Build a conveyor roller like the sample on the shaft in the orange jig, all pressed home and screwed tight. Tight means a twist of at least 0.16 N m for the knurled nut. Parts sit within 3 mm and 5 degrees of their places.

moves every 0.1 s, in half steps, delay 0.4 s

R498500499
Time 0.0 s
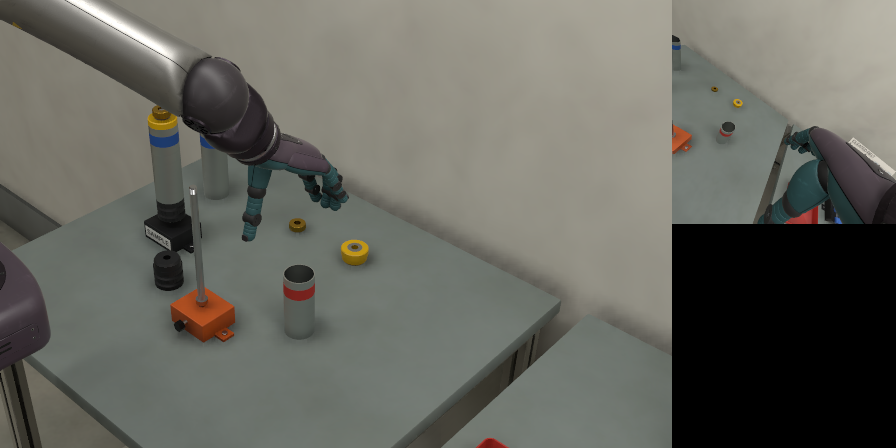C534 R491665494500600500571500570096t515488623i521606624m504606625r487607622l472604602e399568474

hold
Ri501500500r500489501l500498501
Ri502500500m501500500r500458494l502476507
Ri502500500m502500500r502437467l506446496
Rm502500500r503450448l507439468
Rl505462455
Rl501489465
Rl500500486
Rr500500495l501500495
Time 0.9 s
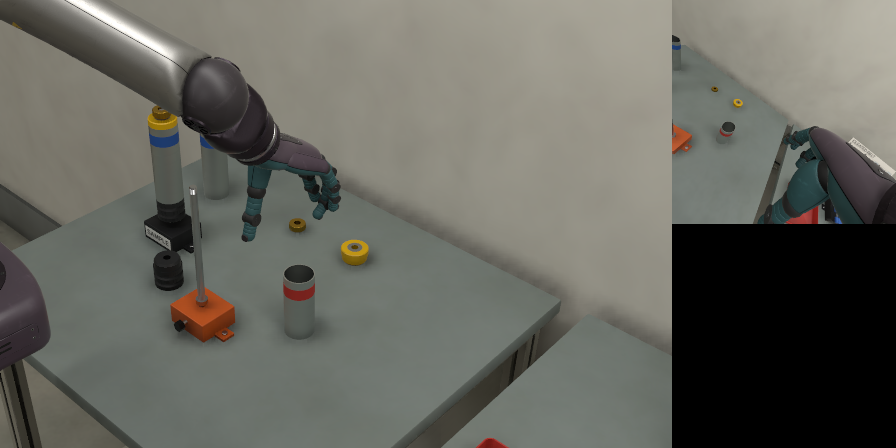C534 R491666494500600500571500570096t515488623i523605624m505606625r488562613l474576609e398568474

R500504500l501501496
R500516500r500501497l500501497e500518500
R498534499e500536500
R498552499e500552500
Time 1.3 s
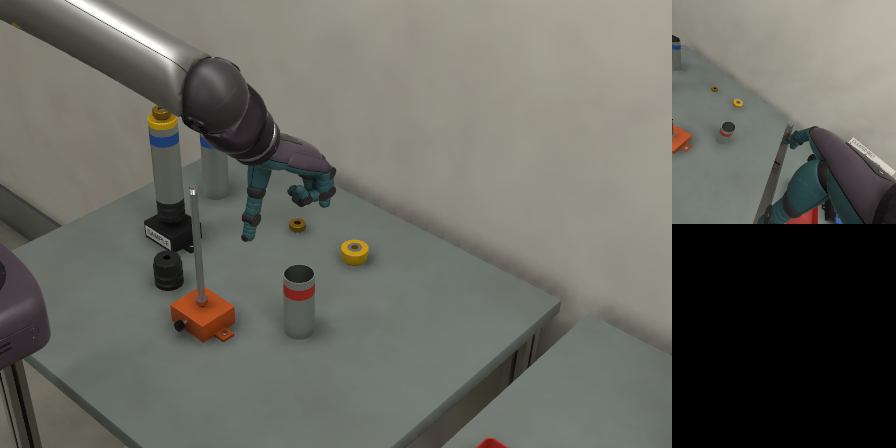C534 R491665494500600500571500570096t515488623i523606624m506606625r490540571l478538563e398568474

R499564497e505556498
R499566497e507556499
R499560497e503554499
R498554499e500554500
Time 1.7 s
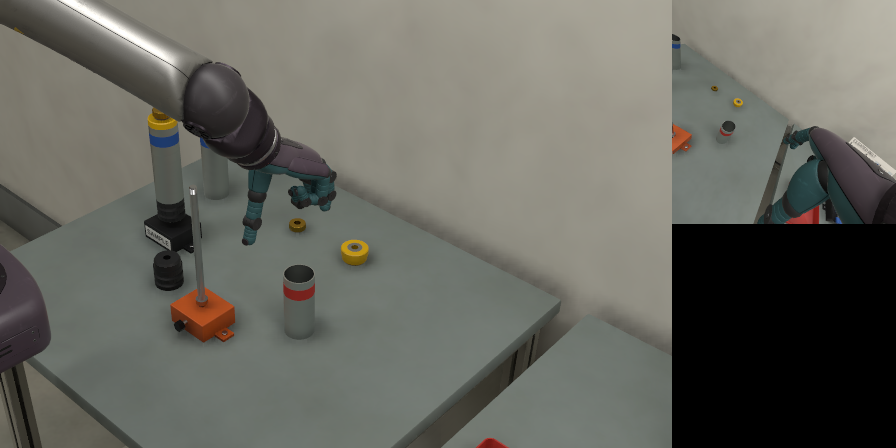C534 R491668494500600500571500570096t515488623i523606624m506606625r490540566l479539559e399571474

R498552499e498554499
R498550499e497554501
R500542500e495554502
R500526500e492540503
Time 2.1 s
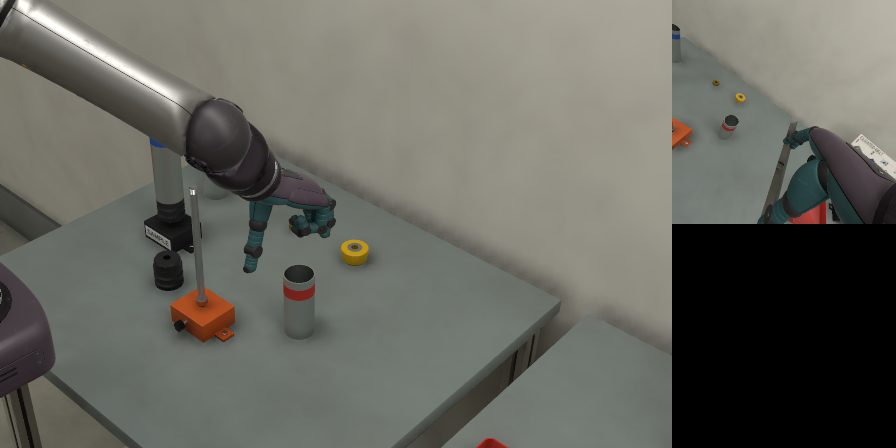C534 R491679494500600500571500570096t515488623i523606624m506606625r490541566l479539559e400580474

hold
hold
hold
hold
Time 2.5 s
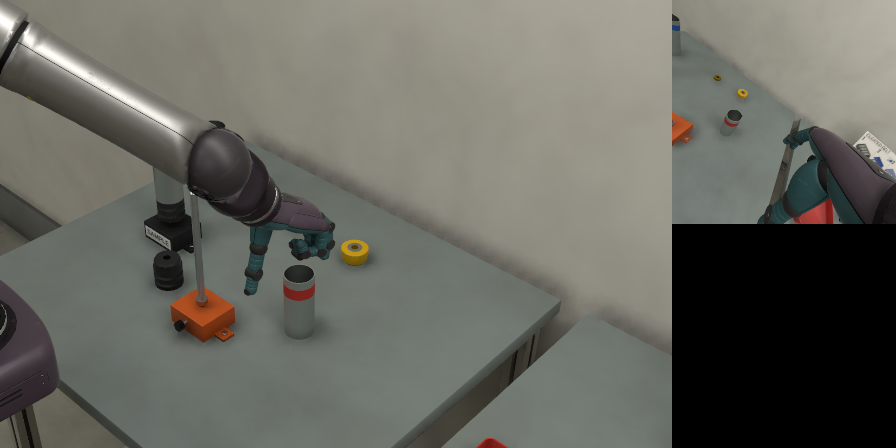C534 R491687494500600500571500570096t515488623i523606624m506606625r490541566l479539559e399589474

R488492514503492504500t500509501i500488501m500491500
R474482534506482505500t500512501i500485501m500488500
R453474568510466512500t500513501i501487500m500488500
R437474596513452515500t500505500i501496500m500490500
R424480618513442522500t500506500i500497500m500495500
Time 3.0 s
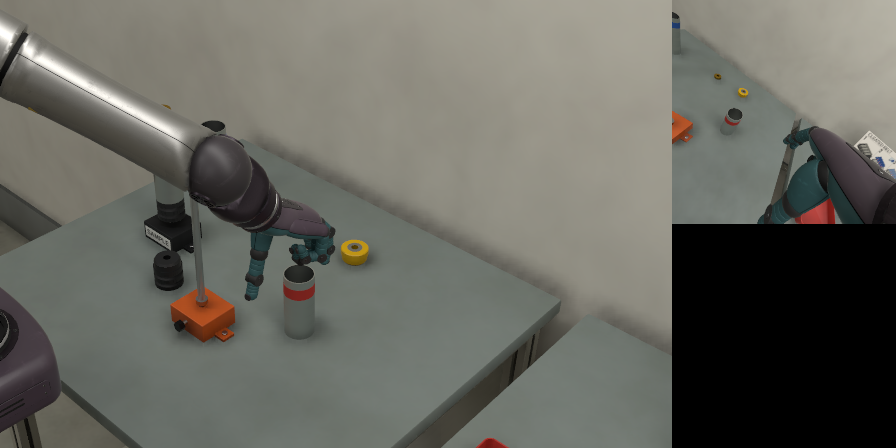C534 R491688494500600500571500570096t515488623i523606624m506606625r490541566l479539559e398592474

R417484631514436525500t500502500m501500500
R413488635511434528500t500511501i499494500m500497500r500500498l500500499
R412488637510432529500t500501500i500499500m500499500r500500499l501500500
R411488639507432530500t500509500i500496500m500494500r500500499l500500499
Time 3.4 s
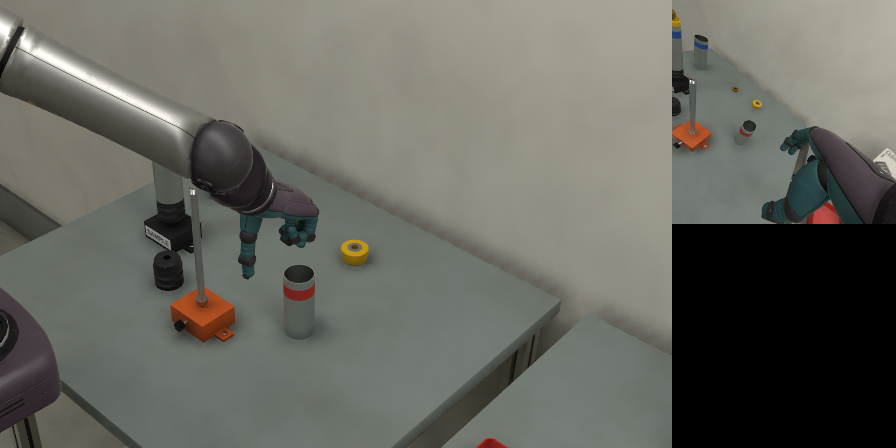C534 R485685503495600504559500581075t515501624i524590625m506592625r490541566l479539559e397591475

R411490639505434531500t500497499i501503500m500499500r500500501l500500501
R410492641501434530500
R410496641498434530500t500495500i500503500m500502500
R412508642497434530500
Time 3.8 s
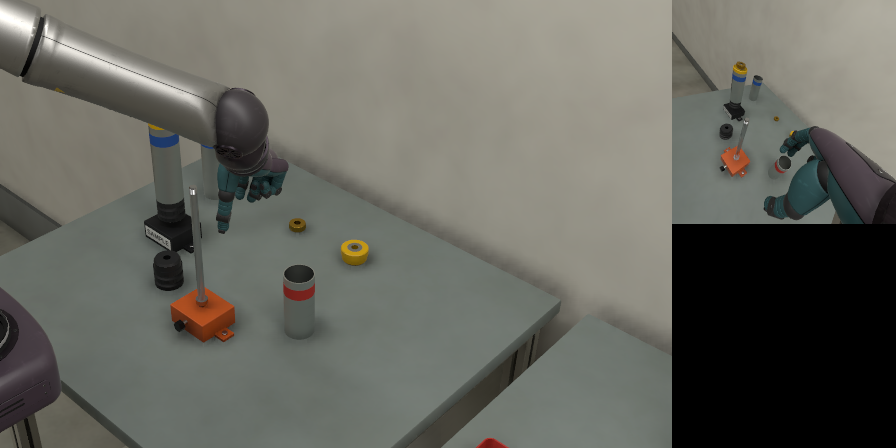C534 R470683525478597505526501597064t515508625i523586625m506589625r490541565l479539559e402592476

R414526638495436529500
R420558626492442525500
R428588609492450521500
R443620583492462516500
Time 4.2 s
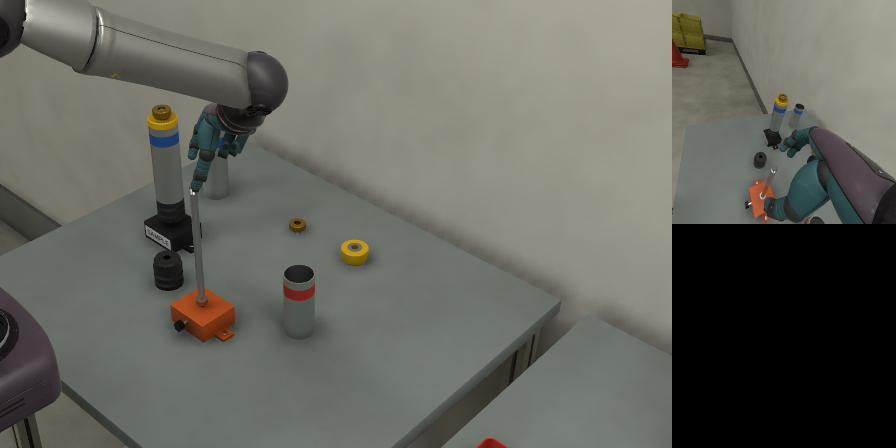C534 R455681548462592494487501599067t515506624i524588625m506588625r490540566l478539560e417596480

R461642556495474511500
R476656530497486505500
R488662512
R495658502502498501500
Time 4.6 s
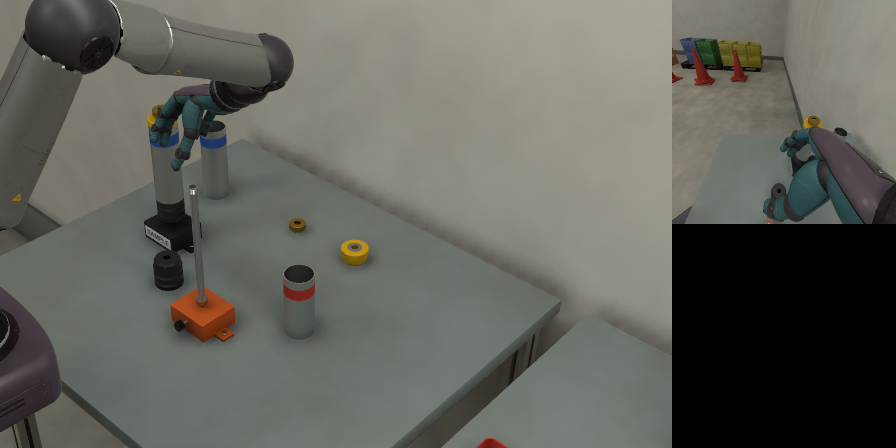C534 R442688569453585475454501589068t515505625i524588625m506588625r490540566l478539560e436607494

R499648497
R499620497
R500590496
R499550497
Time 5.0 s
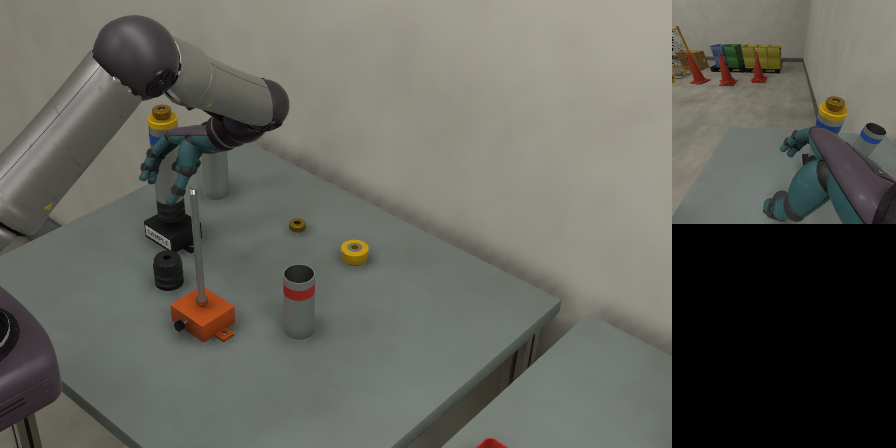C534 R436713577453582467443501582068t515505625i524588625m506588625r490540566l478539560e448622507

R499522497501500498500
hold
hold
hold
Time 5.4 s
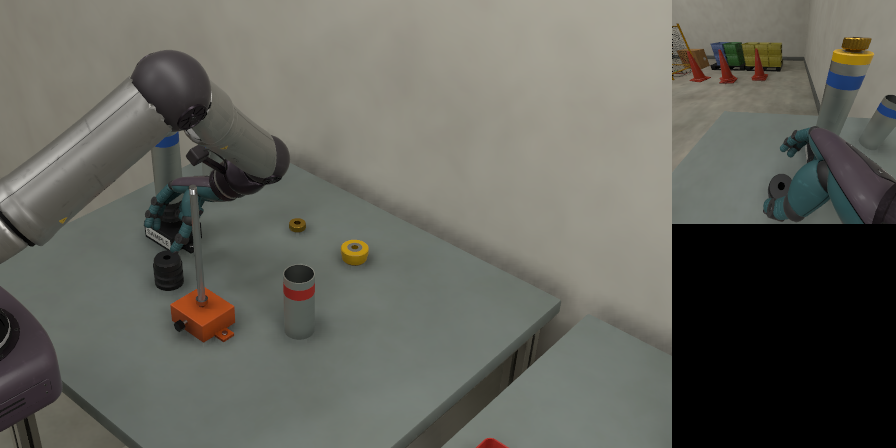C534 R436735577452581467443500582068t515505625i524588625m506588625r490540566l478539560e455635513

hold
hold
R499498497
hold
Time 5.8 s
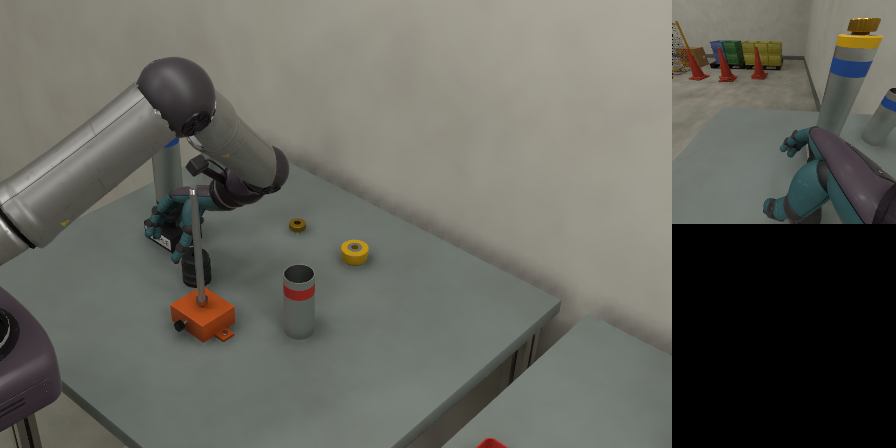C534 R436738577453582467443500582068t515505625i524588625m506588625r490540566l478539560e456636513

hold
R512486499
R526474502
R553474506
R571488510t500504500i500496500m500496500
R569516510t500511500i500495500m500495499r500500499l501500499
R554540509t500504500i500497500m500497500r499500500l501500500
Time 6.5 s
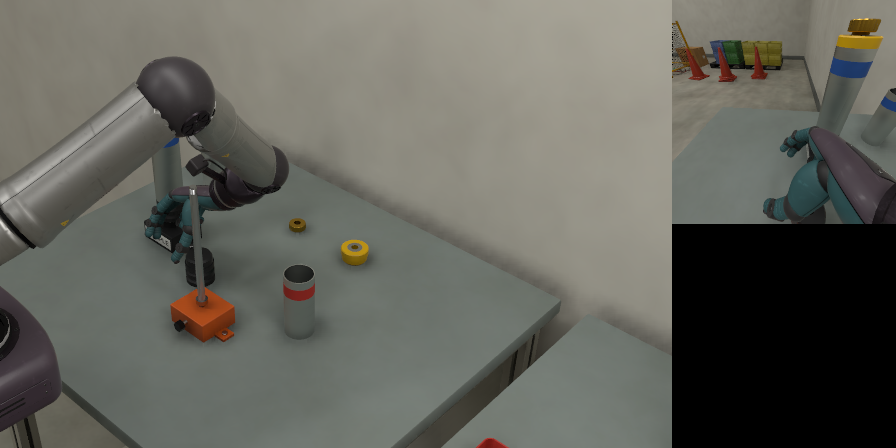C534 R436737577453582467443500582068t515505625i524588625m506588625r490540566l478539560e456636513

R528558503t501513499i500493500m500493499r500500499l500500499
R511564501t500504500m500494501r500500501l500500501
R503562499t500502500i500498500m500498500r500499500l500501500
R499552497t501515498i499491499m500492499r500500498l500500499
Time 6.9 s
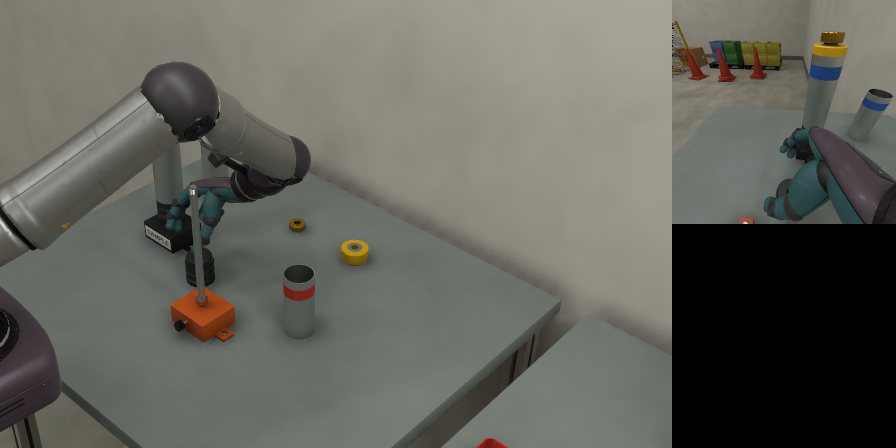C534 R446735578453582467443500582061t515509625i524585625m506585625r490540566l479539560e458639513

R499534497t500503500i500495500m500495500r500500499l501500500
Rt499497500i500495500m500500501r500500501l500500501
Rt499512498i499494500m500495499r500500501l501500500
Rt501531491i499487497m499488496r500500497l500500498
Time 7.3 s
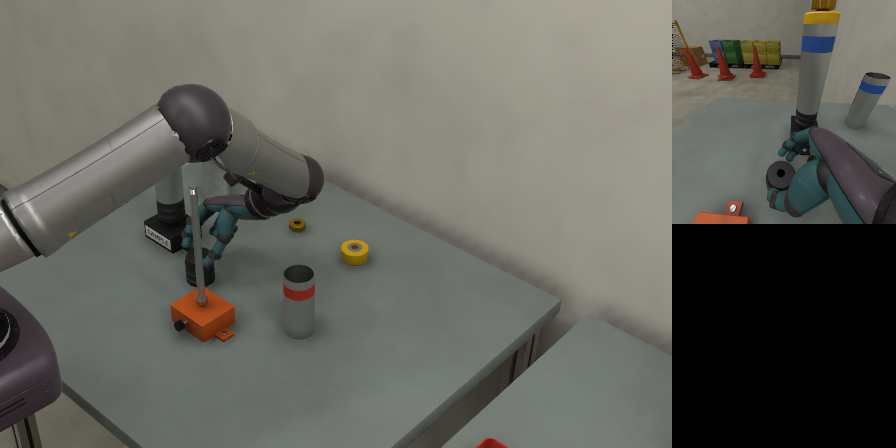C534 R450745579452582467443500582047t515517624i524579625m506579625r490540566l479539560e461648516

Rt504545483i498481495m499480493r500500497
Rt504541485m499481494r500500497l501500497
Rt504538486m500480494r500500497
Rt503535488i498482496m500482495l501501498
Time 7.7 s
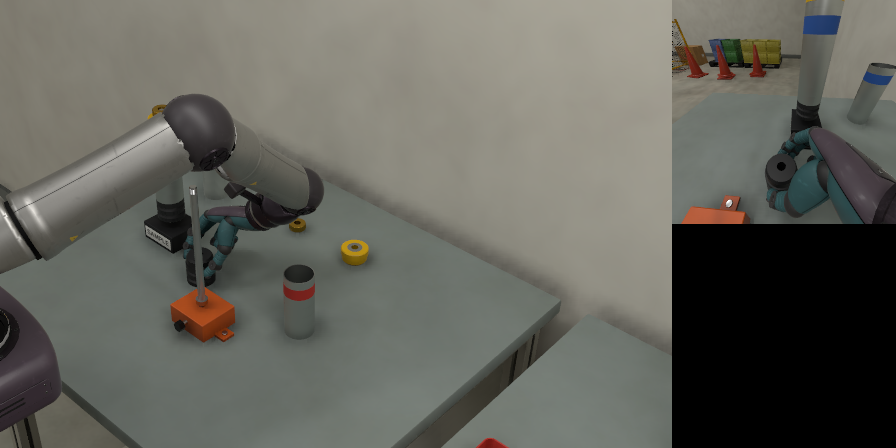C534 R450749579453582467443500582044t516517624i524575626m506578626r490540566l479539560e461651517

Rt502529491i499485497m500485496r500500497l500500498
Rt501521495i499489498m500490498r500500497l500500498
R498488499t501513498i499494499m500494499l500500498
R498470499t501511498r500501497l500501498
R499438497500502500500t501511498i499495499m500494499l500501498
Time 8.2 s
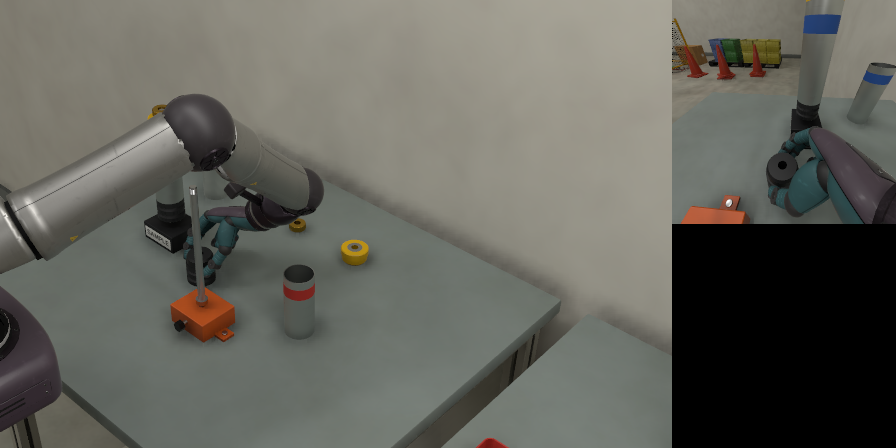C534 R450749579453582467443500582041t516520624i524575625m506577625r490540561l479540555e461651517

R501406494500506500500t501514498i499494500
R503378486500512500500t502520496i499490499m500490498r499502499l500501499
R504362478500520500500t503529492i499485497m500485496
R504354469500528500500t503530491
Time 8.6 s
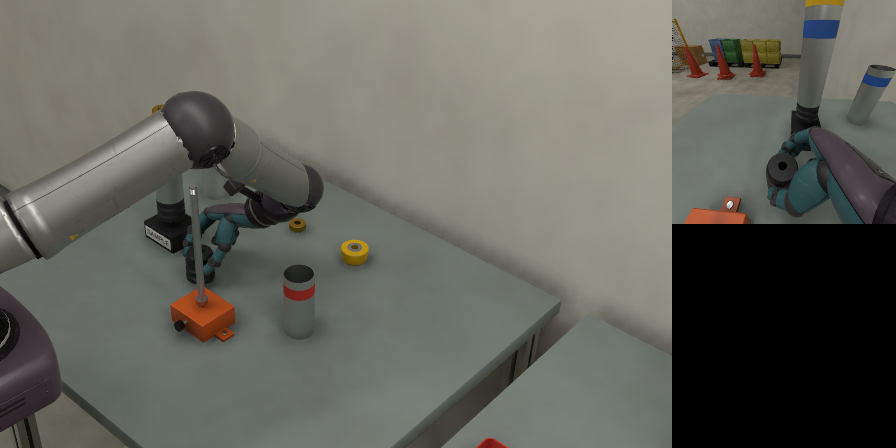C534 R450747579453582467443500582042t515519624i524576625m506578625r490540558l479540553e461650516

R506352461500538500500t503528492m500486496r500501499
R506352452500546500500t502526493i498487498m500487497
R508354444500554500500t502525494i498488498m500488497e415380406
R508356439499560502500t502523494i498489498m500489497e394384407
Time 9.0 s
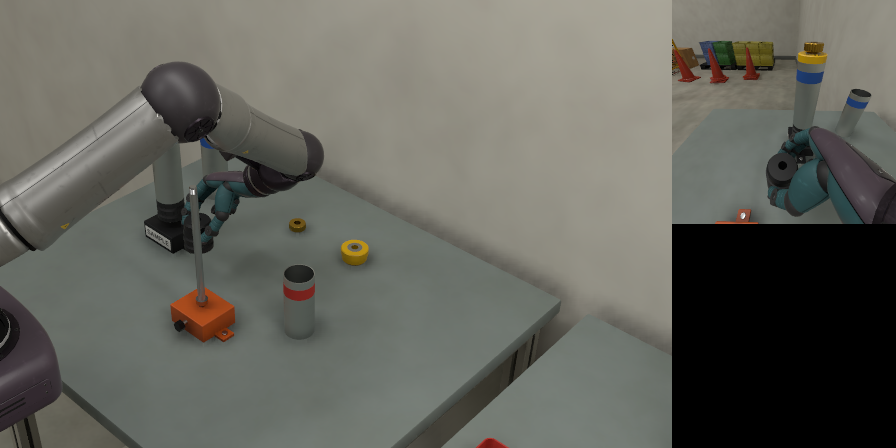C534 R450728577451582471450500586041t516520624i524575625m506577625r490542556l478541551e458637510

R509360433499566502500t502521495i499490498m500490497e374390413
R509364428501570503500t502519496
R508370426500574500500t502518496i499491498m500491498
R507388428500572500500
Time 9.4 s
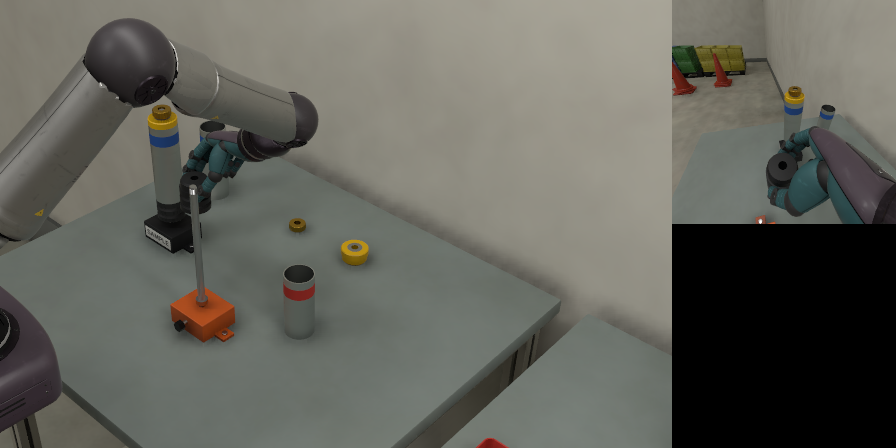C534 R452703570445582485474500597041t516520624i524576626m506577625r490543556l478541551e448616495

R507414432500568500500t502520496
R505452440500558500500t502522494i498489498m500489497
R505494453500546500500t502524494i498487498m500488497
R503526468499530502500t502525494
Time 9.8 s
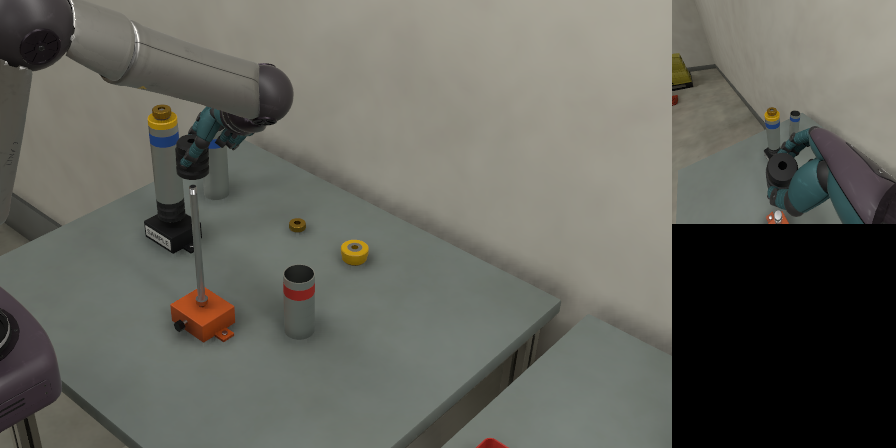C534 R453681560443582508515500599042t516520624i524576625m506577625r490543556l478541551e425599481

R500546482499518502500t502526493m500487497
R501542489
R500528496t502525494
hold
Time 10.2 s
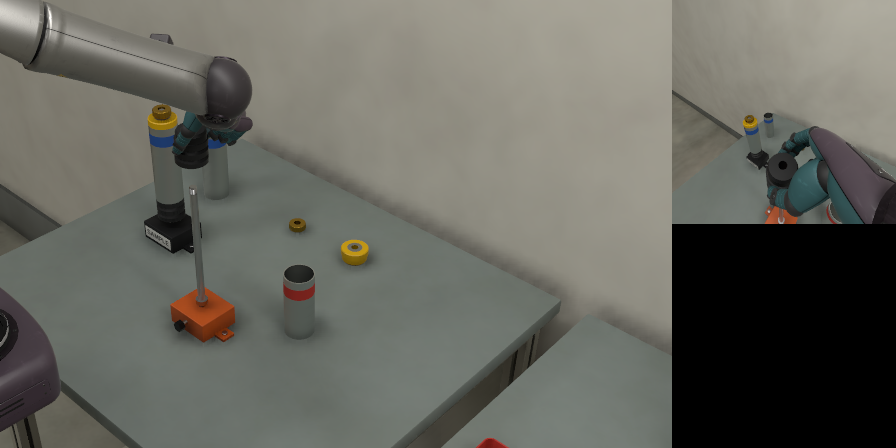C534 R454674551449582526546500589041t516520624i523576625m506577625r490543556l478541551e402592477

Rt501523494i499488498m500488497
hold
R499498497t501521495i499489498m500490497
R499500497501500498500
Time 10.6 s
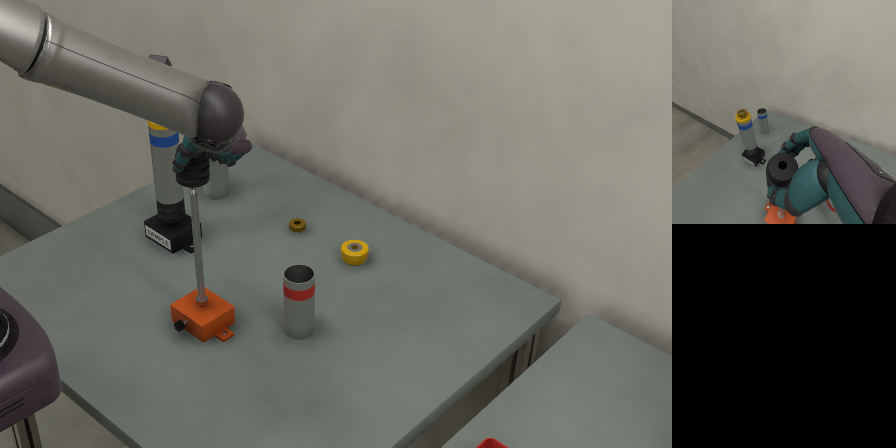C534 R454680550450582529551501586041t516520624i523576625m506577625r490543556l478541551e402592477

R496506498501500494500
R494516499503500490500
R494526499
R496536500500500496500
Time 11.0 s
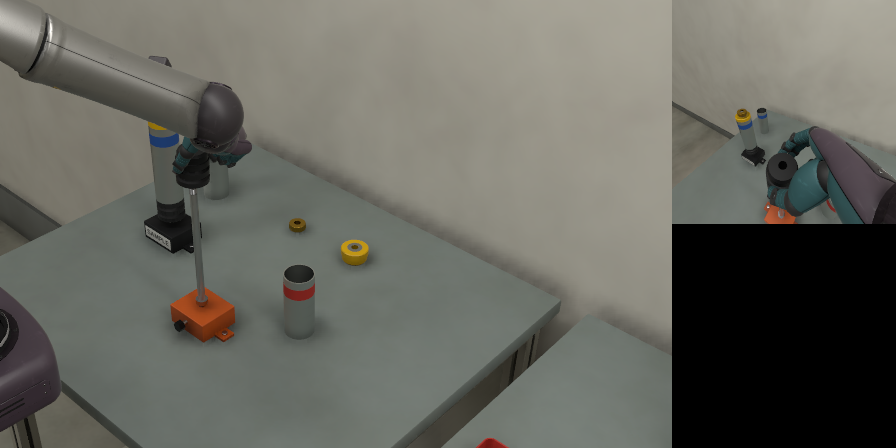C534 R454680550450582529551501586041t516520624i524576625m507577625r490543556l478541551e402592477

R498552499
R498572499
R499598497
R499618497
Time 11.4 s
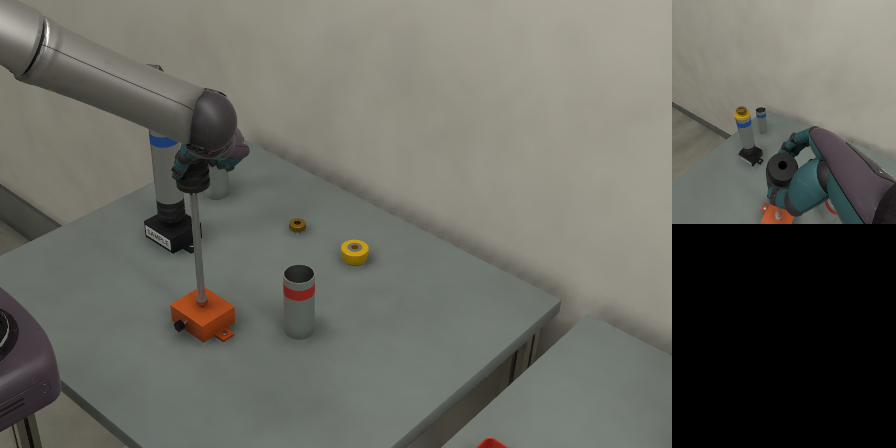C534 R454683550454584529551498586041t516520624i524576625m507577625r490543556l478541551e402592477

R499632497
R499636497
R499638497501500498500
R499634497
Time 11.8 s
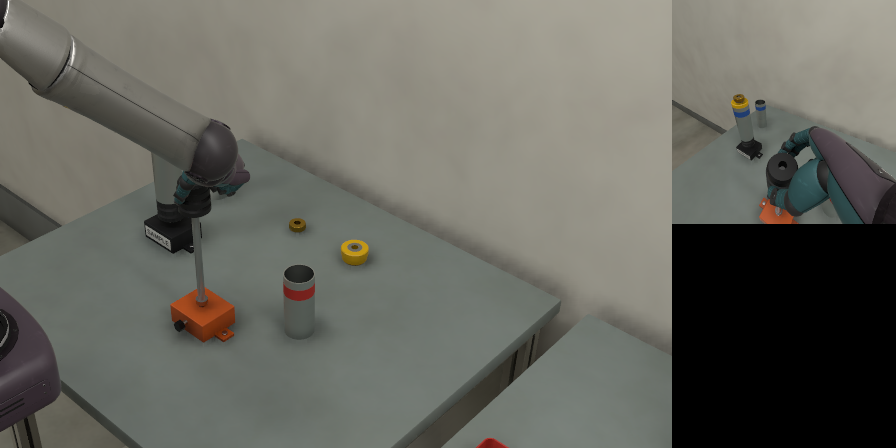C534 R454696550454584529550498586041t516520624i524576625m507577625r490543556l478541551e410594477

R497618496
R499596497
R498570499
R498550499
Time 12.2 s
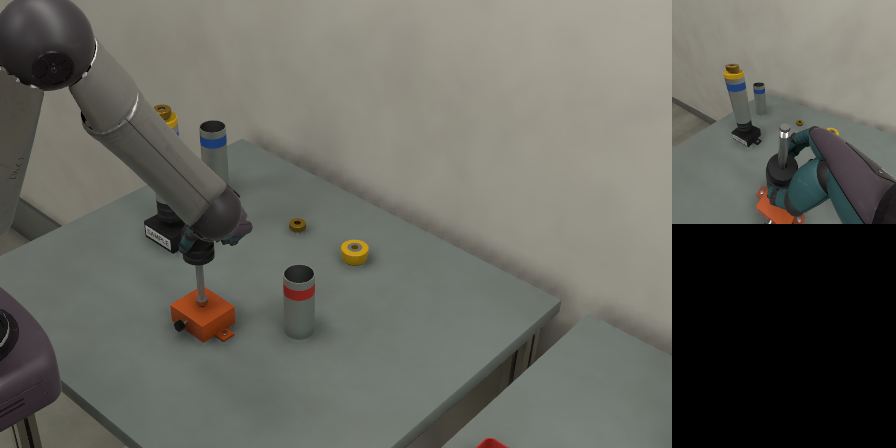C534 R454718550454584529550498586041t516520624i524576625m507577625r490543556l478541551e431602476

R498528499
hold
R499502497
Rt501523495i498488498m500489498
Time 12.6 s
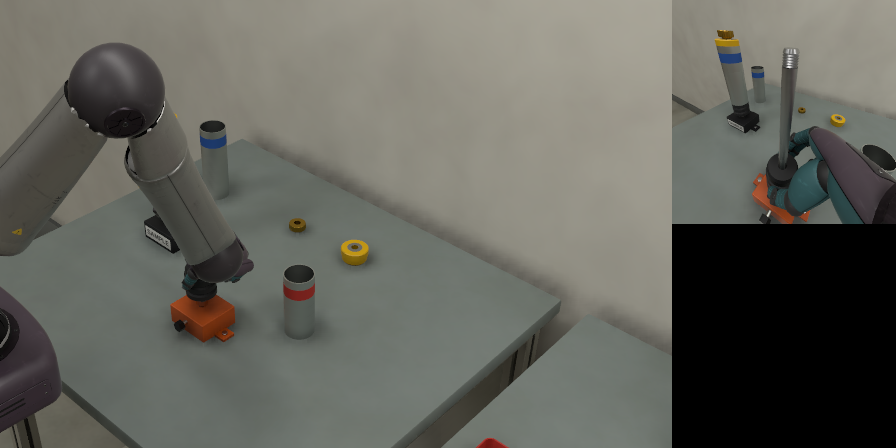C534 R454735550454584529550498586041t516520624i524576625m507577625r490543556l478541551e448614474

hold
Rt500524494
Rt500512498i499493499m500494499
R498500499t500499500i501500500m500500499
Rt500498500i500502500m500502500
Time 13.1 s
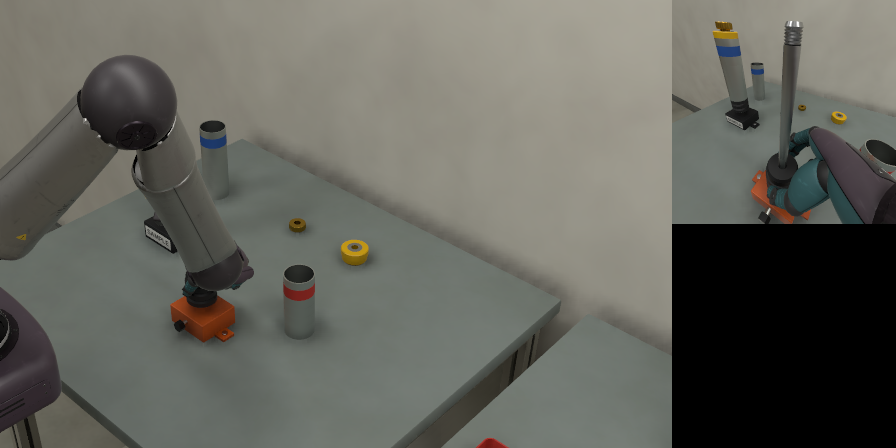C534 R454737550454584529550497586041t517520624i524576625m507577625r490543556l478541551e451617473

R498498499t500496500i500504500m500504500
Rt499489500i499510500m500510500r500499502l500499502
Rt498489500i500508500m500508500r500497503l500499504
Rt498493500i500504500m500503500r500498506l500499503
Rr500499504l501499505
Rl501499504
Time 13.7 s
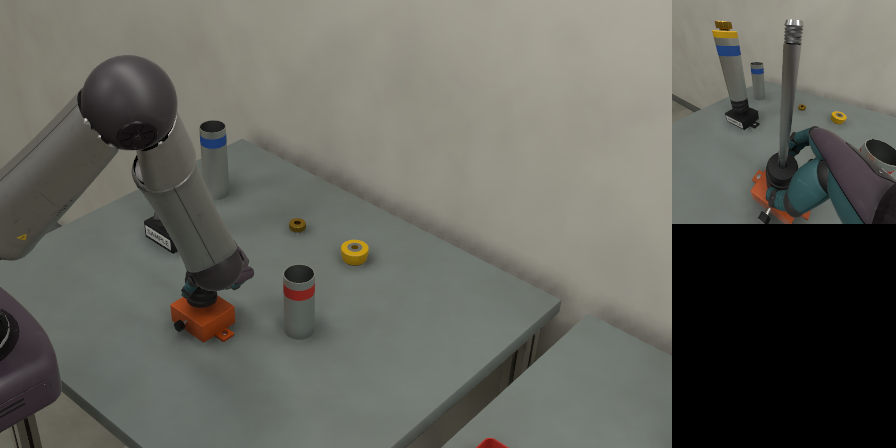C534 R454737550454584529550498586048t517517625i524579626m507581625r490543556l478541551e451617473

Rt500501500r500500502l501499504
R501496498r500500502l500500502
R512482490r500500502
R526460484t500497500i500503500m500502500r500500502
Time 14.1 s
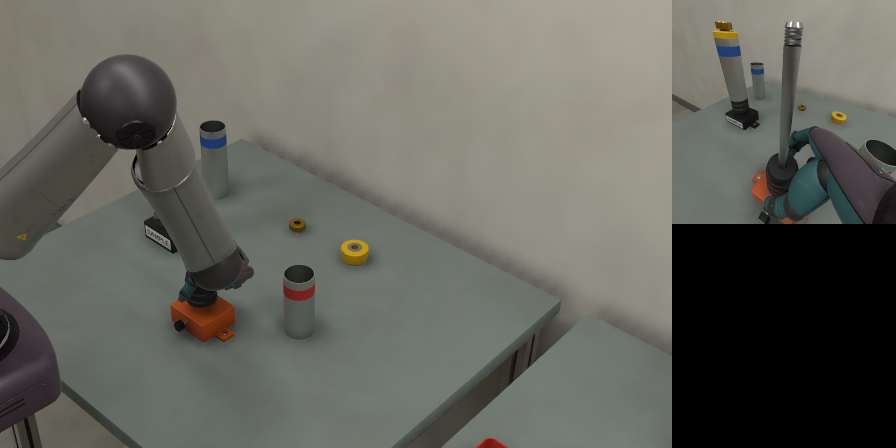C534 R454737550454584529550497586063t515508625i524586626m507586625r490540562l478540557e451617473

R539424475r500500502
R546392471r500500502
R534362477
R520344487
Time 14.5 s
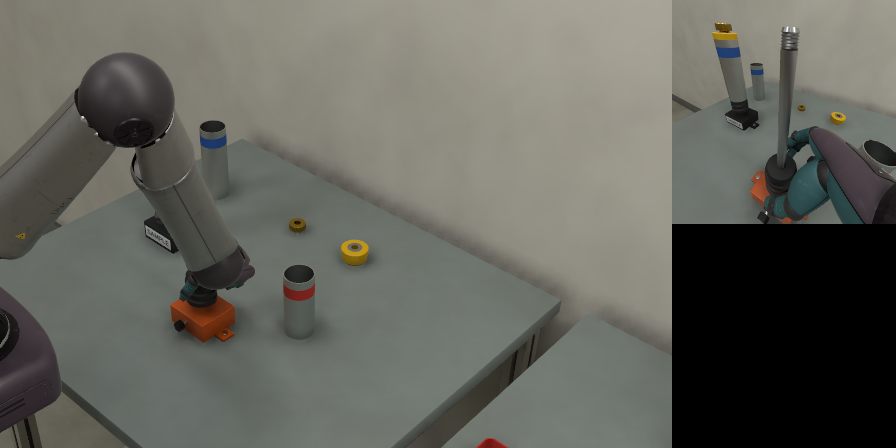C534 R455736549454584529550497586062t515508625i524586626m507586625r490540564l478539559e450617474

R504336502
R496336516498498499500
R491348540496496496500
R487368567493494492500
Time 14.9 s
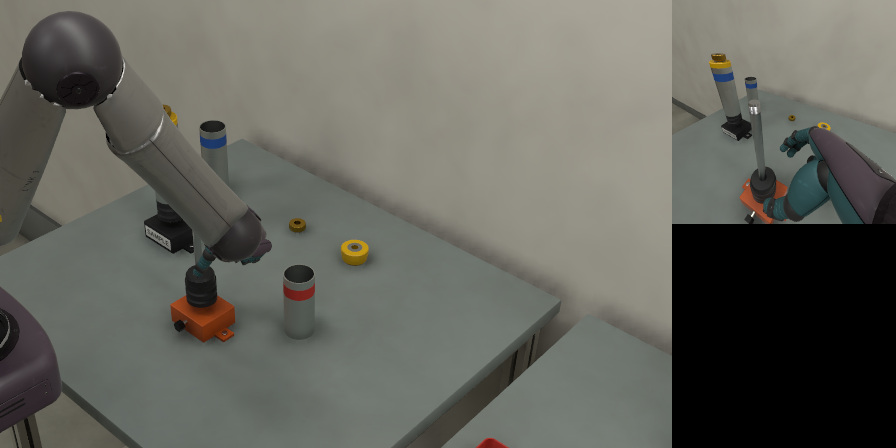C534 R462718545455584530551497586068t515505625i524588626m507588625r490540566l478539559e437606474

R483406606491492487500
R481446633491490482500
R477490654490490479500
R476522660488490479500
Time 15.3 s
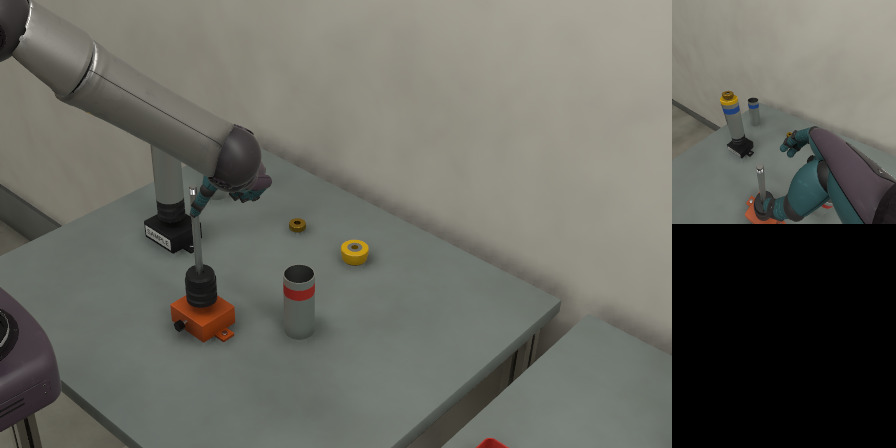C534 R462691549456585528550498587068t515505625i524588626m507588625r490540566l478539559e415595477

R476540660489490477500
R476550660489490477500
R475554659492488476500
R475556659492488476500
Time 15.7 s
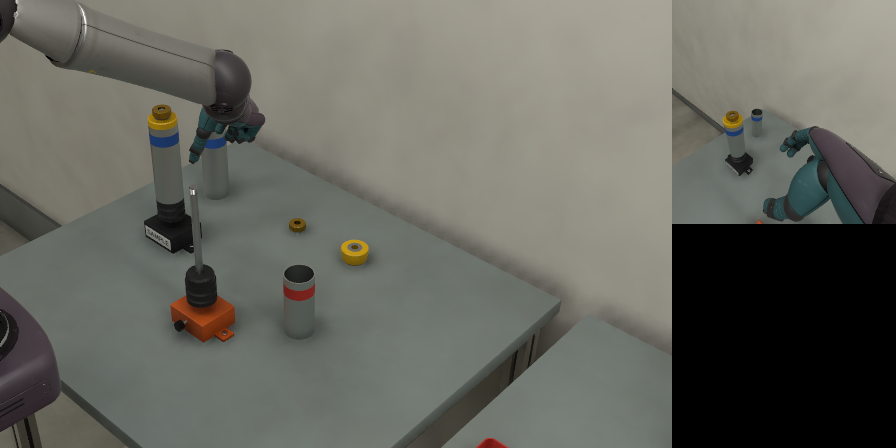C534 R459683570463591520544499590068t515505625i524588626m507588625r490540566l478539559e411594481

R476556658492488476500
R476556658490490475500
R476558656491490473500
R475562655493490474500
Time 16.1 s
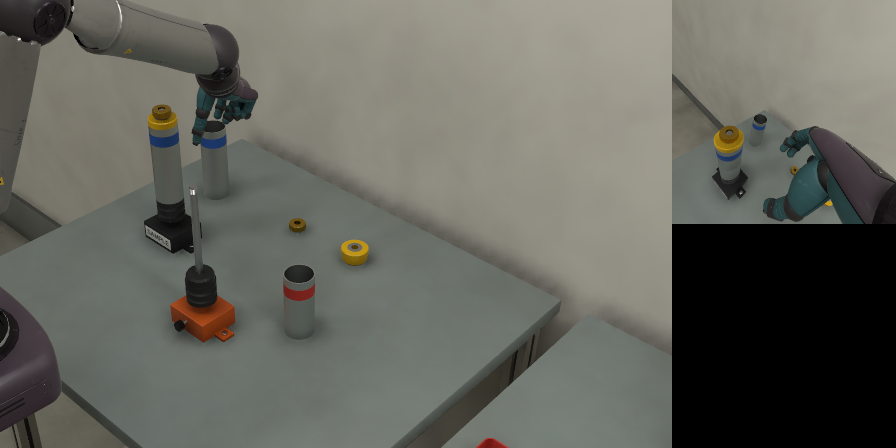C534 R456691596473596511538500592068t515505625i524588626m507588625r490540566l478539559e420599495

R476564647493490474500
R480564635494490477500
R483558606495492482500
R489550572497494487500
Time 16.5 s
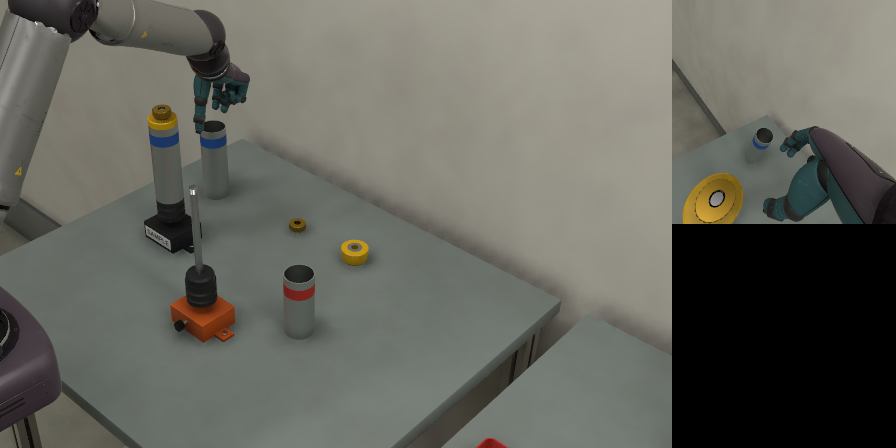C534 R452701623486599504532500595068t515505625i524588626m507588625r490540566l478539559e422609518

R496534536
hold
hold
hold
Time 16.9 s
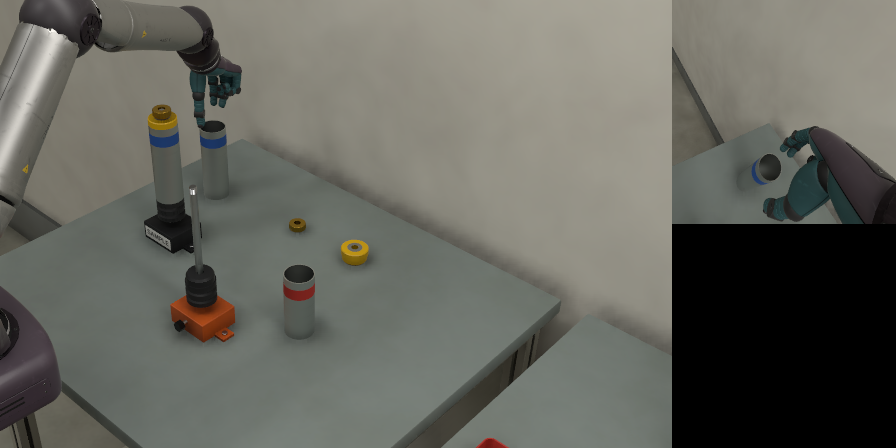C534 R449711645498600500527501596068t515505625i524588626m507588625r490540566l478539559e417623539

hold
hold
hold
R502500496
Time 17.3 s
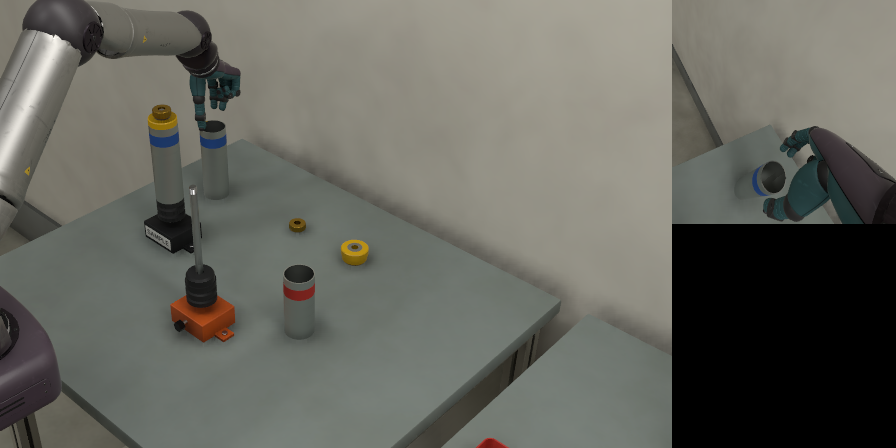C534 R449714648500600500526500597068t515505625i524588626m507588625r490540566l478539559e416628543

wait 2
R502516496t500504500i500496500m500497500
R502534496t500510500i500490500m500491500
R502550496t500511500i500489500m500488500
R500548496t500511500i500489500m500488500
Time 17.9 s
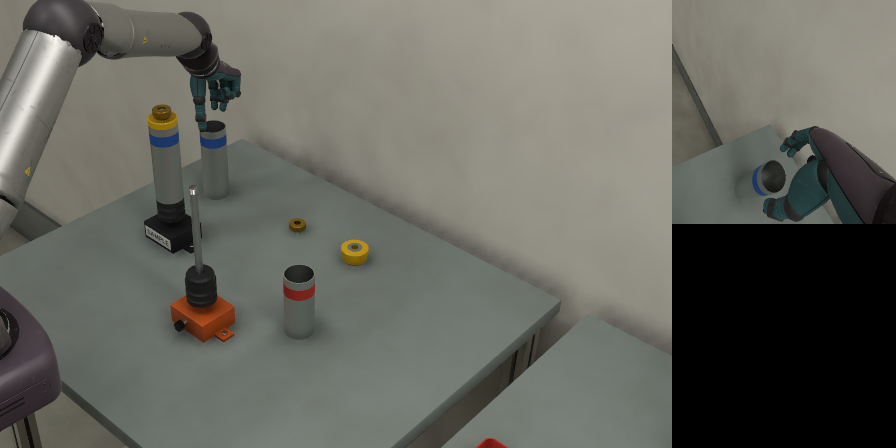C534 R449714648500600500526500597068t515505625i524588626m507588625r490540566l478539559e416629543

R500534496t500508500i500495500m500495500
Rt500498500i500499500m500499500
Rt501514497i499492498m499492497r500500499l501500499
Rt503530492i498484497m499484495r500500497l501500497
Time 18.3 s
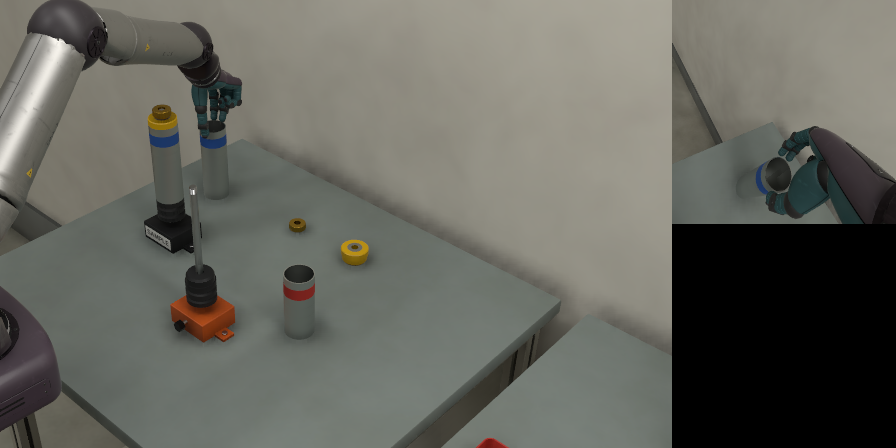C534 R449720648500600500526500597048t515515625i524578626m507578626r490540566l478539559e417630544

Rt504542485i498478494m499479492
Rr500500497
Rt504542484i498476493m500477492r500500497l500500498
Rt504540486i497476494m500478493l501500498
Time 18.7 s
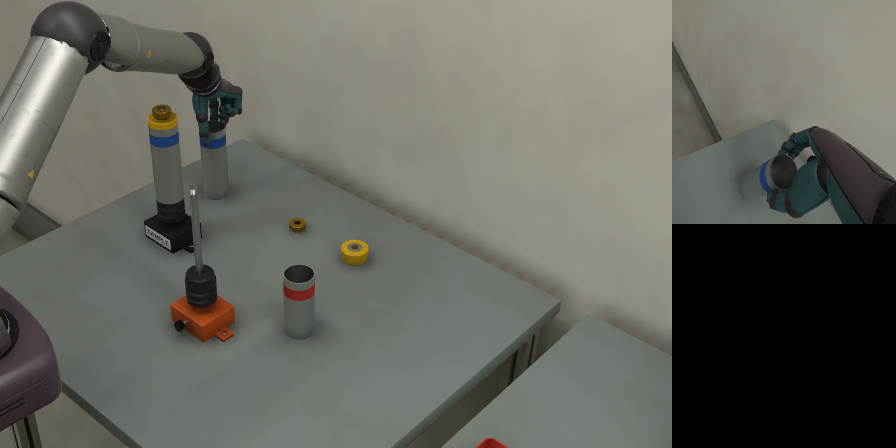C534 R449723648500600500526500596043t515517624i524575625m506575625r490540566l479539559e417632545

Rt504536488i497479495m500480494r500500497l501501498
Rt503531491i498482496m499483495r500500497l500501498
R499486497t502523495i499486498m499487497l500500498
R499466497t502519496i499489498m500490497r500501497l500500498
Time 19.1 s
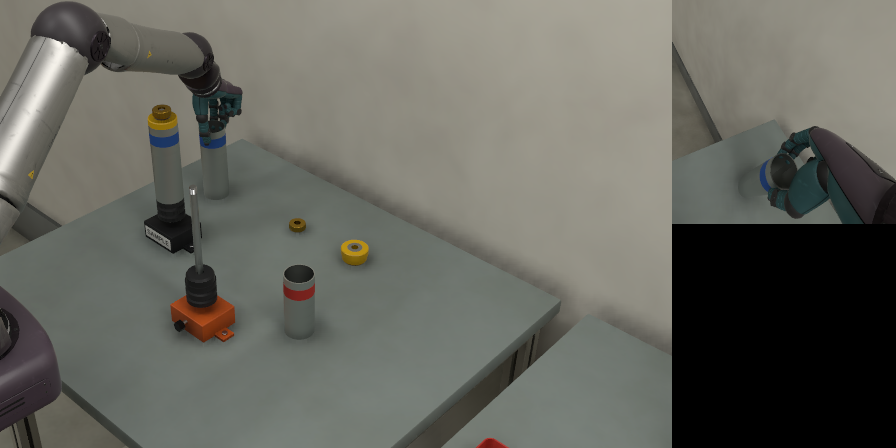C534 R449723648500600500526500596041t515518624i524575625m506574625r490540562l479539556e417632545

R501430494t502516497i498490498m500491498l500501498
R502388487t501514498i498492499m500493498
R502362470t501516497i499491498m500492498r499501499
R503348450t502524495i499487498m500489497r499502499
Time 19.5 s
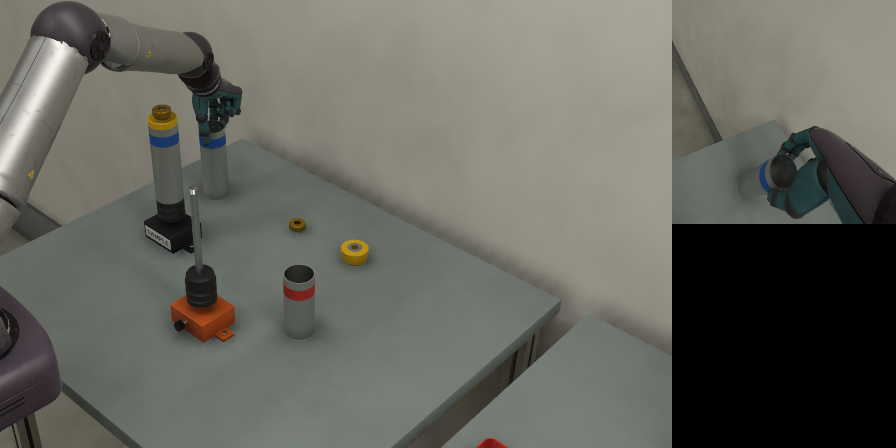C534 R449723647500600499526501597042t515517624i524575626m506574625r490540559l479540553e417632545

R503352426t502531492i499484496m500486495
R505362404t502533491i498483496m500485495
R504380384500500500500t502532491
R505398369i498484496
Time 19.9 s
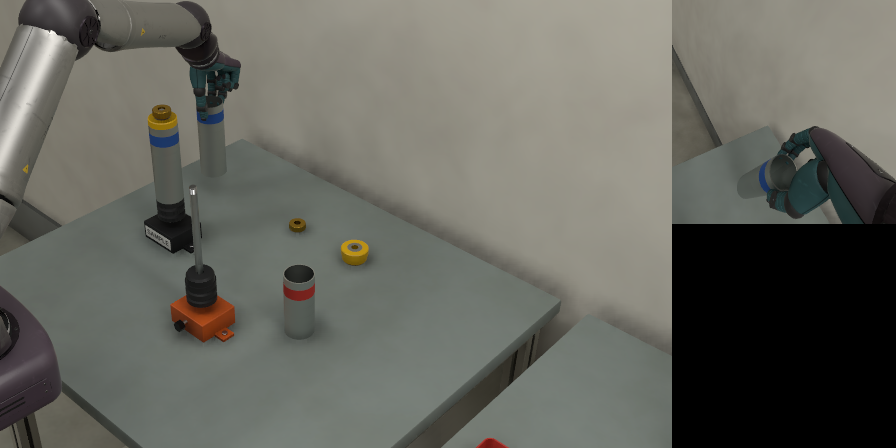C534 R449706645500600500526500596043t515516624i524575626m506574625r490541556l478541551e416625541

R507412356t503530492e465422382
R506424349t503528493i498485497m499487496
R507432345t502526494i498487497m499488496
R507436343t502524495m500489497
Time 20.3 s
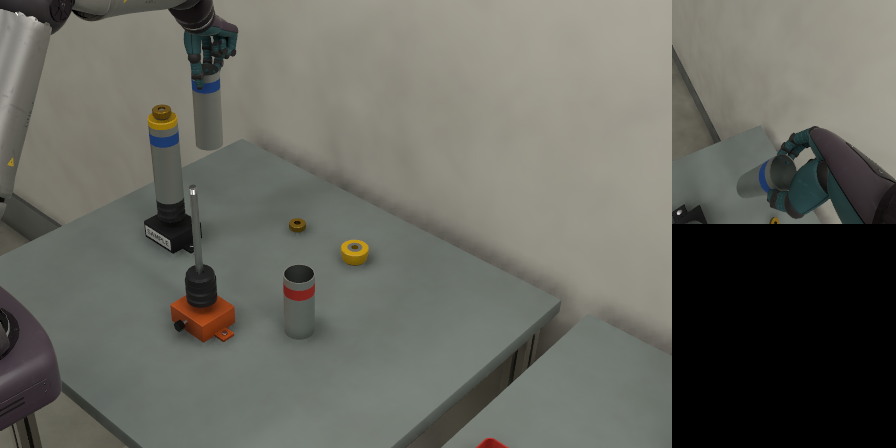C534 R450684630500600500526500596042t515517624i524574625m507574625r490542556l478541551e413610526

R507438343t502522495i498488498
R507438341m500490497
R507438343t502521496i498489498
R507438343t502523495i498488497m500489497
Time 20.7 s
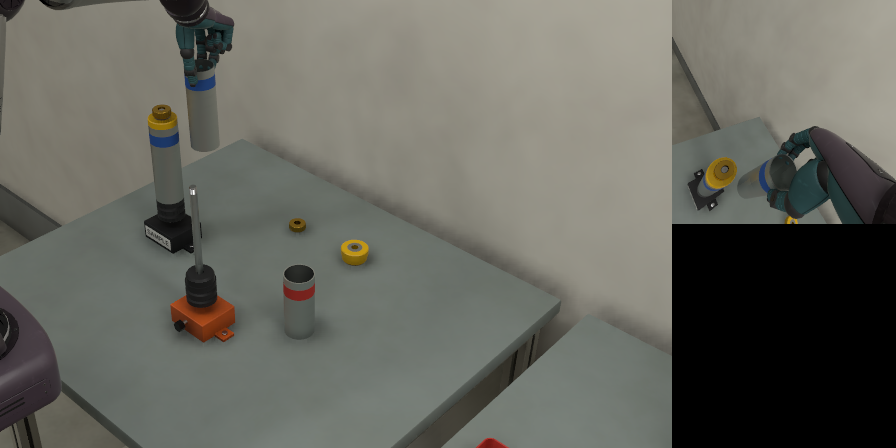C534 R451672606500600501526499596042t515517624i524574625m506574625r490542556l478541551e406598506

R507442345t502525494i499487497m500488496
R507446347t502526494i499486497
R506460367t502528493i498485497m500487496
R505478395t502529493
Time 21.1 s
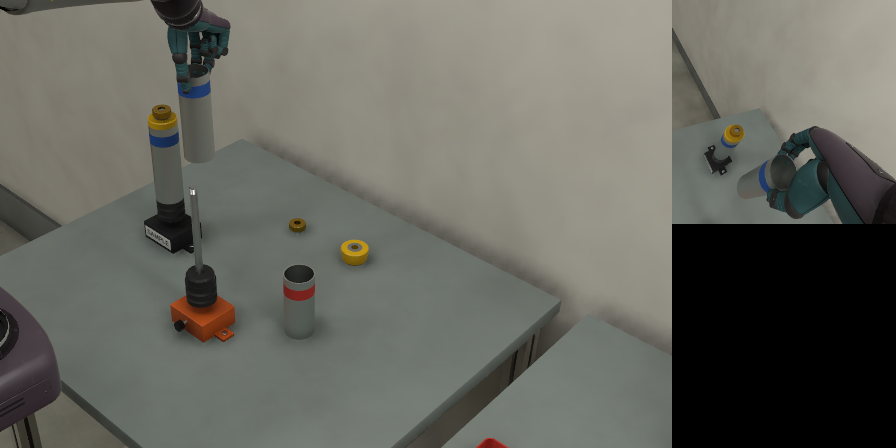C534 R452662580500600501526499596042t516517624i524575626m506574625r490542556l478541551e396592486

R504494433
R503502466
Rt502528493
R500498496
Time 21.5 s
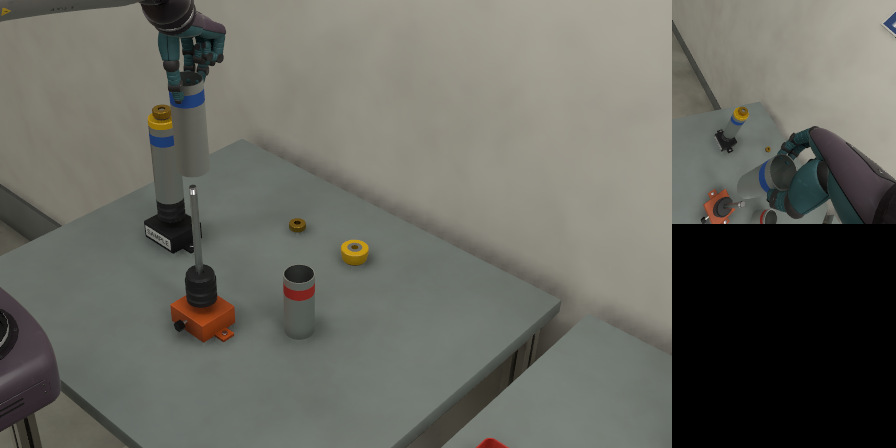C534 R453654556500600501526499596042t516517624i524574625m506574625r490542556l478541551e384591473

hold
hold
R502520496t501527493i499486497
R504548497
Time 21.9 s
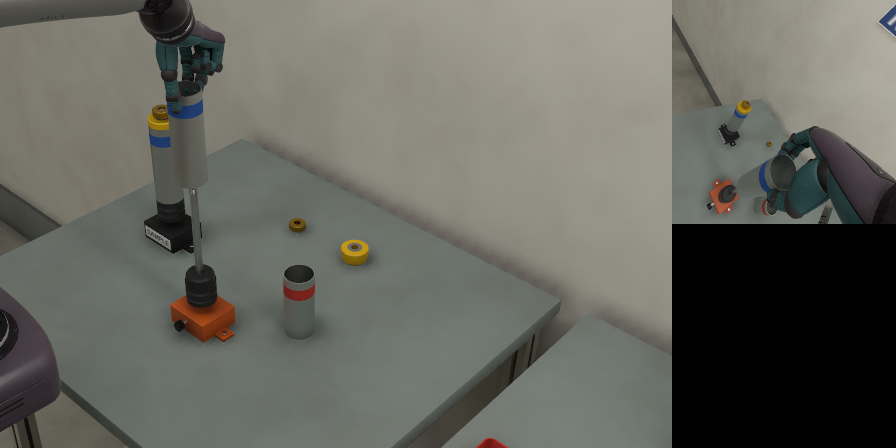C534 R454654550500600500526500596042t516517624i523574625m506574625r490542556l478541551e380592470

R504586497
R503614499
R501634498t502526494
R501640498
R499632497
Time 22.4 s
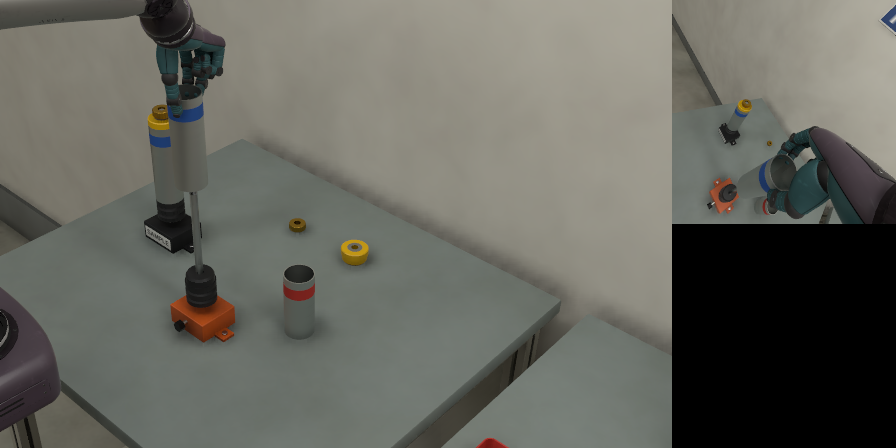C534 R454657550500600500526500597042t515517624i524574625m507574625r490542556l478541551e380592470

R500618496t503531492i498484496m499486495
R500590496t504542486i497478494m499480493
R500564496t504543484i497477493m499479492r500501500
R499544497t505545483i497475493m500477492
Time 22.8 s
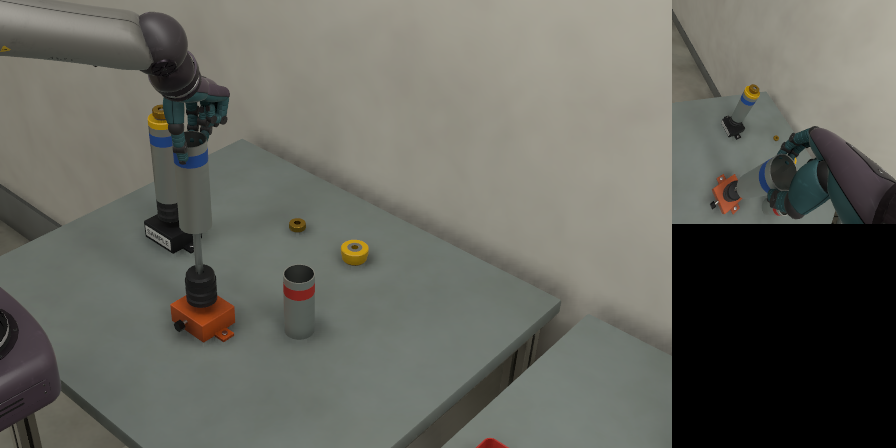C534 R454677550500600500526500597042t515517624i524574625m507574625r490542556l478541551e386591475

R499536497
R499534497
R499532497
R499532497
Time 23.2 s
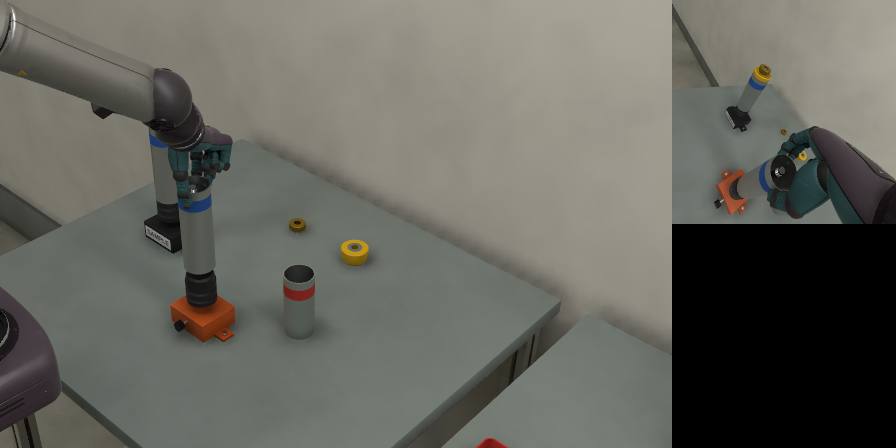C534 R455695550500600500526500596041t515517624i524574625m506573625r490543556l478541551e393591481

R497532496
R497532496
R497530496
hold
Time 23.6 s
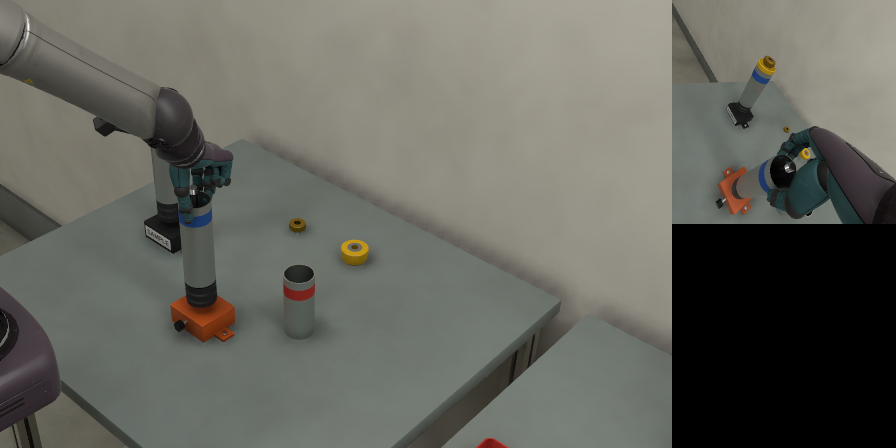C534 R455700550500600500526500596041t515517624i524574625m507573626r490543556l478541551e396591484

hold
hold
R497512496
R497500496
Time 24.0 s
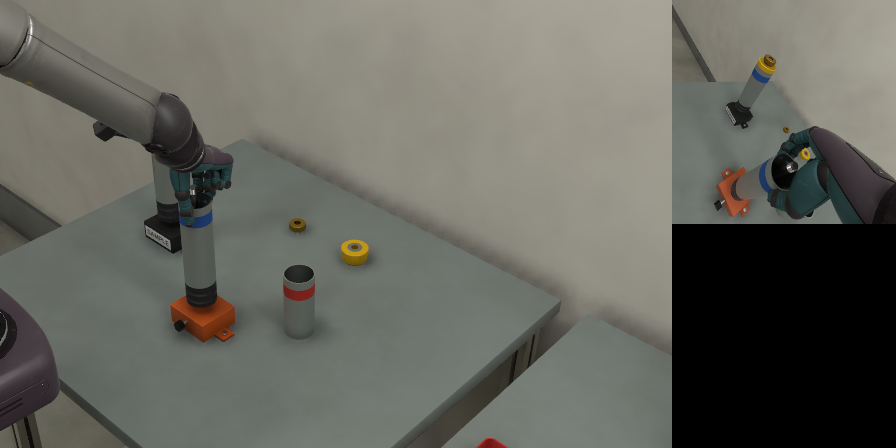C534 R455702551501600501526499596041t515517624i525573625m507572625r490543556l478541551e398592485

R497488496
R498480495
R498480495
hold
hold
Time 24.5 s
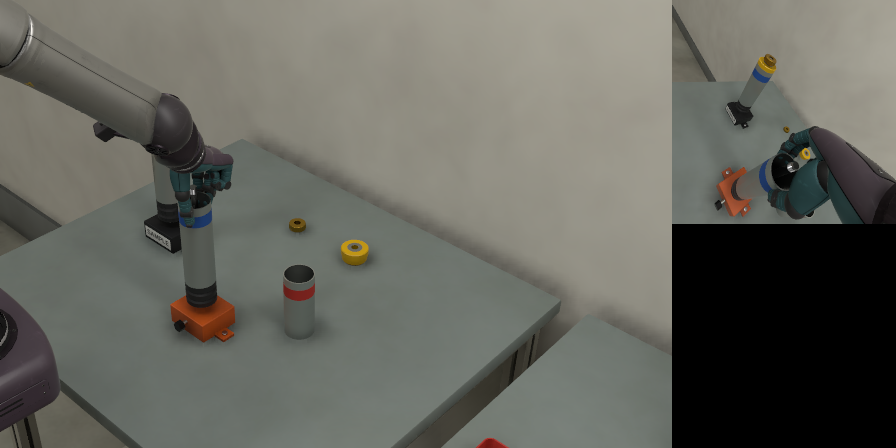C534 R455702550501600501526499596041t514517624i525573625m508572625r490543556l478541551e397592484

hold
hold
R499508497t502524495i498488498m499488497
R499514497t500501500i500499500m500499500
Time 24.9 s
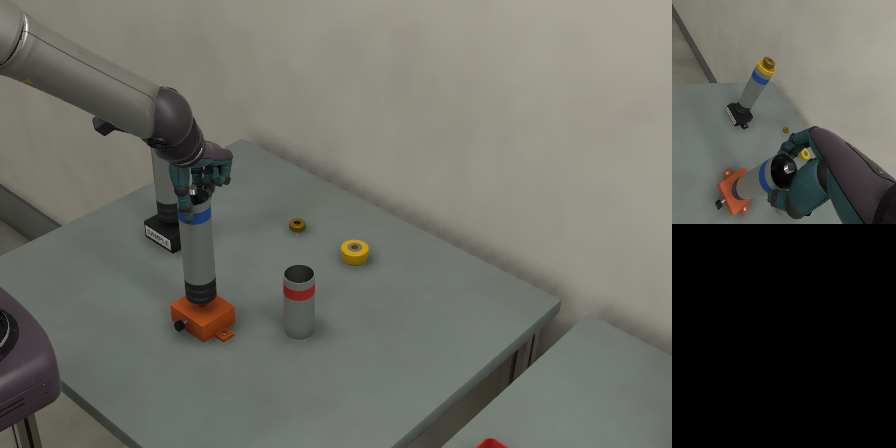C534 R454699550500600501526499596041t515517624i525573625m508572625r490543556l478541551e396591483

R499516497t500498500i500502500m500502500
Rt500497500i500504500m500504500
Rt500491499i500510500m500510500r500499502l500499502
Rt501490499i499513499m500514499r500500504l500499504
Rt501494500i499507500m499509500r500499504l500499503
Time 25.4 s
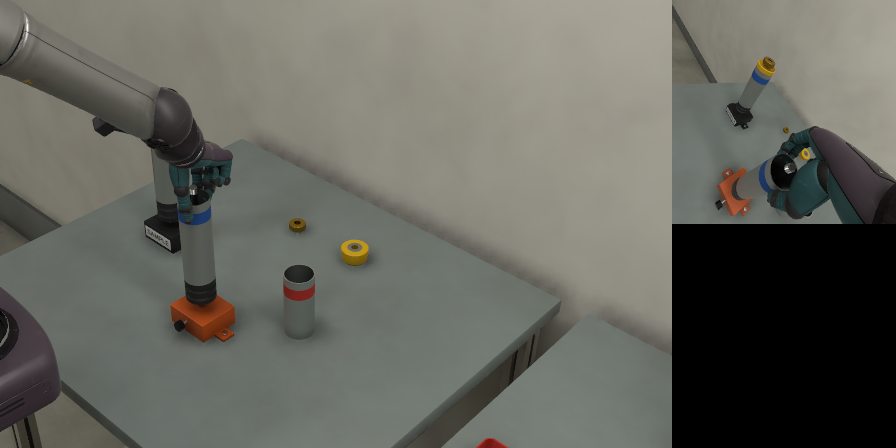C534 R454700550500600501526499596043t514516625i525574626m507573625r490543556l478541551e396591483

Rt501500500m499503500l501499505
Ri500498500m499499500r500497504
Rt500502500r500498504l501499504
Rm500499500l500500502
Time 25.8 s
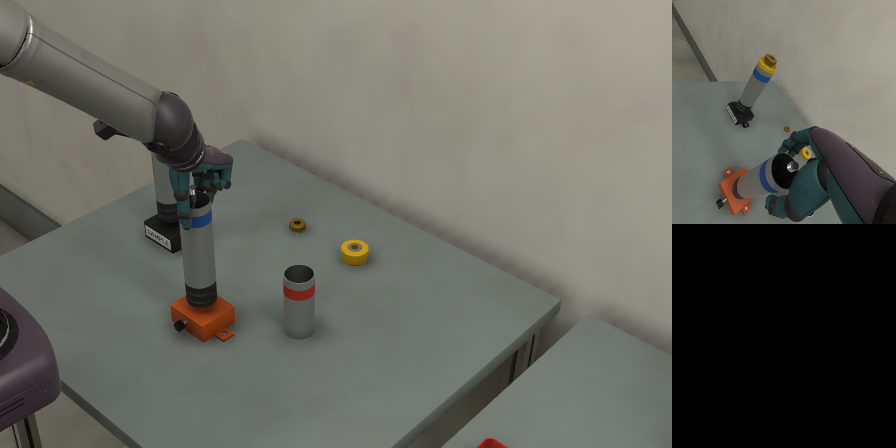C534 R454702550500600500526500596061t515508624i524584626m507583625r490542558l478540553e397592484

Rr500500502
Rt500501500r500500502
hold
hold
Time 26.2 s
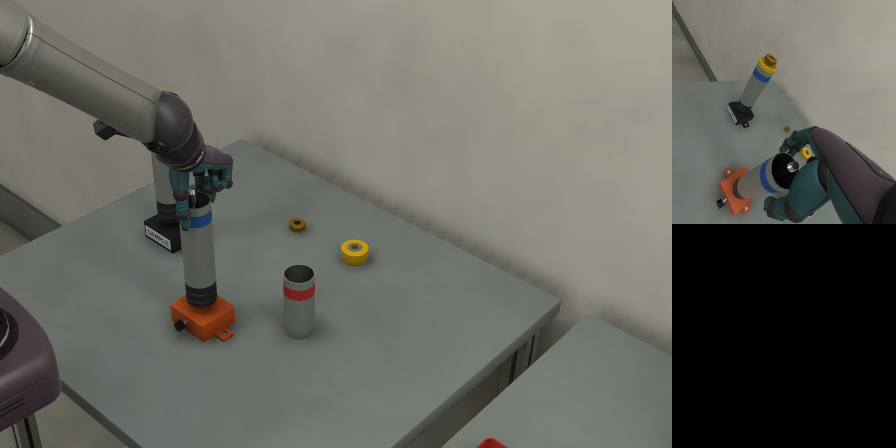C534 R454702550500600500526500596063t515507624i524585625m506586625r490540563l479539558e397592484

R499476497
R499452497t500497500i500503500m500503500
R498418499
R500400500i500503500
R512410508
R528440516
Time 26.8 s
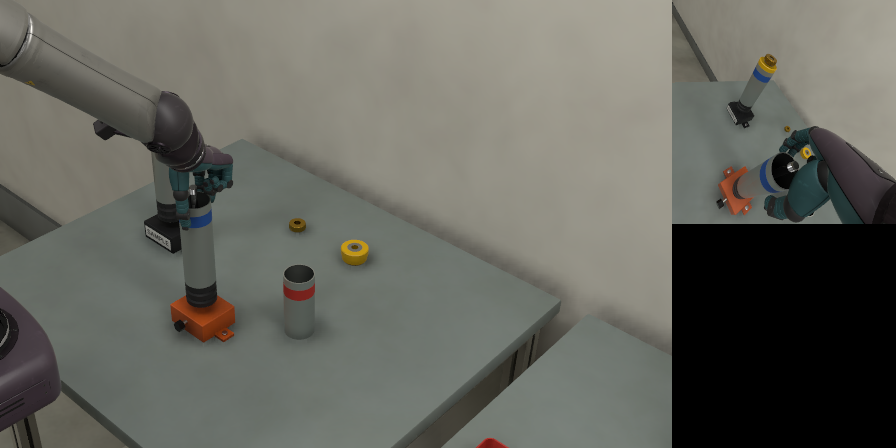C534 R454701550500600500526500596062t515508624i524585625m506585625r490540566l478539559e397592484

R556488536
R580530555
R598564569
R604584574
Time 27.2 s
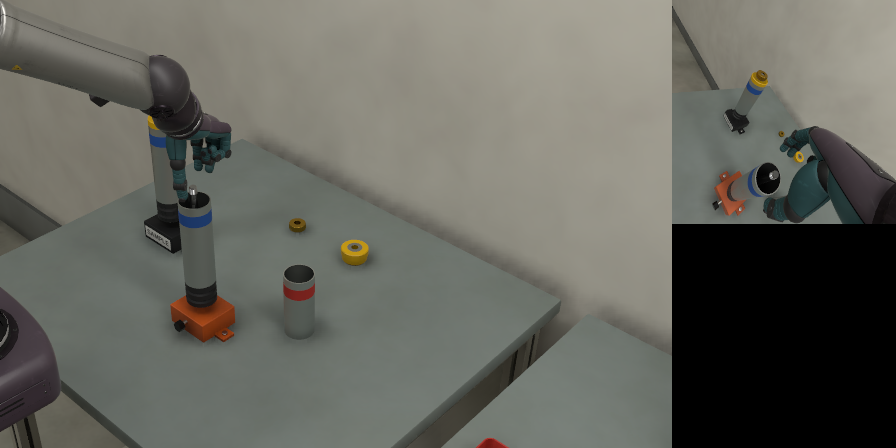C534 R455687551500600500526500596067t515506624i524588625m506588625r490540566l478539559e389591478

R606594575
R607598573
R607600573
R607600573
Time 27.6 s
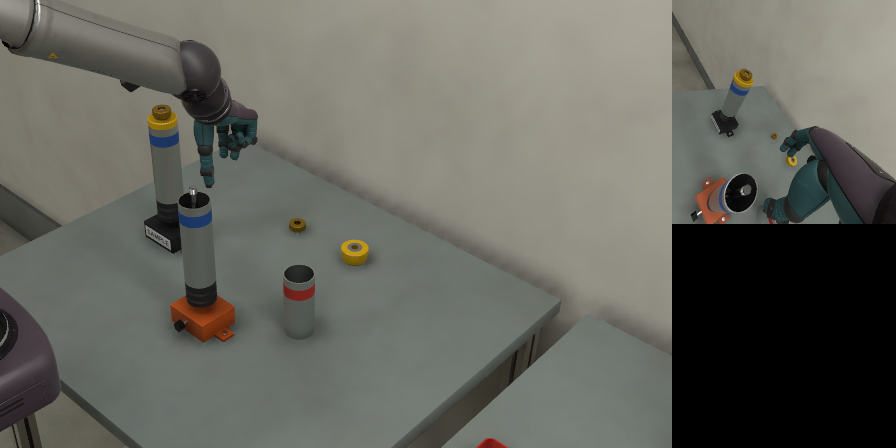C534 R466688558500600500526500596068t515505624i524588625m506588625r490540566l478539559e400592487

R604602574
R604602574e601606579
R602606573
R599608571
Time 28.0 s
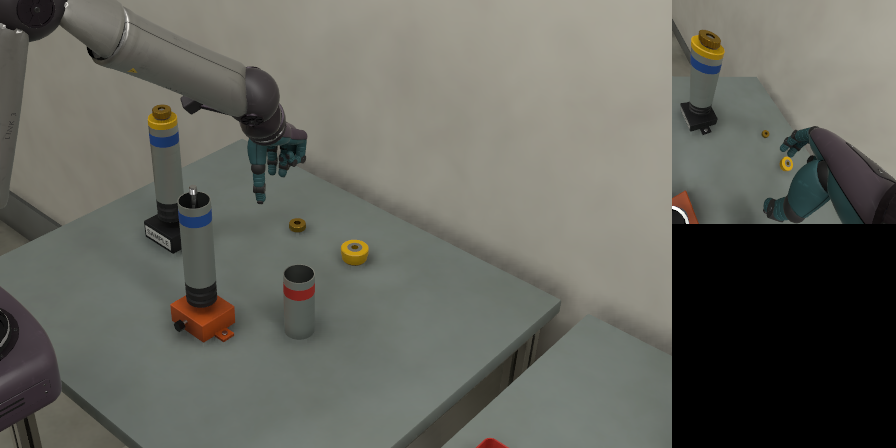C534 R483704571499600499526501597068t515505624i524588625m506588625r490540566l478539559e421601503

R589612564
R578610554
R556596536
R534576521
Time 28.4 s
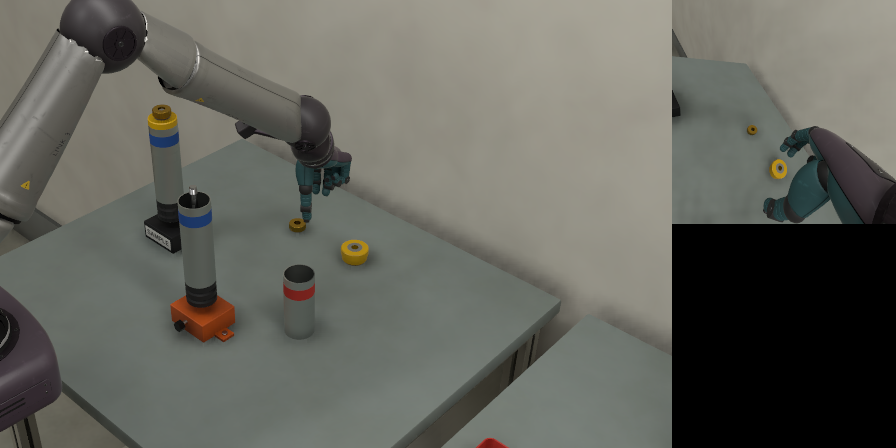C534 R501721583499600499526501596068t515505624i524588625m506588625r490540566l478539559e438618516

R515544510
hold
hold
R498500499
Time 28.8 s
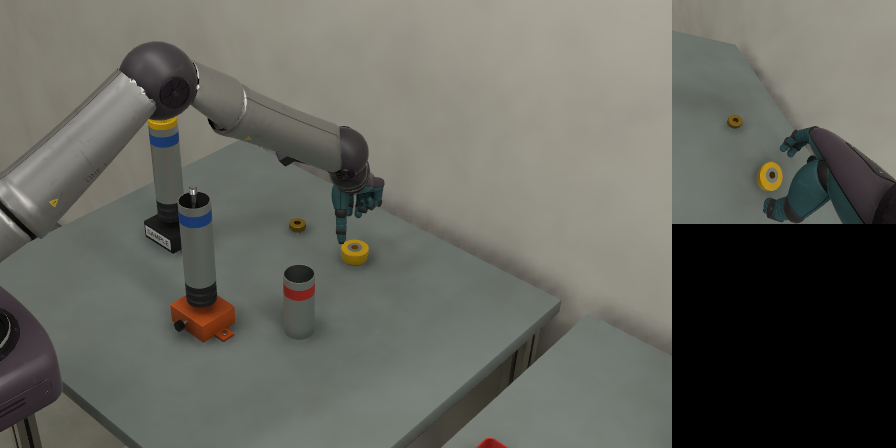C534 R514739593499600499526501597068t515505624i524588625m506588625r490540566l478539559e450638524

hold
hold
R499514497t500505500i500498500m500498500
R499528497t500515499i499493500m500493499r500501498l500500498
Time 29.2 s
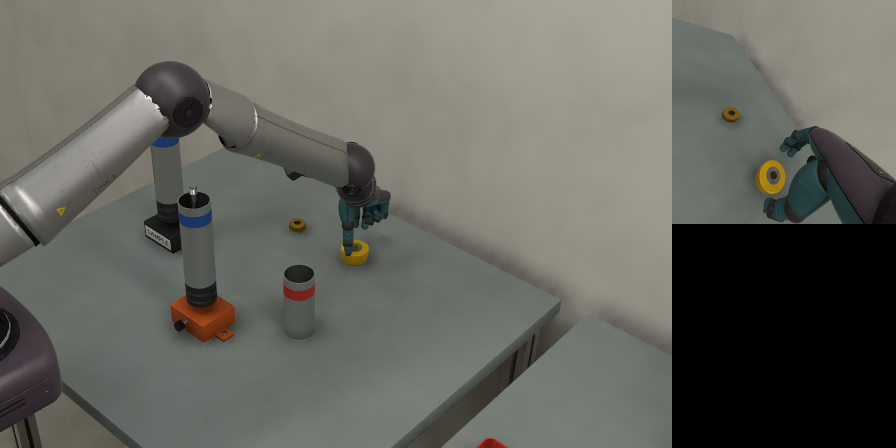C534 R516745595500600500526500596068t515505624i524588625m506588625r490540566l478539559e453644525

R499538497t500512500i500489500m500490500r500501500l501500500
R500536500t500511500i500488500m500488500r500500501
R501524498t500502501i500490500m500490501l500500501
R501512498t500497500i500495500m500501500
Rt501514497i499495499m500495498r500500499l500500499
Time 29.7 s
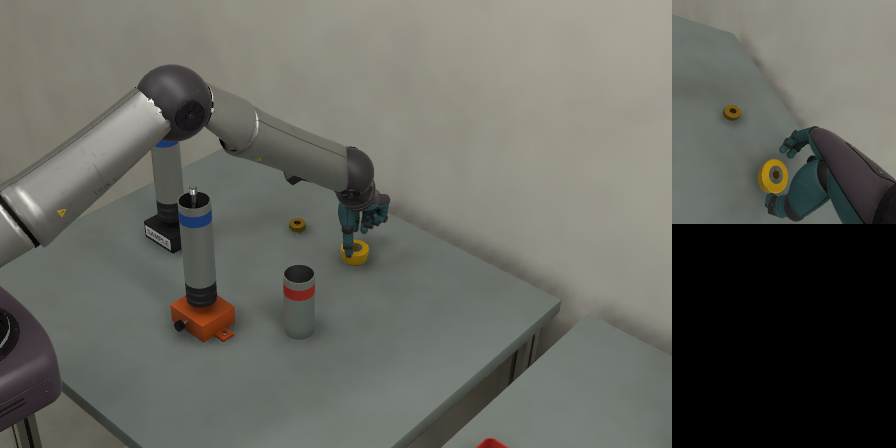C534 R516748595500600500526500596054t515514624i523584625m506584625r490540565l478539558e453645525

Rt502533492i499489498m500488496r500500497l501500497
Rt504544484i498482495m499480493
Rt504541485i498481495r500500497l501500497
R498500499t504542484i498478495m499477493r500500497
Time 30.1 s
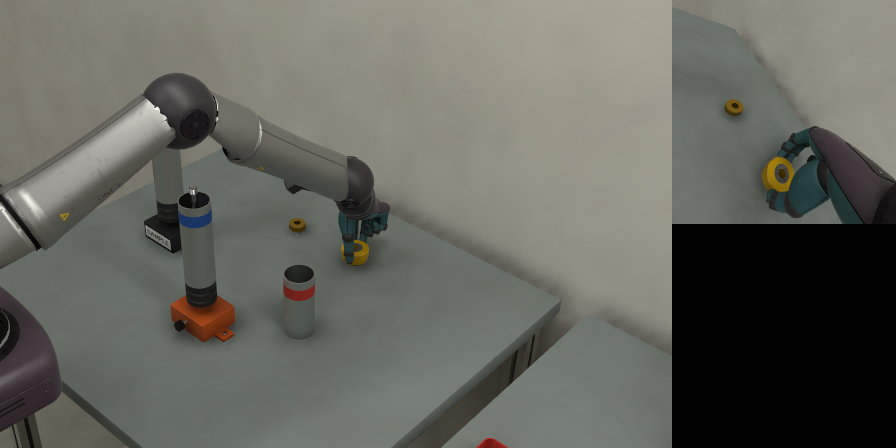C534 R516752595500600500526500596045t515516624i524575625m506577625r490540566l478539559e454648526

Rt504540485m500478493r500500497l500500498
Rt503537487i498480496m500480494r500500497l500500498
Rt502532490i498484496m500483495r500500497l500501498
R496488498t502524494i498489498m500487497l500501498
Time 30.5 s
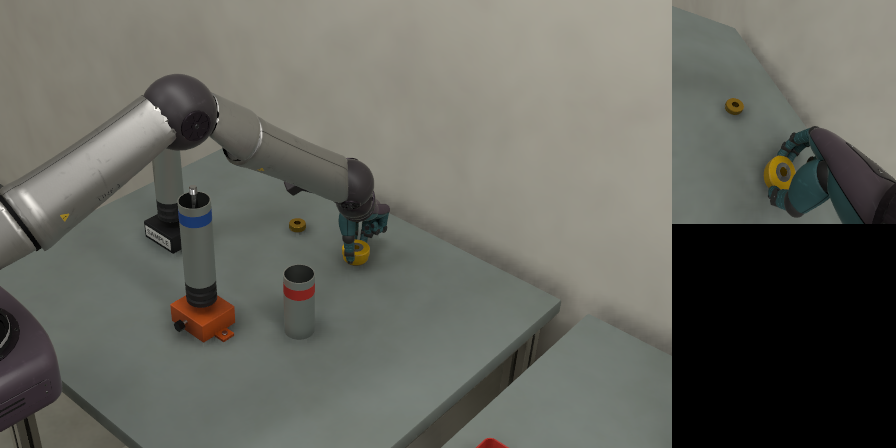C534 R517752595500600500526500596040t516520624i524575625m506576625r490540563l479539556e455648526

R496468498t501519496i498491498m500490498r500501497l500501498
R497432496t501517497i498492499m500491498l500501498e479460503
R496394496t501515497i499493499
R487364489t502518497i499492499m499490498r499501499l500501499
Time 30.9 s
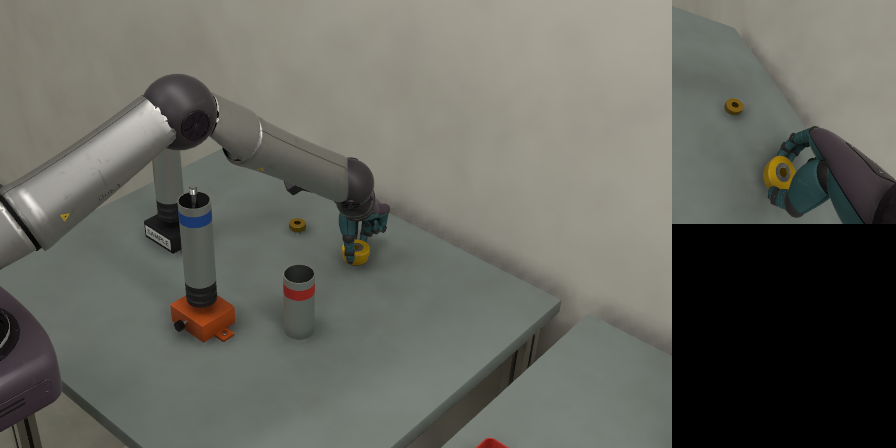C534 R517752595500600500526500596040t515520624i525574625m506576625r490540559l479540553e455648526

R475350483t502524494i499489498m499488497r499502499
R460348469t503528492i498486497m499485496
R443354458t502528492
R425366445r500501500
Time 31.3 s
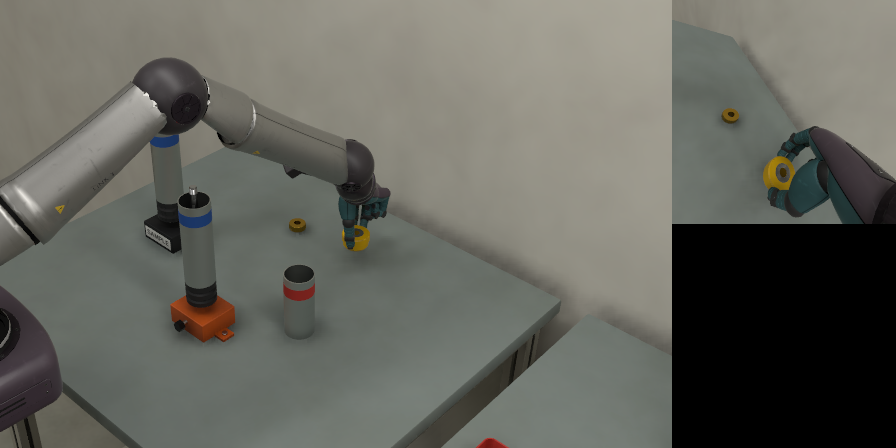C534 R516741595500600500526500596042t515519624i524575626m507576625r490541557l478541551e452642525

R409380435e407390445
R396398426
R386414419
R380426414t501525493i499487497m501486496
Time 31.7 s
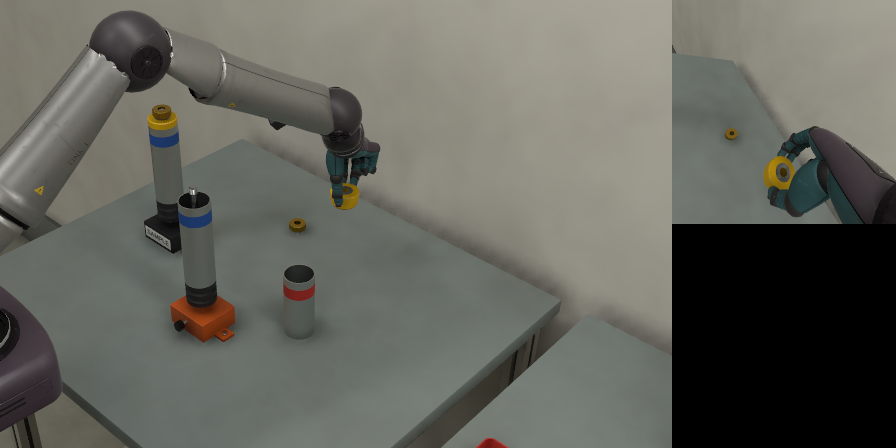C534 R509716590500600500526500596041t516520624i524575626m506576625r490542556l478542551e442625520

R377432410
R375434409t501524494i499488498m500487497
R374436411
R376440412m499487496
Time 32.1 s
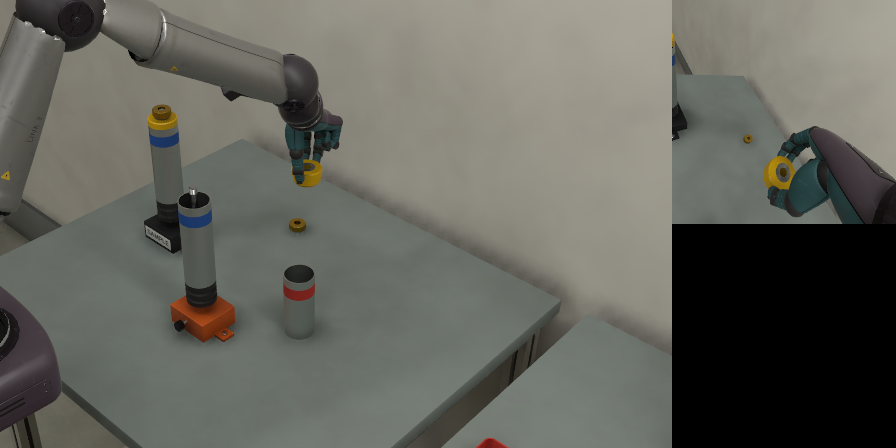C534 R493700578500600501527499596041t516520624i523575625m505576625r490543556l478542551e426606510

R380446414t502524494m500487496
R395460423
R420480440
R448494461
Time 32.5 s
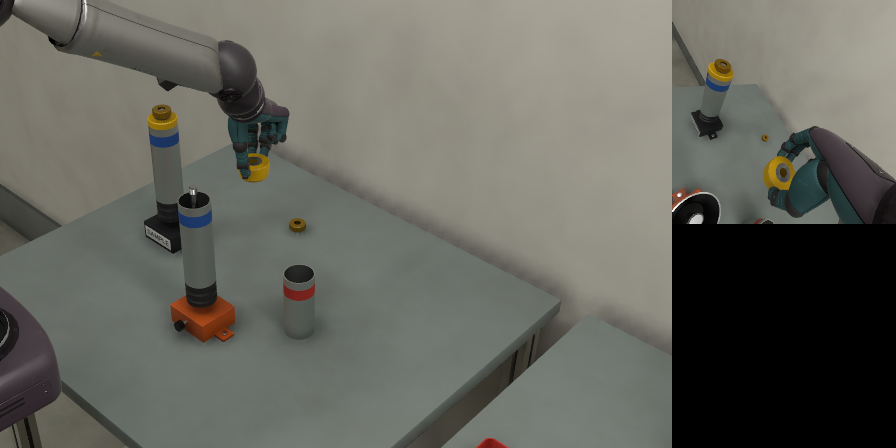C534 R472689564501600501527499596041t515519624i524575626m506576626r490543556l478542551e407595494

hold
hold
R499500497
Rt502523495i498489498m500488497
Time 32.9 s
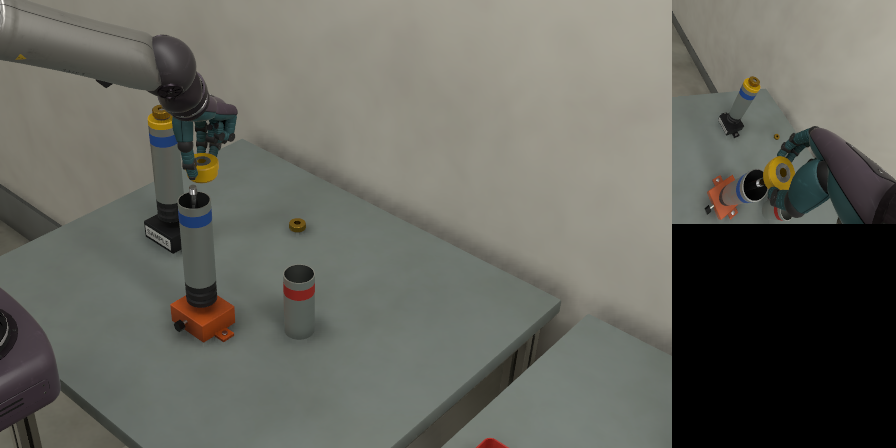C534 R456683552500600501526499596041t515519624i524574626m506576625r490543556l478542551e390591478

hold
R499502497
R497510496503500499500
R496522496504500496500t503529492i499486497m500486496
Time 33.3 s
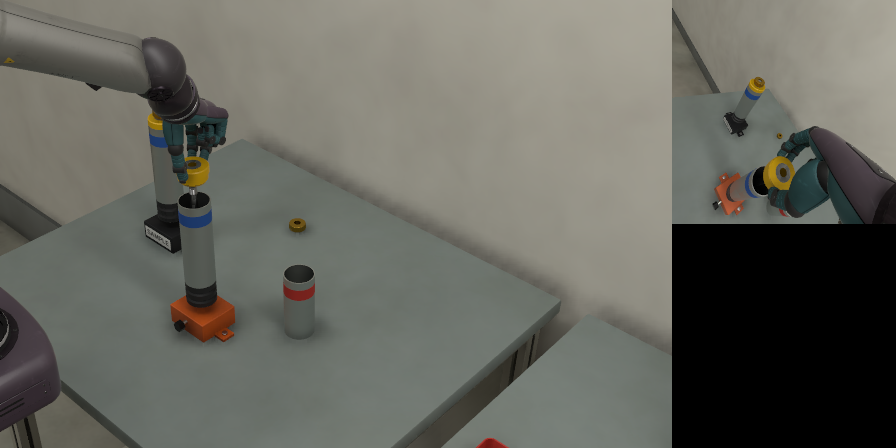C534 R454683550500600500526500596041t515519624i524575626m506576626r490543556l478542551e387591476

R497530496t504541484i498480494m499479492
R497534496t504543483i498479494m499478492
R499534497t505544483i497477494m499477492
R499534497
R501534498
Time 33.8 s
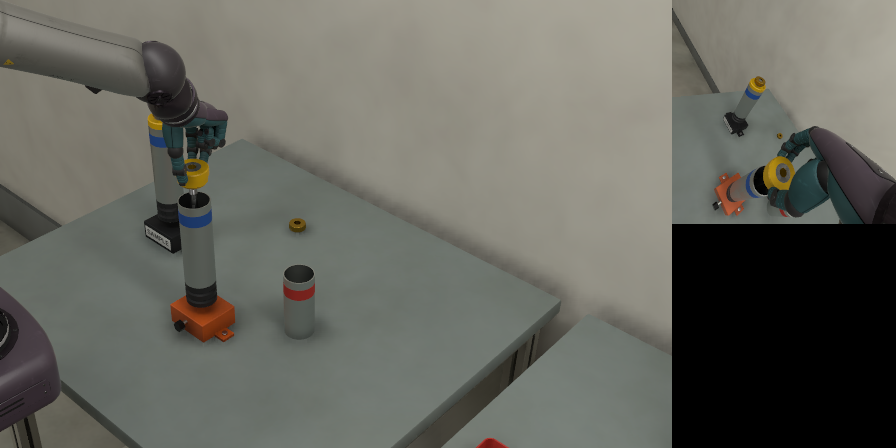C534 R453684550500600501526499596041t515519624i524574626m506576626r490543556l478542551e387591476

R501534498
R501534498
R499532497
R499532497
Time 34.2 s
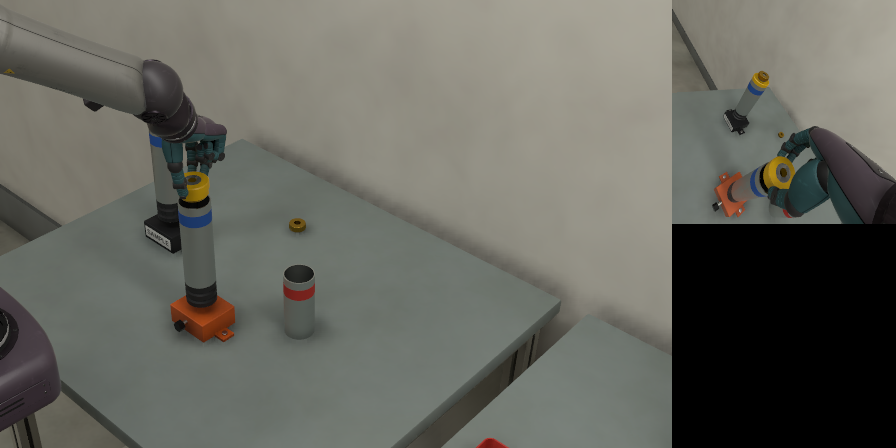C534 R453690550502600502526498596040t516520624i523574625m505575625r490543556l478542551e389591478

R499534497
R499532497
hold
hold
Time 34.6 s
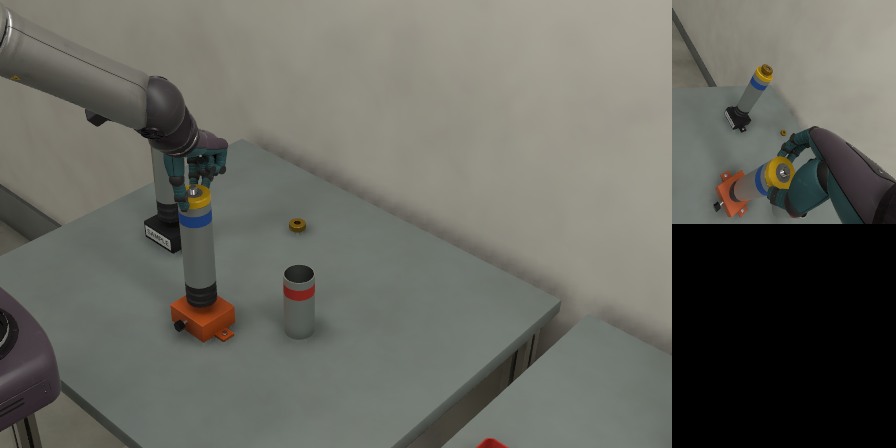C534 R453695550502600502526498596040t516519625i523574625m505575625r490543556l478542551e392591480

hold
R499516497
R499504497
R499492497
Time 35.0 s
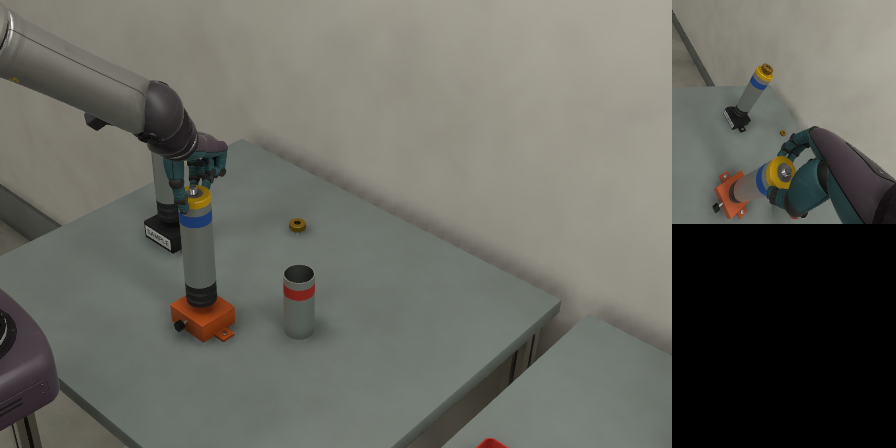C534 R453696550503600503527497596039t517519624i523573625m505575625r490543556l478542551e393591481

R499482497
R499482497
hold
hold
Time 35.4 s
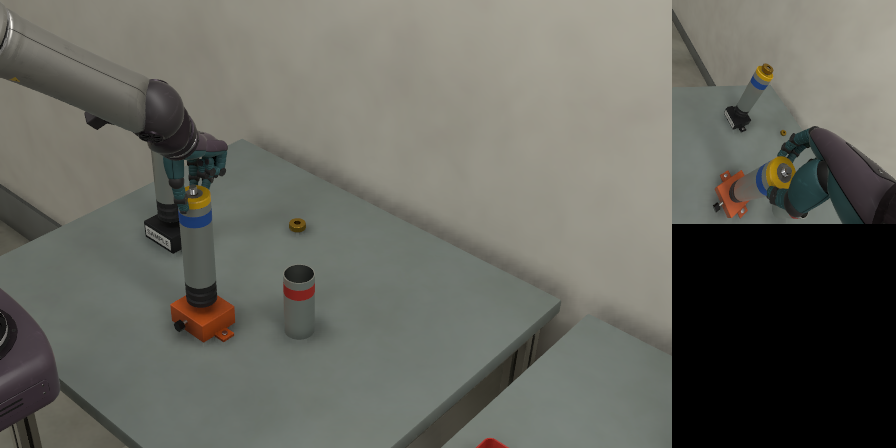C534 R453696550502600502526497596039t517519625i523573625m505575625r490543556l478542551e392591481

hold
hold
R499504497t502534489i499483496m500483495
R500510496t500512498i500494499m500494499
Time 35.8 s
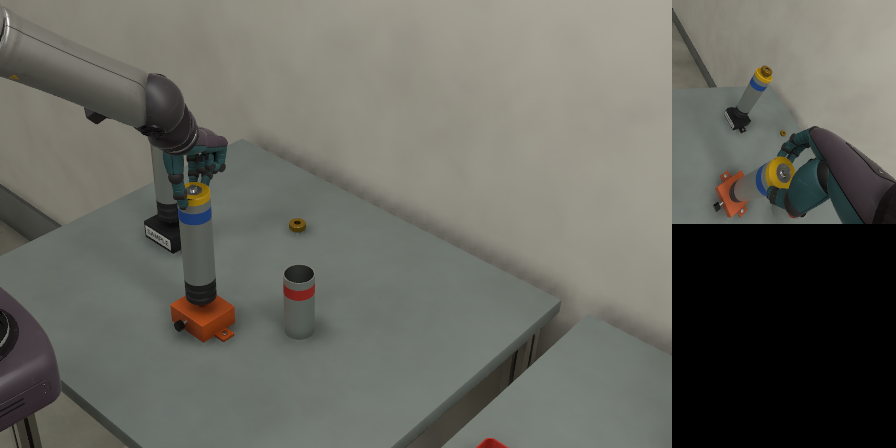C534 R453694550502600502526498596040t517519625i523573625m505575625r490543556l478542551e391591480

R500512496t500499500i500501500m500501500
Rt500497500i499503500m500503500
Rt500496500i499505500m500505500
Rt499487499i500514500m500514500r500499502l500498504
Rt499490500i500512500m501510500r500498506l500499503
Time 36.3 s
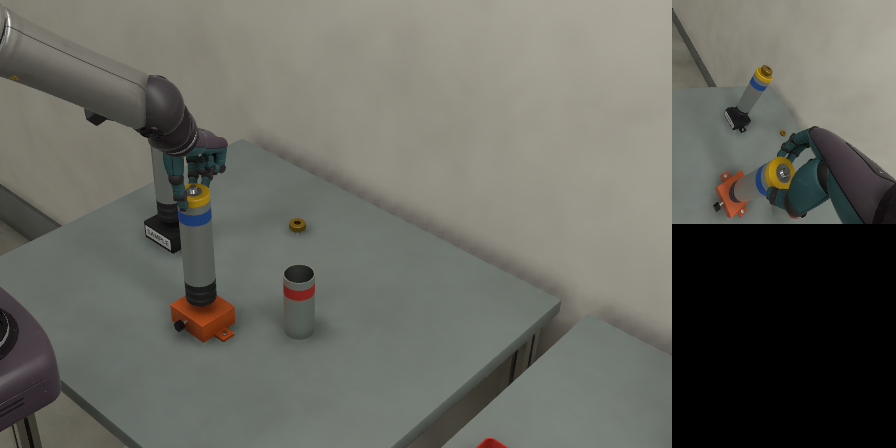C534 R453695550502600502526497596041t517518625i524574625m505575625r490543556l478542551e391591480

Rt499495500i500505500m501503500r500499504l501498506
Rl501500503
Rt499502500r500500502l500500503
R498486499i500499500l500500502
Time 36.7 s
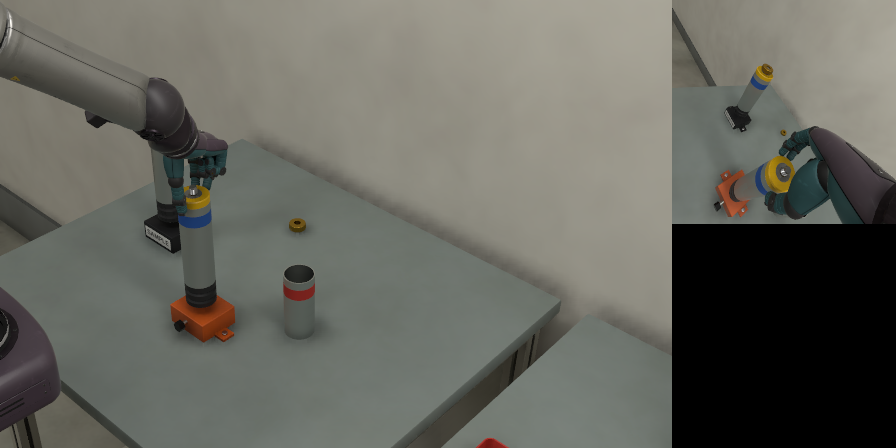C534 R453696550502600502526498596061t516509625i523584626m505586626r490542558l478541553e392591480

R499464497r500500502
R502440501r500500502
R504426504500498500500r500500502l501500501
R514432525500496500500t500504500i501496500m500495500r500499503l501499501
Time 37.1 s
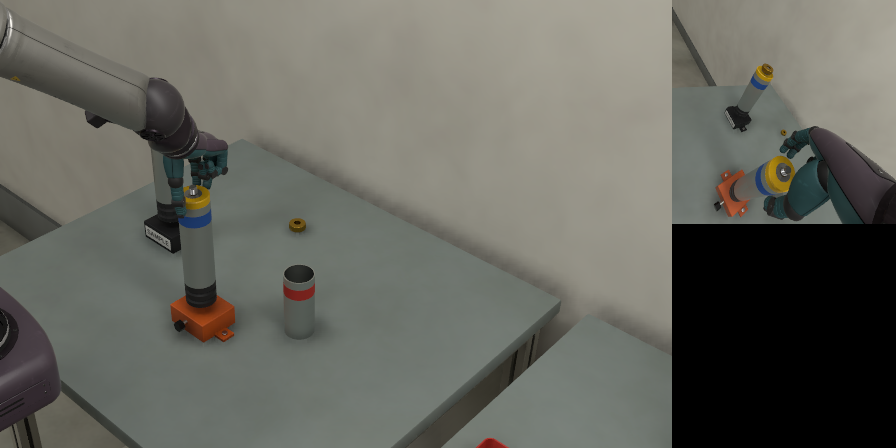C534 R453696550502600502526498596063t515508625i523586626m506586626r490541562l478540557e392591480

R530458553500492500500
R547492586499486502500t500504500i500496500m500495500l500500501
R564524614499482502500t500504500i500495500m500497500
R572546629499480502500t500500499i499500500m500499500
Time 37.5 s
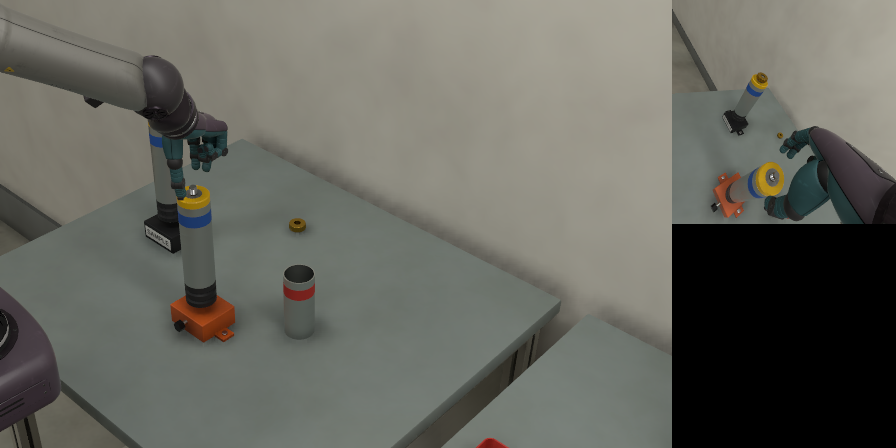C534 R454686551502600502526498597062t515508625i523586626m506585626r490541564l479540559e388591477

R576558636500480500500t500510499i500495500m500494499r500500499l500500499e613544627
R574564635500480500500t500502500i500499500m500499500r500500499l501500500
R575568633500480500500t500510499i500494499m500495498l500500499
R571572631500482500500t500497500i500501500m500502500r500500501l500500501
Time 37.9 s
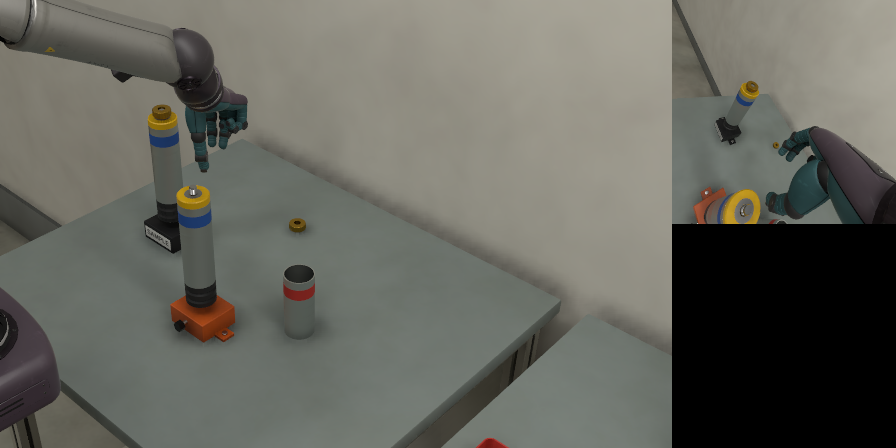C534 R461685565501600501518499598051t515513625i524580626m506579626r490540566l479539560e396592485

R571580627500482500500i500501500
R566592620503484499500
R560608608503484499500
R553626591503486499500l500500499
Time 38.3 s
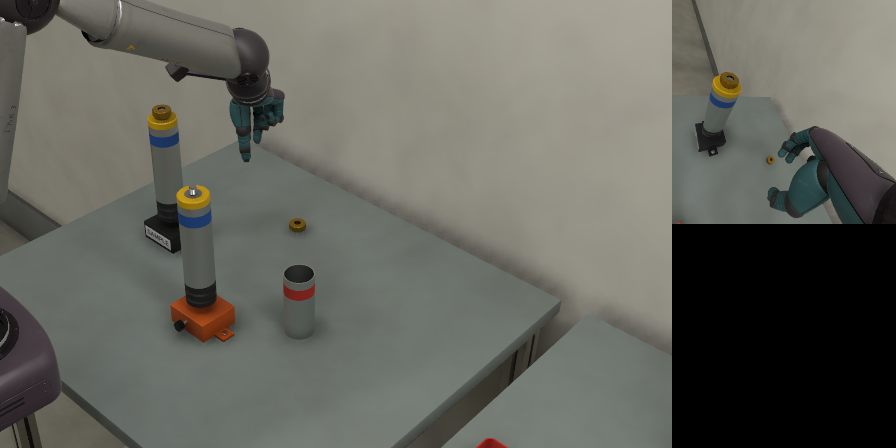C534 R474695588500600500507500600040t515520624i524576625m506575624r490540565l479539559e415600506

R544640573501490498500e567632576
R531650554501492498500e557626562
R519652534e545616549
R511636519
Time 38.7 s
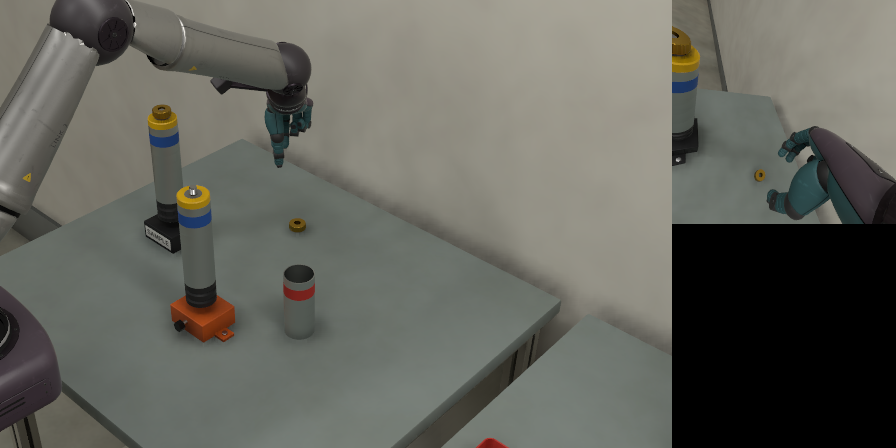C534 R484711608500600500497500600048t515515624i524578625m506578625r490540567l478539560e431617523

R506608505503500499500
R503570499
R500536496
hold
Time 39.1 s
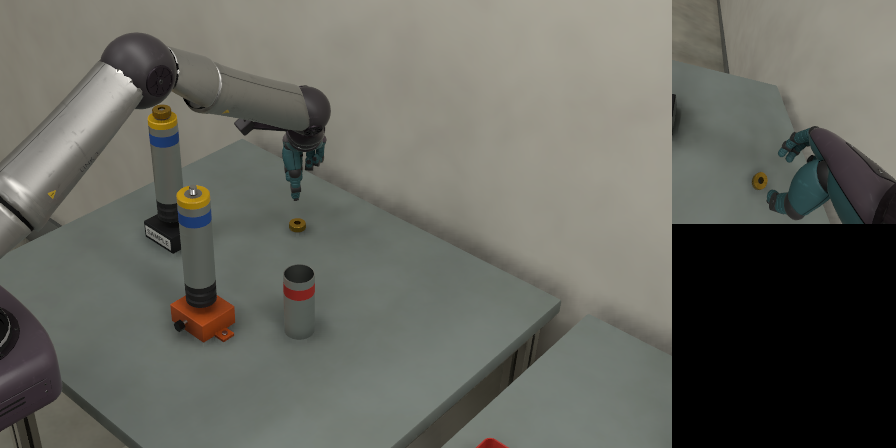C534 R490736617500600499492501600048t515515624i524578625m506578625r490540566l478539559e441638534

R499502497
hold
hold
R499512497t500503500i500498500m500499500r500500499
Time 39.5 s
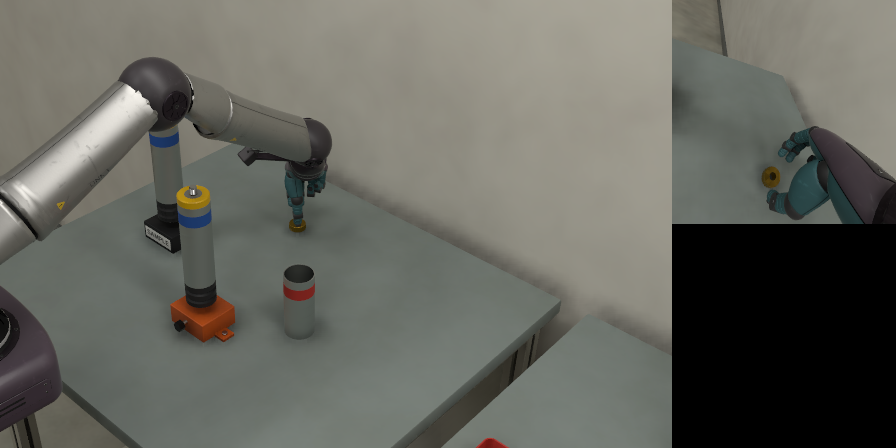C534 R490748618500600500492500600048t515515624i524578625m506578625r490540566l478539559e445647536

R499526497t501511499i500495499m500495499r500500497l501500499
R499538497t500510500i500489500m500490500r500500499l501500500
R501536498t500511500i500488500m500489500r500500501
R501526498t499505501i500492501l500500501
R499512497500498500500t500508499i499498499m500497499r500500499l500500499
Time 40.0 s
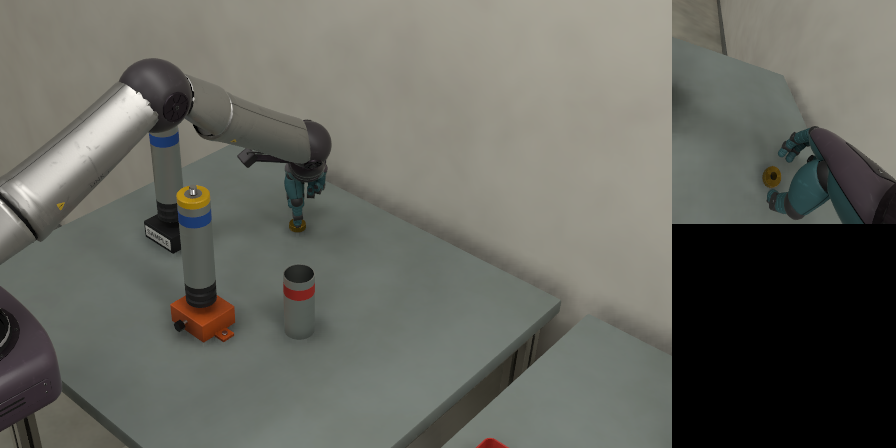C534 R490749618500600500492500600046t515517624i524577625m506578625r490540566l478539559e445648536

R499504497t502519494i499494497m500494497r500500497l500500497
R499502497500500500500t503527490i498490496m500491496
Rt503524491m500490496r500500497l501501497
Rt502524491i498486496m500487495r500500497
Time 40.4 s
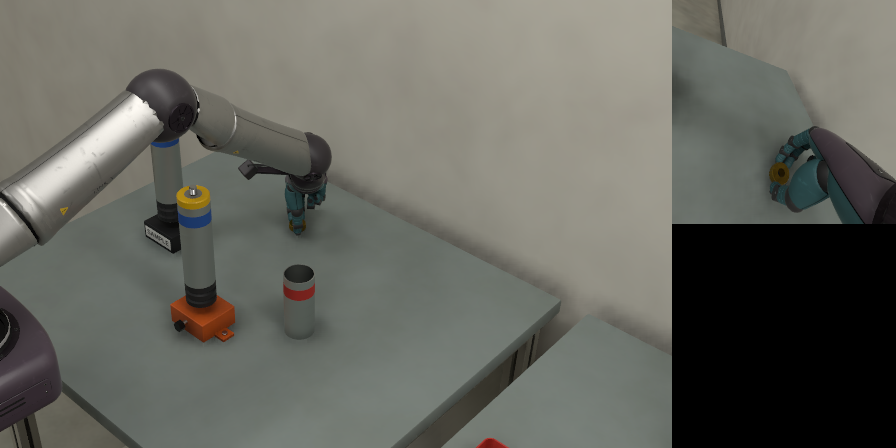C534 R490754618500600500492500600026t515525625i524566626m506567625r490540566l479539559e447652537

Rl501501498
Rr500500497l500500498
Rm499487496l500500498
hold
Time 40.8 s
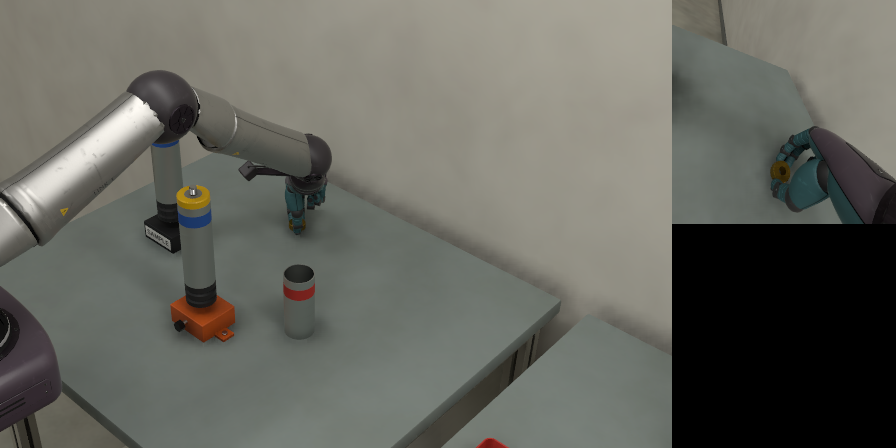C534 R490755618500600500492500600023t516529623i523567625m506568624r490540562l479540556e447652537

R499490497t502525491r500501498l500501498
R498472495500498500500
R491448482500488500500
R481422462500472500500r500501499l500501499
R468404438500454500500
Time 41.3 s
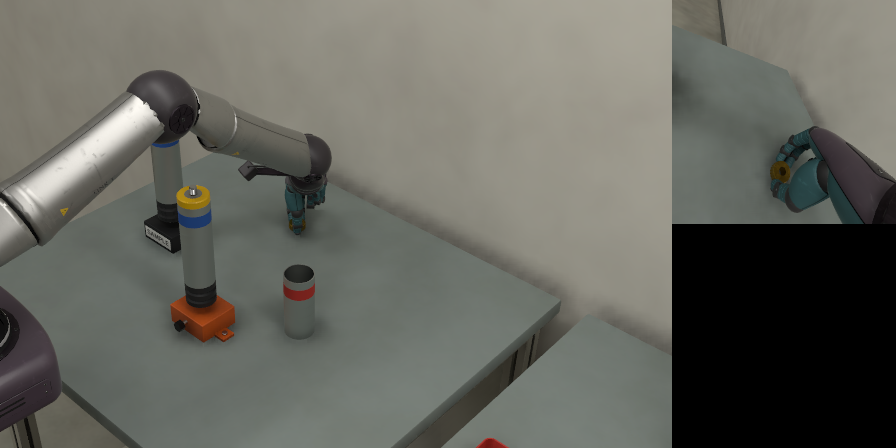C534 R490755618500600500492500600023t516529624i524567625m506567625r490540559l479540553e447652537

R457390416500438500500e497416447
R448384403500426500500r499501499e493414443
R445382395499420502500e488420443
R442382391499418502500e485426444
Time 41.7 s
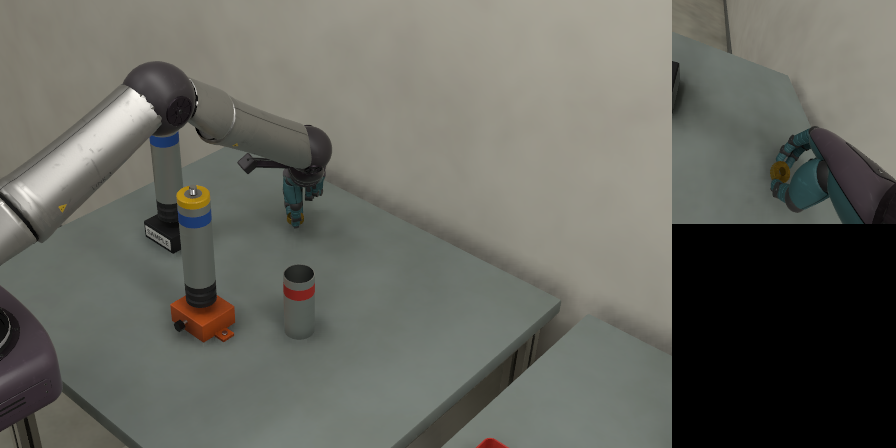C534 R489748616500600500486500599023t516529624i524567625m505567625r490541557l478541552e446647535

R442384391499416502500e479430447
R441384388499416502500e473434451
R441384390499416502500
R441384390499418502500
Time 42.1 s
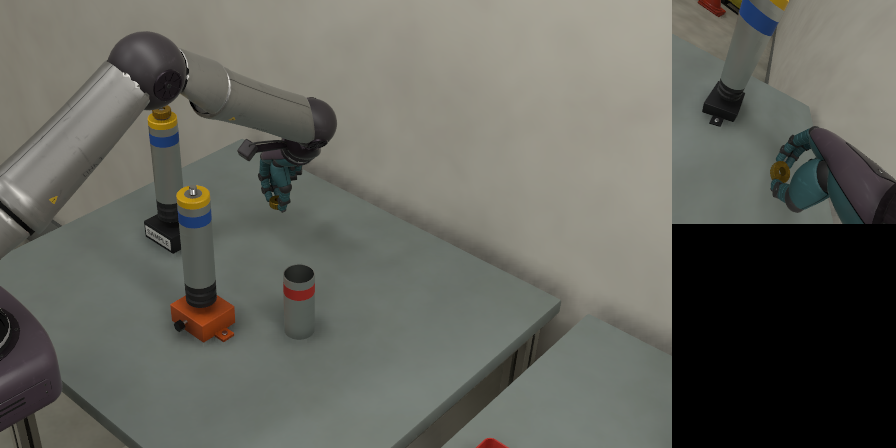C534 R481730601501600500451500587023t516529624i524567625m505567625r490542556l478542551e445632525

R442384391497418501500
R443386389497416501500
R441390390497416501500
R443402394496418503500
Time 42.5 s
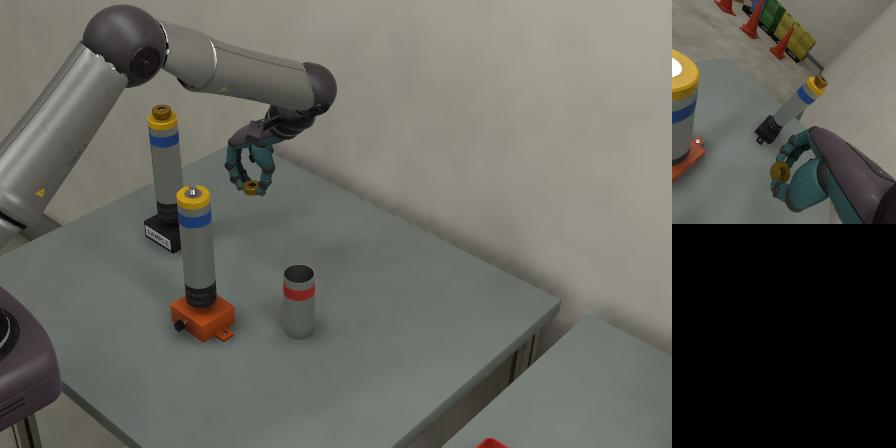C534 R472712584501600501416500555023t516529624i524567625m505567625r490542556l478542551e441620516

R448422403496426503500
R459454420497438501500
R470488443497456501500
R481508466499474502500
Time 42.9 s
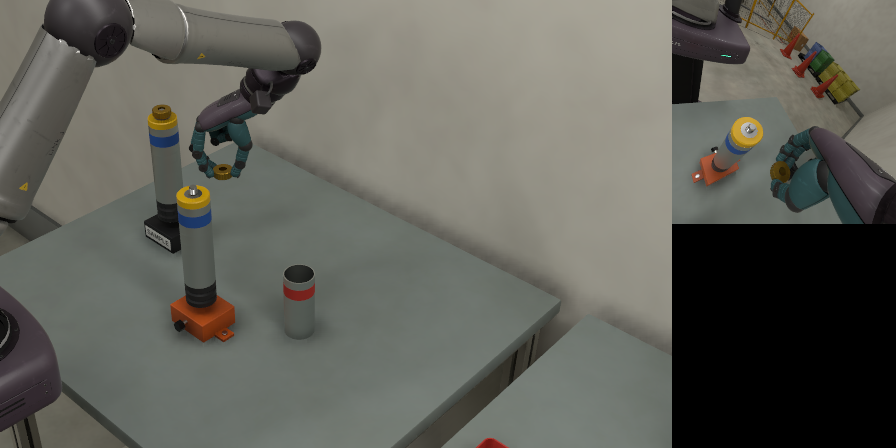C534 R462693566501600501401501511023t516529624i524567625m505567625r490542556l478542551e433609507

R491512482t501525491r500501499
hold
hold
hold
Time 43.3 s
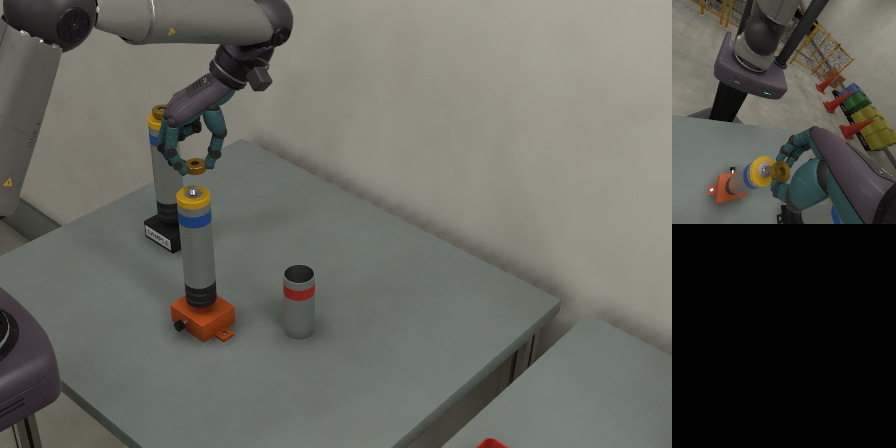C534 R455684552501600501404501474023t516529624i524567625m505567625r490542556l478542551e425603501

R501508498
R503516499
R503524499
R503522499
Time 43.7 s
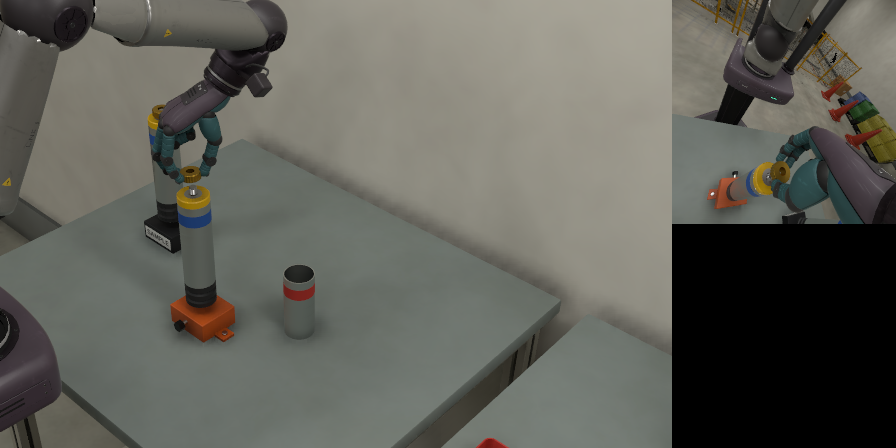C534 R454685550500600500405500469023t515529624i524567625m505567625r490543556l478542551e425603501

R501516498
hold
R499502497
hold
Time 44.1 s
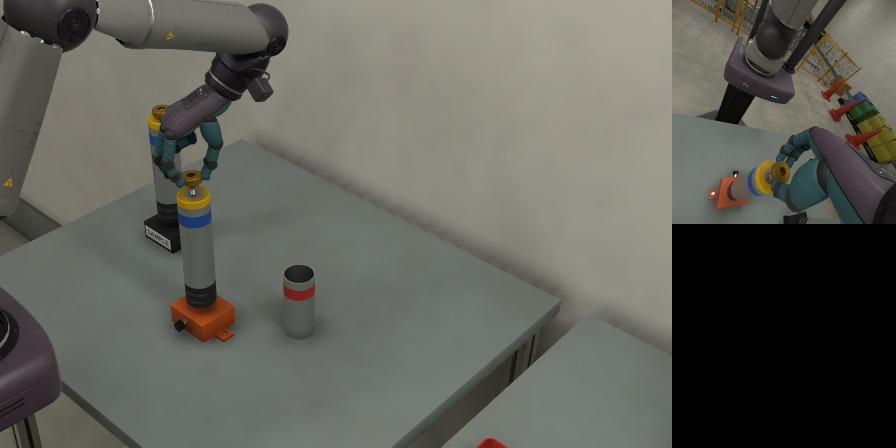C534 R454688550500600500405500469023t515529624i524567625m505567625r490543556l478542551e426603502

hold
R499500497500524500500
R499500497500552500500
R499500497501592498500
R499500497501620498500e458468459
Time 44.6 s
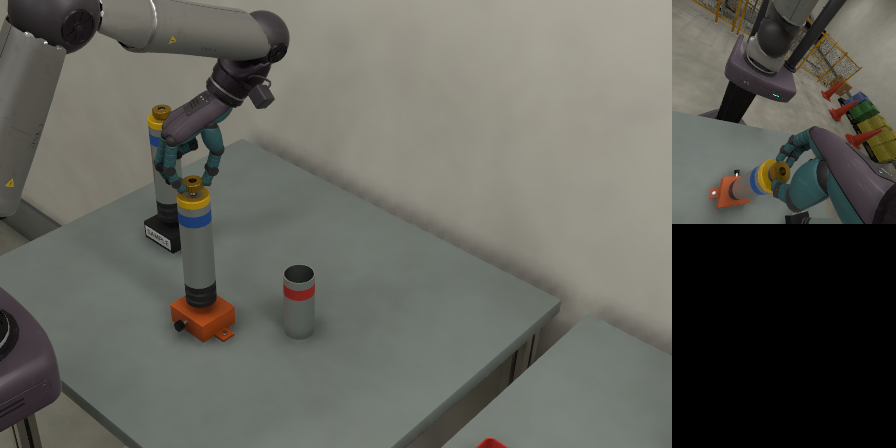C534 R454690550499600500405500469023t515529624i524567625m505567625r490543556l478542551e427604502

R497500496501640498500
R499500497500648500500
R499500497500650500500
R499500497500650500500
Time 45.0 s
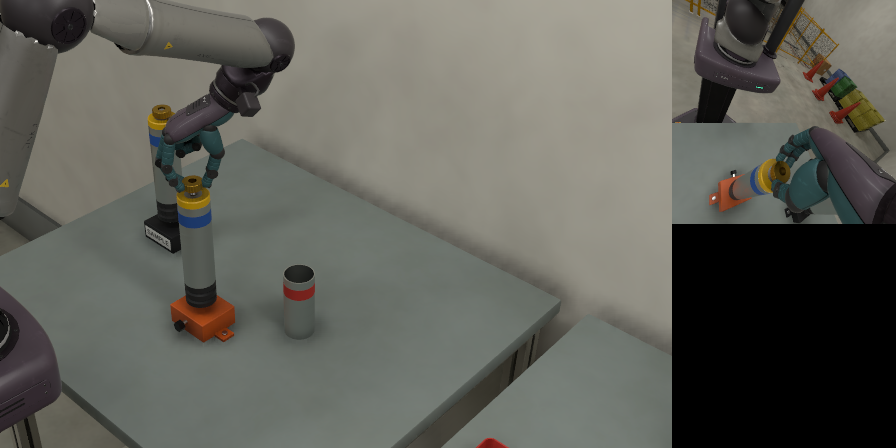C534 R454690550500600500400500500022t515529624i524567625m505567625r490543556l478542551e426602499

R499500497501650498500
R497500496501646498500
R499500497501630498500
R499500497501612498500
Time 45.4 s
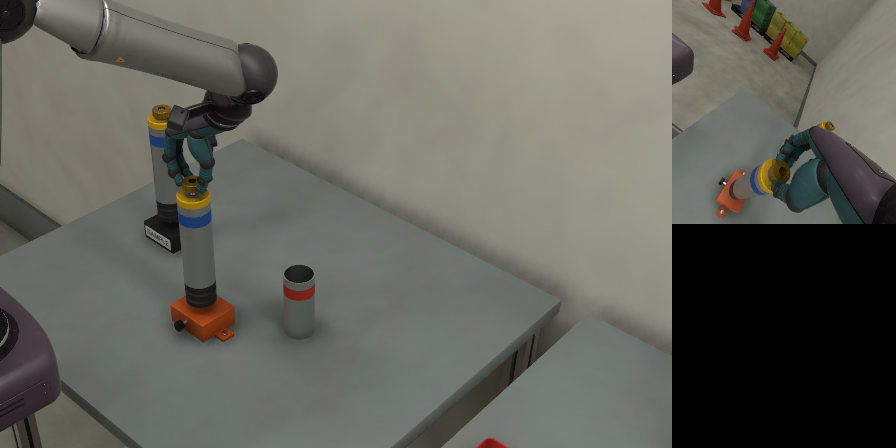C534 R454690550500600499433500575022t515529624i524566625m505567625r490543556l478542551e414596491

R499502497501596498500
R499500497501584498500
R499500497501570498500
R499500497500560500500
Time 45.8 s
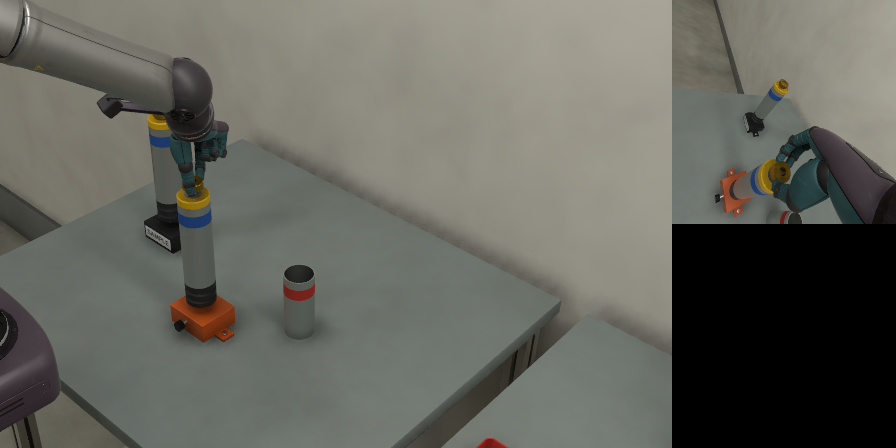C534 R454690550499600499508501600022t514529624i524566625m505567625r490543556l478542551e396591481

R501500498500556500500
R501500498498554499500
R499500497498554499500
R499502497498556499500
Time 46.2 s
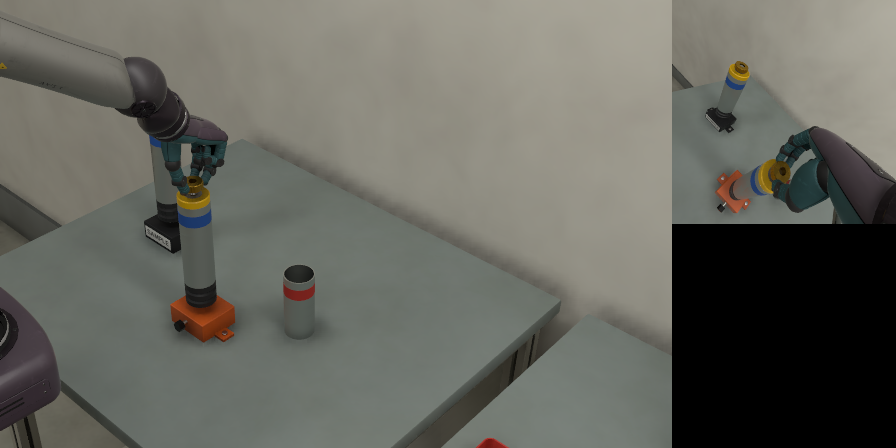C534 R453690550500600500553500585022t514529624i524567625m505567625r490543556l478542551e386591476

R499502497500560500500
R501500498500562500500
R501500498500562500500
R501500498498568499500
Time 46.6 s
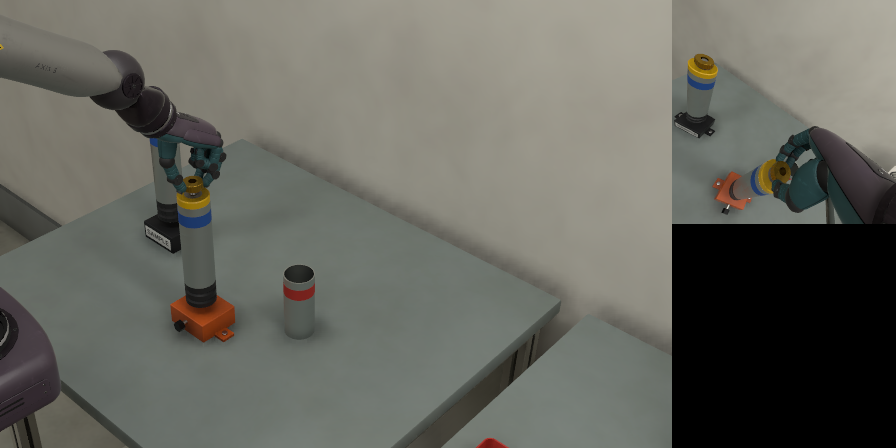C534 R453690550500600500576500565022t514529624i524567625m505567625r490543556l478542551e384591474

R501500498498586499500t504525491m501487495
R501500498500606500500
R501500498500626500500
R501500498500640500500
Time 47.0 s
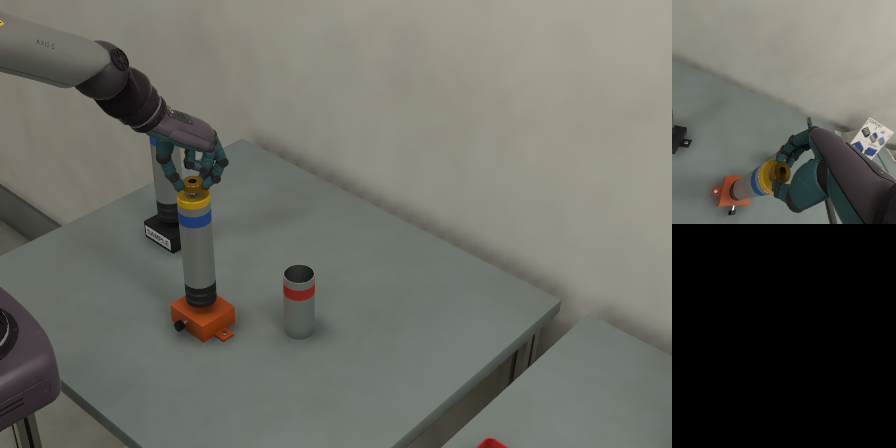C534 R453690550500600501594500535022t514529623i524567625m505567625r490543556l478542551e386591475

R502500501497648501500
R503500499499652502500e600540601
R501500498499652502500
R501500498499650502500
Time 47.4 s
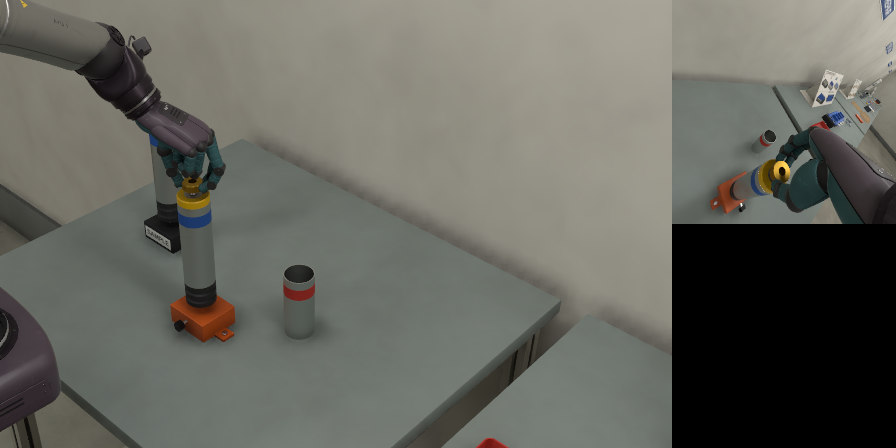C534 R453690551500600501597500476023t515529624i524567625m507567625r490543556l478542551e395591482

R501500498499632502500
R501500498499606502500t504522493i498489497m499489496
R500500496499568502500t501509498i499495499m500495499
Rt500499500i500501500m500501500
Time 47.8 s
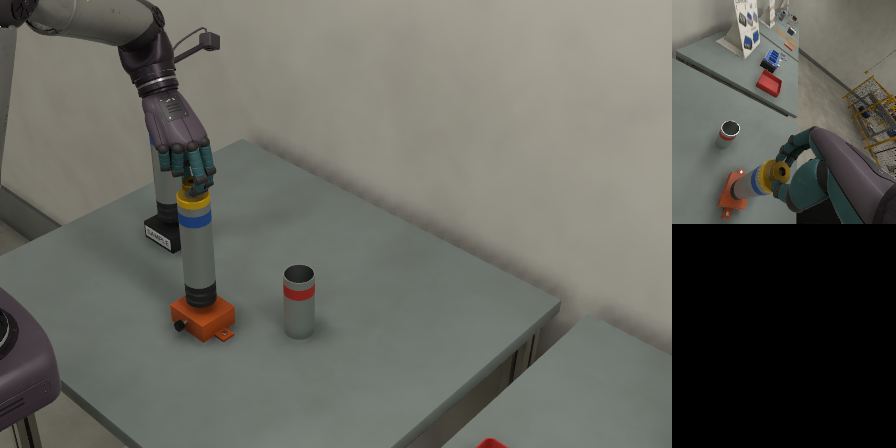C534 R454690551501600501545501411023t515529624i524566625m507567625r490543556l478542551e411597498

R498500495501492503500t500497500i500503500m501503500
R498500495502458501500t500496500i500505500m500505500e492492485
R497500496500416500500
R499498497500382500500i500501500m500501500
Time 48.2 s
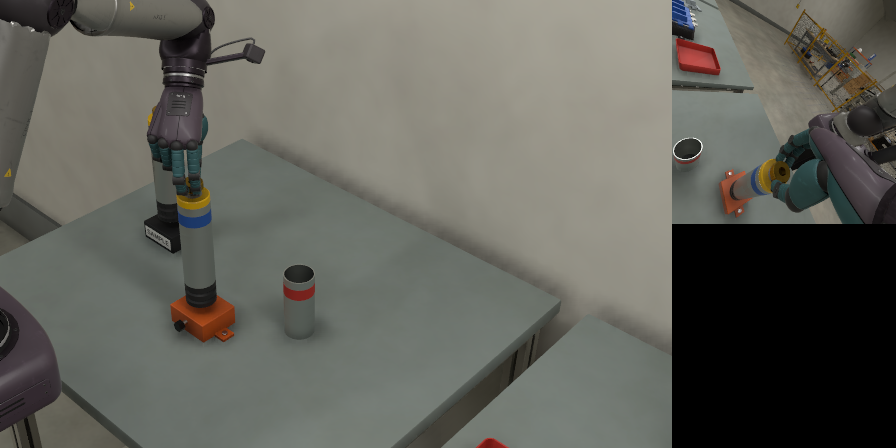C534 R454690551501600500490500401024t515528624i524567625m506567625r490543556l478542551e419602506

R501498498500358500500t500498500r500498502l500499502
R499498497500348500500r500498503l501498502
R499498497500344500500r500498506l501498503
R499498497501344498500i500501500m499501500r500499505l501498503
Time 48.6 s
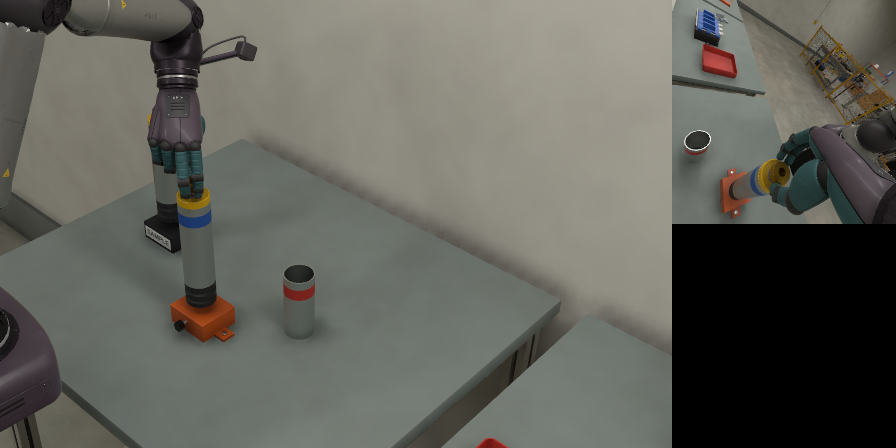C534 R454690550500600500516500401033t515524624i524571625m507572625r490543556l478542551e418601504

R499496497501352498500l500499505
R497496496501364498500r500500502
R497496496501380498500r500500502
R500498496501402498500r500500502l501500502
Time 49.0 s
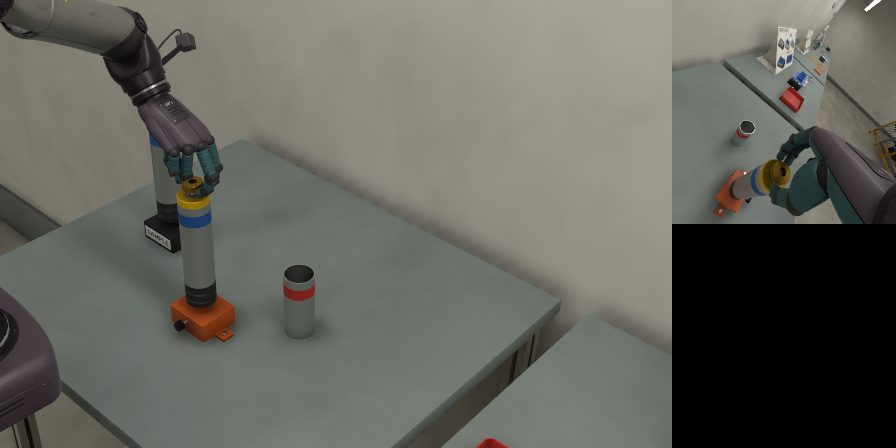C534 R454690551499600500585501447033t514522624i524571625m507571625r490540560l479540554e406594493

R502498496503422499500r500500502
R504498497503436499500r500500502
R503496499503444499500l500500501
R503498499501444498500
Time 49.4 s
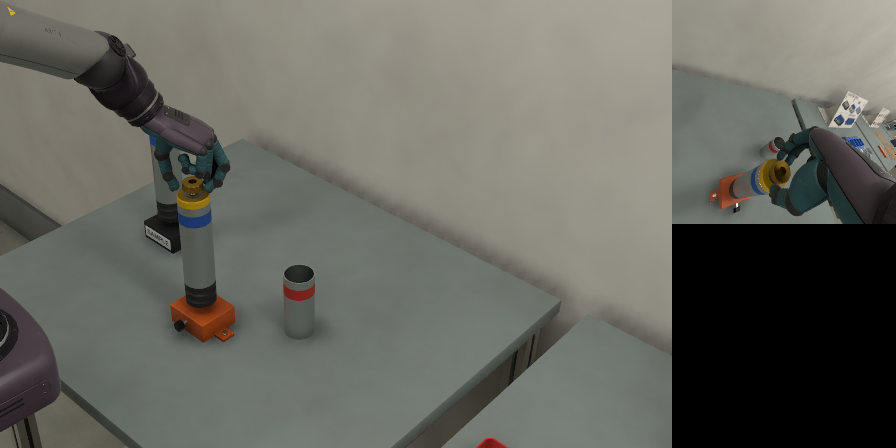C534 R453690550499600499598501521035t514522624i524572625m506572625r490540564l478539558e391591479

R501498498501446498500
R502498496500444500500
R502498496500446500500
R501498498502444501500
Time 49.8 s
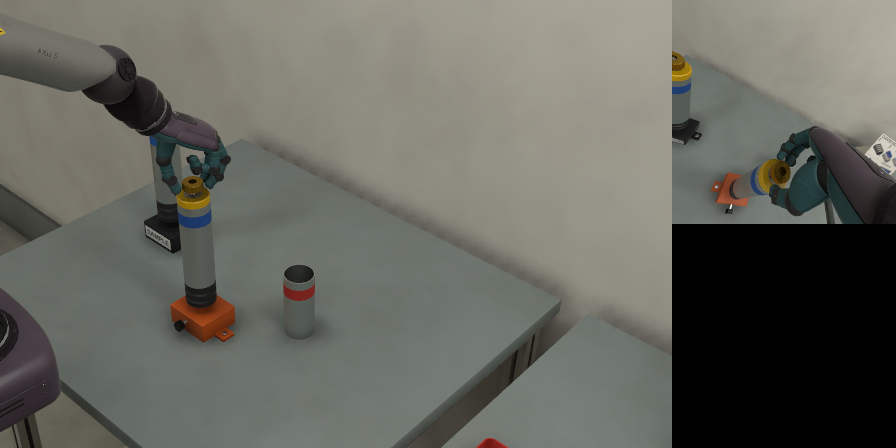C534 R453690550499600500583501555035t514522624i524572625m506572625r490540566l479539560e385591475

R500498500503444499500
R500498500503442499500
R500498500501428498500
R503498499500410500500
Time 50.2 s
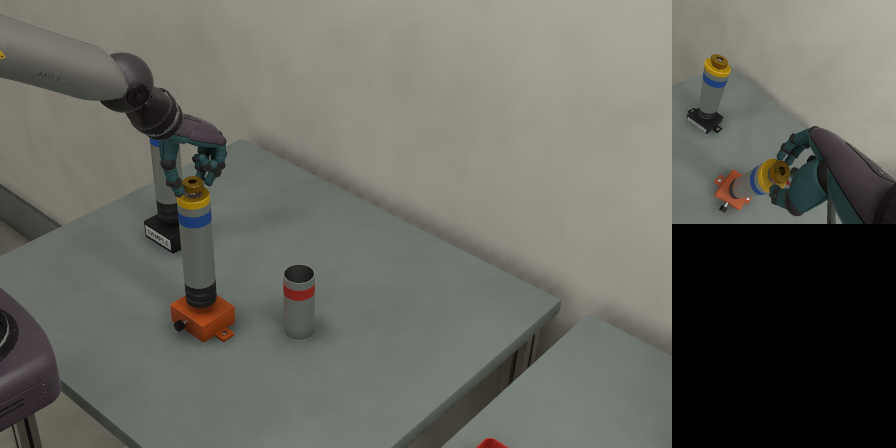C534 R454690550500600499562501578035t514522624i524572625m506572625r490540566l479539560e385591475

R503498499500392500500
R503498499502372501500
R501500498502358501500
R499500497502348501500
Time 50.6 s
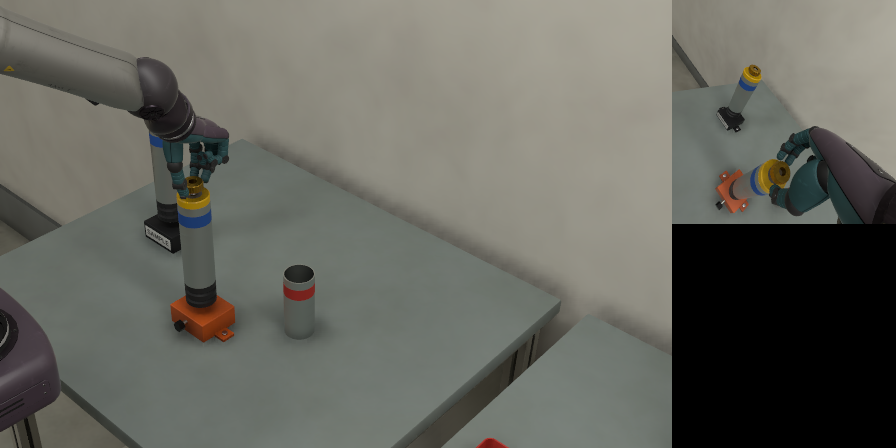C534 R453690550500600499531501595035t514522624i524572625m506572625r490540566l479539560e388591477

R499500497499344502500
R500500496499344502500
R500500496499344502500
R500500496497344501500
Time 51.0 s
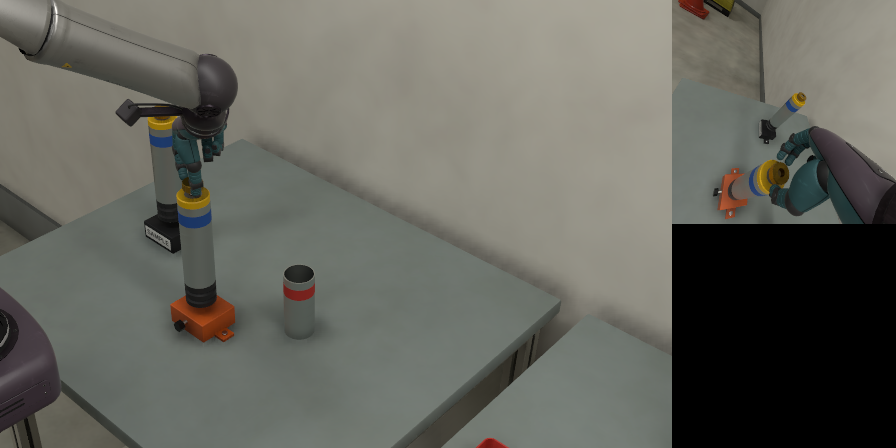C534 R454690551501600500460501592035t514522624i524572625m506572625r490540566l479539560e402592485

R499500497497352501500t501501500
R501500498498374499500t501509499i499497500m500496499r500500499l500500499
R501498498498404499500t500504500i500496500m500495500r500500501l500501500
R499498497498444499500t500503500r500500501
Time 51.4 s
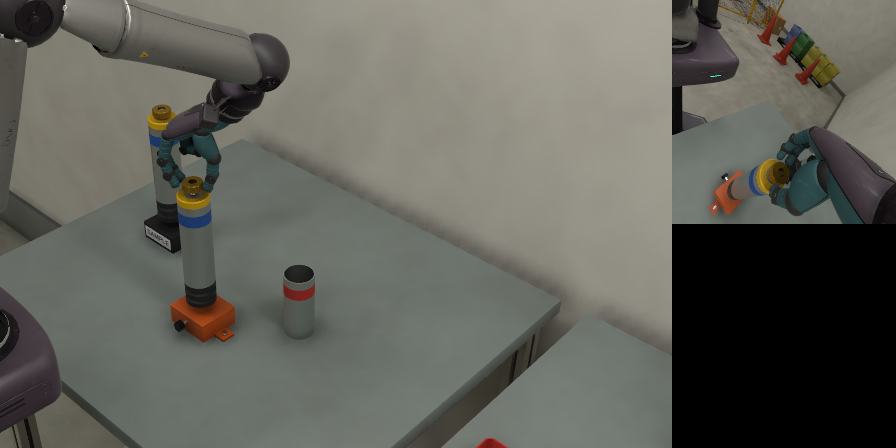C534 R454690550500600501404500527035t514522624i524572625m506572625r490540566l479539560e419599494

Rt500497501i500496501m500496501r500500501
R499500497i500496500m500501500
Rt499498500i500495500l500499500
Rt500509498i499497499m500496499r500500499l500500499
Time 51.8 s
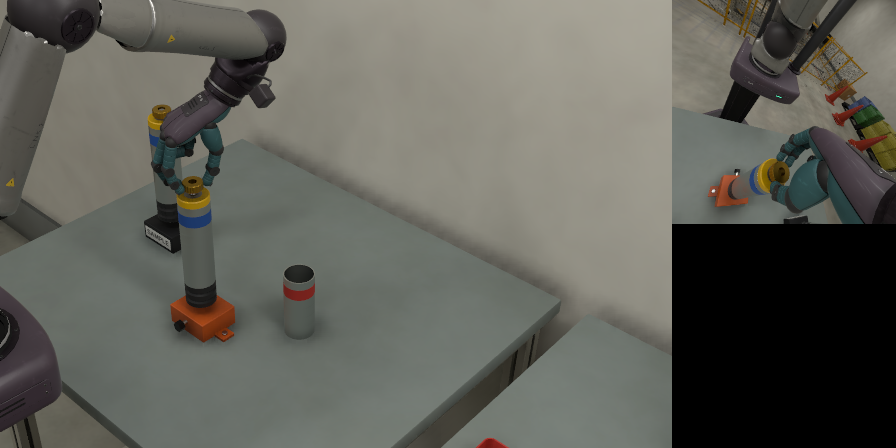C534 R454690550500600501408500460028t515526624i524569625m506569625r490540566l478539560e426604502

Rt501518496i499493498m500491498r500500497l501500497
Rt501514497i499495498m500493498
Rt501515496i499493497m500493497r500500497l501501497
R499498497500518500500t501518495i498491497m500491497r500500497
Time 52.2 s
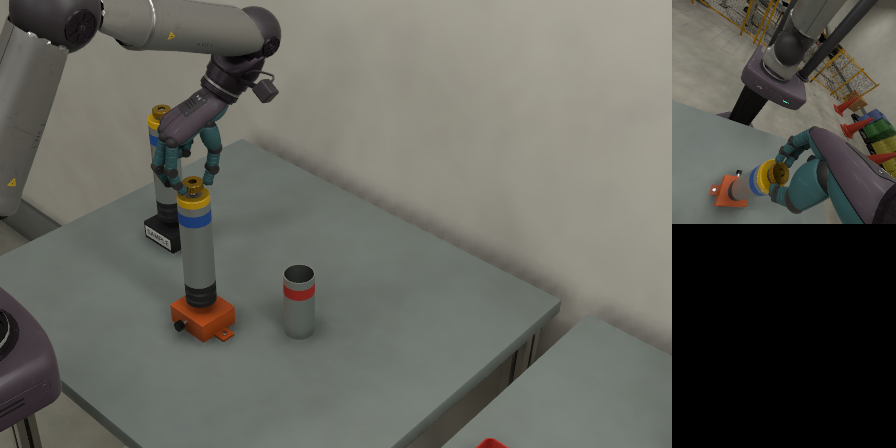C534 R454690550500600500411500454029t515523625i524565626m506569625r490540567l478539560e427604503

R499498497500542500500r500500497l500500498
R499498497500580500500m500491497r500500497l500500498
R499498497500614500500r500500497l500500498
R499498497500640500500l500501498
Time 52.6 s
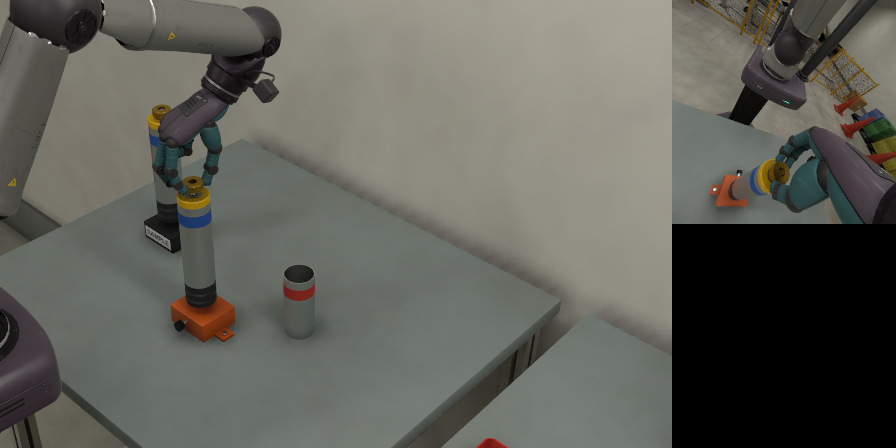C534 R454690550500600500411500454024t515527624i524566625m506566625r490540563l479540556e427604503

R499498497500652500500t502519494m499490496r500501497l500501498
R499498497501656498500t502522493i499489497m499489496l500501498
R499498497503656499500t503525492i499488497m499488495l500501498
R499498497503656499500t503526491i498487496m500487495r500501499
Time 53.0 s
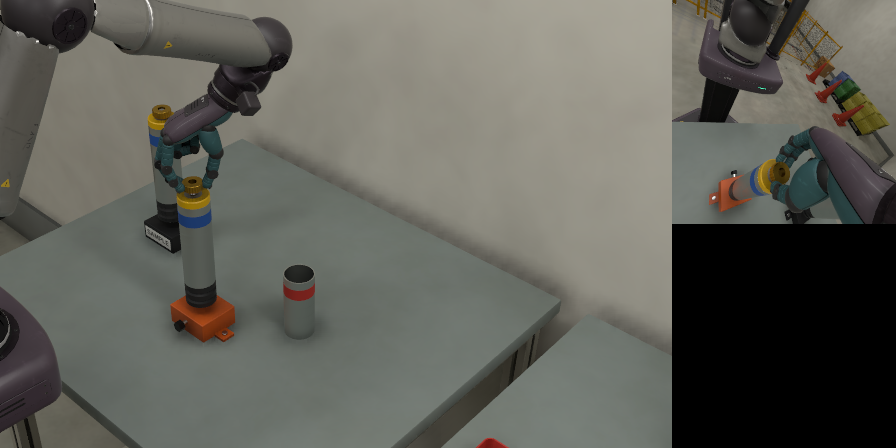C534 R454690550500600500400500499024t515527624i523565625m506566625r490540559l479540554e426603500

R499498497503654499500
R499498497500644500500i498488496r499501499
R499498497501628498500r499501499
R499498497501614498500
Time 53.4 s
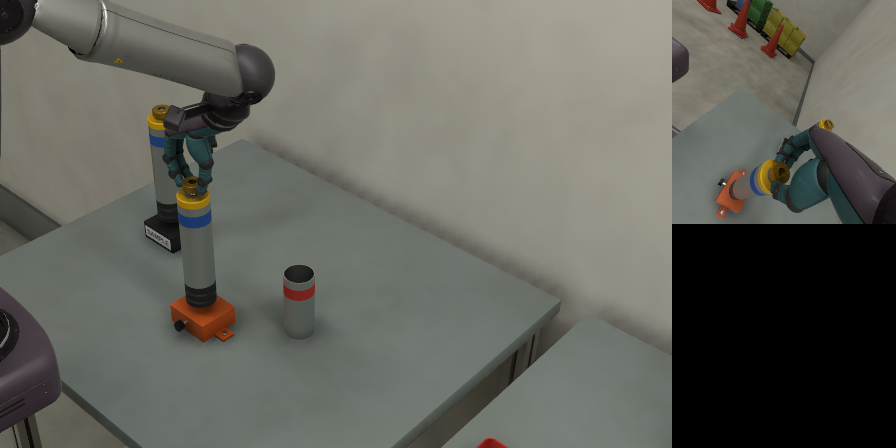C534 R454690550500600499436501577023t515527624i524565625m506566625r490541557l478542551e414596490

R499498497501594498500
R499498497501576498500
R499498497501562498500
R499498497500556500500t503524492r500501500
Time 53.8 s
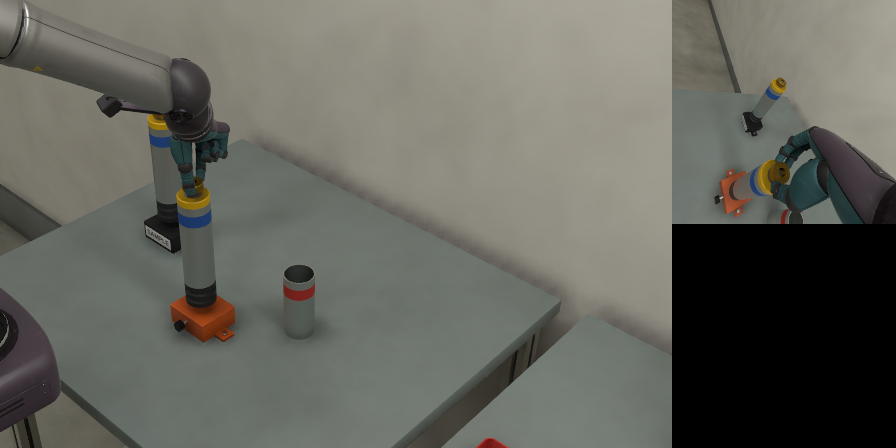C534 R454690550499600499511501599023t515527624i524565625m506566625r490542556l478542551e395591481

R499498497500554500500
R499498497500554500500t503522493i498490497m499488495
R499498497498554499500t504524491i498488496m499487494
R499498497500556500500t504526491m499486494
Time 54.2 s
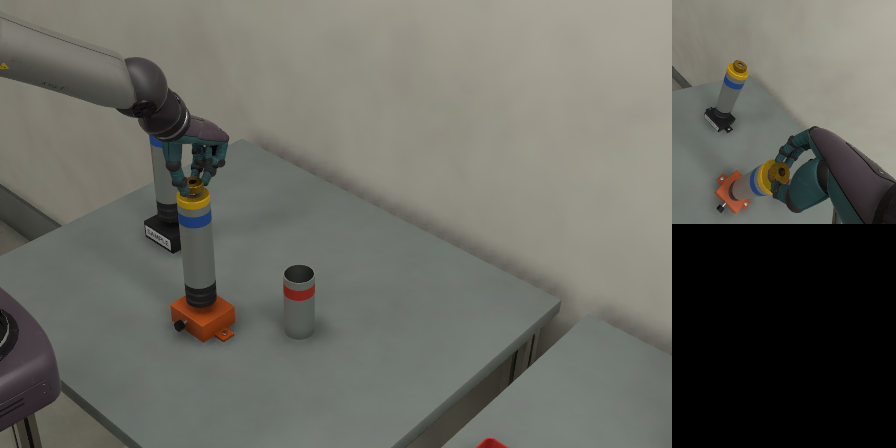C534 R454690550500600500554500584023t515527624i524565625m506566625r490542556l478542551e387591476

R501498498500558500500i498487496
R501498498500558500500t503525491
R501498498498558499500
R501498498498570499500
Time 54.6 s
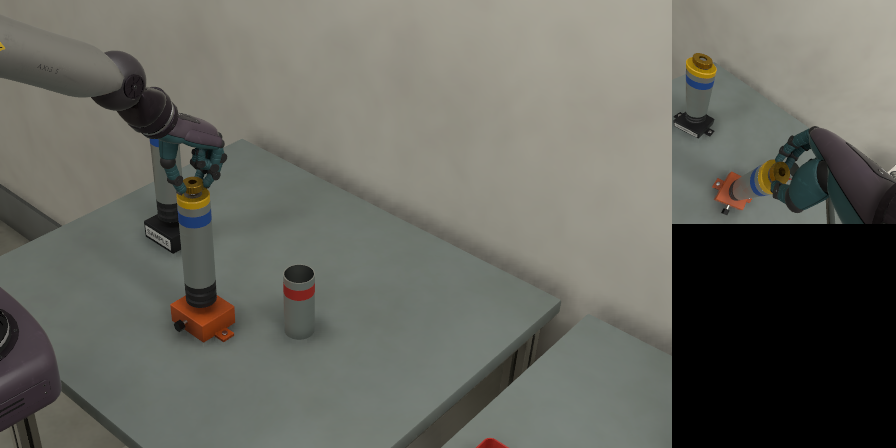C534 R454690550500600500577500564023t515528624i524565625m506566625r490543556l478542551e385591475

R501498498500592500500t503517495i498491497m501491496
R501498498501614498500t503518494i497490497m501490496
R501498498501632498500t503517495i497491497m501491496
R500498500500644500500t503520494i497490497m500490496
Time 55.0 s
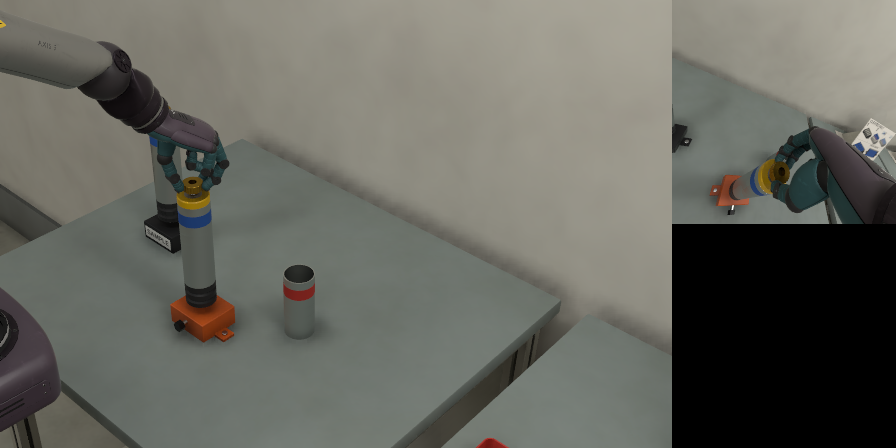C534 R454690550499600500593501536022t515528624i525565625m505565625r490543556l478542551e386591476

R501498498500652500500t503523492i498488496m500488495
R501498498499656502500t503526491i498487496m500487495
R501498498497656501500t504526491
R499498497497650501500
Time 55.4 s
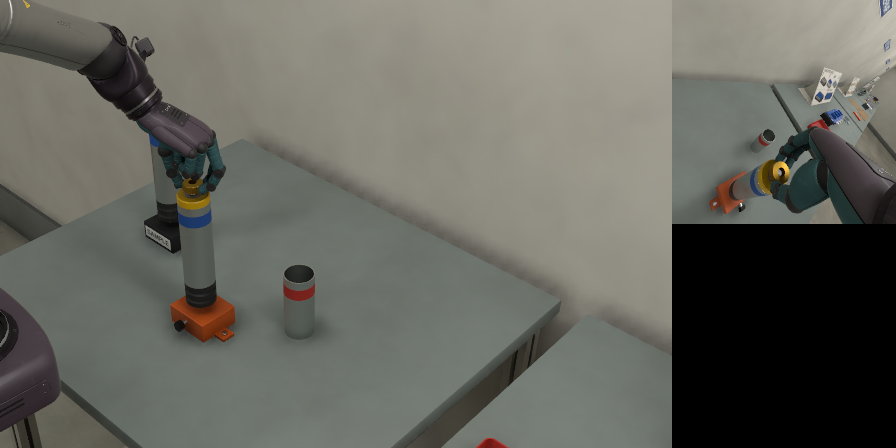C534 R454690550500600501596500474023t515527624i524565625m506566625r490543556l478542551e396592483

R499498497499630502500
R499498497499600502500t504519494i498492497m500491496
R499498497501560503500t501505499i499497499m500497499
R499498497501524503500t500499500i500501500m500501500
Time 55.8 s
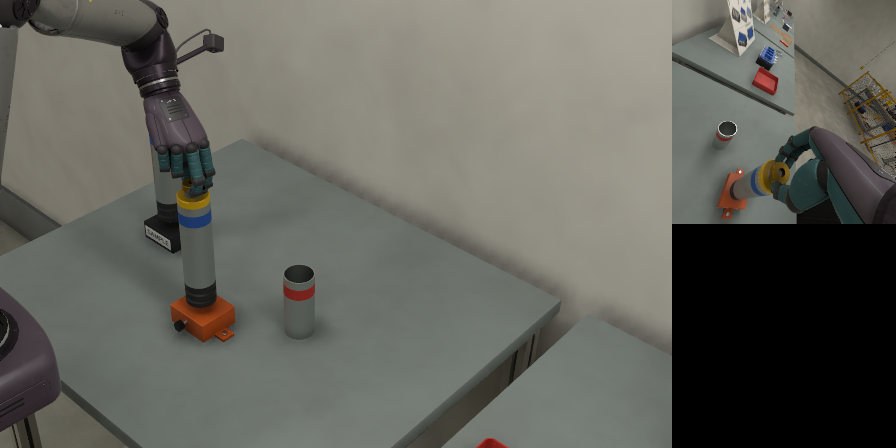C534 R454690550501600501541500409023t514527624i524564625m506566625r490543556l478542551e411597499

R499498497502482501500t500497500i500503500m500503500
R499498497500446500500t500496500i500504500m500505500
R499498497500404500500e468476466
R499498497500374500500t500497500i500502500m500502500
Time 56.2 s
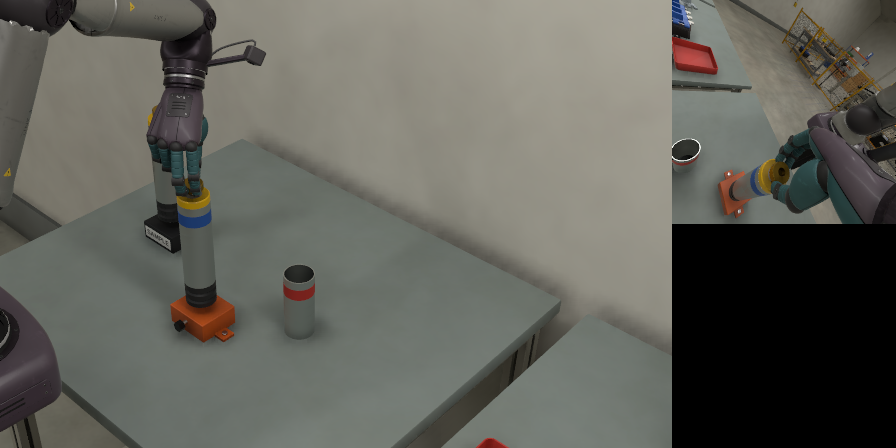C534 R454690550500600500489500401024t514526624i524566625m506566625r490543556l478542551e418602507

R501498498500354500500t500499500i500502500r500500503l500500503
R499498497500346500500t501499500r500499504l501498505
R499498497500344500500t501500500r500498507l501497505
R499498497500346500500i499501500m500501500r500499504l501498504
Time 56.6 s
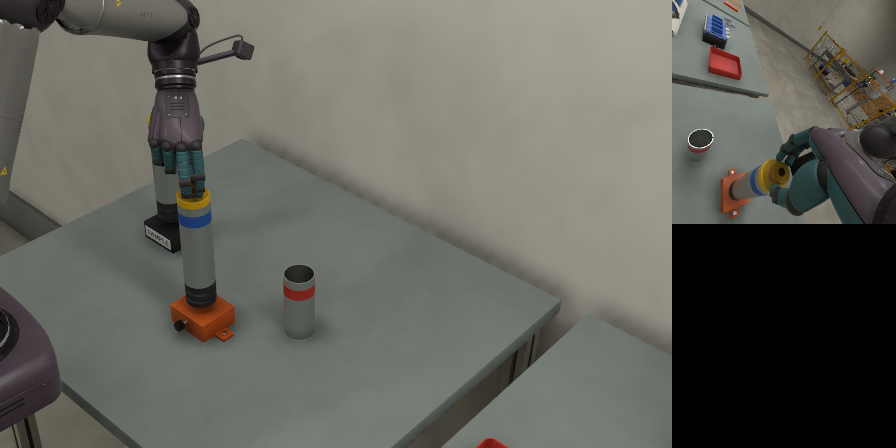C534 R454690550500600500521500402033t514522624i524570625m506571625r490543556l478542551e416600505

R497498496501356498500r500500503l500500503
R497500496501366498500r500500502l500500502
R497498496501386498500r500500502l500500502
R500498496503408499500
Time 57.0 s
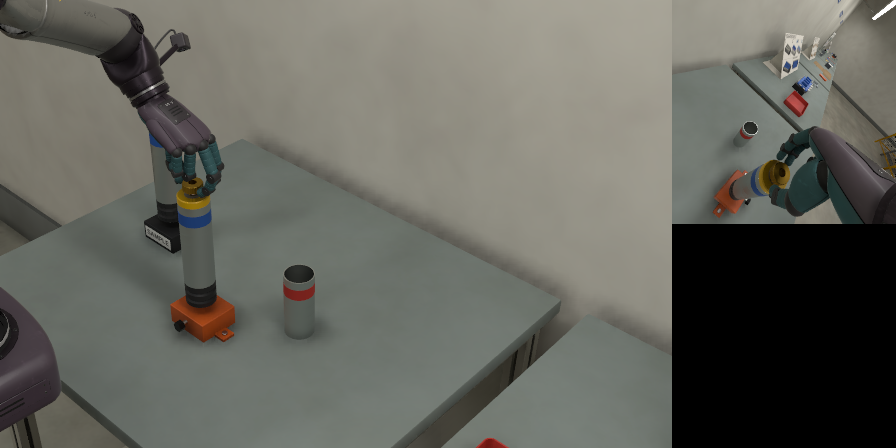C534 R454690551499600500588501453034t515522624i524571625m506571625r490541562l479539556e404594492

R502498496503428499500r500499501
R502498496503440499500r500499501
R503498499503444499500
R503498499502444501500
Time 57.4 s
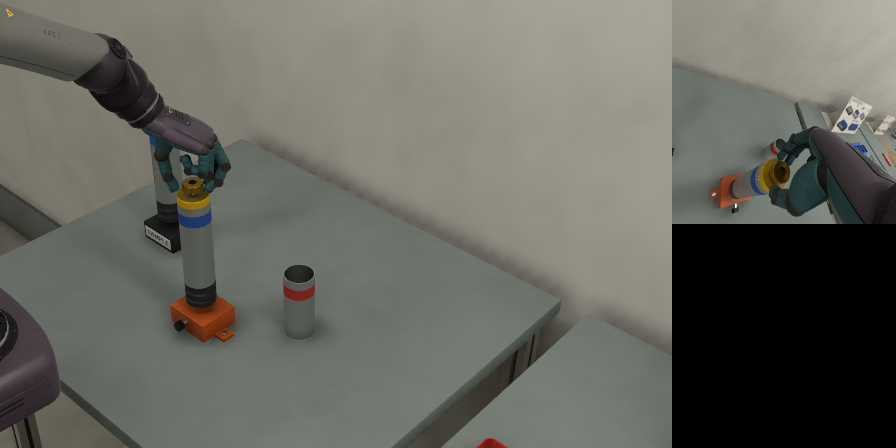C534 R453690550499600499597501525035t515522624i523572625m506572625r490541565l478539559e390591478

R503498499502444501500
R504498497500446500500
R501498498501446498500
R501498498501446498500
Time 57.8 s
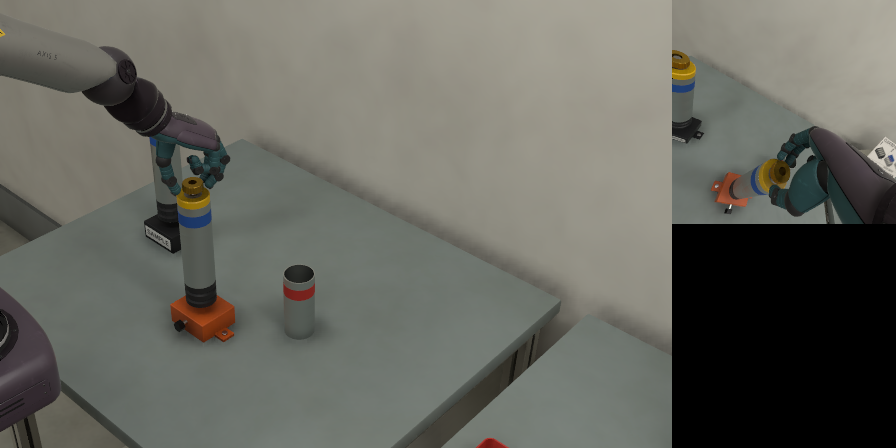C534 R453690550500600500582501558035t515522624i523572625m506572625r490540566l478539559e385591475

R498498499503444499500
R500498500502436501500
R500498500502420501500
R503498499500406500500
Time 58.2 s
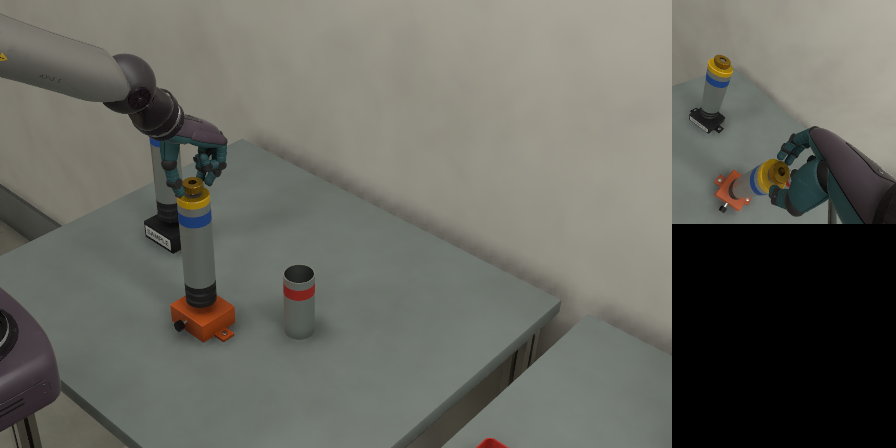C534 R454690550500600499560501580035t515522624i523572625m506572625r490540566l478539559e386591475

R501498498501388498500
R501500498502370501500
R501500498502356501500
R501500498501348503500e624532557
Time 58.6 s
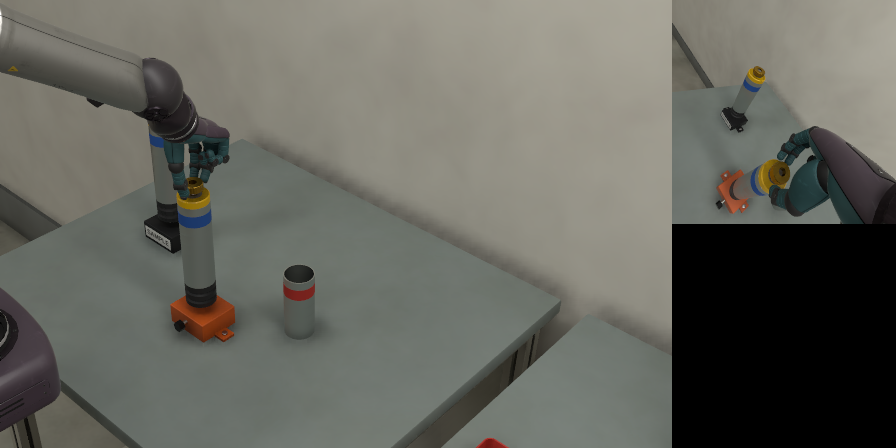C534 R453690550499600499526501597035t515522624i523572625m506572625r490540566l478539559e390591478

R502500496500344500500
R500500496499344502500
R500500496499344502500
R499500497497344501500
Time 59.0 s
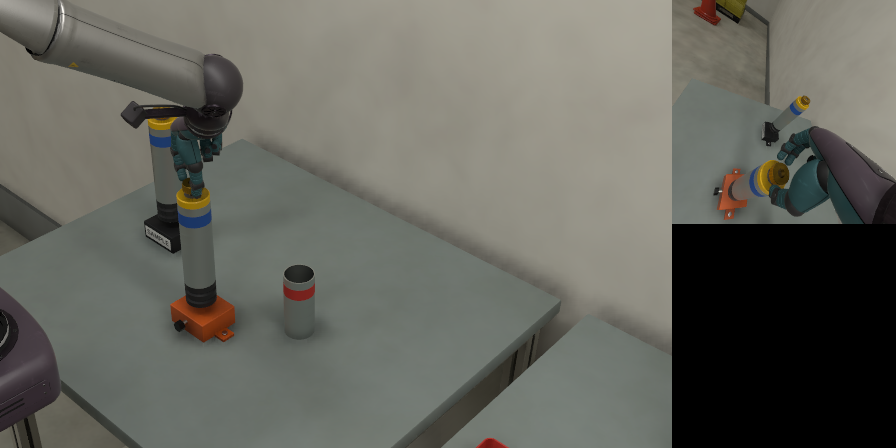C534 R454690551501600500455500589035t515522624i523572625m506572625r490540566l478539559e403593486

R499500497498358499500t500502500m500499500
R499500497498380499500t501511498i500495499m500495499r500500499l501500499
R499498497498416499500t500504500i500491500m500496500r500500501l501500500
Rt500498501i500497501m500496501
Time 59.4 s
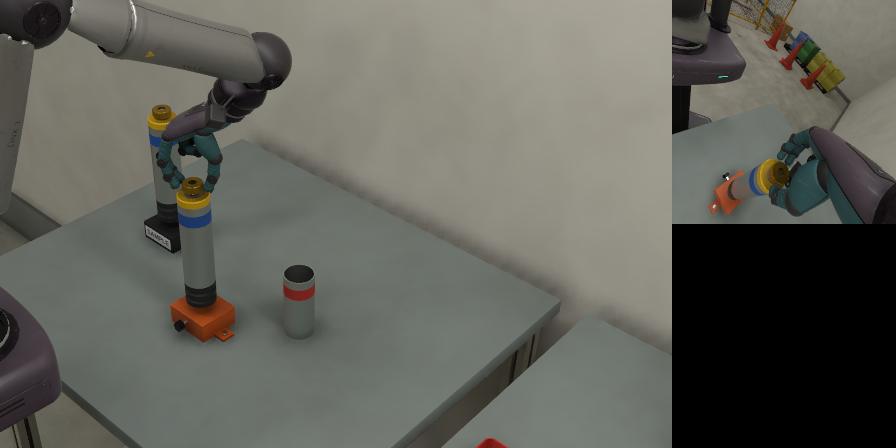C534 R454690550500600501402500521035t515522624i523572625m506572625r490540566l478539559e421599495

Rm500497501r500500501l500500501
Ri500503500m500495500
R501500498t500507499i500495499m500497499
Rt501519496i499489498m500493497r500500497l500500498
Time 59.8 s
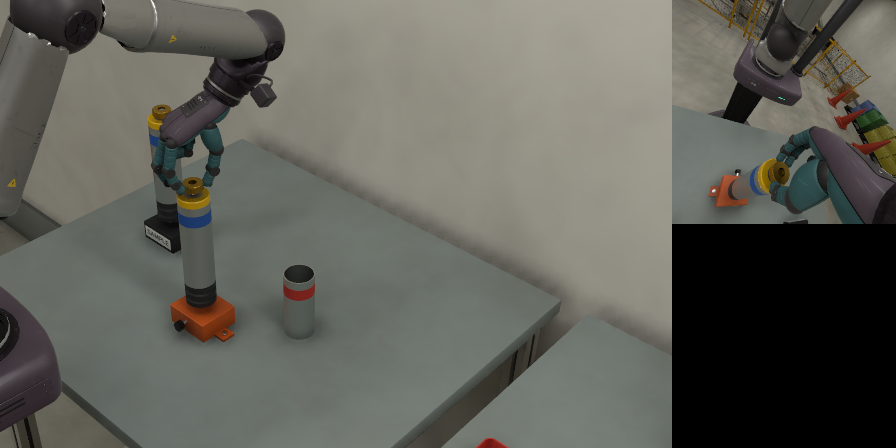C534 R454690550499600501409500458027t516525624i524567625m506568625r490540566l479539559e427604502

Rt502522494i499488497m500491496
Rt502519494r500500497l501500497
R499500497500504500500t502520494i499488497m499490496r500500497l501501497
R499500497500524500500r500500497
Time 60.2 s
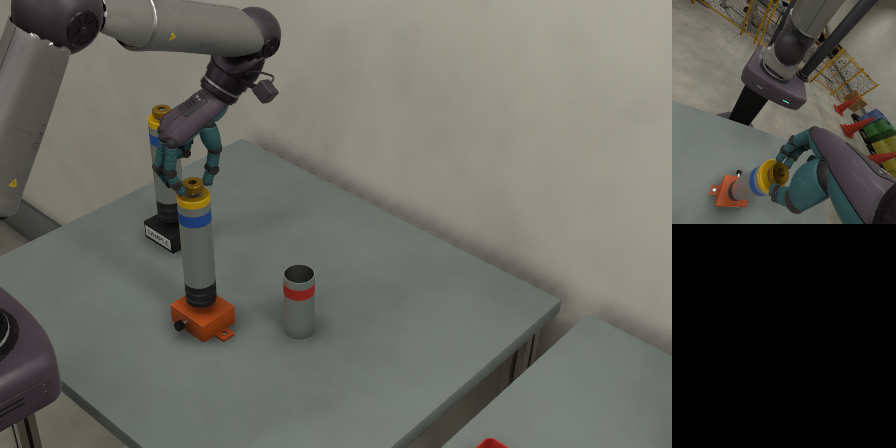C534 R454690550500600500411500454026t515525624i524566625m506566625r490540566l479539560e427604503

R500500496500552500500r500500497l500500498
R499500497500592500500r500500497l500500498
R499500497501624498500t503522493i497488496m500489496l500500498
R499500497501644498500t504525492i497487495m500488495r500501497l500501498
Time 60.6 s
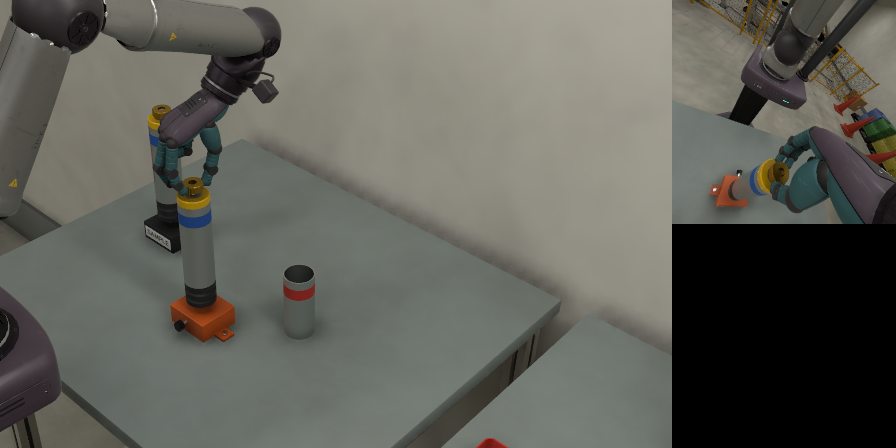C534 R454690550500600500411500455024t515526624i524565626m506565625r490540562l479540556e427604503

R499500497503654499500t504528491i497485495m500487495l500501498
R499498497502656501500t505528490l500501498
R500498496502656501500t505529490r500501499
R500500496502656501500
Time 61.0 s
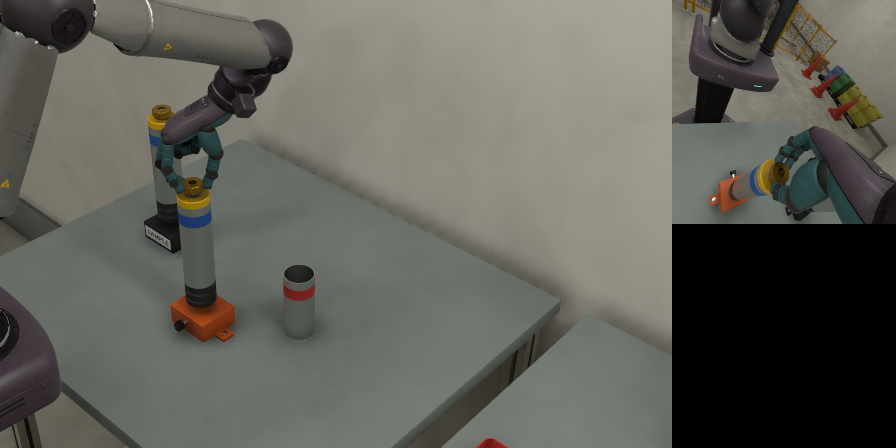C534 R454690550500600499400500505023t514526624i524565626m506565625r490540559l479540553e426602499

R500500496501654498500
R500500496501642498500t504528490r499501499
R497500496501628498500
R497500496501612498500t504527491m499488495
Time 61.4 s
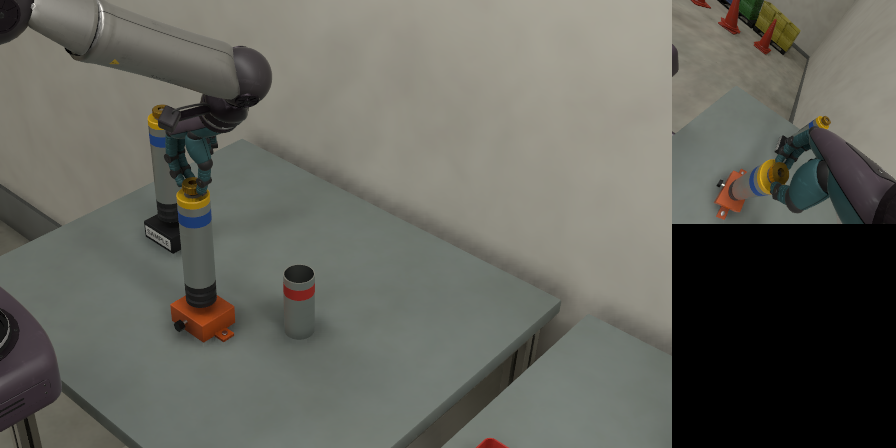C534 R454690551500600499440500580023t515526624i524565625m506564625r490542557l478541551e413595489

R497500496501592498500
R497500496501572498500
R497500496501560498500t504526491i498485495r500501500
R497500496500554500500
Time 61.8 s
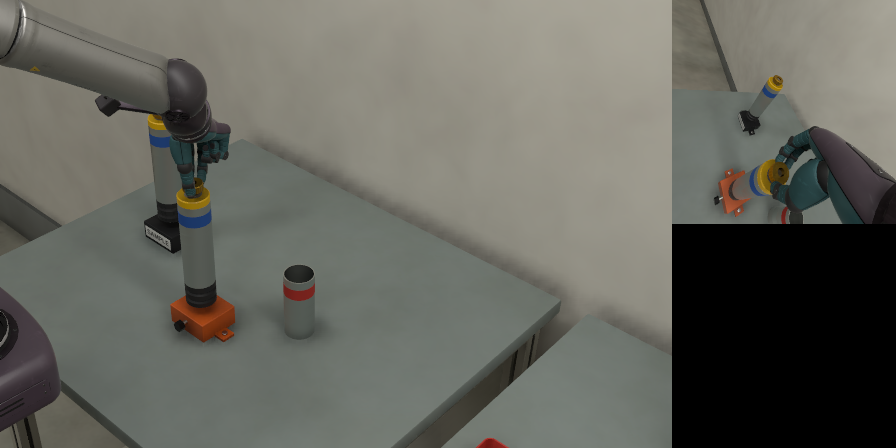C534 R454690550500600499516501599023t515526624i524565625m506564625r490542556l478541551e395591481

R497500496500554500500
R496500498500554500500
R496500498498554499500
R496500498498554499500
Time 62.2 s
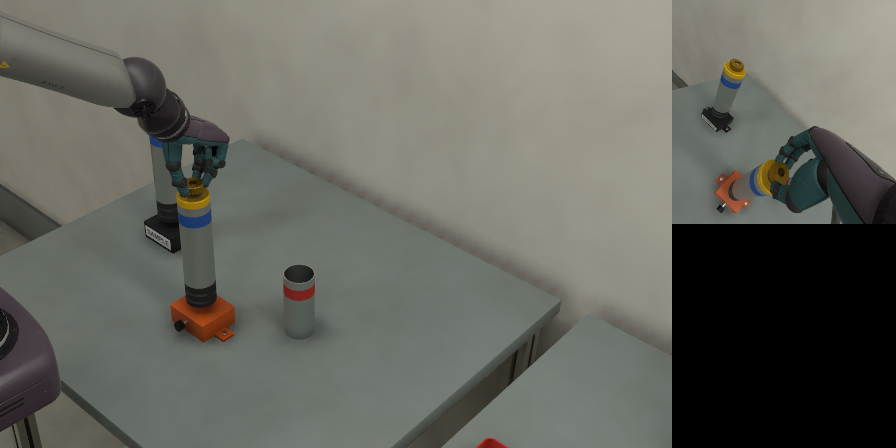C534 R454690550500600500556500583023t515526624i524565626m506564625r490543556l478541551e387591476

R498500499498556499500
R498500499499556497500
R498500499499560497500
R498500499498576499500t505525492m500489496
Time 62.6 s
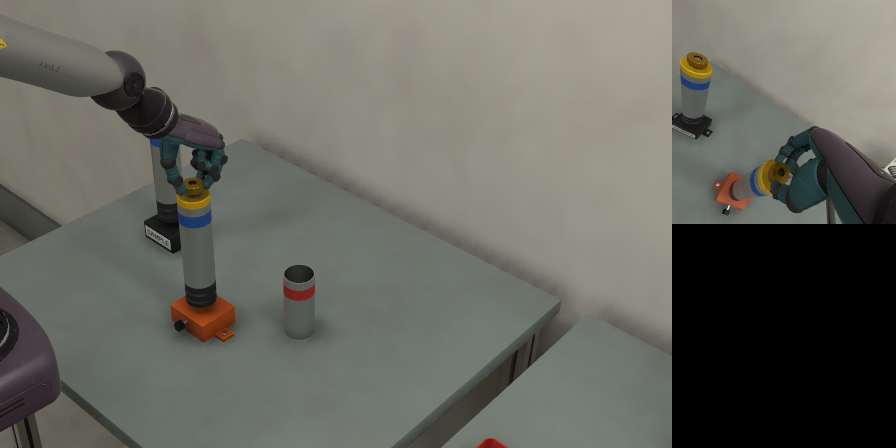C534 R454690550499600500578501562023t515527624i524565626m506565625r490543556l478541551e385591475

R498500499500596500500
R498498499500618500500
R500498500499636497500
R500500500498648499500
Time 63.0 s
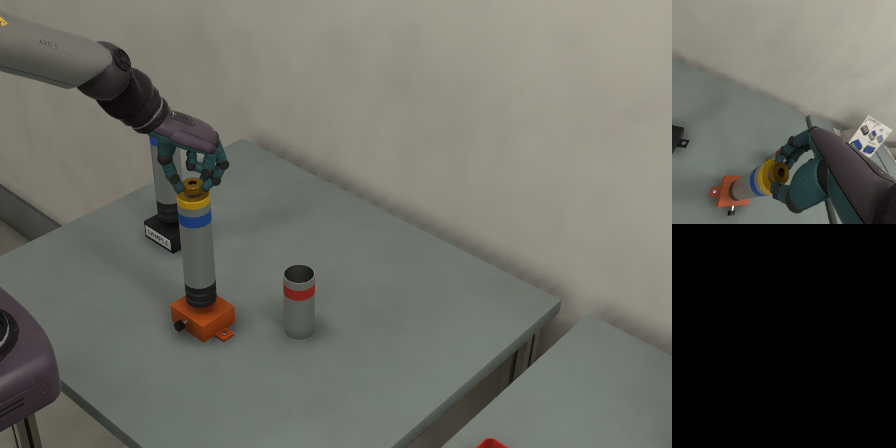C534 R454690550500600500594500533023t515527624i524565626m506565625r490543556l478541551e387591476

R500500500498654499500
R500500500497656501500t503525492m500490496
R500500500497656501500
R500500500497644501500t504525492
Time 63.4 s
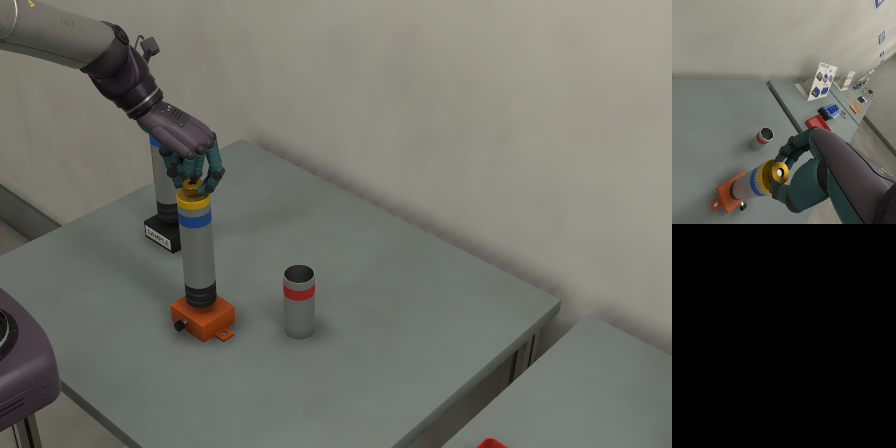C534 R454690550499600501595501467023t516526624i524565626m506564625r490543556l478541551e397592484

R500498500497620501500
R501498498497586501500t503514497i499492498m500494498
R501498498499550502500t500501500i500499500m500499500
R501500498500510500500t500498500i500502500m500502500
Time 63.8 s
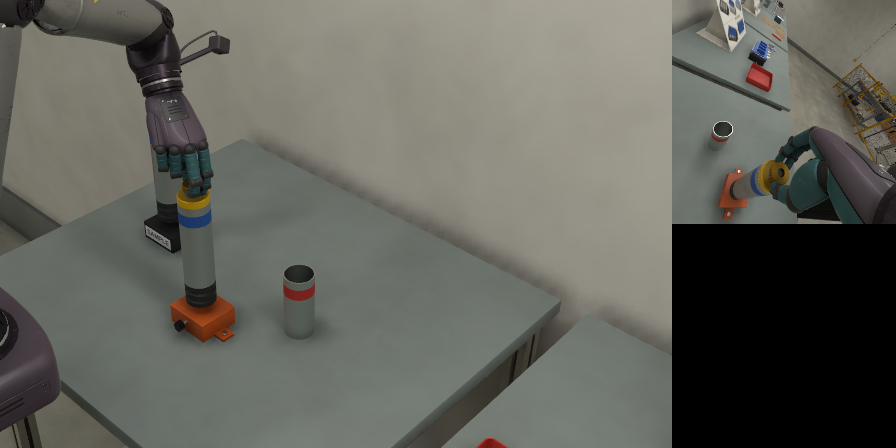C534 R454691550500600501534501406023t514526624i524565625m506565625r490543556l478541551e412597500

R499500497502472501500t500496500i500504500m500503500
R499500497500432500500t501495500i500506500m500505500r500499502l500499501
R499498497500394500500i499505500m500505500r500498503l500499503e462472459
R499498497500366500500t501499500r500497504
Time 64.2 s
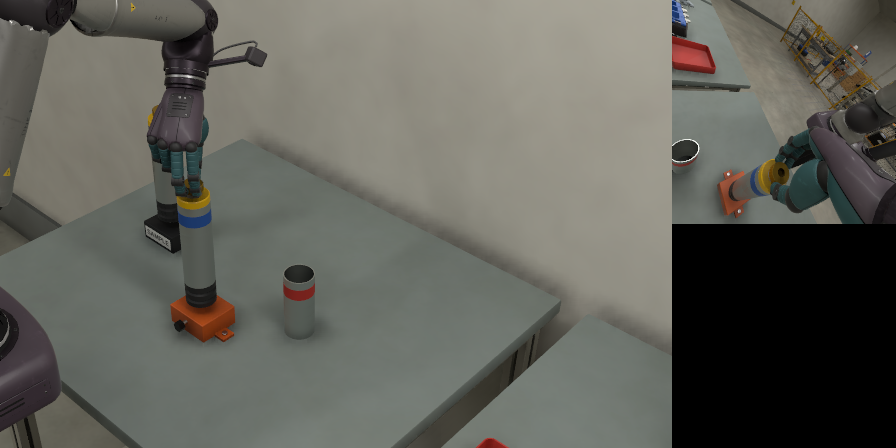C534 R454690550500600500487500401026t514525625i524566626m506566626r490543556l478541551e418602507

R499496497500350500500r500499506l501499506
R499498497500346500500t500501500r500500504
R499498497501344498500t500501500r500500504
R499498497501348498500l500500502
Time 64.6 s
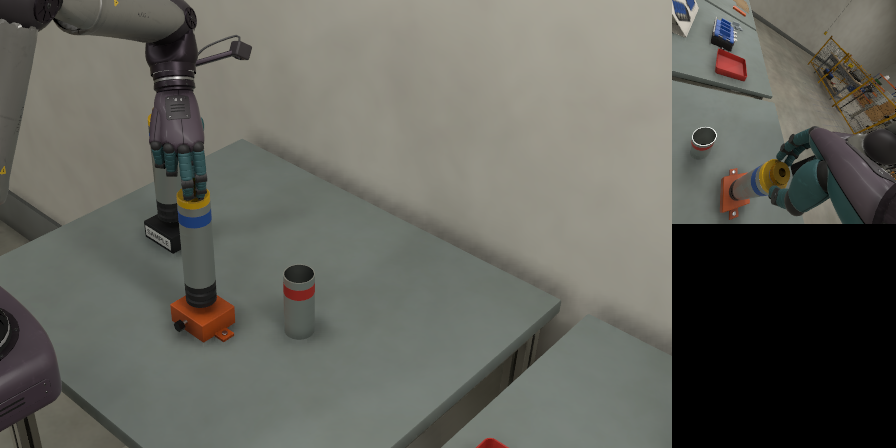C534 R454691550500600500527500404036t515520625i524572626m506571626r490541559l478540553e415600505

R497498496501358498500r500500502
R497498496501370498500
R497498496501392498500r500500501
R499496497501416498500
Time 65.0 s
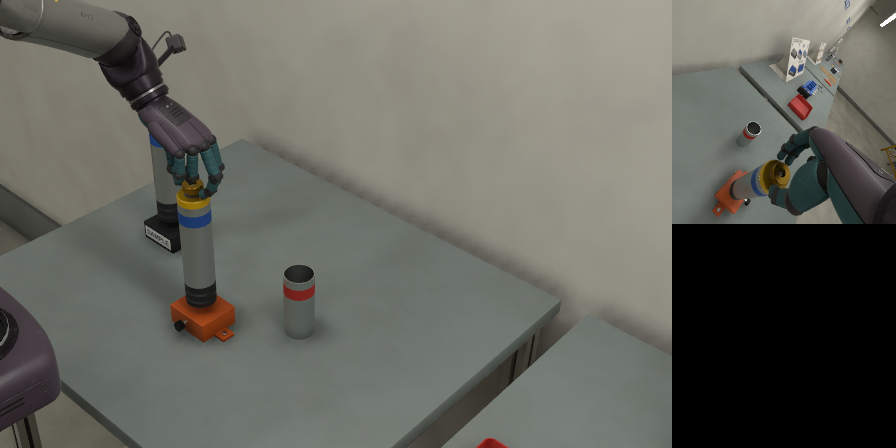C534 R454691551499600500591501459036t515521625i523572626m506572626r490540564l479540558e404593491

R501496498503434499500
R501496498503442499500
R502498496503444499500
R502498496501446498500
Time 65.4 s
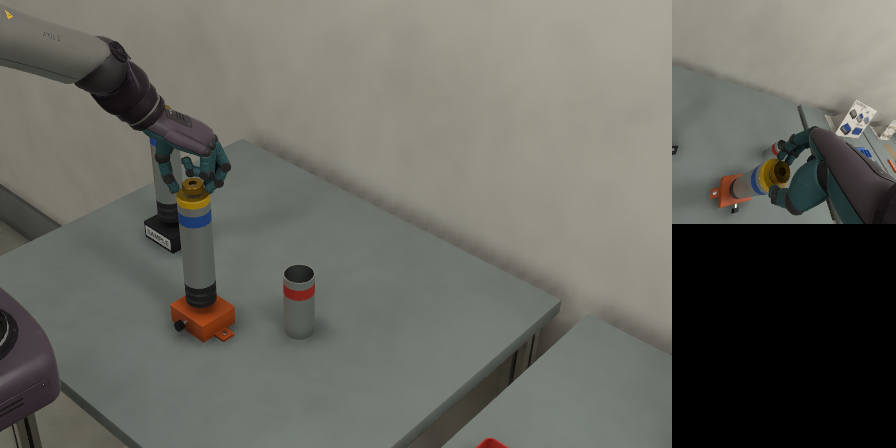C534 R453691550499600499596501529036t515521625i523572626m506572626r490540566l478540559e390591478

R504498497500446500500
R503500499500446500500
R503500499500446500500
R501500498503446499500
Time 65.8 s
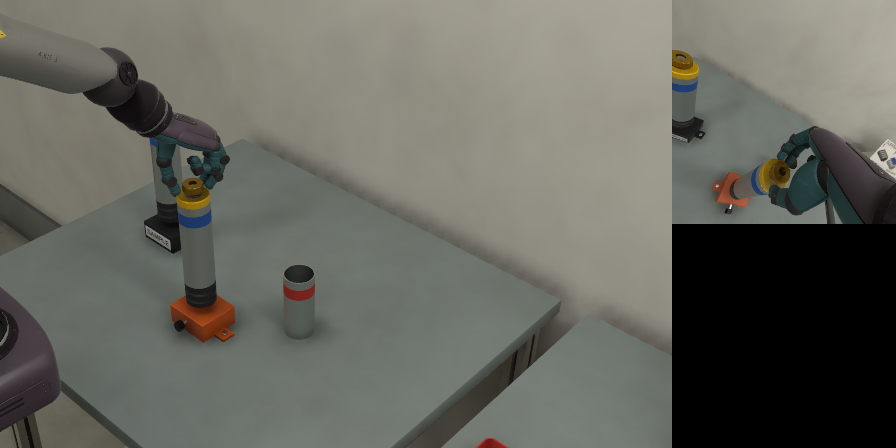C534 R453691550499600500581501559036t515521625i523572626m506572626r490540566l478540559e385591475

R501498498503446499500
R500498500502436501500
R500498500500420500500
R500498500500404500500
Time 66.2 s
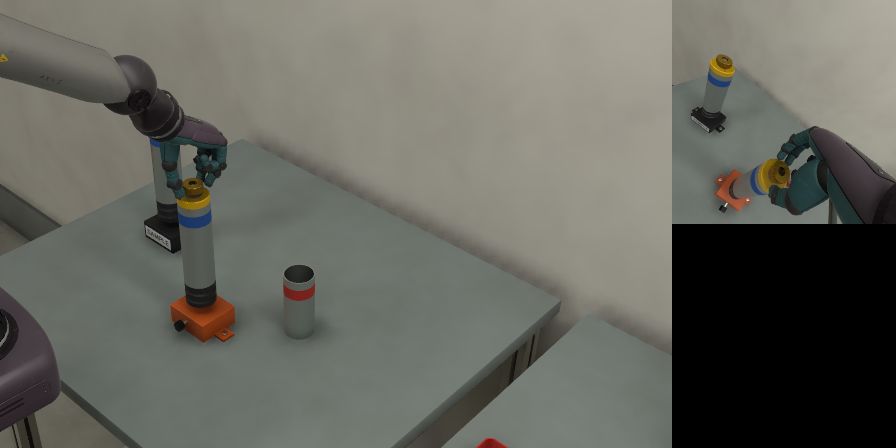C534 R454691550500600499559501581036t515521625i523572626m506572626r490540566l478540559e386591475

R501498498503386499500
R501498498502368501500
R501500498502354501500
R501500498499346502500
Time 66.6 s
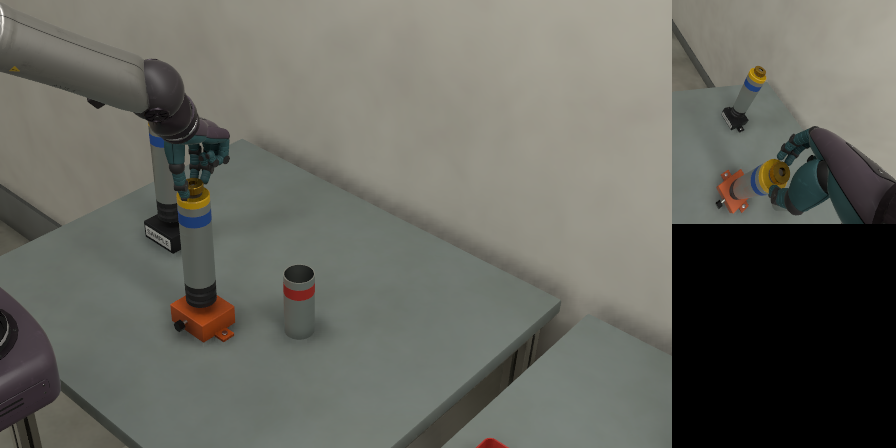C534 R454691550500600499525501597036t515521625i523572626m506572626r490540566l478540559e390591478

R500500496499344502500e616540555
R500500496499344502500
R500500496499344502500
R500500496500344500500t500502500i500498500m500498500
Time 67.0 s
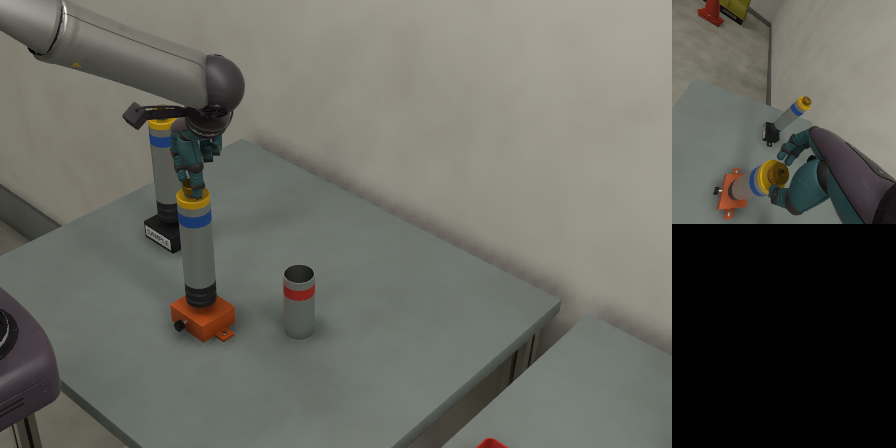C534 R454690551501600500453500588036t515521625i523572626m506572626r490540566l478540559e404593486

R499500497498360499500t500505499i500497499m500497499
R501500498498384499500t501514497i500493498m500493498r500500498l501500498
R501498498498422499500t500504500i500495500m500495500r500500501l501500500
R499498497498456499500t499498501r500500501
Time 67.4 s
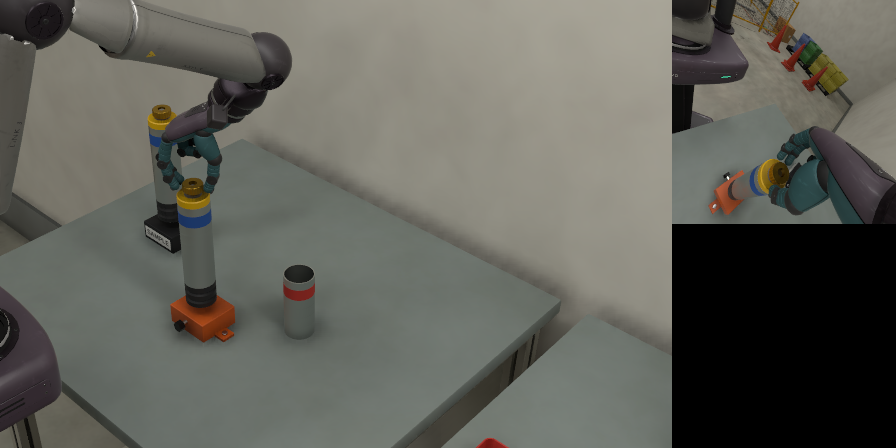C534 R454690550500600501402500519036t515522625i523572626m506572626r490540566l478540559e421599495

Rt499503499i500499500m500499500r500500501
R499500497t501516496i499495498m500496498r500500497l500500498
R501500498498500499500t503527491i499491497m500491496
Rt503527491i499489497m500490496r500500497l500500497
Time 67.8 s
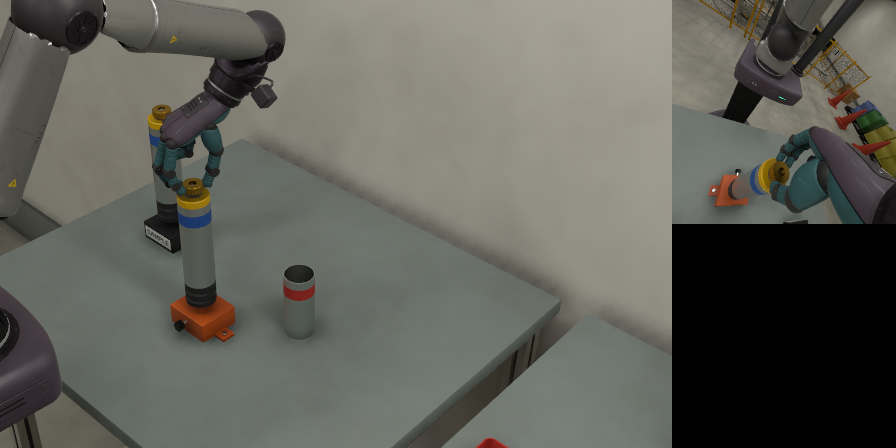C534 R454690550499600501409500458027t516526624i524568625m506567625r490540566l479539559e427604502

Rt503527490i499487496m500488495r500500497l501500498
Rt503526491l501501498
R497498496500506500500r500500497l501501498
R497498496500528500500l500500498
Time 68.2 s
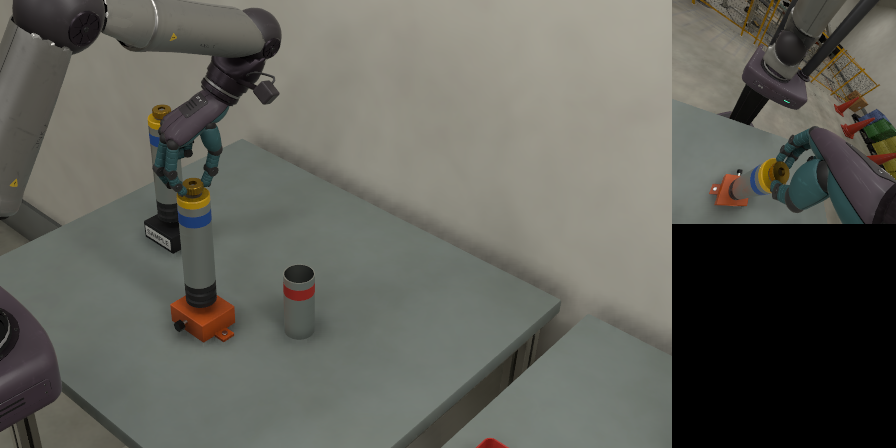C534 R454691551500600500411500454023t515528624i524567625m506566624r490540563l479540557e428604503

R499498497500556500500r500501497l500500498
R499498497500596500500
R497500496500626500500r500501498l500501498
R497500496500646500500
R497498496500654500500r500501498
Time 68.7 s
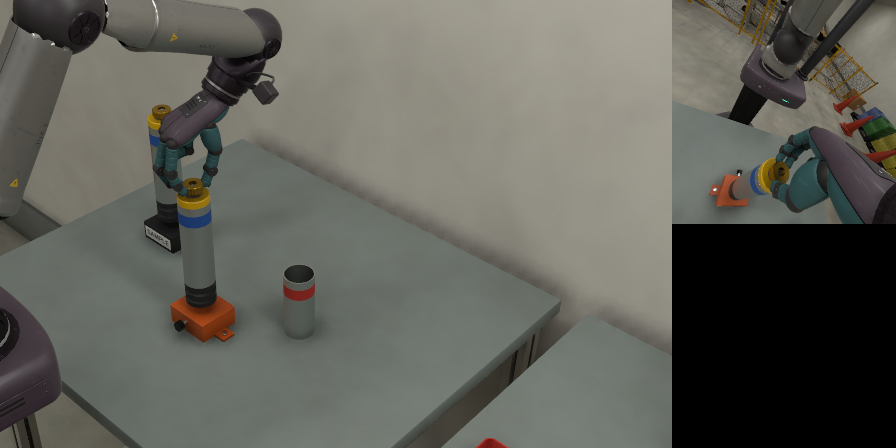C534 R454691551500600500410500457023t515528624i524566625m507566624r490540560l479540554e428604503

R499498497500658500500
R499498497503658499500
R499498497503658499500t505527490r499501499l500501499
R499498497503654499500
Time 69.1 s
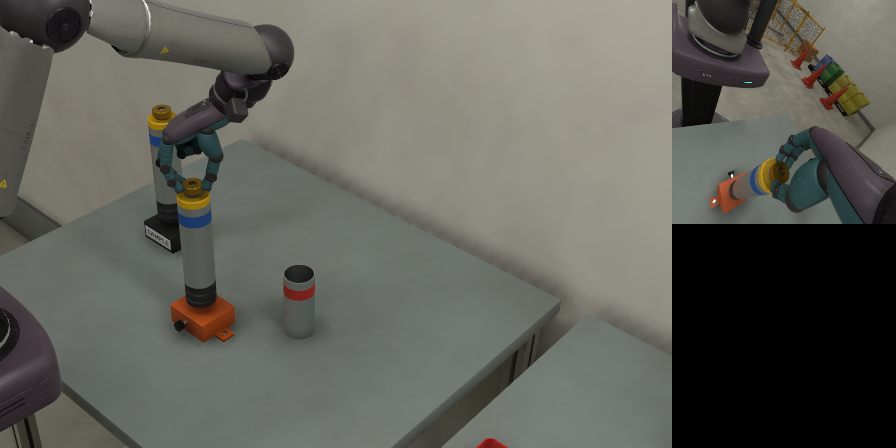C534 R454691550500600499402500517023t515528624i525566624m507566624r490541558l479541552e424601496

R498498499500642500500
R498498499501628498500
R496498498501610498500
R496498498501590498500
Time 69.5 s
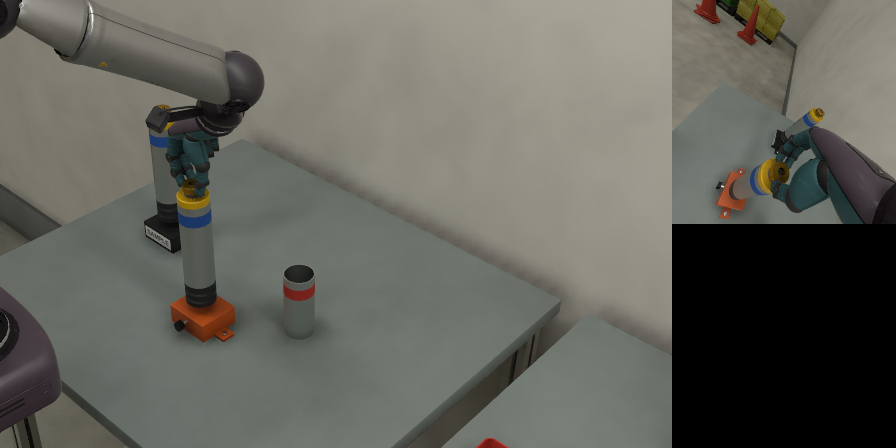C534 R454691550500600499451501587023t515528624i525566624m507566624r490542556l478541551e408594486

R498500499501572498500
R498500499501560498500
R498498499501554498500
R498498499501554498500
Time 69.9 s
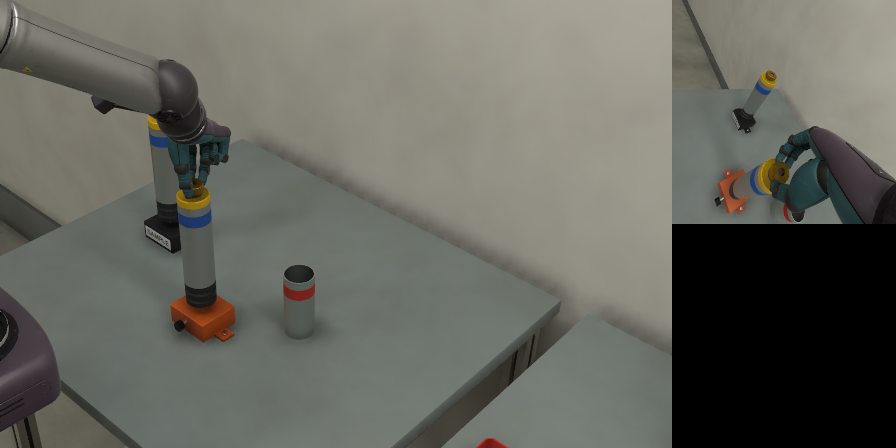C534 R454691550499600499525501597023t516528624i525566625m506566624r490542556l478542551e391591479

R498498499500554500500
R498498499500554500500
R500498500500554500500
R500498500501556498500
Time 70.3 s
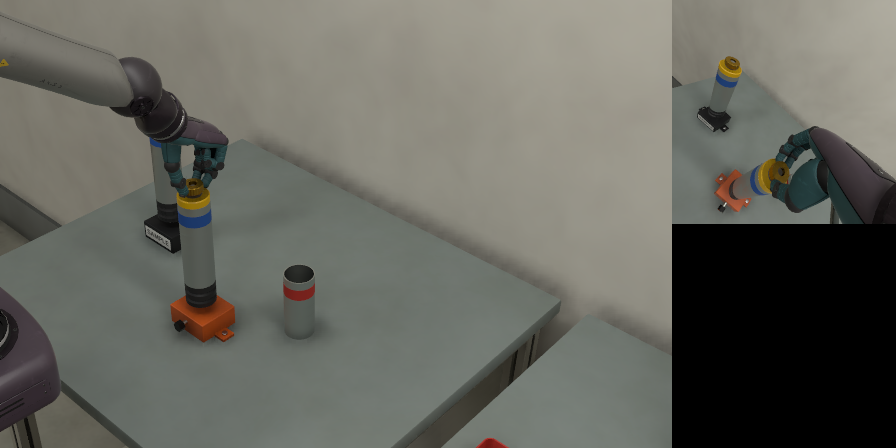C534 R454691550500600499560501580023t516528624i525566625m506566624r490542556l478542551e386591476

R500498500501556498500
R500498500501558498500
R500498500500576500500
R500498500500596500500
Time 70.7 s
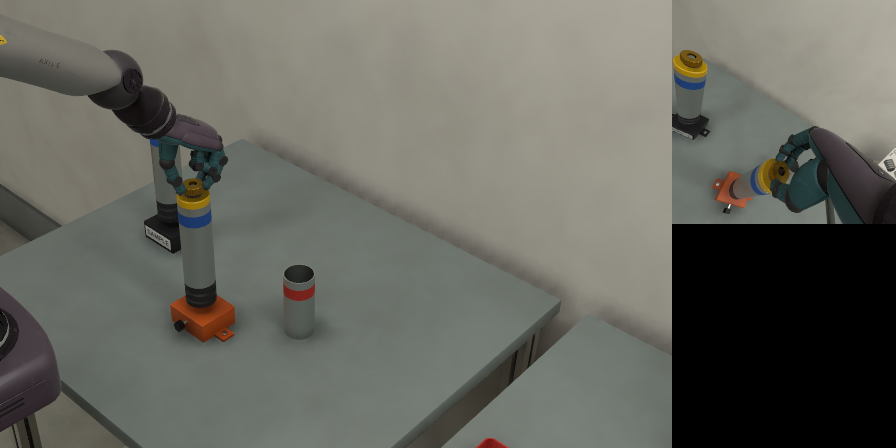C534 R454691550499600500581501559023t516528624i525567625m506566624r490542556l478542551e385591475

R502498501498620499500
R502498501499636497500
R502498501499648497500
R503498499499654497500
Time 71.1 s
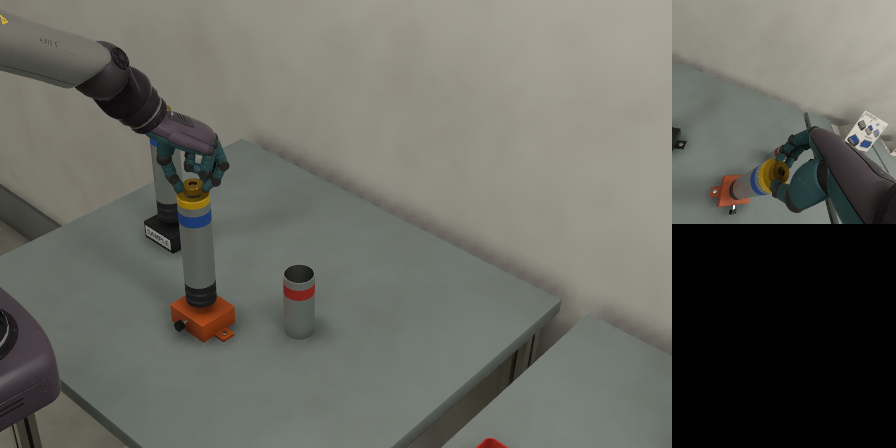C534 R454691550499600500596501528023t516528624i525567625m506566624r490542556l478542551e388591477

R503498499498656499500
R501498498497656501500
R502498496499644502500
R502498496499622502500
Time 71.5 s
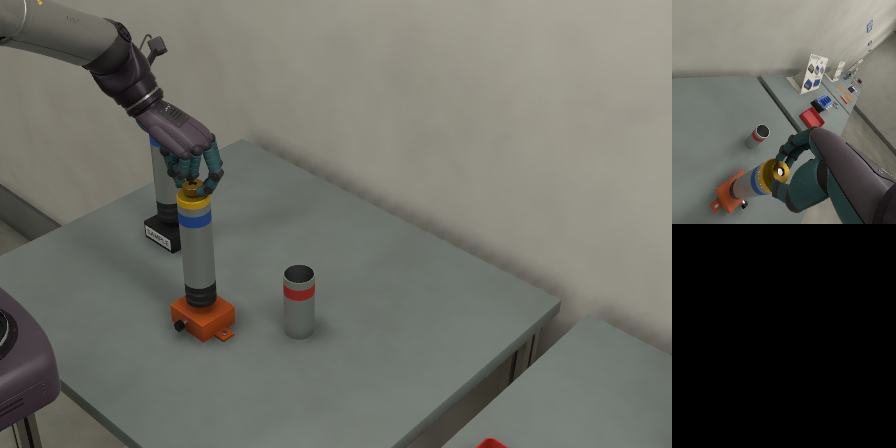C534 R454691550499600501590501457023t516528624i525566625m506566624r490542556l478542551e402593488

R502498496500588500500t502515496i498492498m500493498
R502498496500550500500t500501500i500499500m500499500
R500498496500510500500t500498500i500502500m500502500
R500498496500472500500t500497500i500504500m500504500
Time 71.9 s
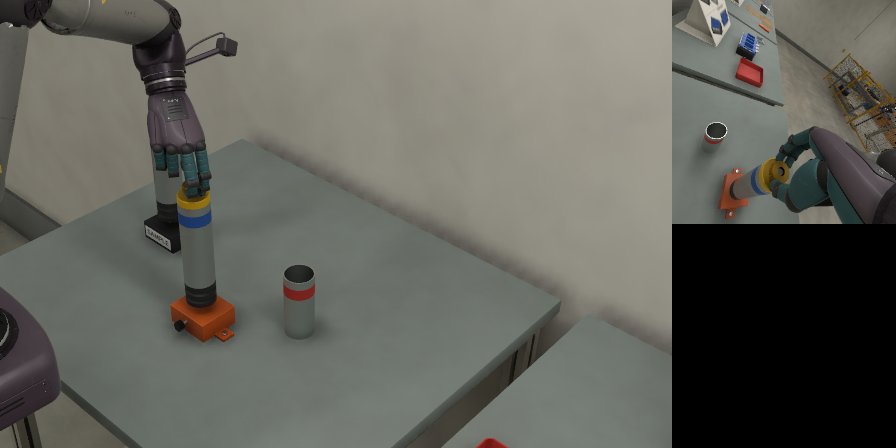C534 R454691551500600500525500403023t516528624i525566625m506566624r490542556l478542551e415599504

R499500497500432500500t501497500i500504500m500504500
R499498497500394500500i500502500e464474460
R499498497500366500500t500497500m500501500r500499502l500499501
R499498497500350500500r501497503
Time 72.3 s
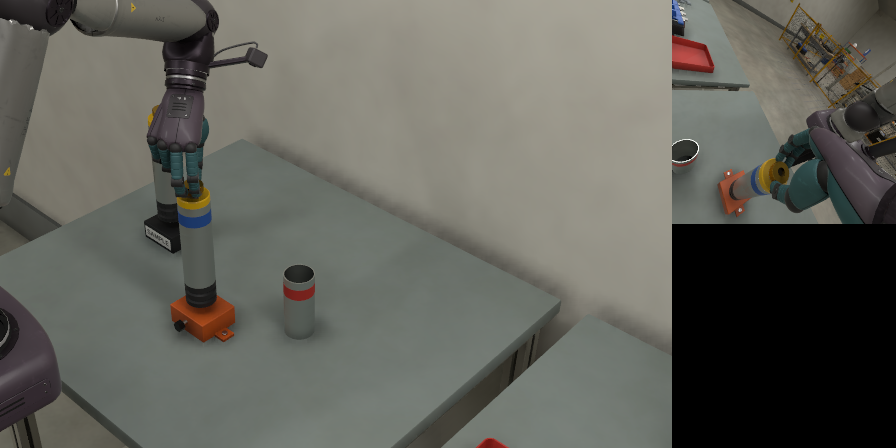C534 R454691550500600500488500401026t515526624i525568625m506567625r490542556l478542551e418602507

R499498497500346500500t499499500i499500500m500501500r500499506l501498505
R499498497500344500500i499501500r500499504l501499503
R499498497501348498500r500500503l501499506
R499498497501358498500r500500502
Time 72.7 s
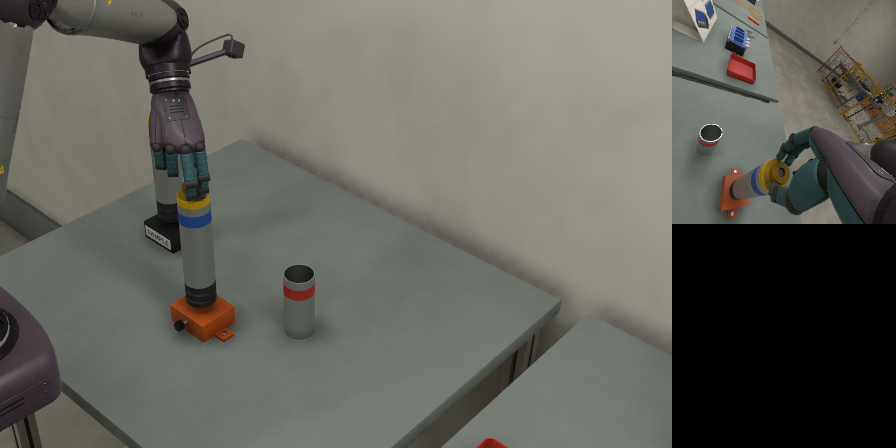C534 R454691550500600500537500407033t516523624i525571625m507571625r490542556l478542551e413598502

R497498496501370498500r500500502l500499504
R499498497501392498500r500500502
R499498497503416499500r500500502
R501496498503434499500r500500502
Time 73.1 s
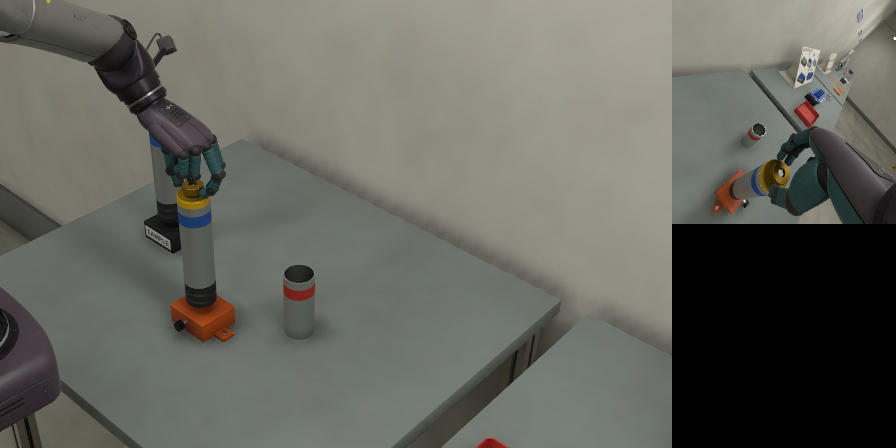C534 R454691551499600500595501469035t515522624i524571625m507572625r490540562l479540555e400592486

R501496498503442499500r500500502
R502498496503444499500
R502498496503446499500
R504498497501446498500
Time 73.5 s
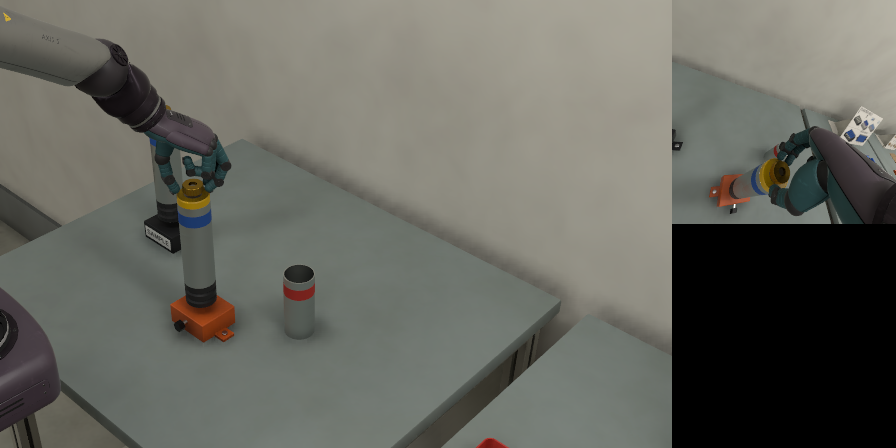C534 R453691550499600499594501534035t515522624i524572625m507572625r490540564l478539559e388591477

R504498497500446500500
R503500499500446500500
R500500500500446500500
R500498500501446498500
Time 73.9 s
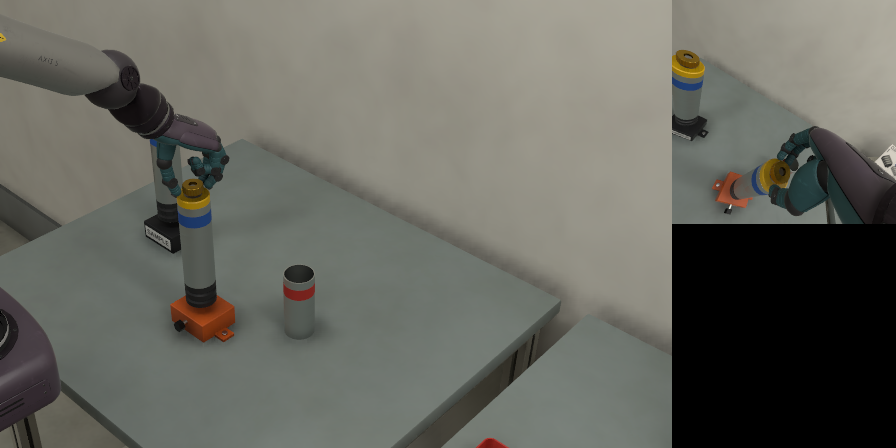C534 R453691550499600500578501562035t515522624i524572625m507572625r490540566l478539559e385591475

R500498500502436501500
R501498498502420501500
R500498500502404501500
R501498498503386499500
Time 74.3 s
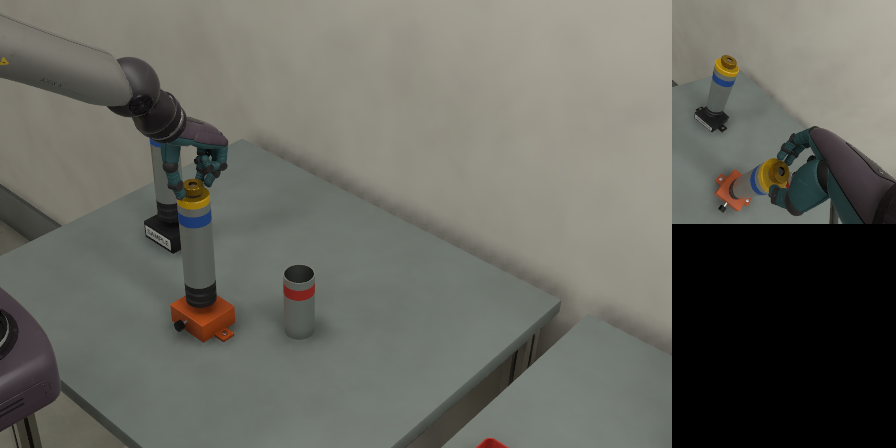C534 R454691550500600499556501583035t515522624i524572625m507572625r490540566l478539559e387591476

R500500500502368501500
R501500498502354501500
R502500496500348500500
R500500496500344500500
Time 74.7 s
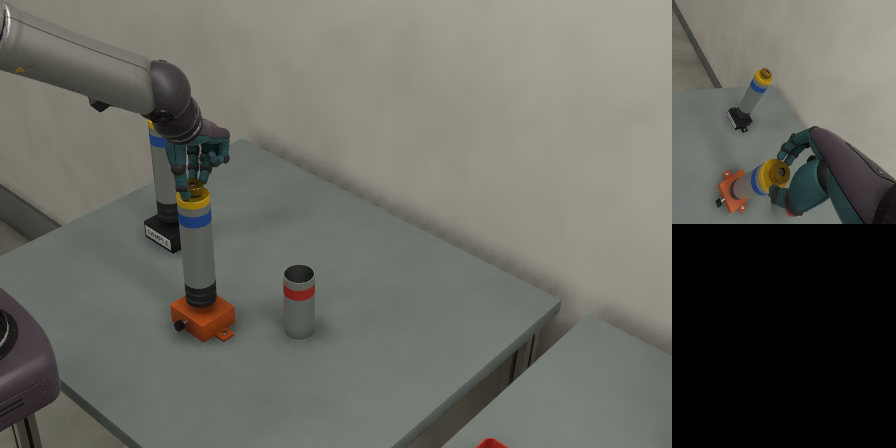C534 R454691550500600499518501598035t515522624i524572625m507572625r490540566l478539559e393591480

R500500496499344502500
R500500496497344501500
R500500496497344501500
R499500497498360499500t500503500m500499500
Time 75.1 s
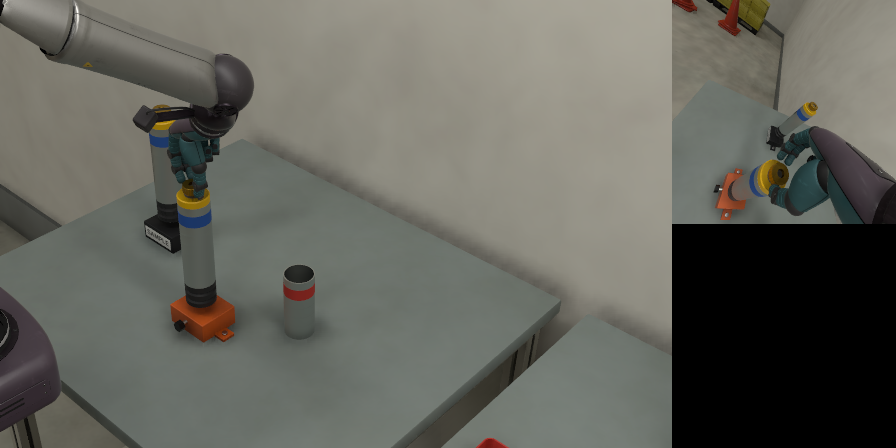C534 R454691551501600500443500582035t515522624i524572625m507572625r490540566l478539559e409594488

R499500497498384499500t501512498i499496500m500495499r500500498l501500498
R501498498498422499500t500504500i500491500m500496500r500501500l501500500
R501498498498456499500t499498501i500494501m500496501r500500501
Rm500502501r500500501l500500501
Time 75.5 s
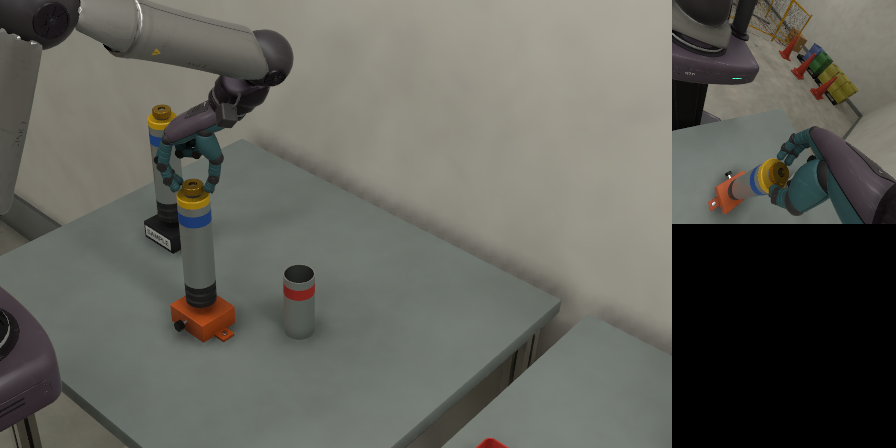C534 R454691550500600501400500508035t515522624i524572625m507572625r490540566l478539559e424601498

Rt500508498i500499499m500498499
Rt501519495i499493497m499493497r500500497l500500498
Rt503528490i498488495m499488495
Rt502526491i498487496r500500497l501500497
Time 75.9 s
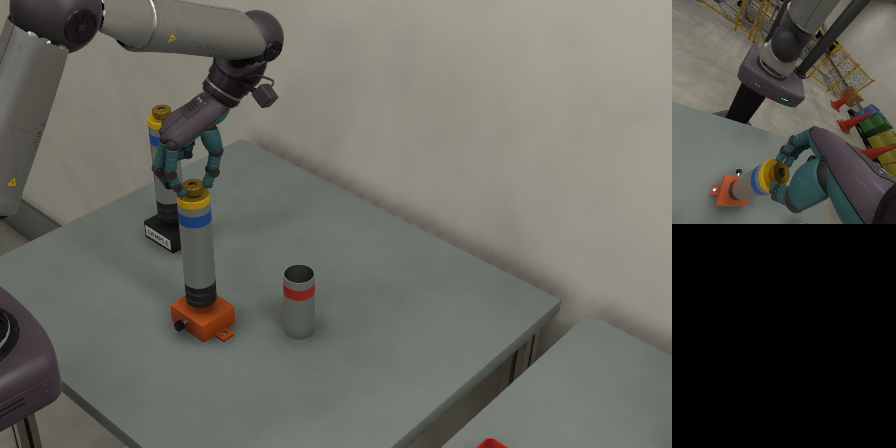C534 R454691550500600501410500456027t516525624i524566626m507568625r490540566l479539559e427604503

Rt502526491i498486496m500488496r500500497l501501497
R497498496500506500500r500500497
R497498496500526500500r500500497l500500498
R499498497500552500500r500500497l500500498
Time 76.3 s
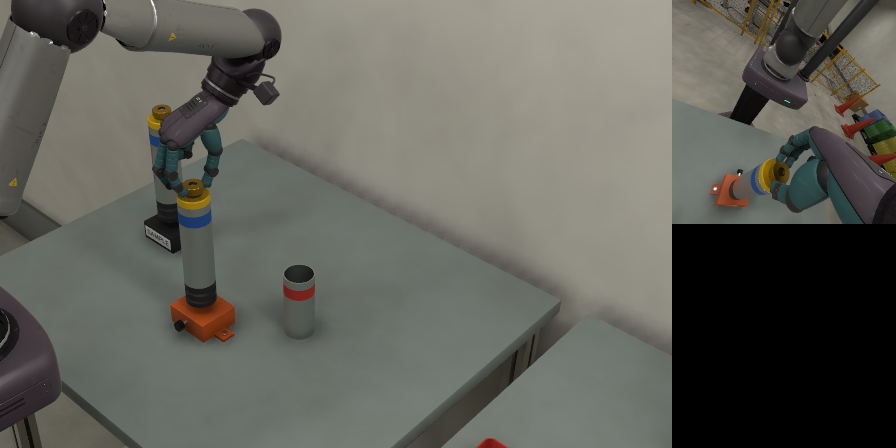C534 R454691550500600500412500453024t515527624i524566625m506567624r490540564l479539558e427604503

R499498497500588500500
R499498497500616500500r500501497l500501498
R499498497500634500500
R498498499500640500500
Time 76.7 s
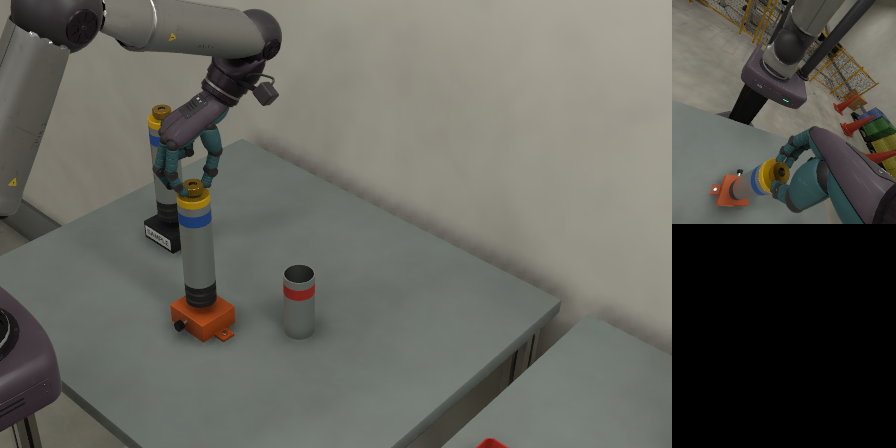C534 R454691550500600500410500457023t515527624i523565625m506566624r490540561l479540555e427604503

R498498499502642501500i498488496r499501499l500501499
R498498499503642499500t503523493i499490497m499490496
R498498499503642499500t502519495i499492498m500492497r500501499l500501499
R498498499501642498500r500502499
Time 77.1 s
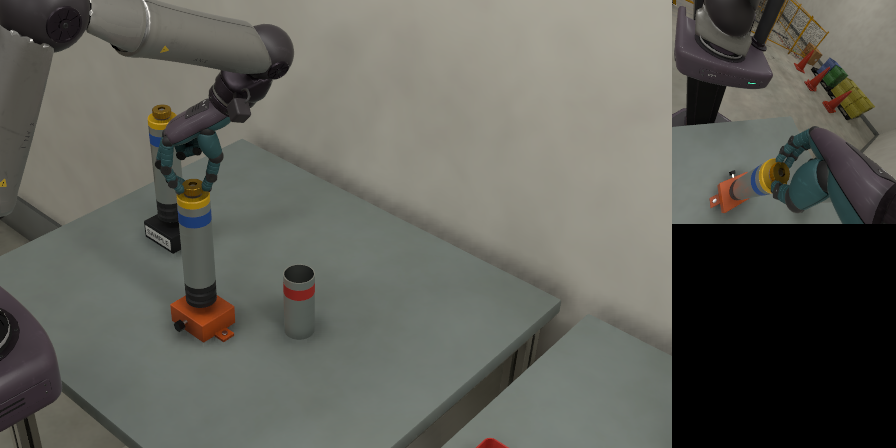C534 R454691550500600499401500513023t514527624i523565625m506566625r490541557l479540552e424601497

R499500497500642500500t503522493i498491497m500491496
R499500497500638500500t503525492i498489497m499490496
R501498498501616498500t504528490i498488496m499488495
R499498497501594498500t504527490
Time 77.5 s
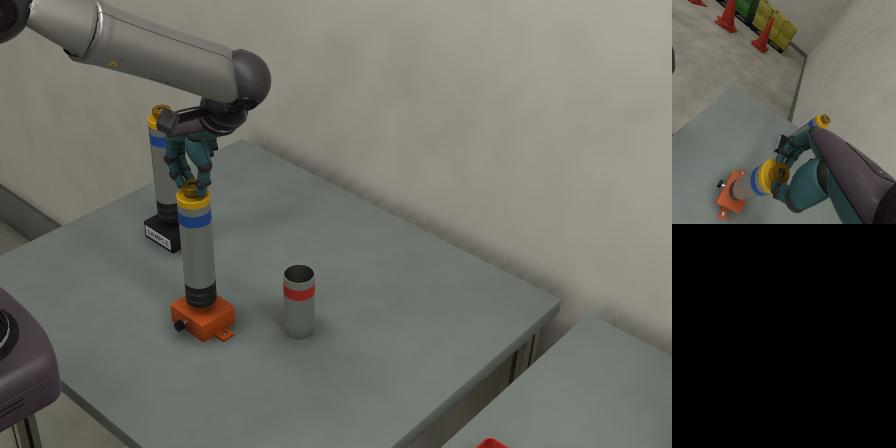C534 R454691550500600500441500581023t514527624i524565625m506566625r490542556l478542551e411594488

R501500498501576498500
R501500498501568498500t503522493i499490497m500490497
R501498498501562498500t502518495i499491498m500492497
R501498498500558500500
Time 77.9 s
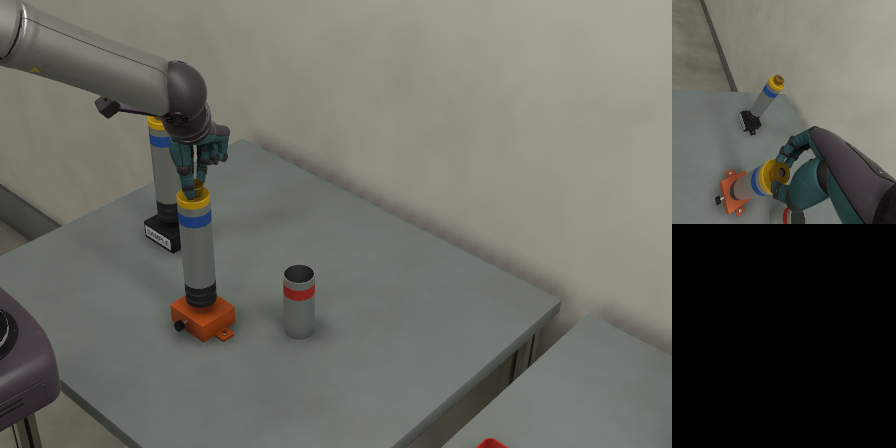C534 R454691550499600499516501599023t514527624i523565625m506566624r490543556l478542551e393591480

R501500498500556500500m499491497
R500500500500554500500
R501500498500554500500
R499500497500558500500
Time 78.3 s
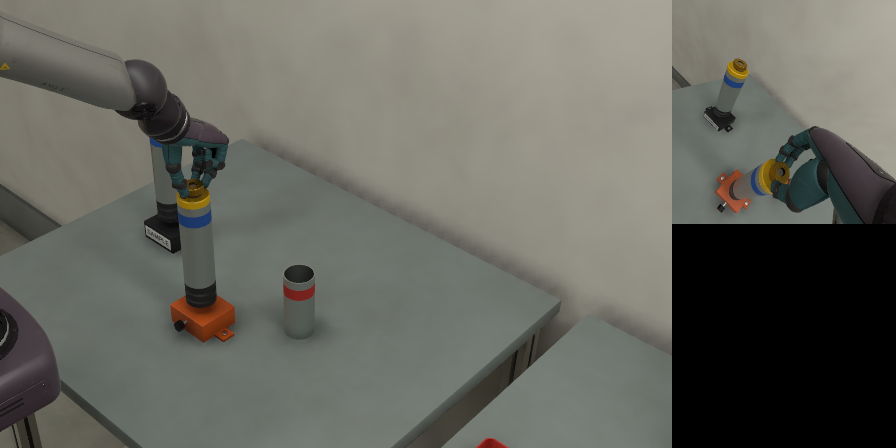C534 R454691550500600500554500584023t515528624i524566625m506567625r490543556l478542551e387591476

R501500498500564500500t504519494i498490497m500490496
R501500498500570500500t504522493i498489497m500489496
R502498496501576498500t504526491i498487496m500487495
R502498496501592498500
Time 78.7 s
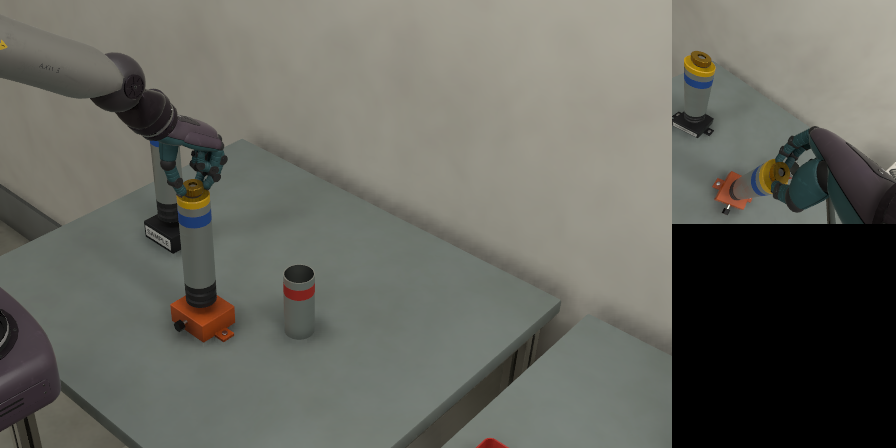C534 R454691550500600500577501563023t514528624i524565625m506567625r490543556l478542551e385591475

R501498498498612499500
R501500498500630500500t503521493i498489496m500490496
R501500498500640500500t503520494i498490497
R501498498498628499500t503523492i498489496m500489496
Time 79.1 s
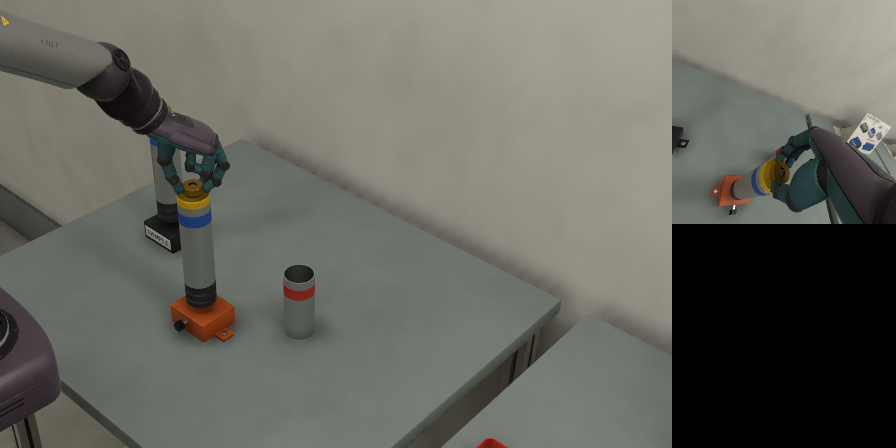C534 R454691550499600500595501531023t515528624i524566625m506567625r490543556l478542551e388591477

R499498497498606499500t504526491i498488496m500488495
R500498496498588499500t506526491m499487495
R498498495500578500500t509526491
R498498495499574502500t511526491i497488496
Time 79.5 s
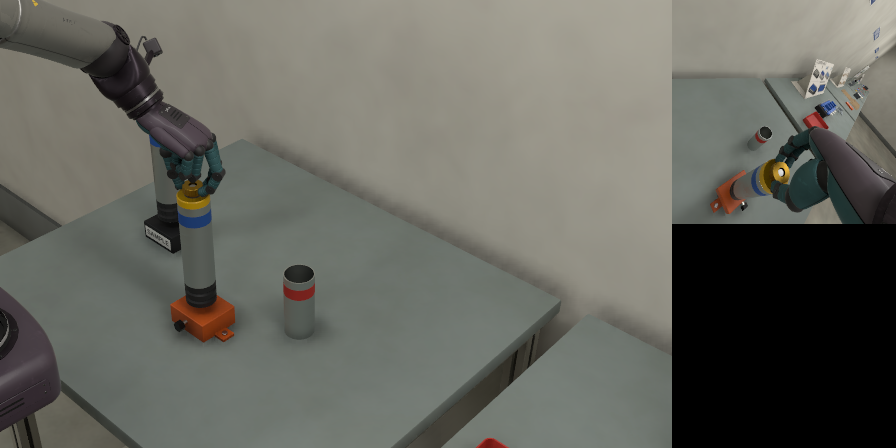C534 R454691551500600501593501464023t514527624i524565625m506567624r490543556l478542551e400592487

R498498495499574502500
R498498495501574503500e537522534
R498498495502574501500t513526491
R496498494502576501500
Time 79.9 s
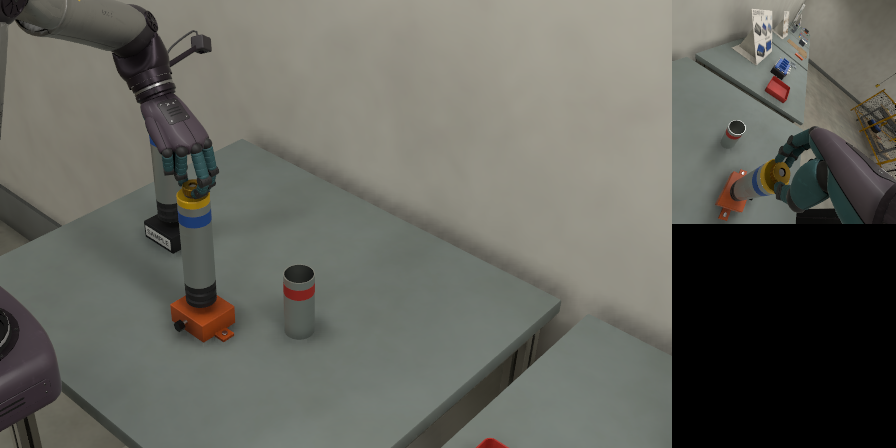C534 R454691551501600500560500420022t509529624i525564625m506567625r490543556l478542551e409596498

R502498496500574500500t515526491i497487496
R504500497500558500500
Rt517526490i496485495m500491496
R505498498
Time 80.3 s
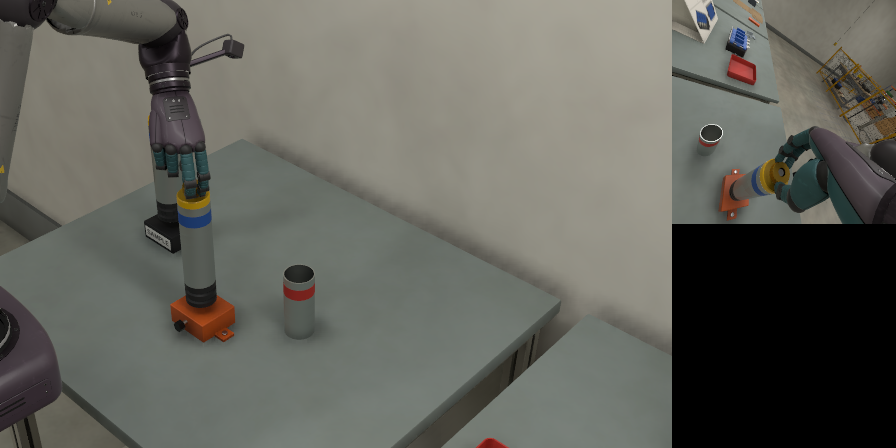C534 R454691550500600500522500403022t509529624i525565625m506566624r490543556l478542551e415599504

R508498497502506501500
Rt519525490m500493497
hold
Rt513516495i499489497m500495498
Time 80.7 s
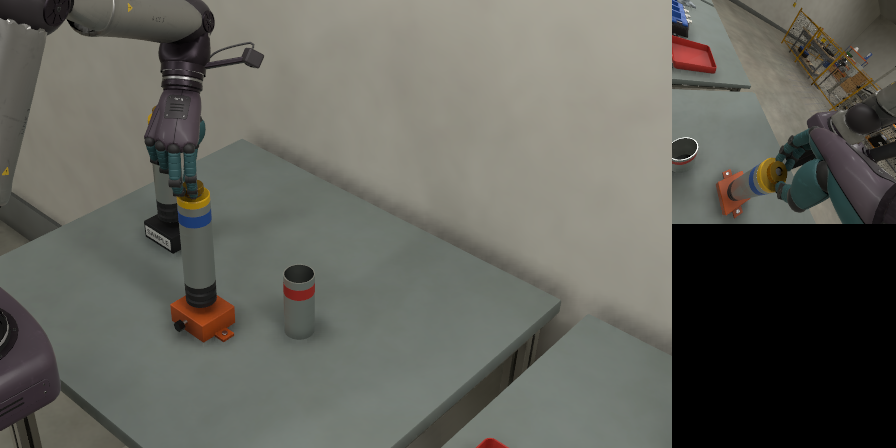C534 R453691550500600499489499401019t508530623i524566625m506562623r490543556l478542551e418602508

Rt503504499i500497499m500499499
Rt500498500i500501500m500502500
Rt500497500i499504500m500504500
R506496496503498499500t502493500i499507500m500507500r500499501l500500501
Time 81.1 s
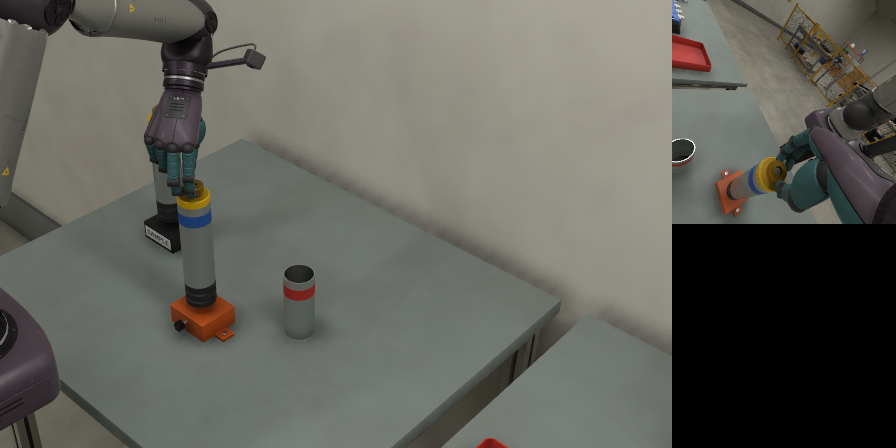C534 R452691551499600499487499401019t509530623i523566625m506562623r490543556l478542551e418602508

R504488497503488499500t506488501i500511500m500512501r500498504l500498504
R499476497500478500500t507489501i501506500m500512502r500499503l500499503
R499460497500464500500t505495501m501506502r500499506l501498505
R499446497500454500500m501500501l500500503
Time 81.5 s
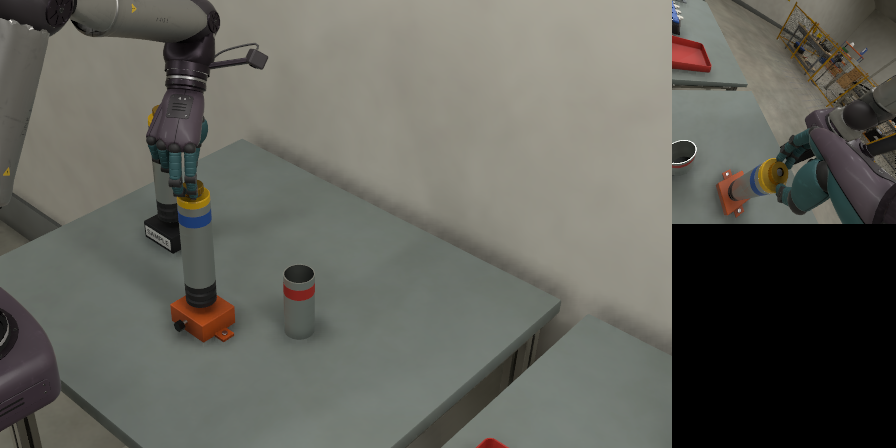C534 R454691550500600499486499401026t507526623i523569625m506566623r490543556l478542551e418602508

R499432497500442500500t501501500l500500503
R499426497500438500500t501501500m500499500r500500502l500500502
R499434497500446500500r500500502
R499452497500460500500r500500502
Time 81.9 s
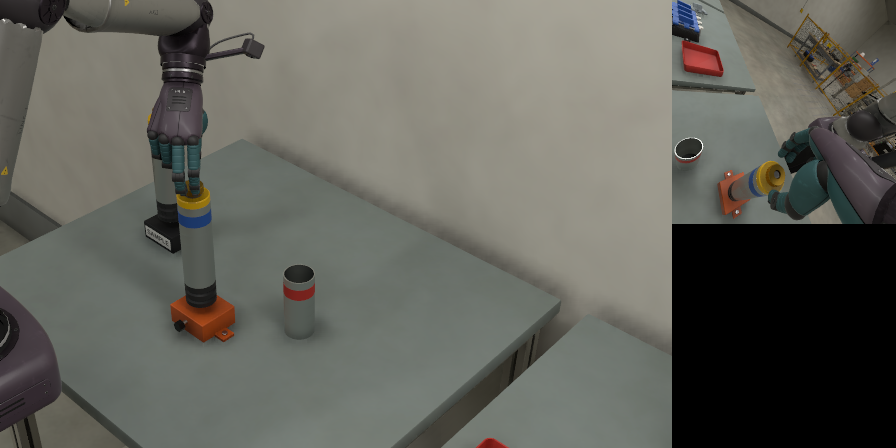C534 R454687550500600500499500400046t514516624i524577625m506578625r490541561l478540556e417601506

R499472497l501500501
Rr500499501
hold
Rl500499501
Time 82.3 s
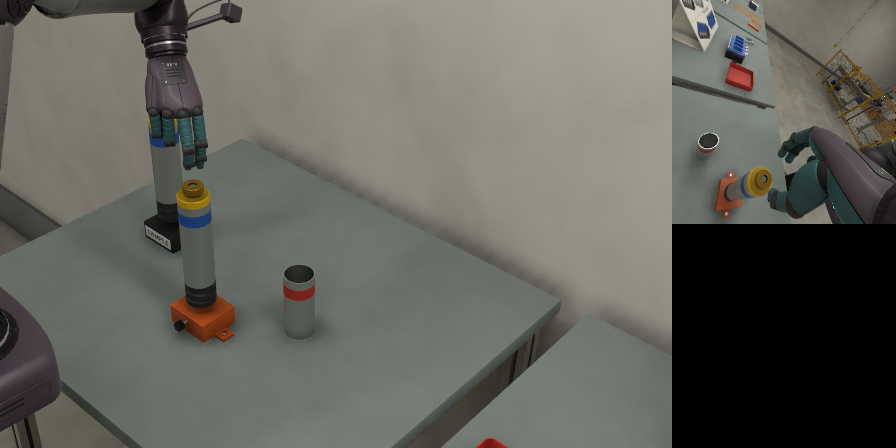C534 R454676550500600500531500405044t515517624i524577625m506576625r490541565l478540558e410597500

hold
hold
hold
hold
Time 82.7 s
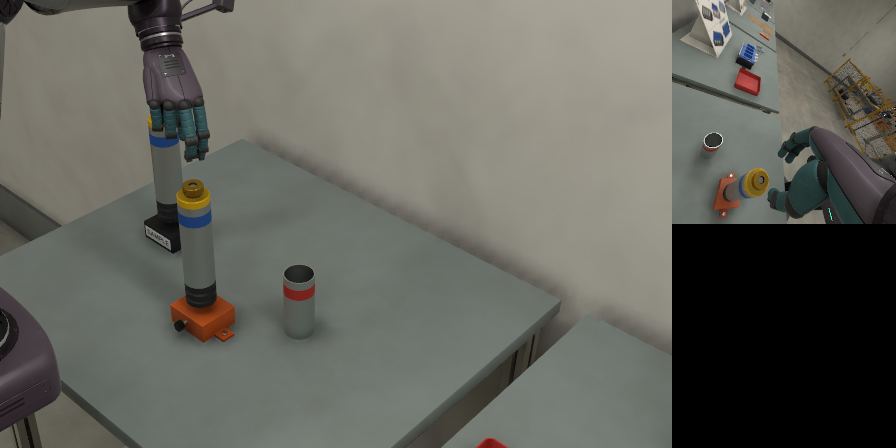C534 R454674550500600500537500407044t515517624i524577625m506576625r490540566l479540559e408596498

hold
hold
hold
hold
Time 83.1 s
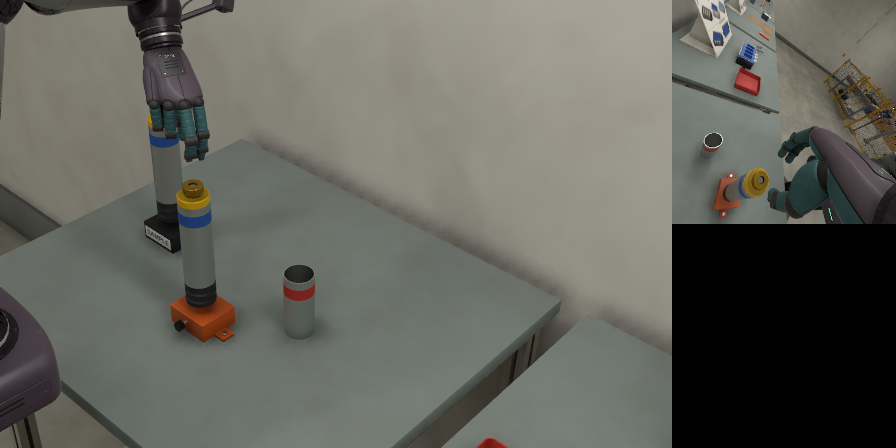C534 R454674550500600500537500407044t515517624i524577625m506576625r490540566l478539560e408596498

hold
hold
hold
hold
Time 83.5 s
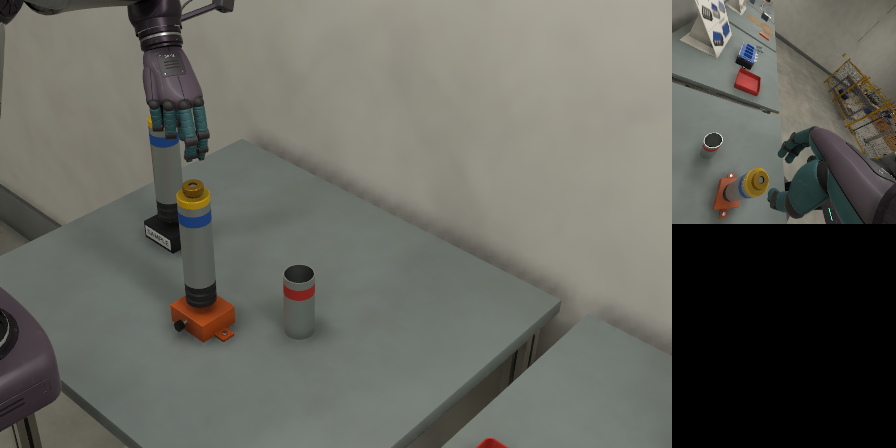C534 R454674550500600500537500407044t515517624i524577625m506576625r490540566l478539560e408596498

done
